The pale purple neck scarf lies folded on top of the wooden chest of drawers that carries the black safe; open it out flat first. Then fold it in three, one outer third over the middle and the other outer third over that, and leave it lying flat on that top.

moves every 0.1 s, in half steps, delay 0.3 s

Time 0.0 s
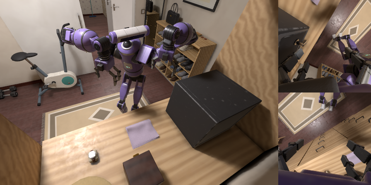C546 R460637414500600500593500464128e396589467 L552621421500600500407500536128e605586481

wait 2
R498500499500504500500
R498502496498510499500
R497504493498516499500
R494504491499522497500
R492506490498528496500
R492508487496532495500
R490508486497538493500
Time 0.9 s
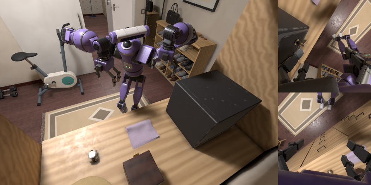C546 R459638413501600499589499455128e395589467 L552621421500600500407500536128e605586481

R488508485497544493500
R486510481497550493500
R484510480498554492500
R483512479498558489500e483510508
R481512478498562489500e481514507
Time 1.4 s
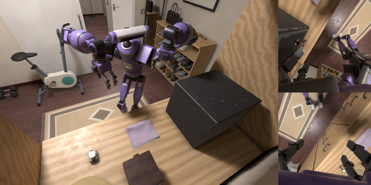C546 R456640409505600496567493426128e393590469 L552621421500600500407500536128e605586481

R478512476498566489500
R476514475499570487500
R476514475500572486500
R473514475501574484500
R472514474499576483500
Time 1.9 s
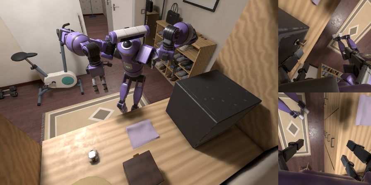C546 R451643402511599489512488401128e389592471 L552621421500600500407500536128e605586481

R470516473501576481500
R469514475502576479500
R466514475503578478500
R466516475503578478500e479516513
R465516477503576478500
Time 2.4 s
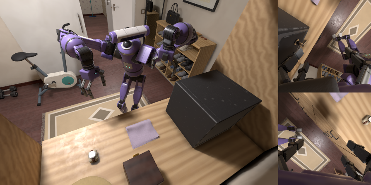C546 R443647395516597481442493419128e384594474 L552621421500600500407500536128e605586481

R465514477504574476500
R466512480504572476500
R467514481504570476500
R466512482504568476500
R466512482505564474500
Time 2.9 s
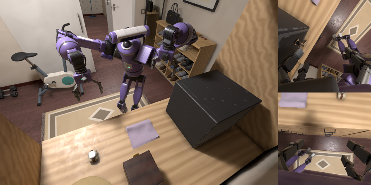C546 R434651388519594471403514480128e379597478 L552621421500600500407500536128e605586481

R467512485504560476500
R468512486503556478500
R470510487503552478500
R472508488503548478500
R475508491503544481500
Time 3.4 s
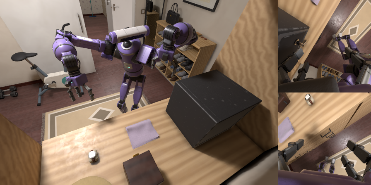C546 R425655383520591463415535540128e375599482 L552621421500600500407500536128e605586481

R478508493502538482500
R480506494501532484500
R482506495502528487500
R486504496502522489500
R489504495500516493500
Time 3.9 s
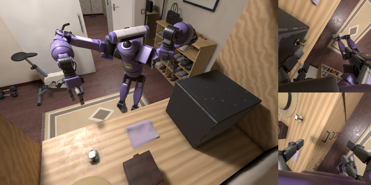C546 R418657381521588457448547571128e372601485 L552621421500600500407500536128e605586481

R492502497501512496500
R496502499501508498500
hold
hold
hold
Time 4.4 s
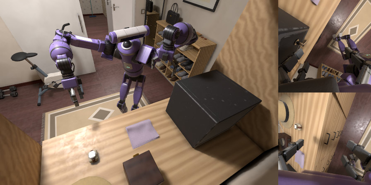C546 R414658380520587454465550579128e371601486 L552621421500600500407500536128e605586481

L498500499
L491496499499500504500
L479492498498498511500
L465484498495496518500
L448476499492494526500
L432464501494492534500
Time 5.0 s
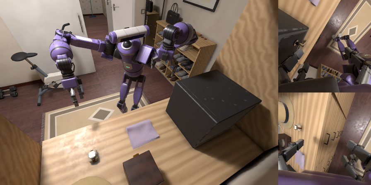C546 R414658380519587454465550579128e371601486 L550621421498600500407498536128e605587480

L420450505496490543500
L411432511497490551500
L403412519499490559500e517526482
L400390534504490565500e517530478
L402364553513494574500
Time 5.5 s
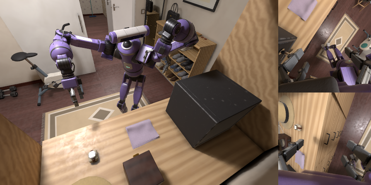C546 R414658380519587454465550579128e371601486 L533611421468594493409471530128e606589479

L412340571522498579500
L429322589532502582500
L450316608546508579500
L471326620558516572500e506534458
L492338624566524563500e503534452
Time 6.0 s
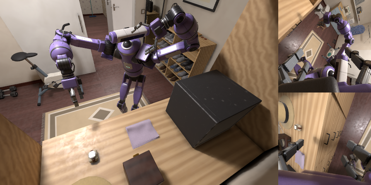C546 R414658380519587454465550579128e371601486 L507575435417556498444419517128e610595474

L513346624574532554500e500532450
L539350622583542548500
L564358617589552540500
L581370599594562529500
L587388572600572519500
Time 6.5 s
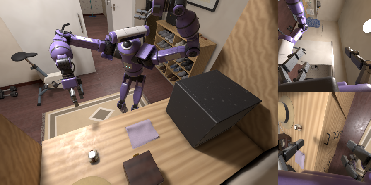C546 R414658380519587454465550579128e371601486 L504530468405492529496407464128e611602465

L588406542604580509500
L583422512605586498500
L572440490603592489500
R502498501 L556462477600596483500
L537482467598596476500e453522426
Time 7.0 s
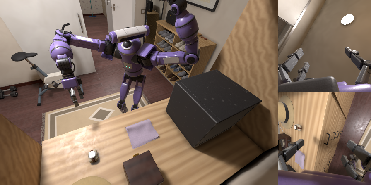C546 R414658380519587454465550579128e371601486 L526499489436438545465472411128e608609451

L515502459595596469500e452520432
L502514461589592468500e450514438
L507516468580582469500e450506445
L524512478572572476500e454496457
L533512486565562478500e459488468
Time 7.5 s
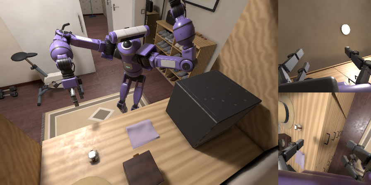C546 R414658380519587454465550580128e371601486 L536492481450416521413548486128e599615435

L531518489559558477500e462484475
L522528496557554473500e461476479
L513538502552550469500e462474482
L508546510545546468500e462474484
L506554513541542467500e464474488
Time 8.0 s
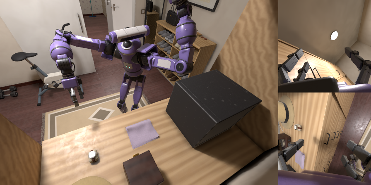C546 R414658380519587454465550579128e371601486 L543497476438422504445547570128e586613423

L504558515537538467500e463472490
L503560517530532465500e465472491
L503562517526528464500e469470496
L504562515522522467500e471472497
L504558512519518467500e473470501
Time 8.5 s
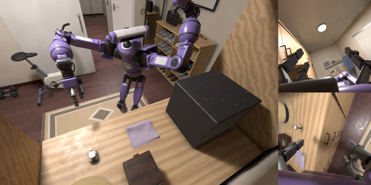C546 R414658380519587454465550579128e371601486 L545512479418443505492520598128e575606419

L506554509517514471500e477474502
L506550506513510473500e479476503
L507544504508508477500e482480502
L505538503506506480500e486484503
L504532501507504483500e486484503
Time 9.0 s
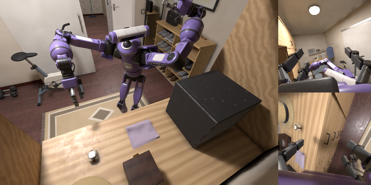C546 R414658380519587454465550579128e371601486 L546527482407465513513500599128e567599418

L504526501504504486500e489488502
L504518501502502489500e493490503
L503510499502500494500e494494501
hold
hold
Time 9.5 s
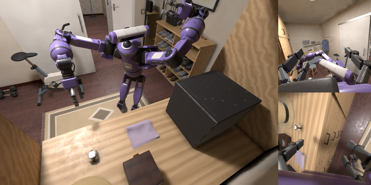C546 R414658380519587454465550579128e371601486 L548537483403481517519490598128e563595418

L499496502499506502496e498506496
L501492503498512503488e493516488
L502488504498520506500e488524482
L503484507498526511483e478526478
L506482506498532513500e458520477
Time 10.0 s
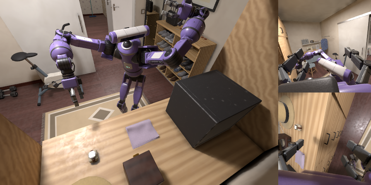C546 R414658380520587454465550579128e371601486 L548538483404482519521490597128e562595418

L509482504498534513500e441512477
L513480499500536514500e434508480
L517480497502536516500e430508482
L520482492503534517500e431510485
L523482487503532517500
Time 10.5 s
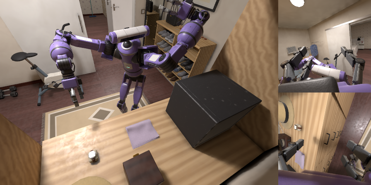C546 R414658380519587454465550580128e371601486 L550533484415473545548495588110e553600412

L524484482505532518500
L527486477507534519500
L527486470507534519500
L528486466507532519500
L529490459509530518500e434514502
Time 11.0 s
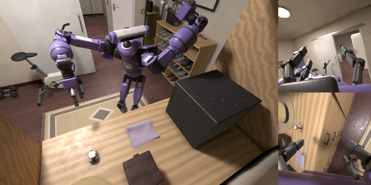C546 R414658380519587454465550579128e371601486 L556528481439459568573502568110e535603408

L530492455511530519500
L529494449513530521500
L529496442514530519500
L528500437514528519500
L525502433516528520500
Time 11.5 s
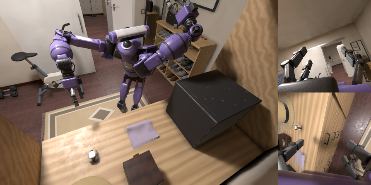C546 R414658380519587454465550579128e371601486 L564525470470444577589513544110e517607408

L523506429518528519500e436518517
L521510425518528519500e440520518
L519514421518526519500e446524517
L516516415521526519500e446524519
L513522412523526520500
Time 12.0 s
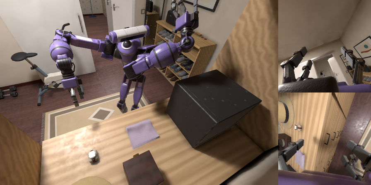C546 R414658380519587454465550579128e371601486 L572526451502430571594525522110e501614411

L508526412523524520500
L504532407524522518500
L502536407524522518500e455522525
L499538411523522516500e456520526
L497536421522520514500e466516523
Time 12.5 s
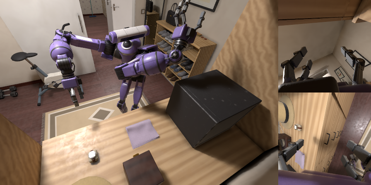C546 R414658380519587454465550579128e371601486 L575532427531420552591540507110e486621416

L497528440517514511500e473512518
L498518460512510508500
L499508480
L501502496
hold
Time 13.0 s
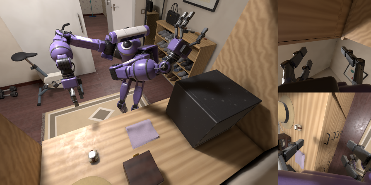C546 R414658380519587454465550579128e371601486 L575541406548418530586551500110e476626421

hold
L505500489505500503500
L510500478512500508494
L517500463518500512500
L523502451525500517490
L526504443528500519500
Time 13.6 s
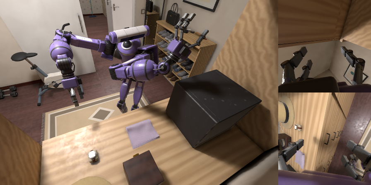C546 R414658380520587454465550579128e371601486 L575542404551418527585553501110e475626422

L524504439531500518500
L522508438533502519500e494470513
L521512440534502518500e493470514
L518514440535502516500
L515516441535502516500
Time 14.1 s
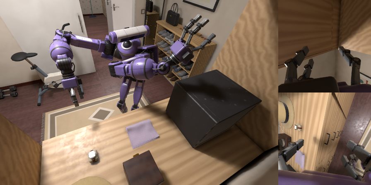C546 R414658380520587454465550579128e371601486 L581542391563422509576563515100e474621424

L513520441535502516500
L509520443534502513500
L506524444536504512500
L506526444536504512500e498470513
L502526446536504512500e497470515
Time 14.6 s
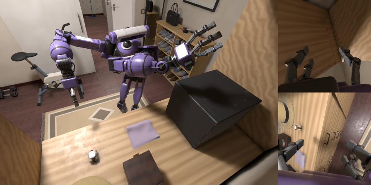C546 R414658380520587454465550579128e371601486 L587547374574435485566566536100e474614427

L500528450537504510500e498478511
Re497508501 L496532452537506510500e496480509
L493534452535506509500e499478512
L491534453536506507500
R498496499498500499500 L490530457536506507500
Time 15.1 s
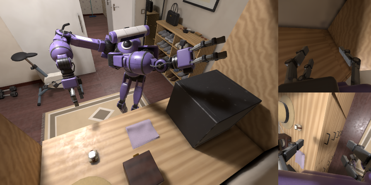C546 R414658380520587454465550579128e372601486 L588554359580452463560557555100e473608430

R500500500 L488536461537508506500
L484536463536510504500
L479534467536510504500
L479540467537510506500
L478538468537510503500
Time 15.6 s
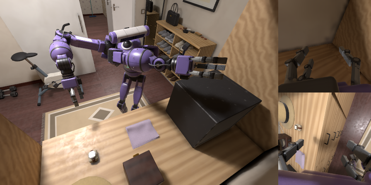C546 R414658379520587454465550579128e371602486 L586564347580474446560539569100e474600433

L477538473535512502500
L475540476534512503500
L474538481534512503500
L472540481535514502500
L469538484535514502500
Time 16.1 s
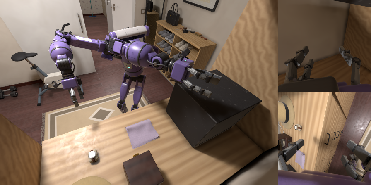C546 R414658379520587454465550579128e371602486 L580574338574497433566516573100e476589440

L469540489535516502500
L468538493533516501500
L466536497533516501500
L465538498533516501500
L466536501533518501500
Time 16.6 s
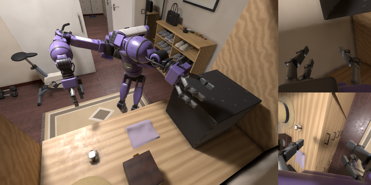C546 R414658379520587454465550579128e371602486 L573584334567519428574496567100e479581444

L465536503533520501500e509484508
L465536506532518502500e501500498
L466544504532518502483e497514486
L474560495532518502500e500524471
L483572486534516503478e512520464
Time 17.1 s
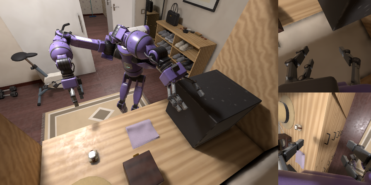C546 R414658380520587454465550579128e371602486 L562595334554544428584475547100e482575447

L491590484536514504500
L494596487534514506500
L492594490532514507500
L488592492532514507500
L486590496533516508500
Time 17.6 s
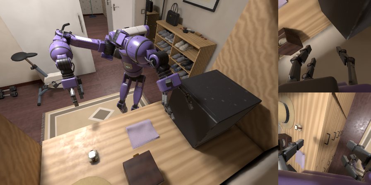C546 R414658379520586454465550579128e371602486 L556613332541567439591466524079e484580440

L486588500532516509500
L485586504531518511500
L483582508531518511500
L481578511531518511500
L479574513530518513500
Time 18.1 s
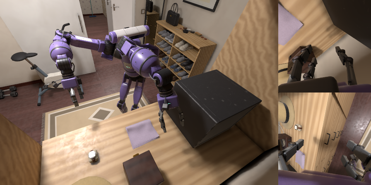C546 R414658379520586454465550579128e371602486 L553639330529586458595468500078e492585429

L478568514529520514500e527534467
L477564516527520513500
L478558519526520512500e521538468
L479550517523518513500e518538473
L484536513518514512500e516536477
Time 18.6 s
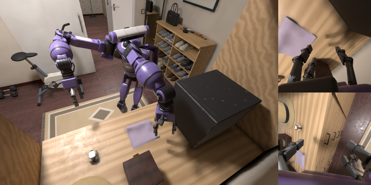C546 R414658380520586454465550579128e371602486 L547660333513597481595483475078e501593420

L489522509511510509500e506524487
L494510506507504504500e502512497
L498502503502500501500
hold
hold
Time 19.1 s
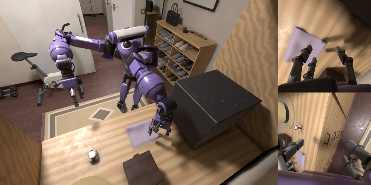C546 R414658379520587454465550579128e371602486 L543672337501600499591499459078e504602413

L496516499
L490534501e482522498
L489540502e476532496
L492536502e479526498
L493530503
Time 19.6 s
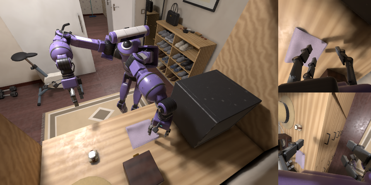C546 R414658380520587454465550579128e371602486 L542673338500600499591499459078e504603413

L497518501
L500516500
L500516500
L500516500
L500514500
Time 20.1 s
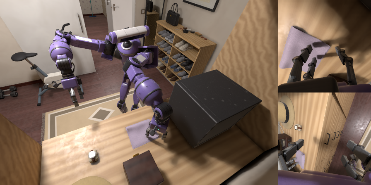C546 R414658379520587454465550579128e371602486 L540682338501600499591499459078e500609412

L500510500
hold
hold
hold
hold
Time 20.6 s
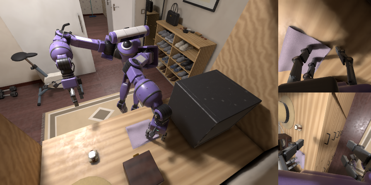C546 R414658380520586454465550579128e371602486 L540685338500600499591500459078e500610412

hold
L500502500501500496491
L500498500501500496482
L497498501
L493498503500500500474
L492498504
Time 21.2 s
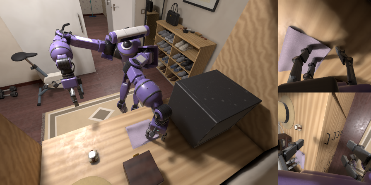C546 R414658380520587454465550579128e371602486 L540685338500600499591500459078e500610412

L492500504
L492500504501500498497
L492500504502500501490
L496502502504500505505
L500504500504500508509
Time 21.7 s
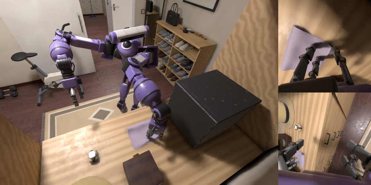C546 R414658380520587454465550579128e371602486 L538684339500600499591499459052e498610413

L503506499503500507500
hold
L498502499500500500497
hold
hold
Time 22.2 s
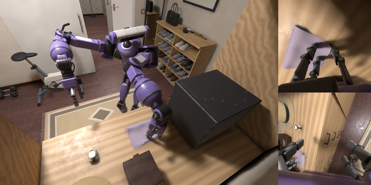C546 R414658380520587454465550579128e371602486 L537685340496600502591504459053e500609412

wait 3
L500502500500500500490
L500502500500500500490
L500502500500500500490
hold
hold
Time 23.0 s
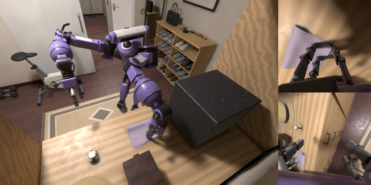C546 R414658380520587454465550579128e371602486 L537685340496600502591505459050e500609412

L501502498
L502502497501500498492
L505502496
L511502495500500500490
L512504496500500500490
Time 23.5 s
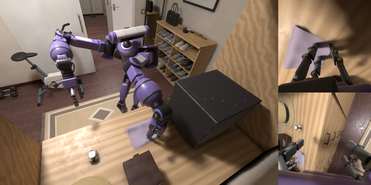C546 R414658380520587454465550579128e371602486 L537685340496600502591505459038e500609412

L511504495500498500490
L511502495
L511504495499500497500
L511504495
L508504496
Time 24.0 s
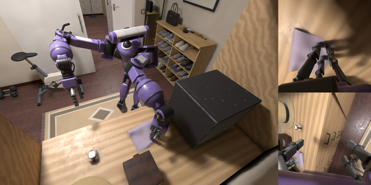C546 R414658380520586454465550579128e371602486 L539685339495600502591505459016e503610411

hold
L503504499
hold
hold
L507506497500500500492
L512506496502500501492
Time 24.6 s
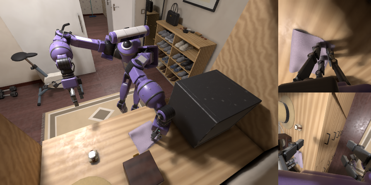C546 R414658380520586454465550579128e371602486 L541685338496600501591504459016e504610410

L511506495502498501492
hold
hold
hold
L502504501501500498495
L502502501
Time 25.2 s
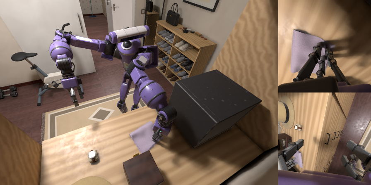C546 R414658380520586454465550579128e371602486 L542685337495600502591505459007e506611409

L497492501
L493480503
L491470503
R499500502 L489468505
L489468505
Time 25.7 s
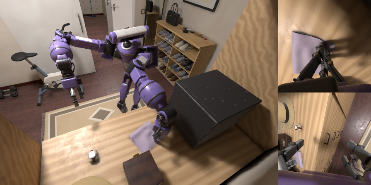C546 R414658379520587454465550579128e371602486 L542684337495600502591505459000e506611410

L492474504
L496486502
hold
hold
hold
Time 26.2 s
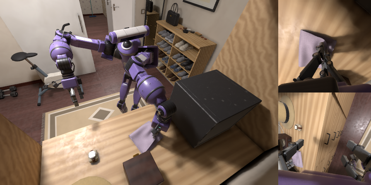C546 R414658380520587454465550579128e371602486 L539676339496600502591505459000e504607412

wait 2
Le508484506
Le514474507
L500498500e516476506
L494488508498500499500e498472513
L490484522498498496500
L482468534496500495500
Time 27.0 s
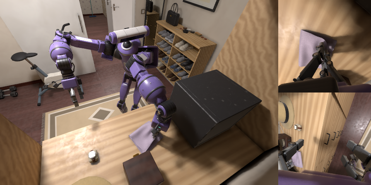C546 R414659380520587454465550579128e371602486 L539676339496600502591505459000e505604412

L478464543495502497500
L477466545494510501500
L476472544494520508500
L473478540492526512500
L472480542491530513500
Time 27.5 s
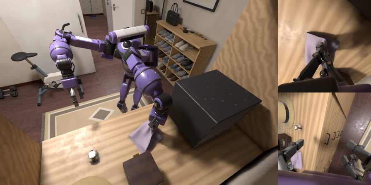C546 R414658379520587454465550579128e371602486 L536670345498600499591501459000e499594420

L471486543492532512500
L471490543493532507500
L468500544493530500500
L467508543493530496500
L466514544495532489500
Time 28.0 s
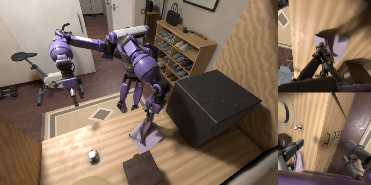C546 R414658380520587454465550579128e371602486 L529664357487599492578505437000e495580432

L466520544496532485500
L466524544494530484500e458494549
L466528544494528484500
L467534543495526482500
L467540538496522481500e441524542
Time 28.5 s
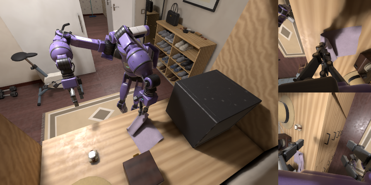C546 R414658380520587454465550579128e371602486 L519667369490599489555496417000e486575444

L479530524497514486500e452526528
L492512509499506494500
hold
L503500499
hold
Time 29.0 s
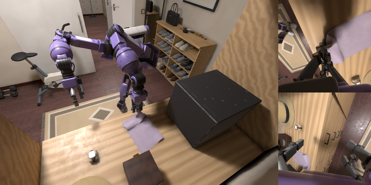C546 R414658380520587454465550579128e371602486 L511675380503599485535485407000e473578456

hold
hold
hold
hold
L500500500
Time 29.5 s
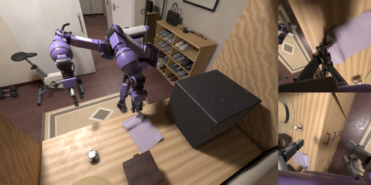C546 R414658380520587454465550579128e371602486 L511676380503599485534485407000e472578456

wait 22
L492506509511498502500e489518491
L482512519522496507500e484532480
L476516525528494509500e484538473
L475516527529494510500e488538471
L478514526529494510500e489540469
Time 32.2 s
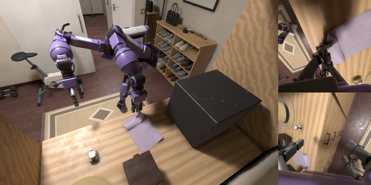C546 R414658380520586454465550579128e371602486 L510676381503599488535488407000e471580455

L482512524526494508500e493536471
L489506512514496504500e498518484
Le500508493
L499500502
hold
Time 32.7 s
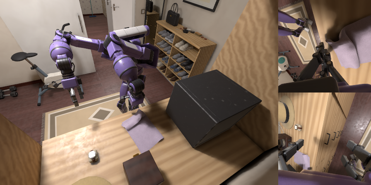C546 R414658380520586454465550579128e371602486 L504680387494599514540515409000e468590448

hold
hold
hold
hold
hold
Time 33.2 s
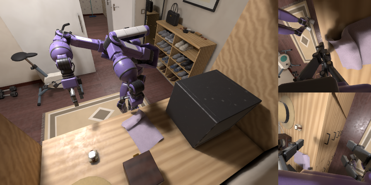C546 R414658380520587454465550579128e371602486 L504680388494599516540517410000e468591447

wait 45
L503482495502500501517e497506498
L504464486500500500538e492514497
L507460464495494497500e494520491
L509468443492484494540e501520481
L509482425486478493540e506522473
L509498417482474491530e503532471
L508512433487478491500e498540474
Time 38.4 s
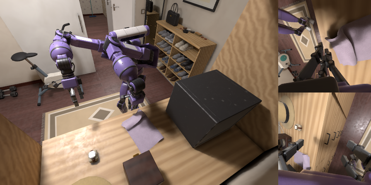C546 R414658380520587454465550579128e371602486 L505674384494599514542515410009e467594446

L504514455489486495500e498526484
L503520478492492497500e498516492
L502520489
L501528496
L499530497e501500498
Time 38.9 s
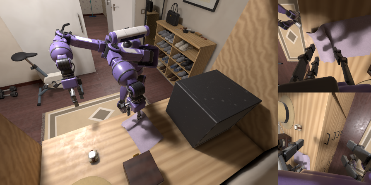C546 R414659380520587454465550579128e371602486 L507674366500600502559502419058e468602439

L500532500
L500530500
L501532503
L500526500500498500510e503502495
L500516500e507492497
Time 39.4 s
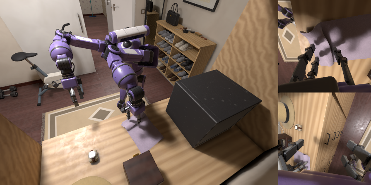C546 R414658379520586454465550579128e371602486 L507680365500600500560500420058e468603438

L500510500
hold
hold
hold
L500506500498500499497
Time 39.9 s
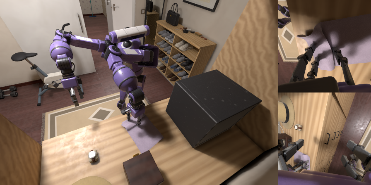C546 R414658380520586454465550579128e371602486 L507685365500600500561501421062e469604437

hold
L498506499500502500496
L498506499500502500509
hold
hold
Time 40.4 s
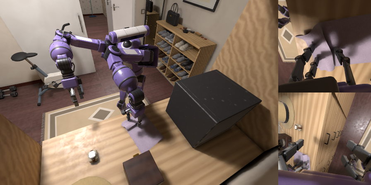C546 R414658380520587454465550579128e371602486 L507685365500600500561500421067e468604437

L501508498501500498512
L500508500
L499506502498500499510
L499506502
L499506502500500500511
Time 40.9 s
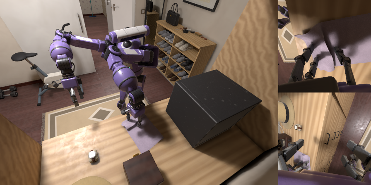C546 R414658380520587454465550579128e371602486 L507686365500600501560500420075e468604437

L499506502
L499506502500500500511
L498506503
L498506503498500499512
L499506502
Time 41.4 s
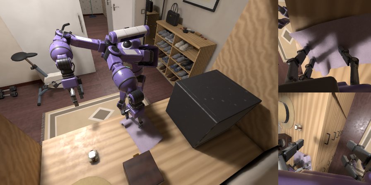C546 R414658380520587454465550579128e371602486 L507687365500600500560500420096e468604437

L497508501
L497508501
L499506502
L499496502
L500484500500498500497
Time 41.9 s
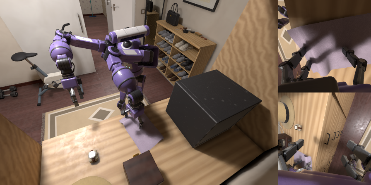C546 R414658380520587454465550579128e371602486 L506688366500600500560500420115e467605438

L500470500e497498505
L502460497e498498503
L513456480e511500488
L528454458
L539464442
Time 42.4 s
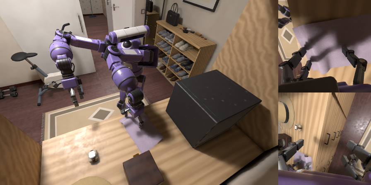C546 R414658379520587454465550579128e371602486 L506685366500600500561500421114e467604438

L543464435
L536478449
L525484466500500500503
L511492483498500499503
L503498495498500499503
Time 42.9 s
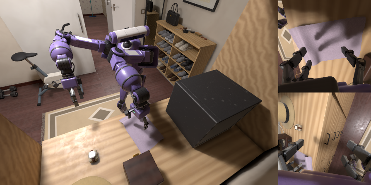C546 R414658380520586454465550579128e371602486 L514674355500600500561500421112e476604429

L500500500500502500503
L500500500499500502503
hold
hold
hold
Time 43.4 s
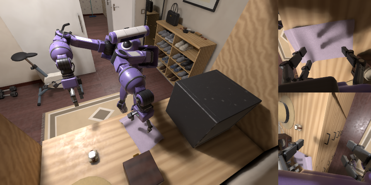C546 R414658380520587454465550579128e371602486 L517671350501600501560500420115e481604425

hold
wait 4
L502514497500504500497
L506528492500506500500
L507542490500508500500
L507546490500508500500
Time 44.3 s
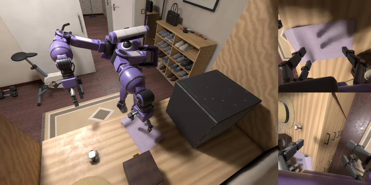C546 R414658380520587454465550579128e371602486 L517671350500600500561500421115e480604426

L506540492500506500500
L503530495500504500500
L501526498500502500497
L500526500
L500526500
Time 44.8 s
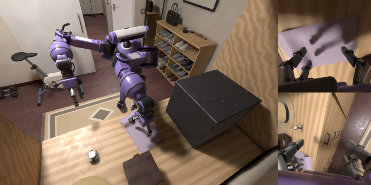C546 R414658380520587454465550579128e371602486 L519681348500600500555500417112e482609422

L501524498
L511512491498492499500
L521508483500482500500
L525508481500474500500
L522508486501470498500
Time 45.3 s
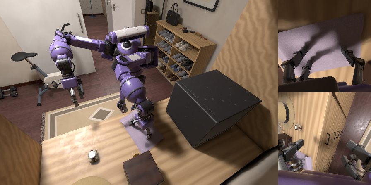C546 R414658380520587454465550579128e371602486 L519688347500600500555500416110e482612421

L514506493499466497500
L514506497498464499500
L514506497498462499500
L514508497499462497500
L513508499501462498500
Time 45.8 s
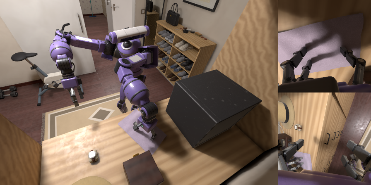C546 R414658380520587454465550579128e371602486 L524688344500600501573501432110e485614418

L513506499501462498500
L512506496499462497500e505502496
L512508496498462499500e505502496
L514508497500462500500
L514508497501464498500
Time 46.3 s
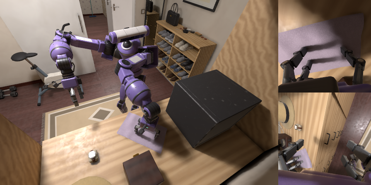C546 R414658380520586454465550579128e371602486 L527688344500600500592500460110e486616417

L513506494501464498500
L513506494501462498500
L514506493501462498500
L514506493501462498500
L513508494501462498500
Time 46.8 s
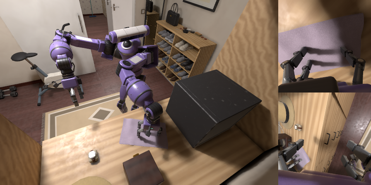C546 R414658380520586454465550579128e371602486 L530688343500600500600500493110e488617415

L514508497501464498500
L514506497501466498500
L512504496501470498500
L508496496501482498500
L504484498
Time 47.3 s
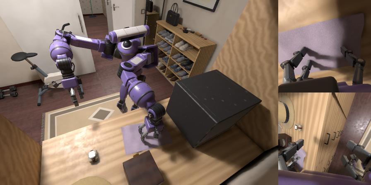C546 R414658380520586454465550579128e371602486 L533688342500600500596500527110e490619414

L500470500
L499460502500498500500
L498460499500490500500
L497462493500482500497
L495468489500474500500
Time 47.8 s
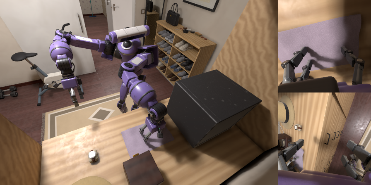C546 R414658379520587454465550579128e371602486 L534685341500600500592500540109e491618413

L494474487500468500494
L493478488500466500500
L493478488500466500492
L495478489500466500500
L496480488500470500500
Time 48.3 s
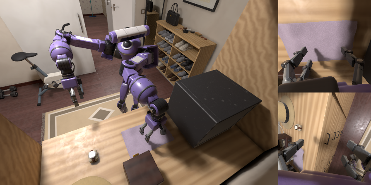C546 R414658380520587454465550579128e371602486 L533675339500600500582500557109e493615413

L497486491500478500495
L496492495500486500500
L498496499499492502500
hold
L500500500500500500500
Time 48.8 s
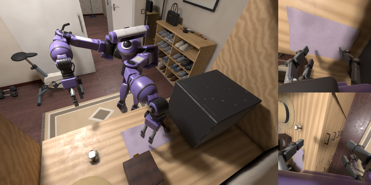C546 R414658380520587454465550579128e371602486 L532669336501600500562499578100e496614412

hold
hold
L499502497500494500500
L501502496500486500497
L502504494500478500500
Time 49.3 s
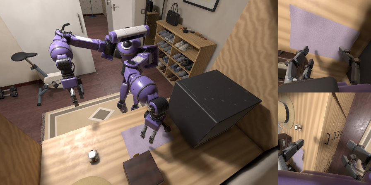C546 R414658380520587454465550579128e371602486 L532669336500600500559500581100e496614412

L500506493500470500494
L501508491500466500500
L501510491499464502491
L501510491497464501500
L499508490498464499500
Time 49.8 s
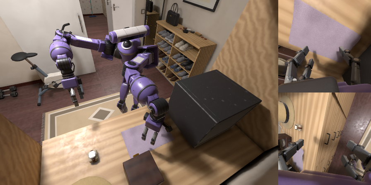C546 R414658380520587454465550579128e371602486 L532670335501600500545500589100e497615411

L498508492500464500500
L501508491500464500495
L501508491500464500500
L499508490500464500497
L499508490499464502500
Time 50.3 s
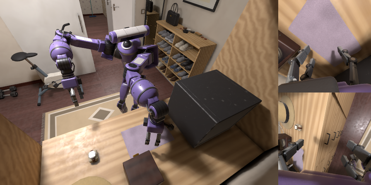C546 R414658380520587454465550579128e371602486 L532672332500600500512500599091e499618410

L501508491497466501500
L501508491498468499500
L500510493500470500497
L501514496500478500500
L499516497500488500500
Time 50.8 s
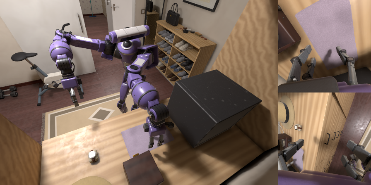C546 R414658380520587454465550579128e371602486 L532674329501600499477501597083e502620408

L498520499
L500524500500498500500
L500528500e496506499
L501530498
L500528500
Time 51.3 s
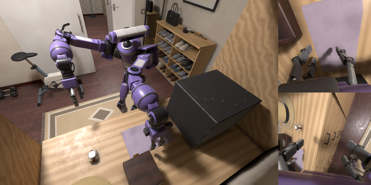C546 R414658380520587454465550579128e371602486 L532678328501600499460501592080e502623408

L500524500
L500516500
hold
L500506500500500500490
hold
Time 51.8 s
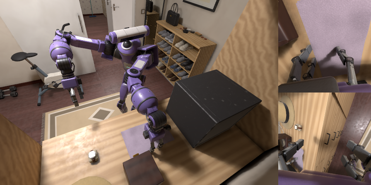C546 R414658380520587454465550579128e371602486 L532686328501600499460501592080e501626407

hold
hold
L501506498
hold
L502508497498500499490
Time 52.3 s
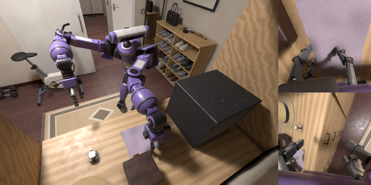C546 R414658380520586454465550579128e371602486 L532686328501600500460500592073e502626407

L502506497
L502506497498500499490
L502506497
L501506498500500500490
hold
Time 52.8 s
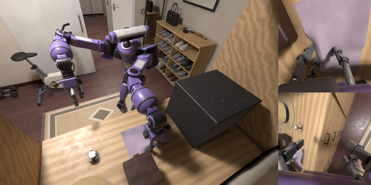C546 R414658380520586454465550579128e371602486 L532685328501600500460501592060e502626407

L501506498498500499495
hold
hold
hold
L501506498500500500490
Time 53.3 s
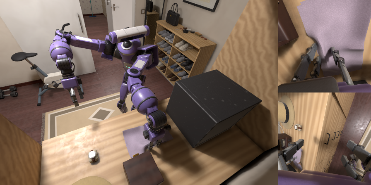C546 R414658380520587454465550579128e371602486 L532685328501600499460501592045e502626407

L501506498500500500490
hold
hold
L500506500500500500490
L500506500500500500490
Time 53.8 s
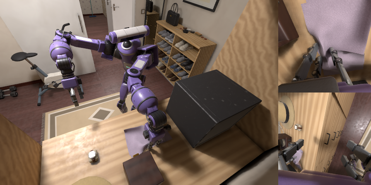C546 R414658380520586454465550579128e371602486 L532685328501600499460501592036e501625407

L500506500502500501490
hold
hold
hold
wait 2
L499506502500500500490
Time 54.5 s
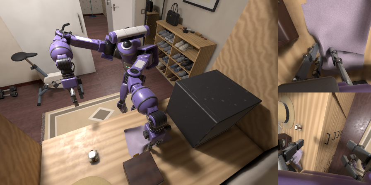C546 R414658380520586454465550579128e371602486 L532685328501600499460501592033e502625407

L499506502500500500490
L500506500
hold
L500506500502500501492
hold
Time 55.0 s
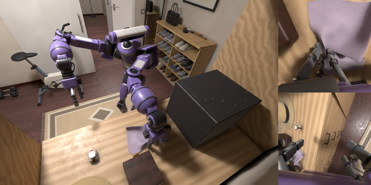C546 R414658380520587454465550579128e371602486 L532685328501600499460502592018e501625408

L500506500
hold
L500506500500500500495
L500506500500500500495
L500506500
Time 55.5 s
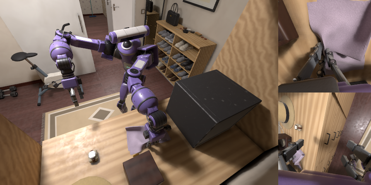C546 R414658380520587454465550579128e371602486 L532685328501600499460501592010e502626407

hold
hold
L500506500
hold
L499508502
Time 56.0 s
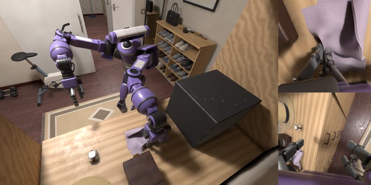C546 R414658380520586454465550579128e371602486 L532686328501600499460501592001e501626407

L498500503
L495488511
L493474517
L492462519
L492462519
L493466517
L494476513
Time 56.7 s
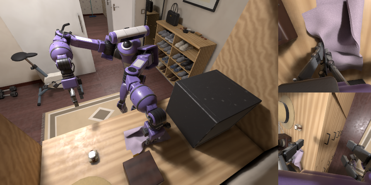C546 R414658379520587454465550579128e371602486 L531682331500600499460501592001e498624409

hold
hold
hold
hold
L500500500
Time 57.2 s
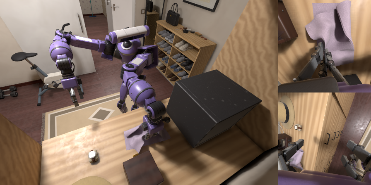C546 R414658380520587454465550579128e371602486 L529675334501600499460501592000e495619412

hold
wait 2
L494488513
L488474526
L482460538
L479454546503500499500
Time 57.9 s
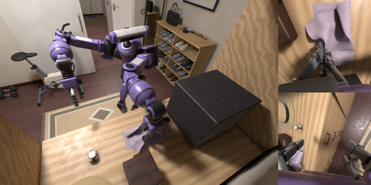C546 R414658380520587454465550579128e371602486 L529675334501600499460501592000e495619411

L478454550
L477458552
L476462554
L475468555
L478474550
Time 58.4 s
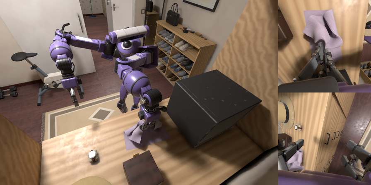C546 R414658380520587454465550579128e371602486 L524664346500600499460501592000e485613419

L483480539
L491488521
hold
hold
hold
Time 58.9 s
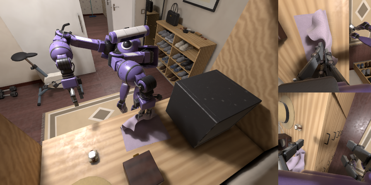C546 R414658380520587454465550579128e371602486 L518656359501600499460501592000e474608429

hold
hold
hold
hold
hold
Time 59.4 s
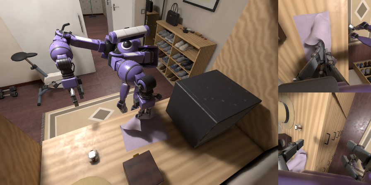C546 R414658380520587454465550579128e371602486 L518656359501600500460500592000e474608429

hold
hold
hold
hold
hold
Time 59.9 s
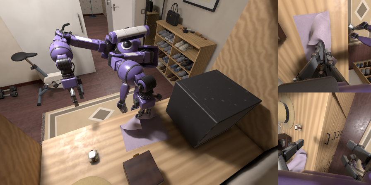C546 R414658380520587454465550579128e371602486 L518656359501600500460500592000e474608429

hold
hold
hold
hold
hold
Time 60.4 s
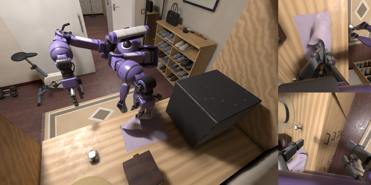C546 R414658380520587454465550579128e371602486 L518656359501600500460500592000e474608429

hold
hold
hold
hold
hold
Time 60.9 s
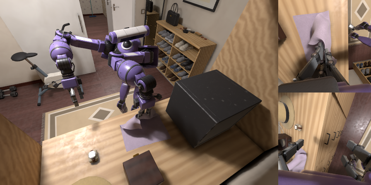C546 R414658380520587454465550579128e371602486 L518656359501600500460500592000e474608429

hold
hold
hold
hold
hold
hold
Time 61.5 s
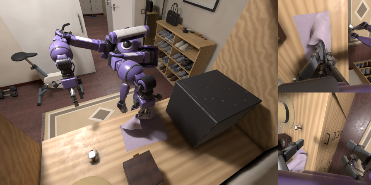C546 R414658380520587454465550579128e371602486 L518656359501600500460500592000e474608429

Le503488502
Le507476504
Le507472507
Le509468508
L494504516502500501500
L489504531503500502500
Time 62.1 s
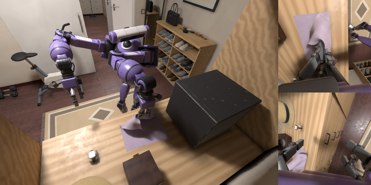C546 R414658379520586454465550579128e371602486 L518656359500600500460500592000e474606430

L482516548506500502500
L477516557508500503500e471496533
L477526559509500504500e477486535
L480534556509500504500e486472536
L482540553509500504500e493468532
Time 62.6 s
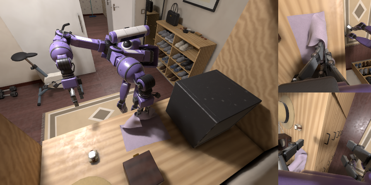C546 R414658380520587454465550579128e371602486 L517658363499600502460498592000e472602434

L482542548508500503500e493474529
L483548547508500503500e496482521
L485550541506500502500e495486518
L488548533e497488515
L490538522e498492511
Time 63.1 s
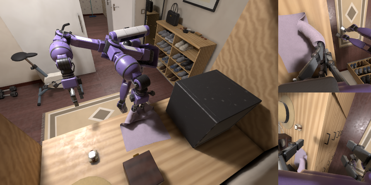C546 R414658380520587454465550579128e371602486 L511668380495599510460489591000e467596444

L494524513e497500505
L498508503
hold
hold
hold
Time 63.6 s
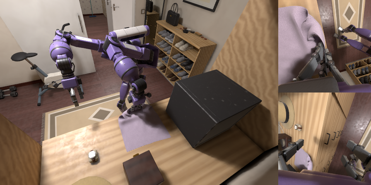C546 R414658380520587454465550579128e371602486 L507679388495599513460486591000e466593447

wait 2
Le503492502
Le514478500
Le523466501
L499500502500500500540e522468503
L496500509500500500540e502490508
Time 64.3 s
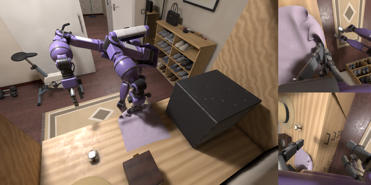C546 R414658380520587454465550579128e371602486 L508679388495599513460486591000e467593447

L492500516500500500540e484508513
L488500521500500500540e478512519
L490498522502500501540e480514516
L493496522509500504539e491510503
L493490517513500506500e498510492
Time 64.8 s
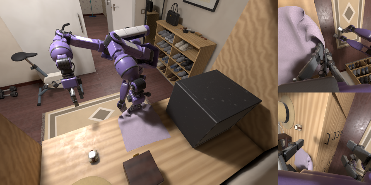C546 R414658380520587454465550579128e371602486 L506679390495599513460486591005e469588449

L497476508509500504500e495510497
L500462500
L499446497
L503438488e518470505
L516446469e518490483
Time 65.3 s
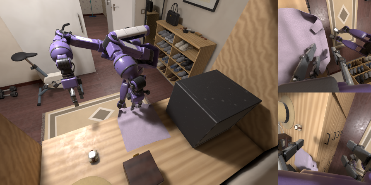C546 R414658379520587454465550579128e371602486 L505675394492598519461479590050e466591450

L523458451e512522460
L525472440e518528447
L524480439
L522484450
L517490468
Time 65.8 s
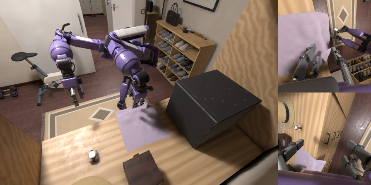C546 R414658380520587454465550579128e371602486 L508661386492598519461479590050e469590447

L508494484
hold
hold
hold
hold
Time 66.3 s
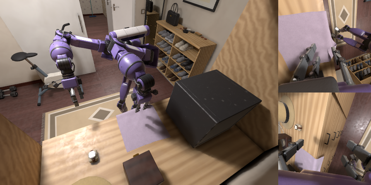C546 R414658380520587454465550579128e371602486 L512658377492598520461479589050e475591438

hold
hold
hold
hold
hold
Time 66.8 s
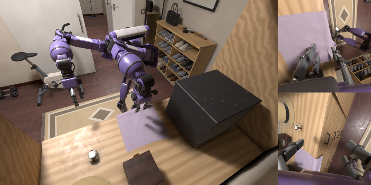C546 R414658380520587454465550579128e371602486 L512658377492598519461479589050e475591438

hold
hold
hold
hold
hold
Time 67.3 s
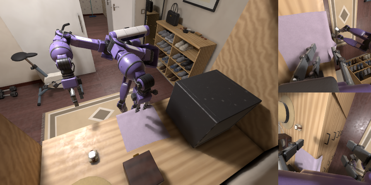C546 R414658380520587454465550579128e371602486 L512658377492598519461479589050e475591438

hold
hold
hold
hold
hold
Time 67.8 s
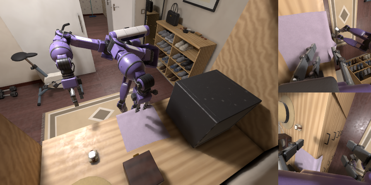C546 R414658380520587454465550579128e371602486 L512658377492598519461479589050e475591438

hold
hold
hold
L501502498498506499503
L501506496497514501508
L501510491496522502500
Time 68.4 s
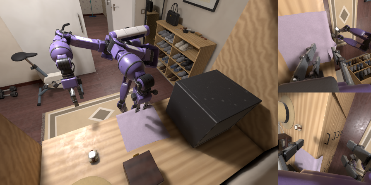C546 R414658380520587454465550579128e371602486 L512658377492598519461479589050e475591438

L506514487496530502515
L506516487496534502500e497512493
L504516486494534501510e490522493
L504516486494536501500
L504516486494536501507
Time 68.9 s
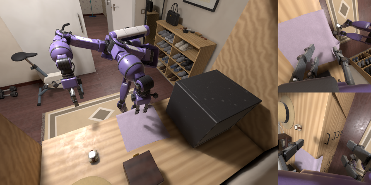C546 R414658380520587454465550579128e371602486 L513661375494598518479481596065e476592437

L504514486494534501500
L506516487494534501507e496512495
L504516486493536503500
L504516486493536503507
L504516486496536502500
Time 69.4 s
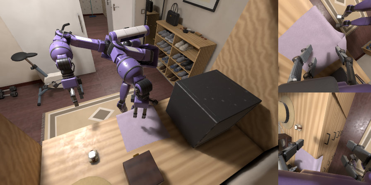C546 R414658380520587454465550579128e371602486 L514665371499599514513486598079e475595436

L506516487494536501507e498508496
L507516486494534501500e499510494
L506516484494534501507e501506496
L504516486494536501500e497514493
L504512486493536503507e494518494
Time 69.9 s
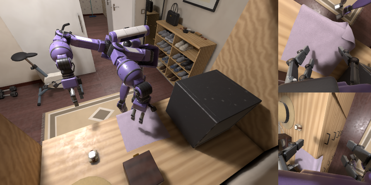C546 R414658380520586454465550579128e371602486 L516669367501600509546492588096e475597434

L505518489496534502500
L504514486494534501507
L506516484494536501500
L504518486494536501504
L506524484496534502500
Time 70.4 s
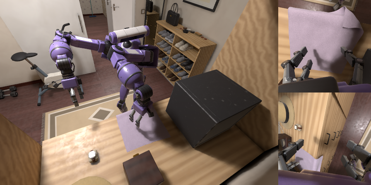C546 R414658380520587454465550579128e371603486 L517674363501600505573496568111e474600433

L506532484496532502500e504516486
L504536486497526501500e497534483
L504534491500518500500e496530488
L503532495500508500500
L502524497
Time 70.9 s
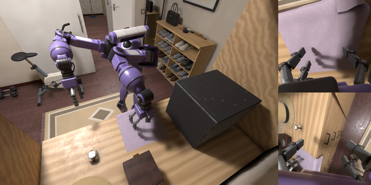C546 R414658380520586454465550579128e371602486 L519680359500600500591500541118e476602430

L502530501500502500500
L499526502
L493514510500498500500
L489506519500494500500
L485506526500492500497
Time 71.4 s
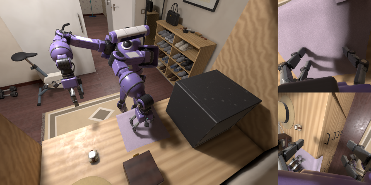C546 R414658380520587454465550579128e371602486 L519689358500600500594500534118e476608427

L484506528501492498500
L484506528501494498500
Re501500498 L487506527501494498500e487486520
L487506527503494499496e492480519
L488506526503494499490e493482517
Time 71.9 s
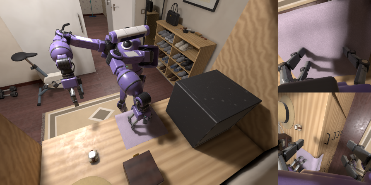C546 R414658380520587454465550579128e371602486 L516689363500600499592500539119e472608431

L492508516
L496510509503498499505
L499512504
hold
hold
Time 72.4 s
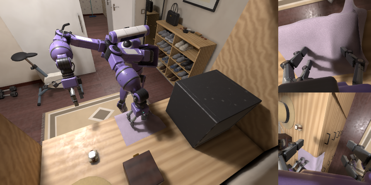C546 R414658380520586454465550579128e371602486 L514688368500600499590501544110e469603436

hold
hold
hold
hold
hold
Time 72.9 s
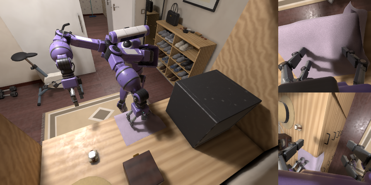C546 R414658380520587454465550579128e371602486 L514689369500600500590501544118e469603436

hold
hold
hold
hold
hold
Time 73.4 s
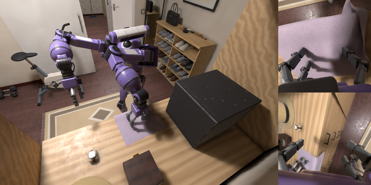C546 R414658380520586454465550579128e371602486 L514689369500600500590501544118e469603436

hold
hold
hold
hold
hold
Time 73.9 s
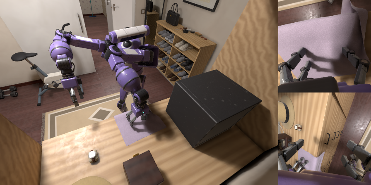C546 R414658380520586454465550579128e371602486 L514689369500600500590500544118e469603436

hold
hold
hold
hold
hold
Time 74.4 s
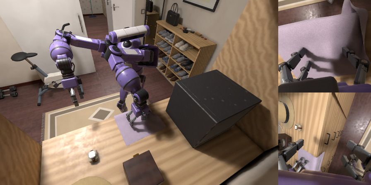C546 R414658380520587454465550579128e371602486 L514689369500600500590501544118e469603436

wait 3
L500506486501502498500e497518493
L498506470e502528482
L498506460e509528475
L499506454500502500500e513524473
L499506454
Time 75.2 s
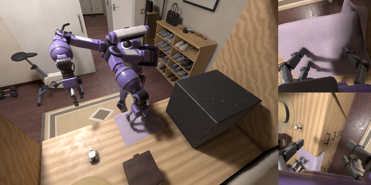C546 R414658380520586454465550579128e371602486 L514689367500600500590500543119e469604435

L495506453
L491506456
L491506456500502500500
L489506455
L487506455
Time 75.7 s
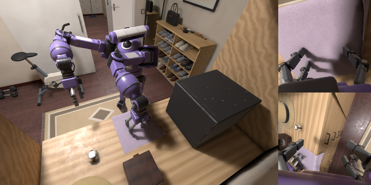C546 R414658380520586454465550579128e371602486 L512689355500600500591500542119e473610429

L487506455
L488506456
L488506461500502500500
L489506466
L494506479
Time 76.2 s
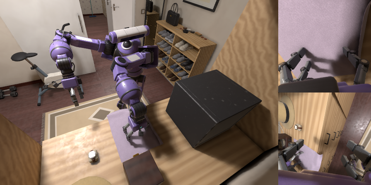C546 R414658380520586454465550579128e371602486 L509689344500600500591500541119e479615422

hold
hold
hold
L499506497
hold
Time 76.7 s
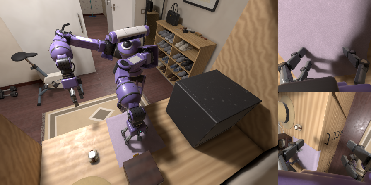C546 R414658380520586454465550579128e371602486 L508689338500600500592500540119e484618418

hold
hold
hold
hold
hold
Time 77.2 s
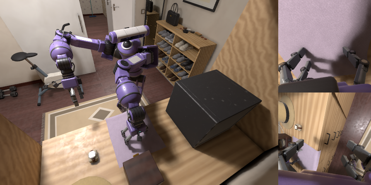C546 R414658380520586454465550579128e371602486 L508689338500600500592500540119e484618418

hold
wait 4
L501506491500494500500
L503506485500490500500
L503506488500492500500
L502504494
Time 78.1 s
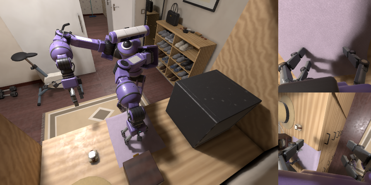C546 R414658380520586454465550579128e371602486 L508689338500600500592500540119e484617418

L501494496
L501484498
L501472498
L501464503
L503454507
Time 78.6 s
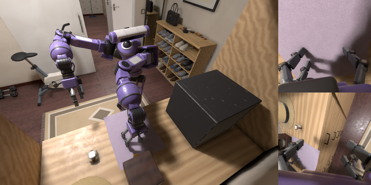C546 R414658380520586454465550579128e371602486 L508689336500600500589500545118e486618417

L501468506
L501490503
hold
hold
hold
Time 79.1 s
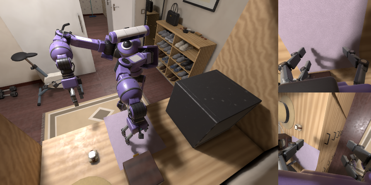C546 R414658380520586454465550579128e371602486 L508679337500600500589500545118e486613418

L501480506
L505460511500502500500
L507438519500504500500
L509426530500504500500
L508420532500504500500
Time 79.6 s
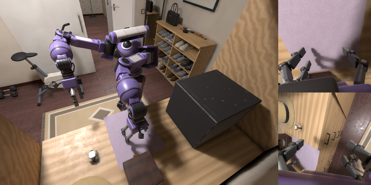C546 R414658380520587454465550579128e371602486 L508678337500600500589500545118e486613418

L507428529500504500500
L506448521501504498500
L506466513503502499500
L503484507
hold
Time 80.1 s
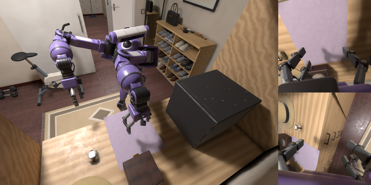C546 R414658380520587454465550579128e371602486 L510659344500600499591501541118e484602424

hold
hold
L506494492497504498500
L512488482493508493496
L519478472489514488500
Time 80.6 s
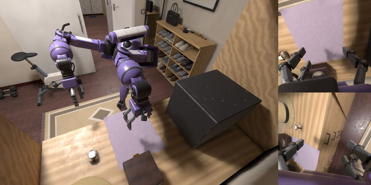C546 R414658380520587454465550579128e371602486 L511654346500600500591500540118e484599426

L524472463484520484493
L529468457481522482500
L533466454480522479500e503492502
L531468453479524477496
L530468455479524477500
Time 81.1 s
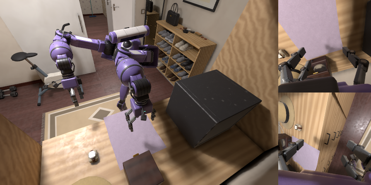C546 R414658380520587454465550579128e371602486 L516649339509599490596494529117e485599425

L527472456481524478500
L527472456482524476500
L525474454483524474500
L524476456484524473500
L522478459484522473500
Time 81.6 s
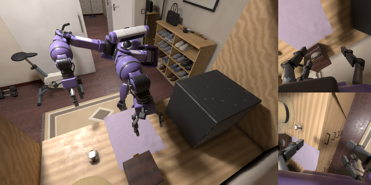C546 R414658380520587454465550579128e371602486 L524640327525592469597477509110e485599425

L518478462484522473500
L517476461486522471500
L518476462486522471500
L514478464487522472500
L511478466488520471500
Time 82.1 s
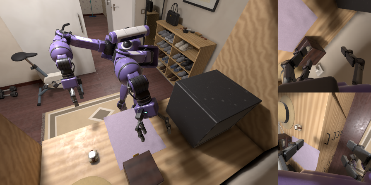C546 R414658380520587454465550579128e371602486 L530633315538578450588453493110e483601425

L508474467488520468500
L508474467488520468500
L508472469489518469500
L504472472489518469500
L499470473488518468500
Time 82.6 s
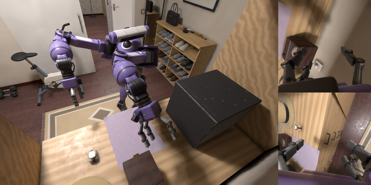C546 R414658380520587454465550579128e371602486 L534626305546559434568429483110e480605425

L497470476488516468500
L496468478491516467500
L494466477491516467500
L493466478489514466500
L489464481489514466500
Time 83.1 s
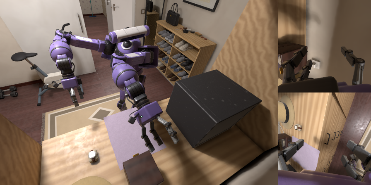C546 R414658380520587454465550579128e371602486 L534618298549538421540410482110e478609425

L484460484491514467500
L483456486490512465500
L482458488490512465500
L482460488489512466500
L479456491489510466500
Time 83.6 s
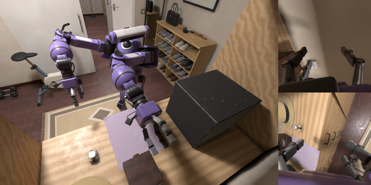C546 R414658380520587454465550579128e371602486 L531608292546515412507401487110e477610426

L474456492490508465500
L470454494490508465500
L472458496489510466500
L469458499489510466500
L468460501487508465500
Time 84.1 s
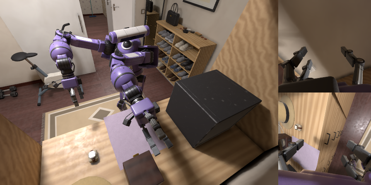C546 R414658380520587454465550579128e371602486 L525596290538492408473404497110e476609426

L465460503487506465500
L463464504487506465500
L463464504488506468500
L468470505488504471500
L475476505490504479500
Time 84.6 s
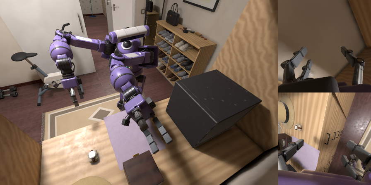C546 R414658380520587454465550579128e371602486 L516584290525471408443419509110e475610427

L483484503494502487500
L493492500497500493500
L497498501
hold
hold
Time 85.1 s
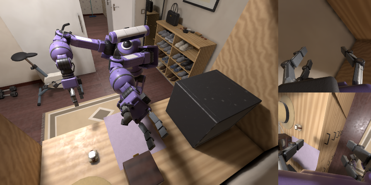C546 R414658380520587454465550579128e371602486 L509578291515460410427433517110e474615426

hold
Le498522492
L501500498e497548491
Le499558487
Le503554485
Le504552486
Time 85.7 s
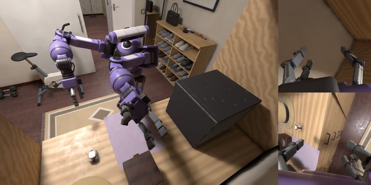C546 R414658380520587454465550579128e371602486 L509577291515460410427434518110e474617425

Le507546490
Le509544489
Le511540488
Le513538487
Le515538488
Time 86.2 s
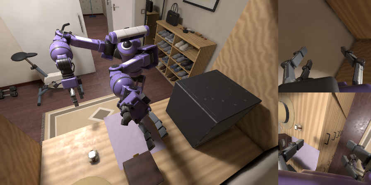C546 R414658380520587454465550579128e371602486 L509578291515460410427434517110e475630422

hold
Le514532490
Le519536486
Le521534487
Le521530487
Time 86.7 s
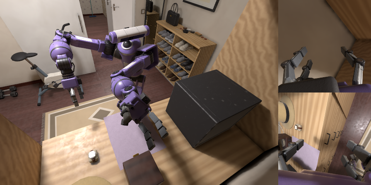C546 R414658380520587454465550579128e371602486 L509578290515460410427434517110e478639419

Le523530487
Le526532486
Le530532487
L500502500e534534484
Le540534483
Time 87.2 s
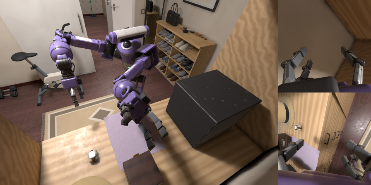C546 R414658380520587454465550579128e371602486 L509578291515460410427434517110e483647416

L500500500498502499500e540530483
Le527520489
hold
hold
hold
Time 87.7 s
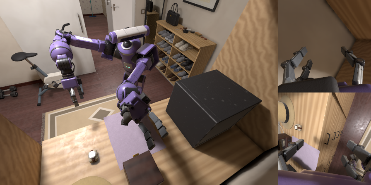C546 R414658380520586454465550579128e371602486 L509578291515460410427434517110e492655412

hold
L493504500503498495500
L483508503505498489500
L469514506508498481500
L460520507512496474500
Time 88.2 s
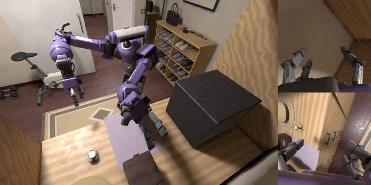C546 R414658380520587454465550579128e371602486 L509578291515459410427434518110e493656411

L454520508514496468500
L450522510515496467500
L451524508516494465500
L448524509516494465500
L448522509515496467500
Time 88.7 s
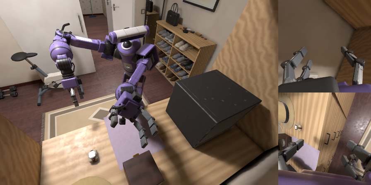C546 R414658380520587454465550579128e371602486 L501582292510465407415449510110e493660412

L450522510515498467500
L451526513515498467500
L450526514514500464500
L448528513514502464500
L450528514513504466500
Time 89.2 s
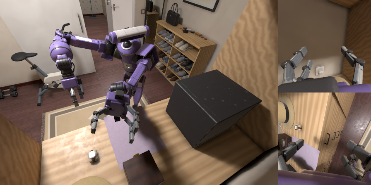C546 R414658380520587454465550579128e371602486 L487588295505477403402479500110e493663413

L448528516513504466500
L448526516513504466500
L447526515513504466500
L450528514514504464500
L454528515513506466500
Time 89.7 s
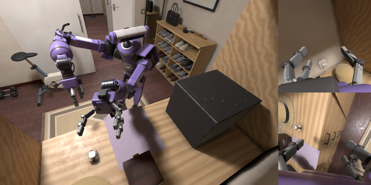C546 R414658380520587454465550579128e371602486 L472596299498490401401513500110e492665414

L458528516513508466500
L461528515512510464500
L467528514511512466500
L468530515511512466500
L468528515509512465500
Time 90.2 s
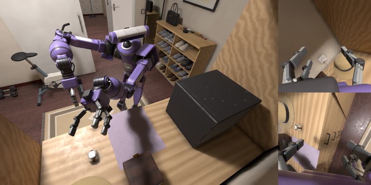C546 R414658380520587454465550579128e371602486 L459604303493504400411545508110e491664414

L468528515509512465500
L468530515511512466500
L468528515511512466500
L473526516509514465500
L479526513508516467500
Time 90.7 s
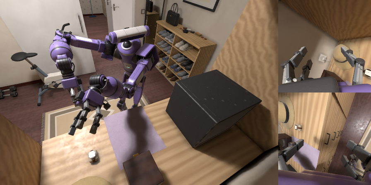C546 R414658380520587454465550579128e371602486 L450612308486517402432570522110e492664414

L485526512507516468500
L488526511507518468500
L489526512505518467500
L489524512505518467500
L489524512507518468500
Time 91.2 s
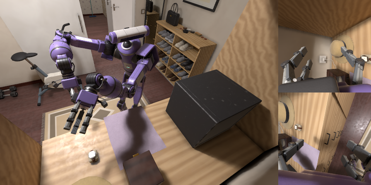C546 R414658380520587454465550579128e371602486 L443619311481530407462586535110e493662413

L489522512506518470500
L491522511503516473500
L493516507503512481500
L497510505503508488500
L499504502502504494500
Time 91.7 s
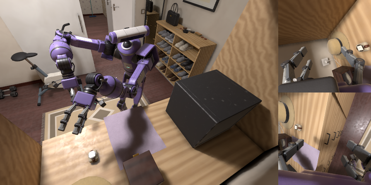C546 R414658380520587454465550579128e371602486 L440626315476541412496590543110e496661411

hold
hold
L499500502500500500500
hold
L500500500e525488488
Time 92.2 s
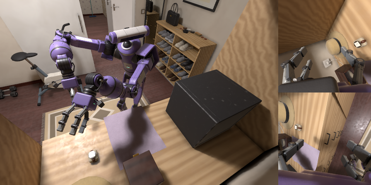C546 R414658380520587454465550579128e371602486 L439629316475545414509589544110e497660410

L500498500e550476476
Le557468473
Le554466476
Le552460479
L500500500e550456483
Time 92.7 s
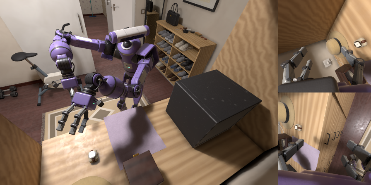C546 R414658380520586454465550579128e371602486 L439628316475545414509589544110e502658408

Le549452484
Le547450488
Le542448492
Le535444494
Le533442498
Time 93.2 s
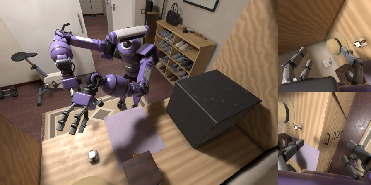C546 R414658380520587454465550579128e371602486 L439629316476545414509589544110e516647403

Le529442500
Le527440503
Le524440507
Le516440508
Le514440512
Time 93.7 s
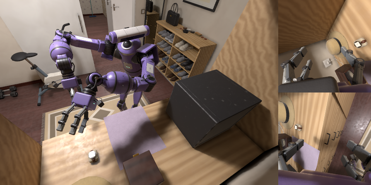C546 R414658380520587454465550579128e371602486 L439629316476545414509589544110e525632402

L499500502e510442514
Le504442515
Le501440517
Re502496501 Le497444519
Le494442523
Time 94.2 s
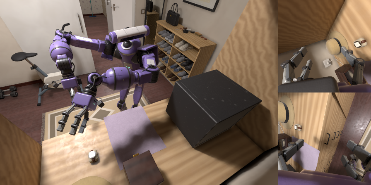C546 R414658380520586454465550579128e371602486 L439629316475545414509589544110e530616404

Le488450521
Le488442528
Le481446528
Le478452529
L500498500e481460526
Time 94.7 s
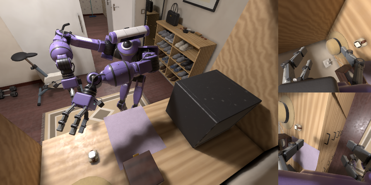C546 R414658379520586454465550579128e371602486 L439628316475545414509589544110e528600410

Le489480512
hold
hold
hold
L501500503
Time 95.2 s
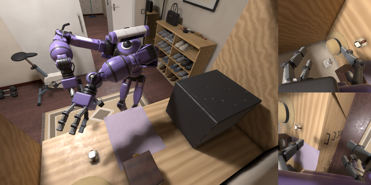C546 R414658380520586454465550579128e371601486 L439628316475545414509589544110e524589416

L511504512503496499500
L522508524504492501497
L536514543507488500500
L548520558510482499494
L557524569513478499500e541484511
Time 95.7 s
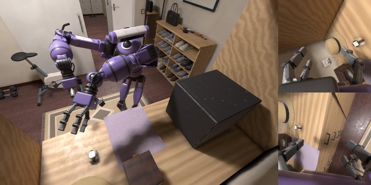C546 R414658380520587454465550579128e371601486 L441629318477546415508588546110e524589416

L563528575516476498496e542488509
L565528579516476498500e539482514
L565526579516476498500e534484513
L565526579516474498500e538500504
L565528579516474498495
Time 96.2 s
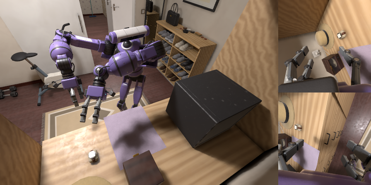C546 R414658380520587454465550579128e371602486 L455635336492555417499583555101e535584419

L564528576516474498500
R503500499500500500496 L564528576516476498497
R517506499 L565528579516476498500e533508501
R537514498498500499487 L565528579516474498497e530512498
R561522495496500499500 L566534575516476498500e531506504
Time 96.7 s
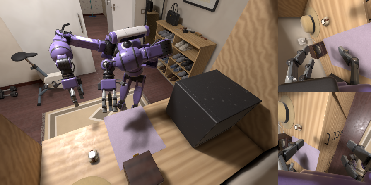C546 R414658379520587454465550579128e371601486 L473643357510565425485576563094e546582421

R577528493496500499485 L562540573514482500500e533504508
R584528493497500498500 L560546569514486500500
R585530494497500498489 L561554564514488500497
R585530494495500497500 L558564558513492502500
R585530494495498497489 L554570553511498502500
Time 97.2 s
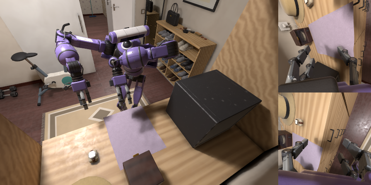C546 R429663378521585452466552578107e374601482 L490652379523574436472568568090e556584423

R584530493497498498500 L550568548509500504500e544524506
R581528494496500499494 L546560543509498504500
R565522496496500499500 L534544532508498503500
R547516498 L522530522506500502497
R523508498 L509516511
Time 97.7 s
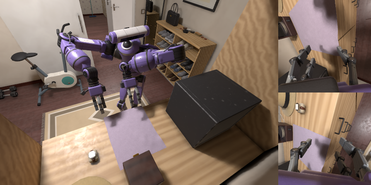C546 R450671377523583449467556576089e383600471 L504668392524579444468561573087e568590424

R506502499499500497500
hold
hold
L500500500
hold
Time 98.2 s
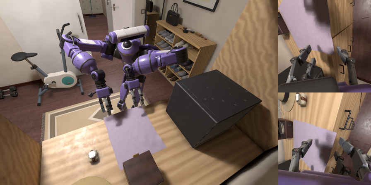C546 R461675376523582448468557575085e389601465 L509675397523582447467557575084e573593424

hold
R501512503500500500497 L501518498500500500492
R499524504500500500494 L502536497500500500481
R501532503 L506552487
R502530501499500502494 L509556479500500500480
R503530499 L508548481e492516487
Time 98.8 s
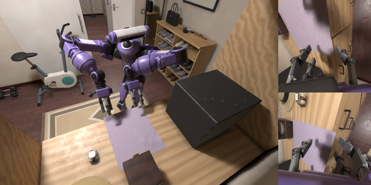C546 R461676377524582447467558575085e388601465 L509677397523582447467557575084e573594424

R503528495500500500497 L505532489
R504528491 L502522497
R506528487e511514483 L501518498
R506520484e512508486 L501512498
R507512486e509506489 L500504500
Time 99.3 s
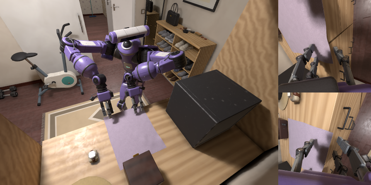C546 R462685376523582447467558575073e389605463 L511689393523582448467557575064e571599420

R508504484e513504487 L497502505
R507502483 L496500509
R508498481 L495500511
R507502486 L496502509
R504498491
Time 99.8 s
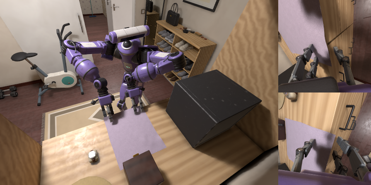C546 R464688372523582447467558575073e392607459 L511691394523582447467558575065e570600418

L499500502500500500503
L499492502
L501486498502500501507
L506486487
L511492476500500500500
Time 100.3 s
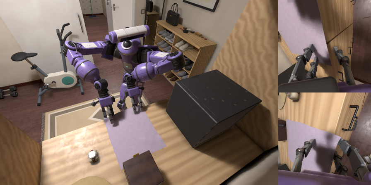C546 R465689369523582447467558575073e394608457 L510691396523582447467558575065e568599418

L512498474
L508500481
L504498491
hold
hold
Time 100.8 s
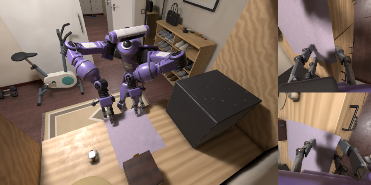C546 R465689369523582447467558575073e394608457 L512689391523582448467557575072e572599420

hold
hold
R500500500500500500490 L500500500500500500492
L500500500
hold
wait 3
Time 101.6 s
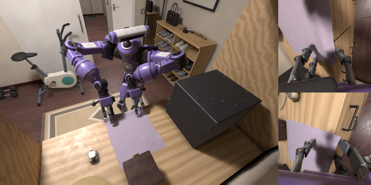C546 R465689369523582447467558575073e394608457 L512689390523582447467557575072e573600420

R499498502500500500492 L499498502500500500491
R498494506 L496494509
R498488506498500499487 L495488511498500499487
R496488509 L496490514
R496486507500500500485 L494490513500500500487
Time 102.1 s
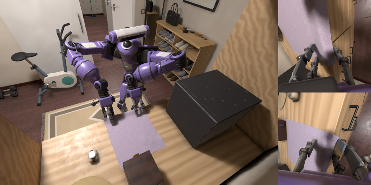C546 R464689370523582448467557575058e394608457 L512689391523582448467557575058e573600420

R497486508 L493488510
R498486506 L497488508
R497488505 L499490504
R496494507 L498492503
R498496503
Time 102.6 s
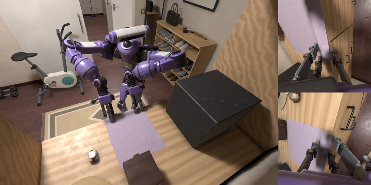C546 R463686372523582448467557575035e392606459 L510685394523582447467558575034e572598421

L500498500
hold
hold
hold
hold
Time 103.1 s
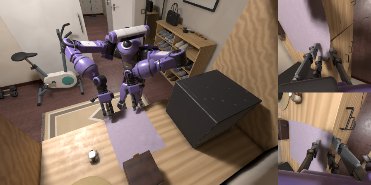C546 R463684373523582447467557575034e391605461 L510684395523582447467558575034e572597421

hold
R497506505489500495516 L498506503492494494516
R494512508478500490524 L497512505481490489524
R493520510474500488500 L491518506474488488500
R497522508474500488528 L491520503473488487528e402506463
R501524503472498488500e447594518 L494524501474490485500e395512466
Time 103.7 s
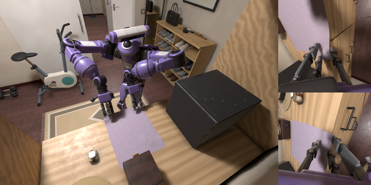C546 R463684374525578443469562572034e390606461 L510685395527579444467562571034e569597420

R502526501472498488500e449620519 L498526499474490485500
R498526499473500487500e456626523 L497528498476488486500
R499526497474500488500e467620524 L498526496478488486500
R499520497483500493500e482586519 L499520497487494491500
R499514497e493548510 L500514500
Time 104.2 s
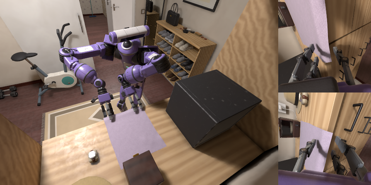C546 R463691375533559426476581554062e377626466 L509691396542558431470581550062e544600410

R501506498e498522503 L502508501
hold
R497502505 L498502503
R494502508e493512510 L496502509
R495502511e491518513 L494502513e482496502
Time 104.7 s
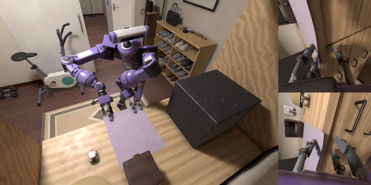C546 R462695375535549421480587545062e373645470 L509695395548550428472587541063e531607407

R495500511e492516512 L494502513e478490504
R497502508 Le488492504
R499500502 L501500503
R500496500 L500496500e497488505
R500490500e501502503 L500490500e494480508
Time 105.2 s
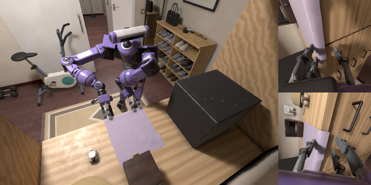C546 R461695377535549421480587545062e371648472 L507695398548550428473587541063e528606407

Re499506502 Le498484506
hold
hold
L501498498
hold
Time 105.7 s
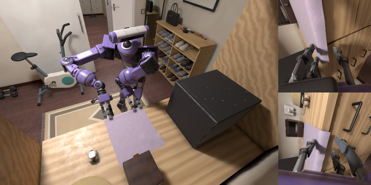C546 R461694378535550421480587545062e371648473 L507694398548550428472587542062e527603408

hold
R500500500
hold
hold
hold
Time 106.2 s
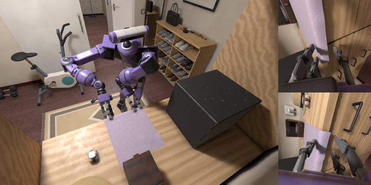C546 R461694377535550421480587545062e371648473 L507694398548550428472586542062e527603409

hold
hold
hold
hold
hold
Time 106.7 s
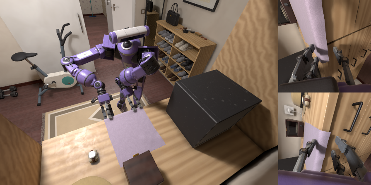C546 R461694377535550421480587545062e371648473 L507694398548550428472586542062e527603409

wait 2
R500506500500500500497 L500506500500500500497
R500510500e499520504 L500510500500500500494
R502508497500500500494e503526502 L501508496
R503500492500502500492e504520498 L503502492
R504498491e506514494 L506498492
R504502491503500499490e505514496 L507496490
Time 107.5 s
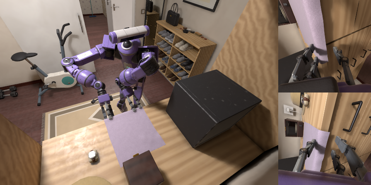C546 R461695377535550421480587545062e371650473 L507695398548550428472587542062e526604408

R503502492e504514498 L504500491500500500487
R501506496502500501488e503514499 L502498494500500500480
R499500497e502512501 L498496499
R500498500503500499488e499508502 L498496503505500503487
R498494503e498506503 L498494503503500502500
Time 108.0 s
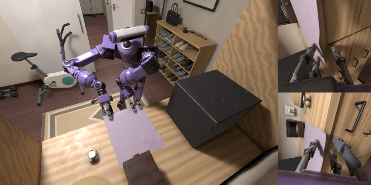C546 R462693376536549420480587545044e372654473 L509693396549548427473588540046e528603408

R497494505502500501488e499506504 L498494506502500501490
R498494503e499508504 L498494506502500501490
R498496503502500501490e499508504 L498494503503500502490
R498494503502500501490 L499494504
R498496503 L499494504502500501496
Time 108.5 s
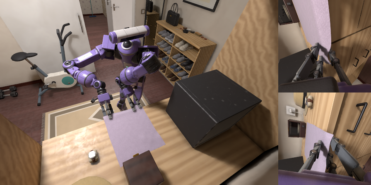C546 R462690376536549420480587545021e371657474 L508691396548549427473587541022e529601409

R498496503 L499494502
R498494503 L499494502
R499494502 L499496502
hold
L500500500
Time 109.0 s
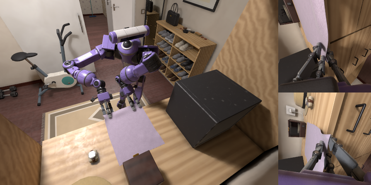C546 R461689377535550421480587546011e371657474 L508689397548550428472587542013e530599410

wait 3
R500498500500500500495 L500498500500500500487
R500498500500500500495 L501496503
R499496502500500500495 L501496503
R499494502 L499496502
L499496502
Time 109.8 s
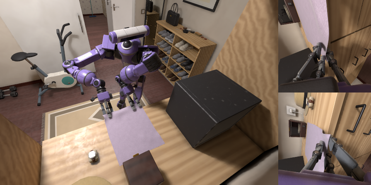C546 R461688377535550421480587546011e371657475 L508688397548550428472587542013e530599410

R500500500500500500495
hold
hold
R499506502
R498504503 L500500500
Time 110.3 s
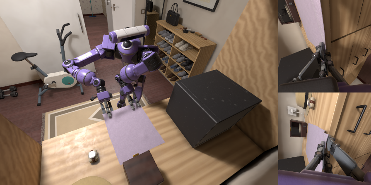C546 R461687377535549421480587545001e371656475 L508687398548550428472587541000e530598411

R497500505 L499494502
R497494505 L498490506
R494492506 L497488508
R493492507 L498486506
L498492503
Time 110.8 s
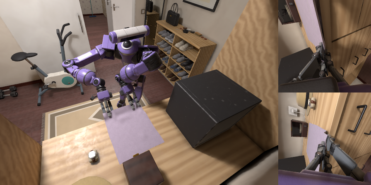C546 R461686378536549420480587545000e370656475 L508686398548550428472587542000e530597411

L499498502
hold
R497502501
hold
hold
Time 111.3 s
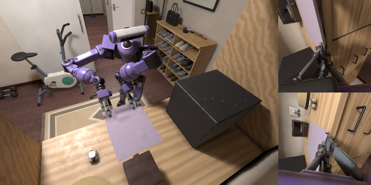C546 R461684379536549421480587545000e370655476 L507684399548550428472586542000e530596412

hold
R496494507509502504500 L498494506508500503500
R491488513517502507500 L494486513516500506500
R493480514521500509500e501436488 L494478516521500509500
R494476513522500510500 L494478516522500510500
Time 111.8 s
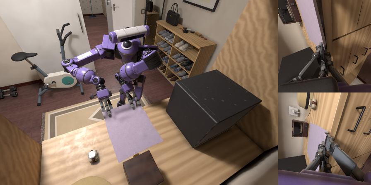C546 R461684379535550421480586546000e369655476 L507684400548551428472586542000e530596412

R493470510524500511500 L497474512524500511500
R493470510527500513500 L498472511527500511500
R496466502527500513500 L499466504527500511500
R501460496527500513500 L503462495527500511500
R504458486526500512500 L507462486526500512500
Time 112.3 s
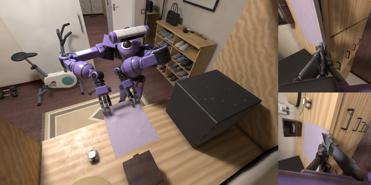C546 R459678383530568433473573562000e370640473 L505678403542568440465573559000e544590416

R510462478522500510500e543454461 L512466479522500510500
R513470473517500507500 L513472473516500506500
R512476472511500505500 L513478470509498504500
R510484471 L513486470506498502500
R509490472502502501500 L513490473e516500508
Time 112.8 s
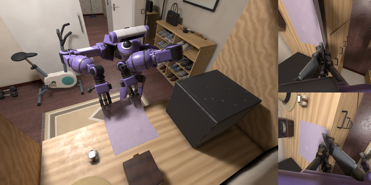C546 R460668380522584451466554577000e379627464 L507668400535584458459554573000e564589422

R507494483 L511496483500500500500
hold
R498500499499500502500
hold
L500502500
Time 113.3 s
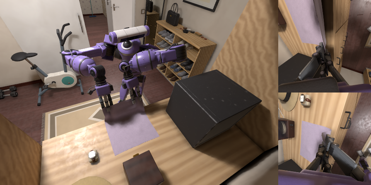C546 R463665374521586454465550579000e387624457 L510665394533586462457550575000e570590425

hold
R500500500
hold
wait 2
R506502484503500502500 L508502484504500501500
R512502467508500503500 L514502468508500503500
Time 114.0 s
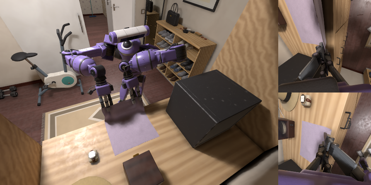C546 R463665374521586454465550579000e387623457 L509665394533586461457550575000e570590425

R519504457508500503500 L520504458508500503500
R520506456507500504500 L523508455508500503500
R517512456507502504500 L522514457508500503500
R516520458507502504500 L519520457508500503500
R517530461507500504500 L518530459507500504500
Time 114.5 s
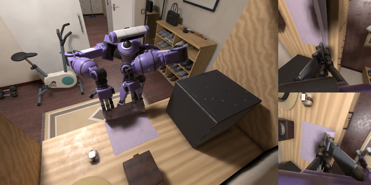C546 R466666367519589459464545581000e394623452 L512665387532588466457546578000e573592425

R514536464505500503500 L518536462505500503500
R513538470 L516540469503500502500
R508538477502500501500 L510540478502500501500e496510492
R506538484 L508540484e497508493
R503536488 L506534487500500500500e496510492
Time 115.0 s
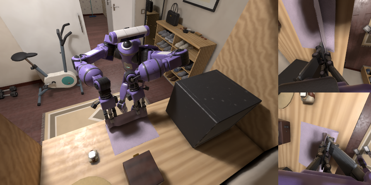C546 R471673356516592465463538584000e408626444 L517673376529591472455539580000e576597424

R503522492 L504522493
hold
hold
hold
R498502499
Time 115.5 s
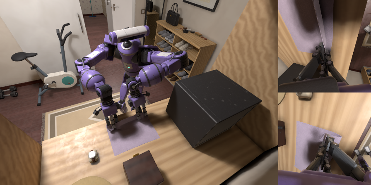C546 R472681352516593466463538585000e413631441 L519681373529592473455538581000e575600422

hold
hold
R496486507505500503500 L498488506506500502500
R494474513509500504500 L496474514509500504500
R493466517511500505500 L494466520511500505500
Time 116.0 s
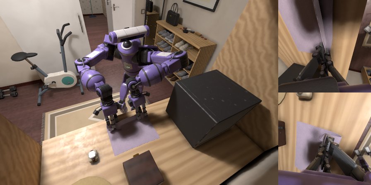C546 R472681352516593466463538585000e413631441 L519681373529592473455538581000e575600422

R489466524514502507500 L492466523516500506500
R487462527516500508500 L489468527517500507500
R486466529518500509500 L487468530519500508500
R485470533521500509500 L488472533519500508500
R483476537521500509500 L487476534519500508500
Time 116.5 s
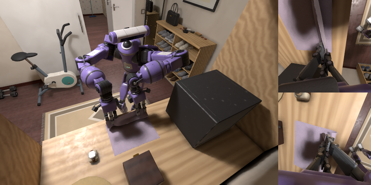C546 R471675356512596474462529588000e415626441 L517674377525595481454529584000e577599423

R483482537518500509500 L486486536519500508500
R483490537518500509500 L483492537517500507500e496492502
R482494534517500507500 L487496534516500506500
R486496529513500506500 L488498528514500504500
R491498518507502504500 L493502517
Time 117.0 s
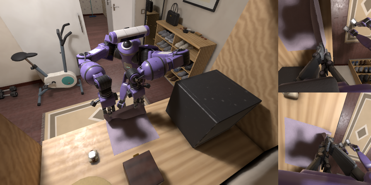C546 R466667366504600492459509591000e418620441 L513667387516599499452509587000e578598425

L498502506
R499498502502500501500 L502500501502500501500
hold
hold
L500502500
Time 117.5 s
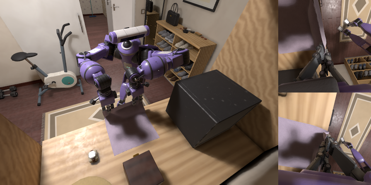C546 R464667371500600499460501592000e418619442 L510667392514599506452501588000e577597425

hold
hold
hold
hold
R503482492 L504484493
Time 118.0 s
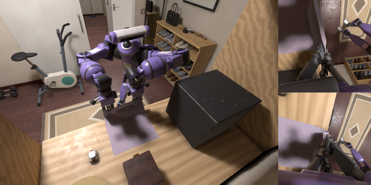C546 R464667371500600500460500591000e418619441 L510667392513599507452500588000e578597425

R506464484 L508466484
R510454478 L513456477
R511454473 L514456476
R512458472 L513460473
R511466473 L511468473
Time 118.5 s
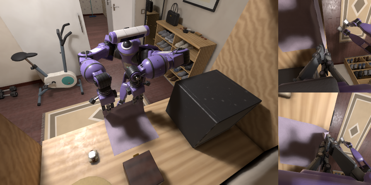C546 R465662369501600500460500591000e422617441 L511662390513599507452500588000e578596425

R506482484 L506482484
hold
hold
hold
hold
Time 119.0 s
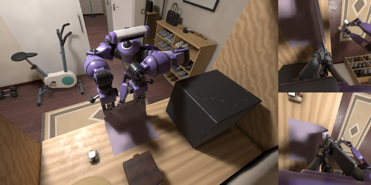C546 R467653364500600500460500591000e437612440 L514653384513599507452500588000e577595425

Le497488505
Le492474512
Le488468514
Le487466516
Le486464517
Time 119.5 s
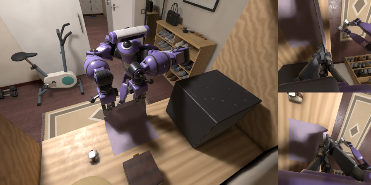C546 R467653363500600500460500591000e437612440 L514653384513599507452500588000e577594426

Le483462518
Le481462518
Le478462519
Le481468518
hold
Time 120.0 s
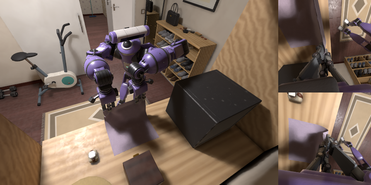C546 R467653364500600500460500591000e437612440 L514653384513599507452500588000e573585430

hold
L503500499
hold
hold
hold
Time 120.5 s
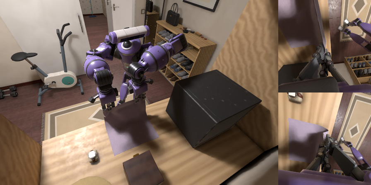C546 R467653364500600500460500591000e437612439 L514653384513599507452500588000e569579433

R497510505 L499514504508500503500e503514488
R495522511 L498526506516500506500e508530477
R493532510 L498534506522500507500e508542469
R494534508 L499534504525500509500e508546469
R496534507 L502536501527500513500e504546469
R497532508 L502536501527500513500e501544469
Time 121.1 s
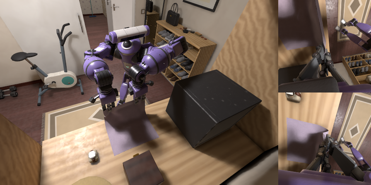C546 R467656365500600500460500591000e433613440 L514656385510598514452492587000e570582431

R498534506 L503538499525500509500e501548469
R498534499 L503536495521500509500e500546471
R500536493 L507536490517500507500
R504528491 L506530487511500505500
R503518495 L506520492
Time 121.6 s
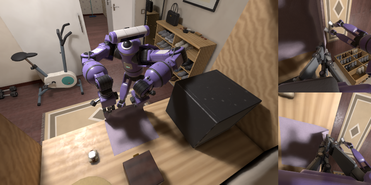C546 R466665367500600500460500591000e426618440 L514666385500593537454467583000e571594423

hold
hold
hold
R498502499
hold
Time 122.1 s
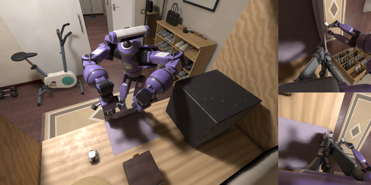C546 R467670365500600500460500592000e427621439 L515670383497590543455460580000e570599419

hold
R504502491 L501504498493500496500
R508504481 L504506493486500493500
R511508476 L507508490479500491500
R512510474 L508510488476500489500
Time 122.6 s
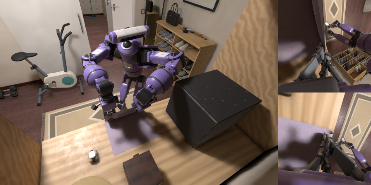C546 R467670365500600500460500592000e427621439 L515671383498591542455461580000e570599419

R511514473497500501500 L507512486474500488500
R509518475496500499500 L507514483473500489500e514502507
R507520478494500498500 L508520484474500488500e514506504
R508522481494500498500 L508524484478500490500
R506522484494500498500 L507526483481500492500
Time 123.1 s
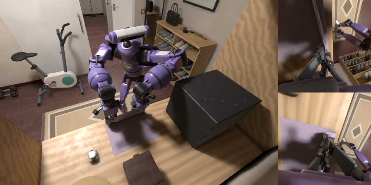C546 R470673358501600499460501591000e439623437 L516673379506597523452483586000e572597422

R503522488 L509526487486500493500
R500514493 L504516493
R501506498498500499500 L502508497497500498500
L502504501
hold
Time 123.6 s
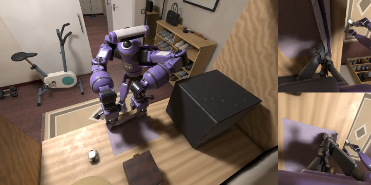C546 R471678354502600496460505591000e443626436 L518678375514599507452501588000e574598422

R498498499
R498500499500500500512 L500502500500502500512
hold
L502504501500500500500
hold
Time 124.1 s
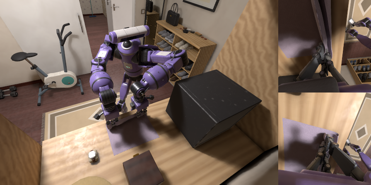C546 R471679354503600495460506591000e442626436 L518679375514599505452502588000e574598422

hold
hold
R501500498499500502518 L498500499500500500518
R502498497496500499500 L499498497497500498500
R504496493492500497528 L502498494492500497528
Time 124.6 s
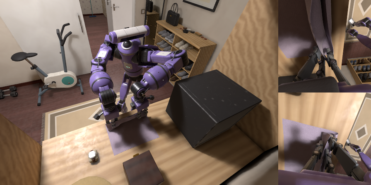C546 R471679354503600495460505591012e442626436 L518679375514599505452502588012e574598422

R504494491489500495500 L505496489489500495500
R506494487486500493524 L507492486486500493524
R504492486484500492500 L506492487483500493500
R506492487482500491511 L508492488481500492511e509504504
R506492487479500491500 L508492488479500491500e508504503
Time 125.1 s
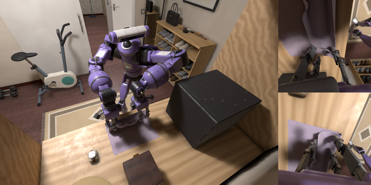C546 R472678352505599488460513591050e438626437 L519678373517598499452509587050e574598422

R505492489479500491504 L507492490479500491504e505500503
R502482494484500492500 L504482493483500493500
R501472498488500492500 L502472497489500495500
R502456497 L502458497495500497500
R501448496 L501450498498500499500
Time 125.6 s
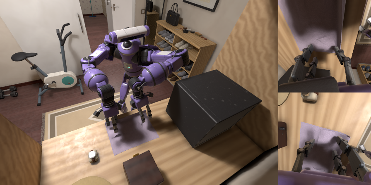C546 R474676349512595471462532587070e424626439 L521676370525595481454529584070e576597424

R492456502 L498460496498496503500
R479472510 L492480494500492507508
R456476516 L483488493498486513500
R436470524 L475486491497478519515
R425472534498500499500 L474484488497474522500e501496503
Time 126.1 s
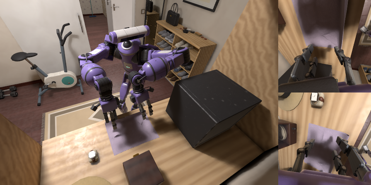C546 R472664349515593467463536585070e421621440 L521665369525594477452533581070e577595426

R420480541497500498497 L476486486497472522519e496492502
R418490544495500497500 L476494482498470518500
R417496546493500496496 L479504477501468513504
R416500547495500497500 L482510473502466511500
R416498547495500497500 L483512472502466508504
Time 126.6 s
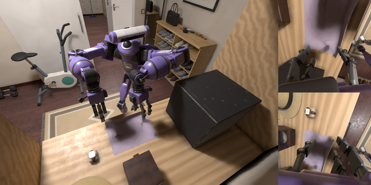C546 R454658357516592465463539584070e403619448 L515662366512597479430524567089e577594426

R417498548495500497500 L486514471503466507500
R417498548493498496496 L484514470506464506504
R422498544495498497500e442502569 L484514470504464508500
R425498541495500497500 L483516472503466507504
R442498533497500498500 L484516470503466507500
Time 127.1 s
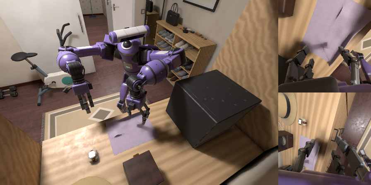C546 R431657370519589458465546581064e379621465 L510665358510598486410515540099e570595421

R460500524498500499500 L484514470503464507505e463506483
R481500511498500499500 L485514468503464507500e462504484
R493500503 L485516468503466507504
L484516470504466508500
L484514470504464508504
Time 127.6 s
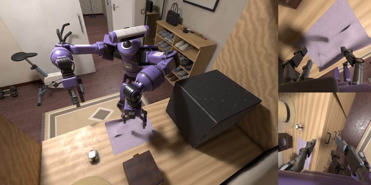C546 R415657379521586454465550579062e367622481 L505669350507599493401508507109e560597416

L486514471503466507500
L484512473503468507500
L487510479502474504500
L491508484501482503500
L496504492501490503500
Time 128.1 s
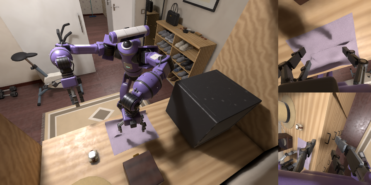C546 R414657380521586454465550579062e366622482 L501673342502600499403502475117e550602411

hold
L500500500
hold
hold
L507512497
L514528493
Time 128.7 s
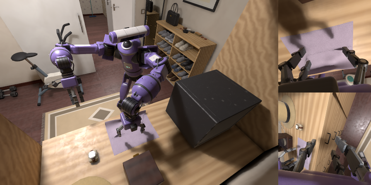C546 R415657380521586454465550579062e366622482 L499674339500600500407500463117e546605409

L517540492e503512495
L517544492
L512540496
L507534497
L503528499
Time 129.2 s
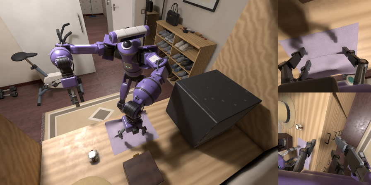C546 R415657380521586454465550579062e366622482 L502681338500600500407500463117e547607408

L500526500
L494518498500510500500
L488508497500522500500
L483504496500528500500
L479504496500530500500
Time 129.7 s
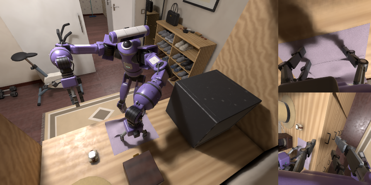C546 R415657380521586454465550579062e366622482 L503689337500600500407500464117e548611407

L476504496500530500500e479502496
L473504497500530500500
L472504496500532500500
L472504496502534501500
L473504497502534501500
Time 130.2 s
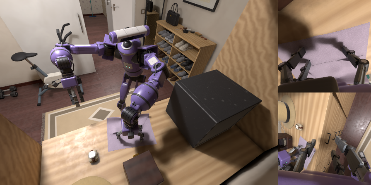C546 R415657380521586454465550579062e366622482 L498689336501600500401500489117e544612406

L472504498500534500500
L473504501500534500500
L476504503502534501500
L479504506502536501500
L484504506500536500500e493498500
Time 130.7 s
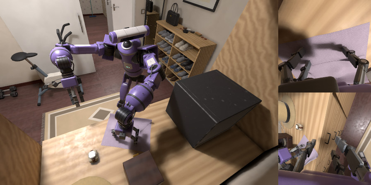C546 R415657380521586454465550579062e366622482 L492689335500600500401501517117e538615404

L486504510500536500500e496496499
L488504511502536501500e500500500
L489504512502536501500e504500501
L489504512500538500500e506498502
L491504513501538498500e504502501
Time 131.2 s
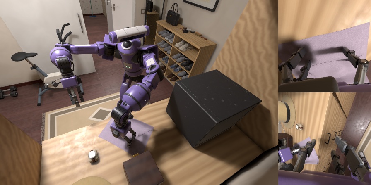C546 R415657380521586454465550579062e366622482 L486689337500600500414500551118e536615404

L491504513503538499500e502500501
L493506514502538501500
L493504517500538500500
L496504517501536498500
L496504517501538498500
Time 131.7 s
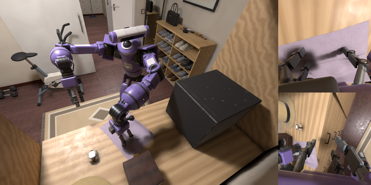C546 R415657380521586454465550579062e366622482 L484689340500600500437500578117e537615404

L497504515502538501500
L499504516502538501500
L501504517501538498500e509492504
L501504517501538498500
L501504517501538498500
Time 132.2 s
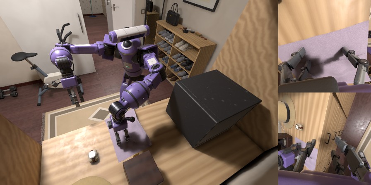C546 R414657380521586454465550579062e366622482 L483689344500600500467500595117e540614405

L503504517500538500500
L506504516500536500500
L506504516501536498500
L507504514501536498500
L507504514503536499500
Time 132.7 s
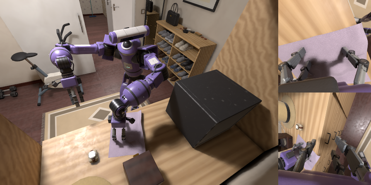C546 R414657380521586454465551579062e366622482 L483689349500600499502501600117e544613405

L507504514503536499500e512496503
L510504514500536500500
L508504517500536500500
L503504521501536498500
L499504526501534498500
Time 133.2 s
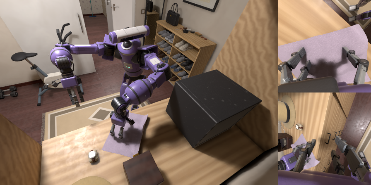C546 R415657380521586454465551579062e366622482 L485689353500600500535500594117e548613406

L497504529501534498500
L495504533501534498500e511496505
L494504534501534498500e508490506
L495504533501532498500
L494504530501532498500
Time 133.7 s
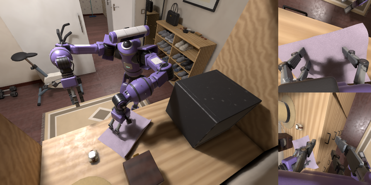C546 R415657380521586454465550579062e366622482 L485689359500600500564500577117e552613407

L497506527501530498500
L500504522500530500500
L505504518503530499500
L507504512501528498500
L506496506501518498500
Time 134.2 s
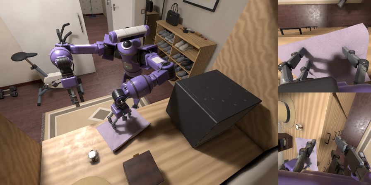C546 R415657380521586454465550579062e366622482 L483689367500600499584501555118e555612408

L502484504
L500470500
L500464500e500480507
L500462500
L500462500500500500500
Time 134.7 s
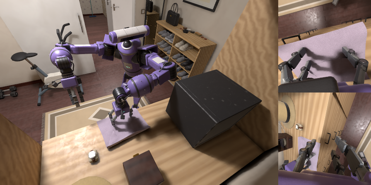C546 R415657379521586454465550579062e366622482 L484687369500600500591500540117e557612409

L500474500
hold
hold
hold
L496496481500484500481
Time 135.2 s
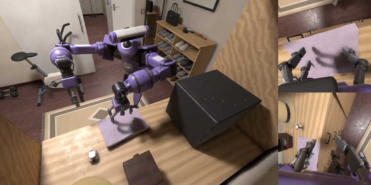C546 R415657380521586454465551579062e366622482 L484678369500600500591500540117e557608410

L493490460500468500461
L492488444500462500500
L490490436500462500460e456500490
L489490430500462500500
L488492427498462499460
L492498430498462499460
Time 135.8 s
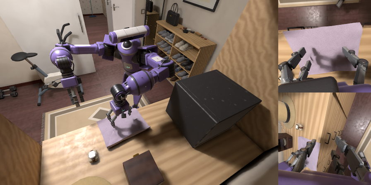C546 R415657380521586454465550579062e366622482 L483676361500600500582500557116e553608409

L492500432497462501460
L491500441497462501461
L493502452498458499500
L496500473497434498500e465504498
L498500492497408498500e489490502
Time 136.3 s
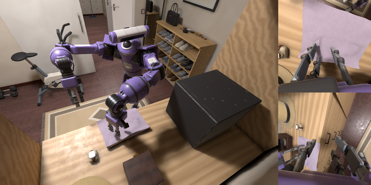C546 R414657379521586454465550579062e366622482 L481675342500600501556499583035e537612405

L500500500498398499500
L502502501500394500500
L498496499499394502500e498484503
L498500499500394500500
L500500500500394500500
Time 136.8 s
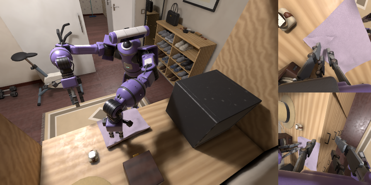C546 R414657380521586454465550579062e366623482 L480675336501600501489499599016e528614405

L502506501500400500500
L501520498500424500500e497498501
L500536500500452500500e499506497
L500540500500478500500e502514494
L502542501501494498500
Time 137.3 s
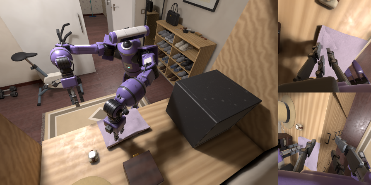C546 R414657380521586454465550579062e366623482 L480675336500600500410500544016e528612405

L498526499
L499524502500500500509
L500512500
hold
hold
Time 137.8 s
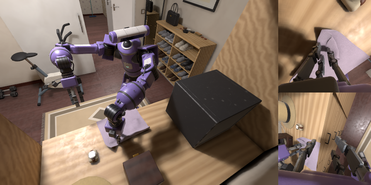C546 R415657380521586454465550579062e366622482 L480685336500600500403500523016e528615404

L500508500500500500509
L497506501
L496506499501502498511
L492506502
R498500499 L492506502500500500510
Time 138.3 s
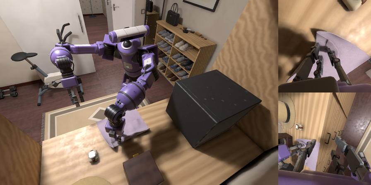C546 R414657380521586454465550579062e366622482 L479685336500600500403500522030e529615404

L492506502
L493504500500500500510
L490504501
L492504502500500500510
L491504503
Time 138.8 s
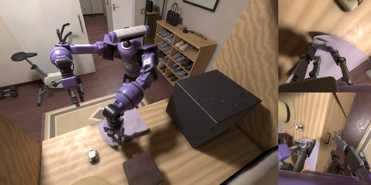C546 R414657380521586454465550579062e366622482 L478685336500600500403500523049e527615404

L492504502500502500510
L489504502
L489504502500500500510
L489504502
L489504502500500500510
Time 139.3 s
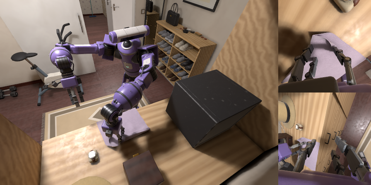C546 R414657380521586454465550579062e366622482 L475686337500600500403500523075e525616404

L489504502
L491504503500500500510
L492504502
L492506502500500500511
L491506503
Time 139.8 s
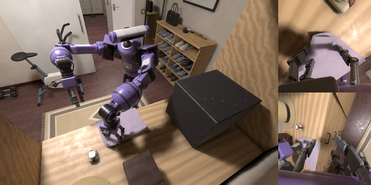C546 R414657380521586454465550579062e366622482 L472687338500600500403500523094e523617404

L489506502500500500511
L490506501
L492508502
L491508503
L492506502
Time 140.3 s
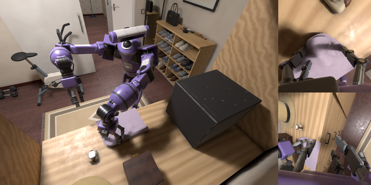C546 R414657380521586454465550579062e366622482 L470688338500600500403500523118e521618404

L494494501
L499482502e496486502
L500466500e497480505
L501458498e495484504
L500454500e496480507
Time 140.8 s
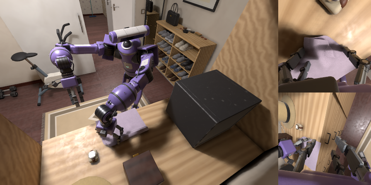C546 R414657380521586454465550579062e366622482 L467689339500600500403500523120e520618404

L500462500
L500476500
hold
hold
hold
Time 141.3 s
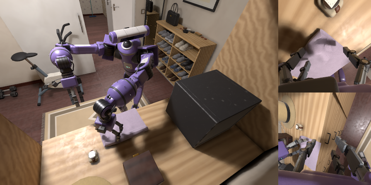C546 R414657380521586454465551579062e366622482 L467678339500600500403500523120e519613406

L504500505500508500497
L508500513500516500492
L514500522500524500500
L518500527502530501487
L522500529502536501500
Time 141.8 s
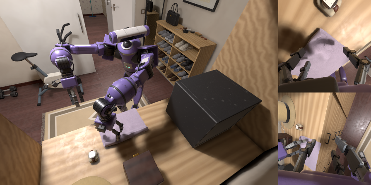C546 R414657380521586454465550579062e366622482 L468678340500600500404501527120e519613406

L521502530500538500481e546480507
L521502533500538500500
L521500533500536500475
L522500532502536501500
L522502532503538499488
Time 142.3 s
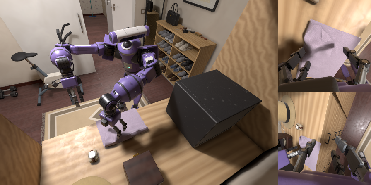C546 R414657380521586454465550579062e366622482 L473678347500600499417501556120e531608406

L523502530501538498500
L521502530501536498495e537490510
L519502529502534501500e529490507
L515504524502528501500
L511510517501518498500
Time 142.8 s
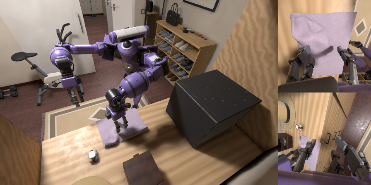C546 R414657380521586454465550579062e366623482 L479678356500600499442501582087e544605408

L506514509500510500500
L502522504500506500500
L502528501
L500530500
L500528500502500501506
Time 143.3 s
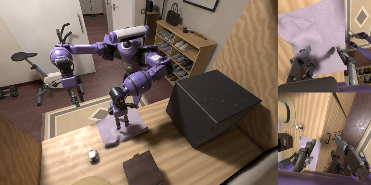C546 R414657380521586454465550579062e366622482 L482681361500600499459500591085e550605410

L500516500
hold
hold
hold
hold
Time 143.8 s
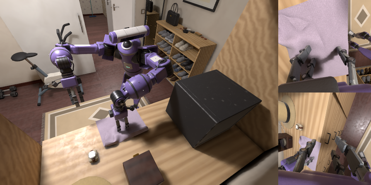C546 R414657380521586454465550579062e366622482 L482686361500600500460500592085e550607408

L500502500500498500507
L501504498
L499504497500500500508
L501504496
L501504498500500500508
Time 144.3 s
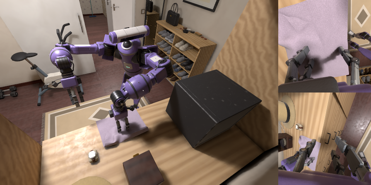C546 R414657380521586454465550579062e366623482 L482687361500600500459500591098e550608408

L501504498
L502504497500500500508
L502506497
L501506498
L499506497
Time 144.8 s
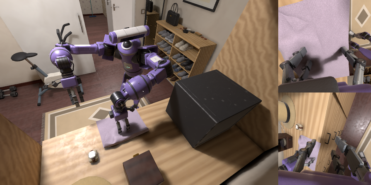C546 R414657380521586454465550579062e366622482 L483688360500600500460500591114e550608408

L499506497
L501506498
L501504498
L501494498
L501480498
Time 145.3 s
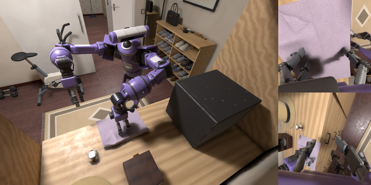C546 R414657380521586454465551579062e366622482 L483689360500600499460501591120e550609408

L501466498e497482505
L500458500
L499456502
L500460500
L500478500
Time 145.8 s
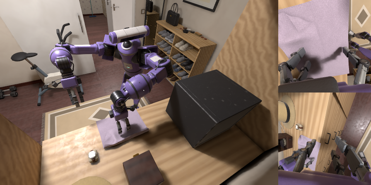C546 R414657379521586454465550579062e366623482 L483684360500600500460500591119e550607409

L500494500
L500500500
hold
L500500500500500500495
L498500496500494500500
L495500489500486500483
L492500483500478500500
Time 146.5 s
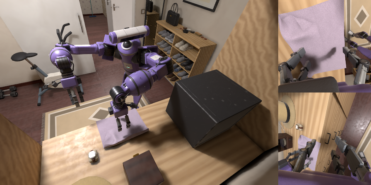C546 R414657380521586454465550579062e366623482 L483677360500600500460500591119e550604410

L490500479500472500482
L489500476500468500500e472498496
L488502475500466500480
R500500500 L487500472500464500500
L489500473500464500480
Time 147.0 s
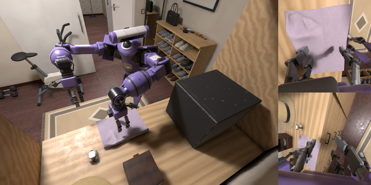C546 R414657380521586454465550579062e366623482 L481677356500600500446500584095e547605409

L489500473500464500500
L488500475500464500481
L488500475498466499500
L486500474498466499481
L487500472499464502500e467504499
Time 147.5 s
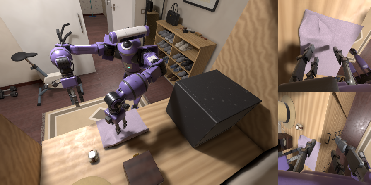C546 R414657380521586454465550579062e366622482 L478677349500600501421500561062e538606407

L489500473499464502483
L488498475498466499500
L488502478498470499491
L491502482500476500500
L496500488500484500500
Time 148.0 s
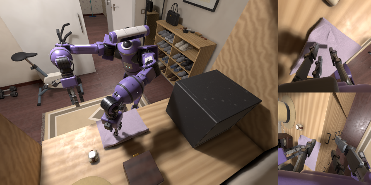C546 R414656379521586454465551579062e366622482 L475677342500600500405500530027e529609406

L497500493
L498500499498498499500
hold
hold
L499512502
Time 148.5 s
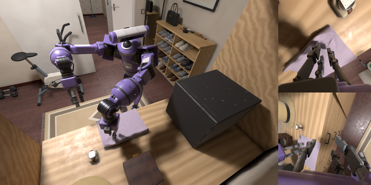C546 R414657379521586454465550579062e366622482 L473677338500600500401500511018e522612406

L496524502
L496530502
L496530502
L499528502
L500522500499500502507
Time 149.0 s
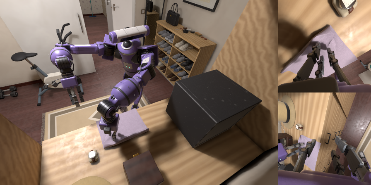C546 R414657380521586454465550579062e366622482 L472680338501600500401501511018e523613405

hold
L502508501
hold
hold
hold
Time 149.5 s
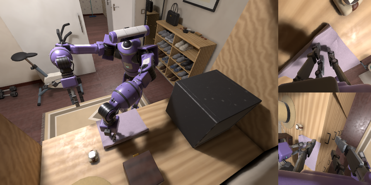C546 R414656380521586454465551579062e366622482 L472685338500600499401500511018e524615405

L501508498501500498508
L498508499
L496508499502500501509
L493506500
L494506501500500500508
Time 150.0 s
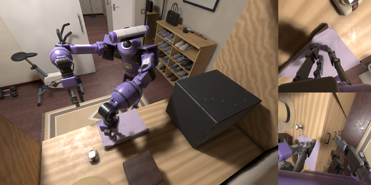C546 R414657380521586454465550579062e366622482 L472685338500600500401500511030e523615405

L492506502
L493506500502500501508
L492506502
L493506500500500500509
L493506500
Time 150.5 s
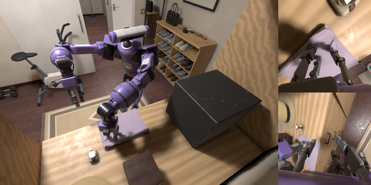C546 R414657380521586454465550579062e366622482 L470685339499600500401499511046e522616405

L493506500500500500508
L493506500e492498502
L493506500502500501507
L492506502
L493504500501500503508
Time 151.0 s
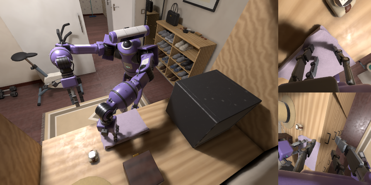C546 R414657380521586454465550579062e366622482 L468685339499600500401499511069e520616405

L493506500
L493504500501500503508
L490506501499502504500
L491504499
L493504500501500506500
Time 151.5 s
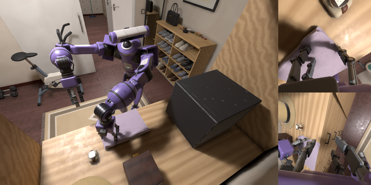C546 R414657380521586454465550579062e366623482 L466686339498600500401498510084e519617405

L492502502
L494494501501500506500
L496482499
L498466499
L500458500
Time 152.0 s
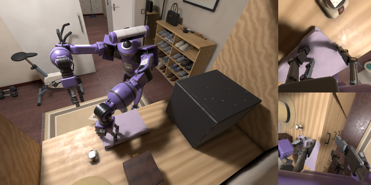C546 R414657380521586454465550579062e366623482 L464686339495600501401495511092e519617405

L502456501
L500460500
L500476500
hold
L500500500
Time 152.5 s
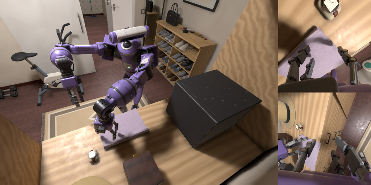C546 R414657380521586454465550579062e366623482 L463677339493600501401493511091e519614406

hold
hold
L504500505498506499500
L509502511498514499495e516482501
L516502516499524497500
L521502523499532497491
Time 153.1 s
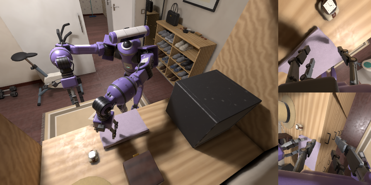C546 R414657380521586454465550579062e366623482 L463674339493600501401493511091e518613406

L526508527499536497500
L526504527497536498487
L526504527498536496500
L526502529499536497497
L524504528499538497500
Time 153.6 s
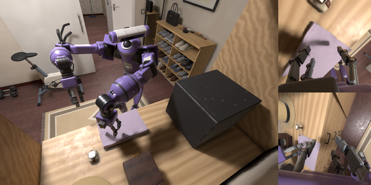C546 R414657380521586454465550579062e366622482 L468675344496600501406496535084e527608406

L526504527499538497496e534488506
L526504527499536497500e533486508
L527504528499536497496
L526500527498536496500
L526506527498536496497
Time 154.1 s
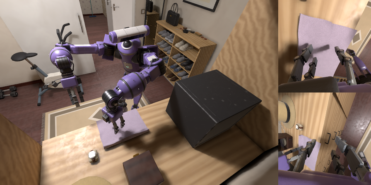C546 R414657380521586454465551579062e366622482 L474676351498600499422499563073e539605408

L521506523499534497500
L518508519501528498500
L513512513501518498500
L507516507500510500500
L502522504e500500500
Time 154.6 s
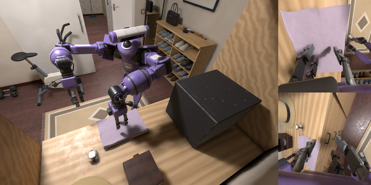C546 R414657380521586454465550579062e366622482 L482677359501600497451503587064e549604410

L502528501e495504497
L500528500
L500526500500500500506
L502518501
hold
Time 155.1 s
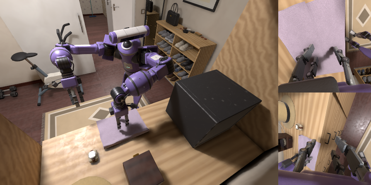C546 R414657380521586454465550579062e366623482 L484682361501600497460503592064e551605410

hold
L501506498
hold
L501504498498500499507
L502504497
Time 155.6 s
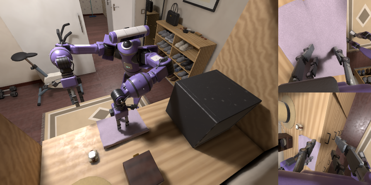C546 R414657380521586454465551579062e366622482 L484686362501600497460503592069e551606409

L503504495500500500507
L503504492
L503504492500500500507
L504504491
L504504491500500500508
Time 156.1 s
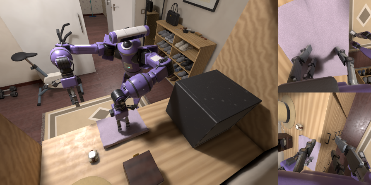C546 R414657380521586454465550579062e366623482 L484686361501600497460503592083e551606409

L503506492
L503504492
L503504492
L503506492
hold
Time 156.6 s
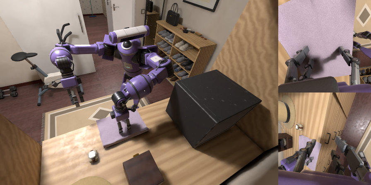C546 R414657380521586454465550579062e366622482 L485687359501600498460502592099e551608409

hold
hold
L501506503
L497506508
L495504511
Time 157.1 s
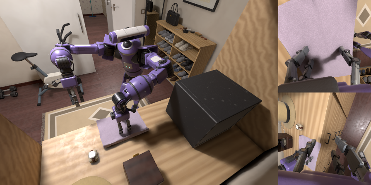C546 R414657380521586454465551579062e366622482 L485687358500600499460501592099e551608408

L496504514498500499497
L494504516500500500496
R503500499500500500496 L494502513500500500508
R517506499 L497492508
R536512500500500500489 L498480503
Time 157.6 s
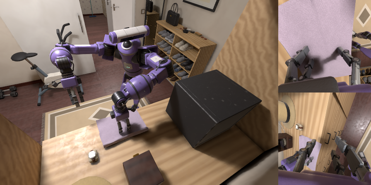C546 R414657380521586454465550579062e366623482 L484687359501600498460502591098e551608409

R562520501 L500470500
R583524502500500500492 L500468500e494480506
R597530502 L500468500e496480507
R600532502500500500490 L501470498
R600532502 L508482481
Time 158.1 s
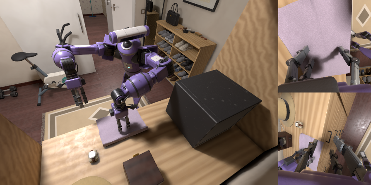C546 R422659380521586454465550579051e368623479 L484684361501600498460502592097e552606409

R598530500500500500493 L517494461503500499495
R599532496e547500447 L528500437
R599534492500500500497 L533498421502500501493
R597532485 L532502427
R587532481 L526508443
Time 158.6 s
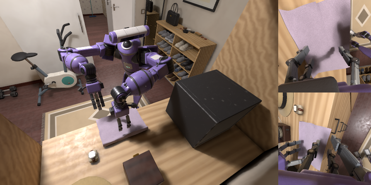C546 R449668380520586454465550579030e377625467 L485677357501600499460501592097e551604410

R569528483 L514514464498500499500
R546524485 L507518483
R525524488 L501524496
R511524491 L499528497
R507526490 L500532500e499506497
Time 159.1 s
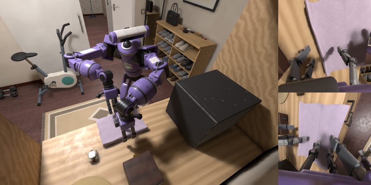C546 R474676376520587454465550579027e392628453 L493679341500600501460499592090e545611406

R504524491 L500528500
R503514495 L501516496
L504506493
L505504489
L508504484
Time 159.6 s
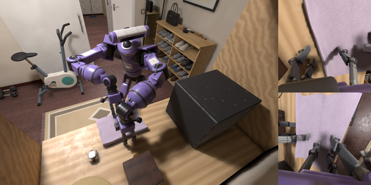C546 R478683373520587454465550579026e396631450 L493686340500600500460500592090e545613406

L509504482500500500500
R500504500 L508504481
L508502481
L508502481
L508502481
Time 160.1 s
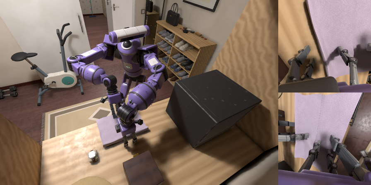C546 R478683373520586454465550579026e396632449 L494687337500600501460499592091e543615405

L507502486
L503504492
hold
hold
hold
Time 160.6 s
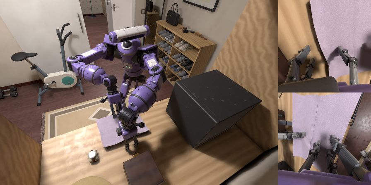C546 R478683373520586454466550579026e396632449 L496687333500600501460499592091e540618404

hold
hold
hold
hold
hold
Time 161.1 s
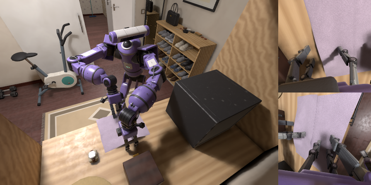C546 R478683373520586454465551579026e396632449 L496687333500600501460499592091e540618404

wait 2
R498504503 L499502502
R496504507 L497502505
R496502509 L496504507
R495500511 L496500509
R496490507 L497490508
R499478502 L499480502
R501474498 L498470499
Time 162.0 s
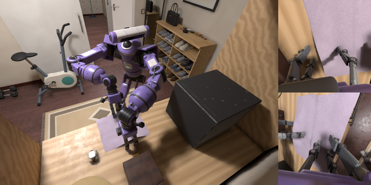C546 R478684374520586454465551579026e395632450 L496687334500600500460500592090e541617404

R498478499500500500503 L500468500498500499497
R487486501494500498500 L502470508494500498500
R473492501489500495511e465498524 L502472518489500495491e529460514
R451492501481500492500 L503470538482498491500
R436488503474500488511 L504470558474496488487
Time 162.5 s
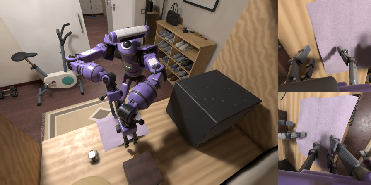C546 R477679375521586454465550579027e395629451 L495681334500600500460501592090e542614405

R426492506469500484500 L505480575471496486500
R424498509467500485506 L506490585471494486493
R427506509468500486500e429536585 L506496588471492486500e537460532
R435512507472500488500 L509496588472492484492e517462526
R455524506479500491500 L509496588472494484500e504468519
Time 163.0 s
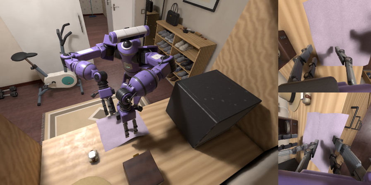C546 R463676376528573438471568567044e378633464 L497674347510597480459523588075e555601412

R477538506486500493500 L509500588471494483495e491472513
R494546501489500495500 L507504584472492481500e471474504
R502548494491500496500 L503510582473492482496e449478497
R507536483 L501514582473492479500
R509524475498500499500 L501518582473492479497
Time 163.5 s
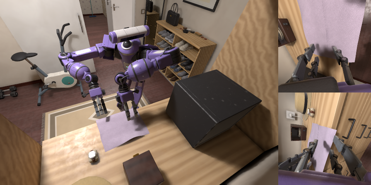C546 R449681378534554423479584550049e365644481 L499672371525585453459553574057e560592419

R512512472 L501518575473494482500
R512510472 L502522566476494482500
R507504483 L501532546481494485500
R503502495 L498542525488496489500e417526488
L498548506493498493500
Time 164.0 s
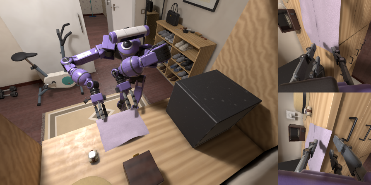C546 R450689374535550421480587546049e367653479 L499675392539566436464575556051e541588417

L501546496494500494500
L508536484
L511522476498500499500
L513512473
L512508474
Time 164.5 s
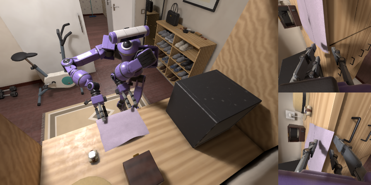C546 R452690371535550421480587546049e368654477 L499686399548551428472586542051e520595413

L507504483
hold
hold
hold
R500500500500500500489 L500500500500500500488
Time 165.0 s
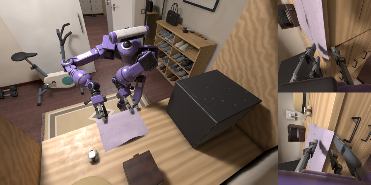C546 R452690371535550421480587546049e368654477 L502690393548550428472587542051e524598411

hold
L501502498
hold
hold
hold
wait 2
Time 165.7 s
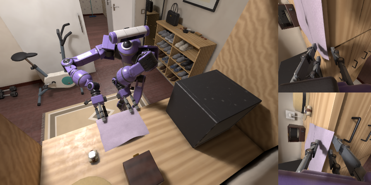C546 R452690371535550421480587546038e368654477 L502690393548550428472587542040e524598411

R500500500500500500491 L499500502500500500491
R499500502 L498500503
R498500503500500500483 L498498503500500500490
R498498503 L498498503
R499496504500500500482 L498498503500500500491
R499496504 L498496503
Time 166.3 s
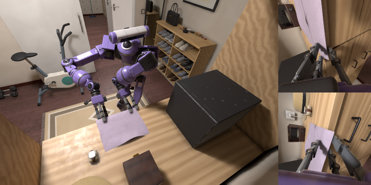C546 R452690371535550421480587546038e368654477 L502690393548550428472587542030e523598411

R498496503500500500497 L498496503500500500497
R499494502 L498494503500500500497
R499494502500500500494 L499494502500500500494
R501494503500500500488 L499496502500500500495
R501496503 L499498502
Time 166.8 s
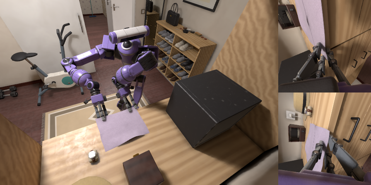C546 R451689372535550421480587546012e368654478 L501689394548550428472587541013e523598411

R498504503 L499496502500500500495
R498498499 L498494499
hold
R500498500
hold
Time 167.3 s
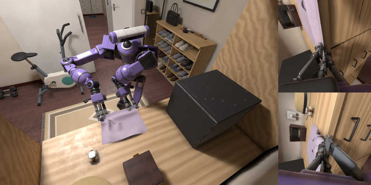C546 R451688373535550421480587546000e367653479 L501688395548550428472587541000e523597412

L500500500
R498500499
R499496502e499490502 L499496502
R498490503 L499490504
R497486505 L498486506
R497488508 L497488508
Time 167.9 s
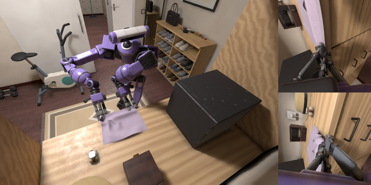C546 R451687373535550421480587546000e367652479 L501687395548550428472587541000e523596412

R498490506 L497490505
hold
R500500500
R500500500 L500500500
hold
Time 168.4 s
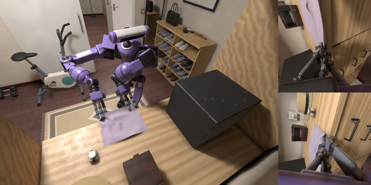C546 R450684374535550421480587546000e366650480 L500684396548550428472587541000e523594413

hold
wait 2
R497494505511500505500 L498494506512500503500
R494486513521500509500 L495486511525500509500
R496478514526500512500 L496480514530500513500
R496482514527500513500e514434478 L497480515530500513500
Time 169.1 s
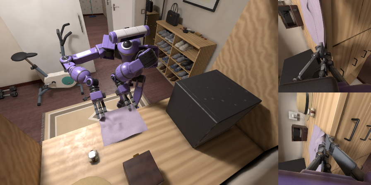C546 R450684374535550421480587546000e366650480 L500684396548550428472587541000e523594413

R495478511530500513500 L495480511532500514500e573480517
R493480510532500514500 L494478508533500515500
R497478508532500514500 L496476507533500515500
R498476506532500514500 L499478504533500515500
R502474501532500514500 L500478500533500515500
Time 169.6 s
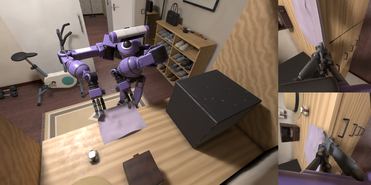C546 R448679378529570435472571564000e369633475 L499679400541572444464569562000e541588416

R503476495532500514500 L502478494533500515500
R506478487532500514500 L505478489535500516500
R507478483532500514500 L508478484536500514500
R508480481532500514500 L509482482534498513500
R509484479529500514500 L509486479532498514500
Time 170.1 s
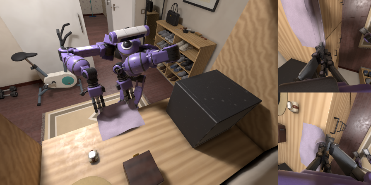C546 R448673379519589459464545582000e379623465 L498673400529591470456540580000e560589420

R510486478527500513500 L511486476530500513500
R511488473527502513500 L513488473530500513500
R513492470527502513500 L513490470529500514500e508514496
R513494470523500513500 L513494470526500512500
R509496482512500508500 L508498481514500507500
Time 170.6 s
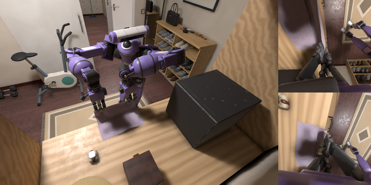C546 R450668374507599487460515590000e399617451 L501668395516599501452507587000e570595421

hold
hold
L498498503
R499500497500500500500
hold
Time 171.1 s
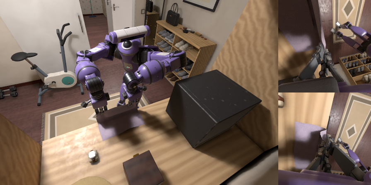C546 R453666368499600504460496591000e419616442 L503667389507598520452486587000e571598420

L501502498
L500500500501500498500
L500500500
hold
R500500500
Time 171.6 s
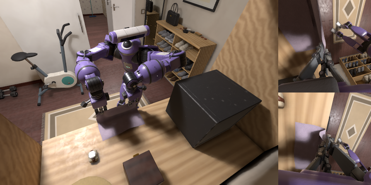C546 R453666368499600503460497591000e419616442 L503666389507598519452487587000e571598420

hold
R500500500 L500500500
R502506494 L502506494502500501500
R506512487502500501500 L507512486503500502500
R509518479503500502500 L510516478505500503500
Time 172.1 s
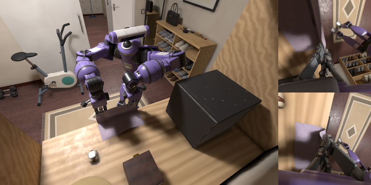C546 R453666368499600503460497591000e419616442 L503666389508598520452487587000e570598420

R511518476 L512518474
R512518474498500499500 L513518473498500499500
R512516474494500498500 L512516472493500496500
R511516473494500498500 L509516475491500496500
R512516472492500497500 L511518473489500495500
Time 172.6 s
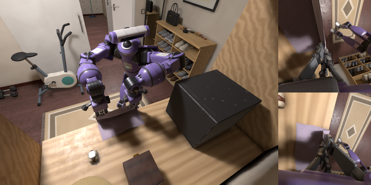C546 R455669364498600505460495591000e426618440 L505670385506597522452483586000e570600419

R512518474492500497500 L512520474489500495500
R510518478492500497500 L510522478491500496500
R508520481494500498500 L507520483491500496500e497498501
R506518484494500498500 L504518486491500496500
R504512491 L503512492
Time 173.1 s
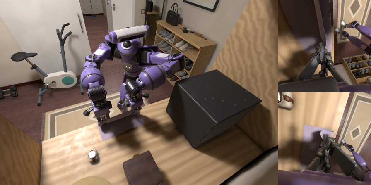C546 R458674357501600499460501592000e433622438 L508675378510598514452492587000e570602418

hold
R501502498498500499500 L501502498498500499500
L500500500
hold
hold
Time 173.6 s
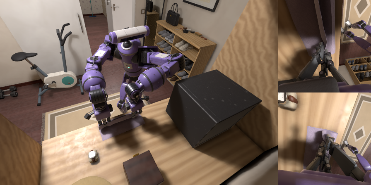C546 R459678354502600496460505591000e435624437 L510679375513599509452498588000e569602417

hold
hold
L501500503
hold
hold
hold
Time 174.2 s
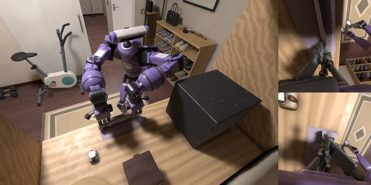C546 R459678353503600495460506591000e434624437 L510679375513599508452499588000e569602417

R500500500500500500512 L500500500500500500512
hold
hold
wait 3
R500500500498500499518 L501500498498500499518
R502498497497500498500 L503498495491500496500
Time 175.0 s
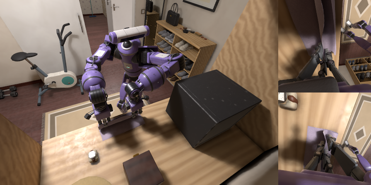C546 R459678354503600495460506591011e434624437 L510679375513599508452499588007e569602418

R504496491492500497528 L504496493483500493528
R506494487486500496500 L509494489479500491500
R504492486483500493524 L516494487476500489524
R504492486482500491500 L520496484472500488500
R506492487481500489511 L521498483472500488511
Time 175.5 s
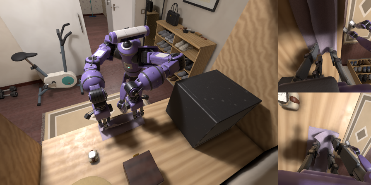C546 R460677352504600492460509591038e432624437 L510678374516599501452507587038e570601418

R505490489478500490500 L521498483473500487500
R504486491479500491504 L519500482473500487500e501490506
R502478494486500493500 L514498483472500488500
R502464497492500494500 L508492484475500491504
R502450497 L504480491486500493500
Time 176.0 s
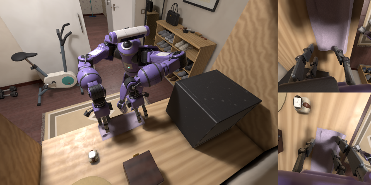C546 R461675349511596474461528588066e418623441 L516677370527594477454533582066e572599420

R497450501 L496466492492500494500
R486466510 L483454493
R470476521 L474456495502500501500
R452472533 L472472496503502507500
R438470543 L468486493507504512500
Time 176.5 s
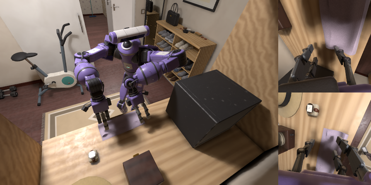C546 R462665348515593467463536585070e414619443 L517673366534585460458552574070e571597421

R431476550497500498500 L459490492511506519500e494496498
R425486551495500497496 L447492489516508523500e491498496
R420494552493500496500 L440496489519510522500e481502489
R417504553493500496494 L440502489523508520500
R420500552491498496500e421502575 L442506490527508518500
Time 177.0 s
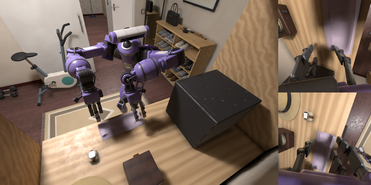C546 R448657358515593465463538585070e398615452 L509666364525590464455544578070e568594421

R422502552492498497500 L445512492529508514500
R425500551493500496500 L450512493528508512500
R434498545493500496500 L454510493524508511500
R450502532495500497500 L466510497519506508500
R471500519 L481506497511502505500
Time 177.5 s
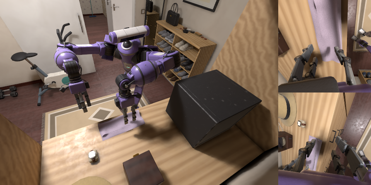C546 R426657372518589458464546581064e375616471 L493667361507599485456516589070e560597416

R488500507500500500497 L492502497
R499500502
hold
hold
hold
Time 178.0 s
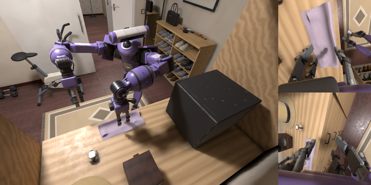C546 R414657379520586454465551579064e367618483 L485668360500600500460500591070e552601411

hold
hold
hold
L503500499
hold
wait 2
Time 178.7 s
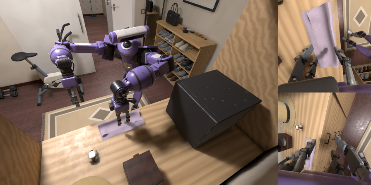C546 R414657380520586454465550579061e367618483 L485668360500600500460500591070e552601411

L499516497500500500530
L499532497500500500540e496508495
L502544497500500500540e496508495
L502544497498500499540e499512494
L502540497498500499532
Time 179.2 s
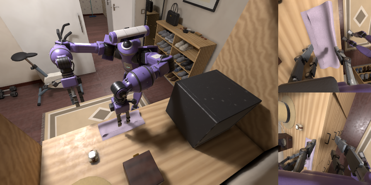C546 R415657380520586454465550579061e367618483 L485671360500600500459500591070e552602411

L502534497
L502528494
L504522491
L507518486
L507516483
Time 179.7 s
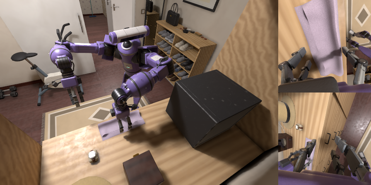C546 R415657380520586454465550579061e367618483 L486682359501600499460501591116e552605410

L506516484
L506516487
L504514491
L502510494
L501506498
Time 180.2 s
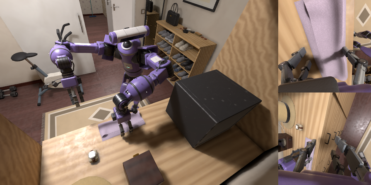C546 R415657380520586454465550579061e367618483 L487686355501600499459501591116e551609408

L500502500
L500492500
L501478498
L501462498e500480507
L499450502e497476508
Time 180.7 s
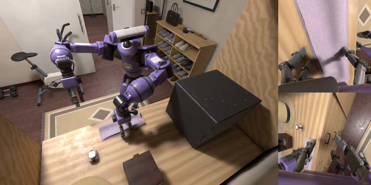C546 R415657380520586454465550579061e367618483 L488688354501600499460501591116e551610408

L499444502e499476509
L500450500e500482507
L499468497e498490503
L500494500e497498501
hold
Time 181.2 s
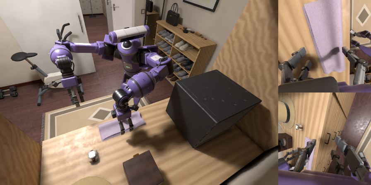C546 R414656380520586454465550579061e367618483 L488676354501600499459501591116e551605409

hold
hold
hold
hold
L498500499
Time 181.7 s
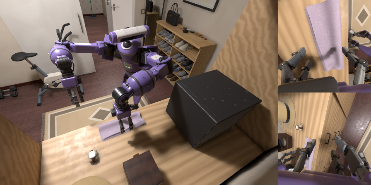C546 R414657380520586454465550579061e367618483 L488673354501600499459501591116e550604410

hold
hold
hold
L512498515496500499494
L526496529491500496479
L546492547481498492500
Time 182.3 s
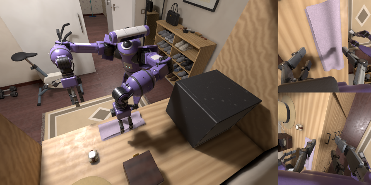C546 R414657380520586454465550579061e367618483 L487673354501600499460501591116e550604410

L557490562476496489464e576470541
L563490571476496489500e579470548
L563492568476498489460
L551498550482498491500
L539510531493498493500
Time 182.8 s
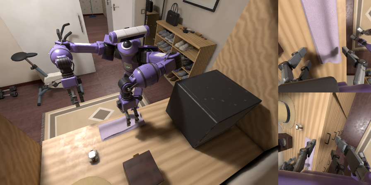C546 R415657380520586454465550579061e367618483 L498672366507598483459518589116e563599416

L529520514498498496500
L521526504
L515526496
L511524488
L507524486
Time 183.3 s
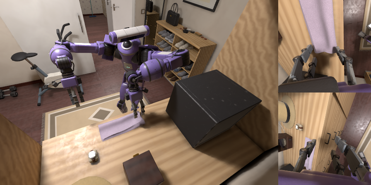C546 R415657380520586454465550579061e367618483 L509674376513595472459531585076e578598424

L507524486
L505518489
L505510489
L506502484
L510498478
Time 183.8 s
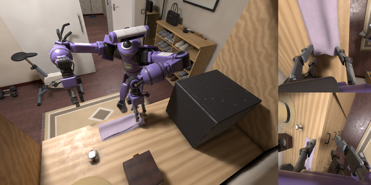C546 R414657380520586454465550579061e367618483 L512680373513595472459531586076e579601423

L512496472
L514496468
L511488473
L507476483e498490503
L497462491e495486504
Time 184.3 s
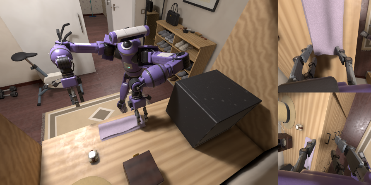C546 R415657380520586454465550579061e367618483 L514681367513595472459531586076e579602423

L488452497e489482502
L473448501
L462448503
L472468503
hold
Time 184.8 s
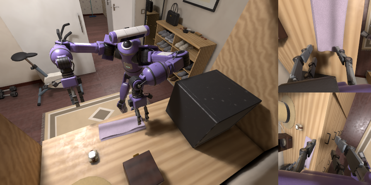C546 R415657380520586454465550579061e367618483 L514671364513595472458531586076e578600423

hold
hold
hold
L492490512500500500503
L483478525500500500508
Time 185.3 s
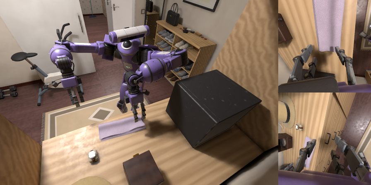C546 R415657380520586454465550579061e367618483 L509666364513595472458531586076e574597422

L471462541
L462454554498500499514
L452454564493500496500e473464508
L446462570488500492507e461458508
L442470569486500493500e452460504
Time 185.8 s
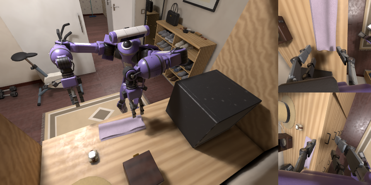C546 R415657379520586454465550579061e367618483 L505660371513595472458531585086e573595423

L446476563486500493504
L460482550487500494500
L472488534492500494500
L486494517
hold
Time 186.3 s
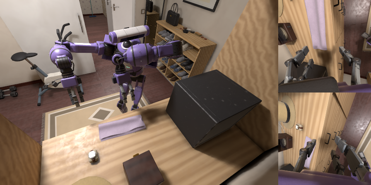C546 R414657380520586454465550579061e367618483 L490651389519590460461544581100e562585425

hold
hold
hold
hold
hold
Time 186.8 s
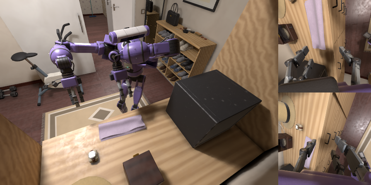C546 R415657380520586454465550579061e367618483 L488649392521588458462547579100e558582425

hold
hold
hold
hold
hold
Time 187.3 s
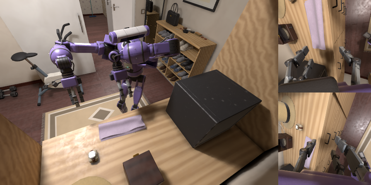C546 R414657380520586454465550579061e367618483 L488649392521588458462547580100e558582425

hold
hold
hold
hold
hold
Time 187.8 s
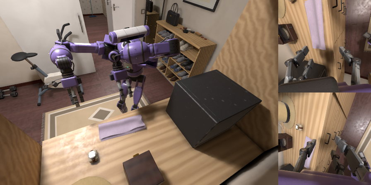C546 R414657380520586454465550579061e367618483 L488649392521588458462547580100e558582425

done
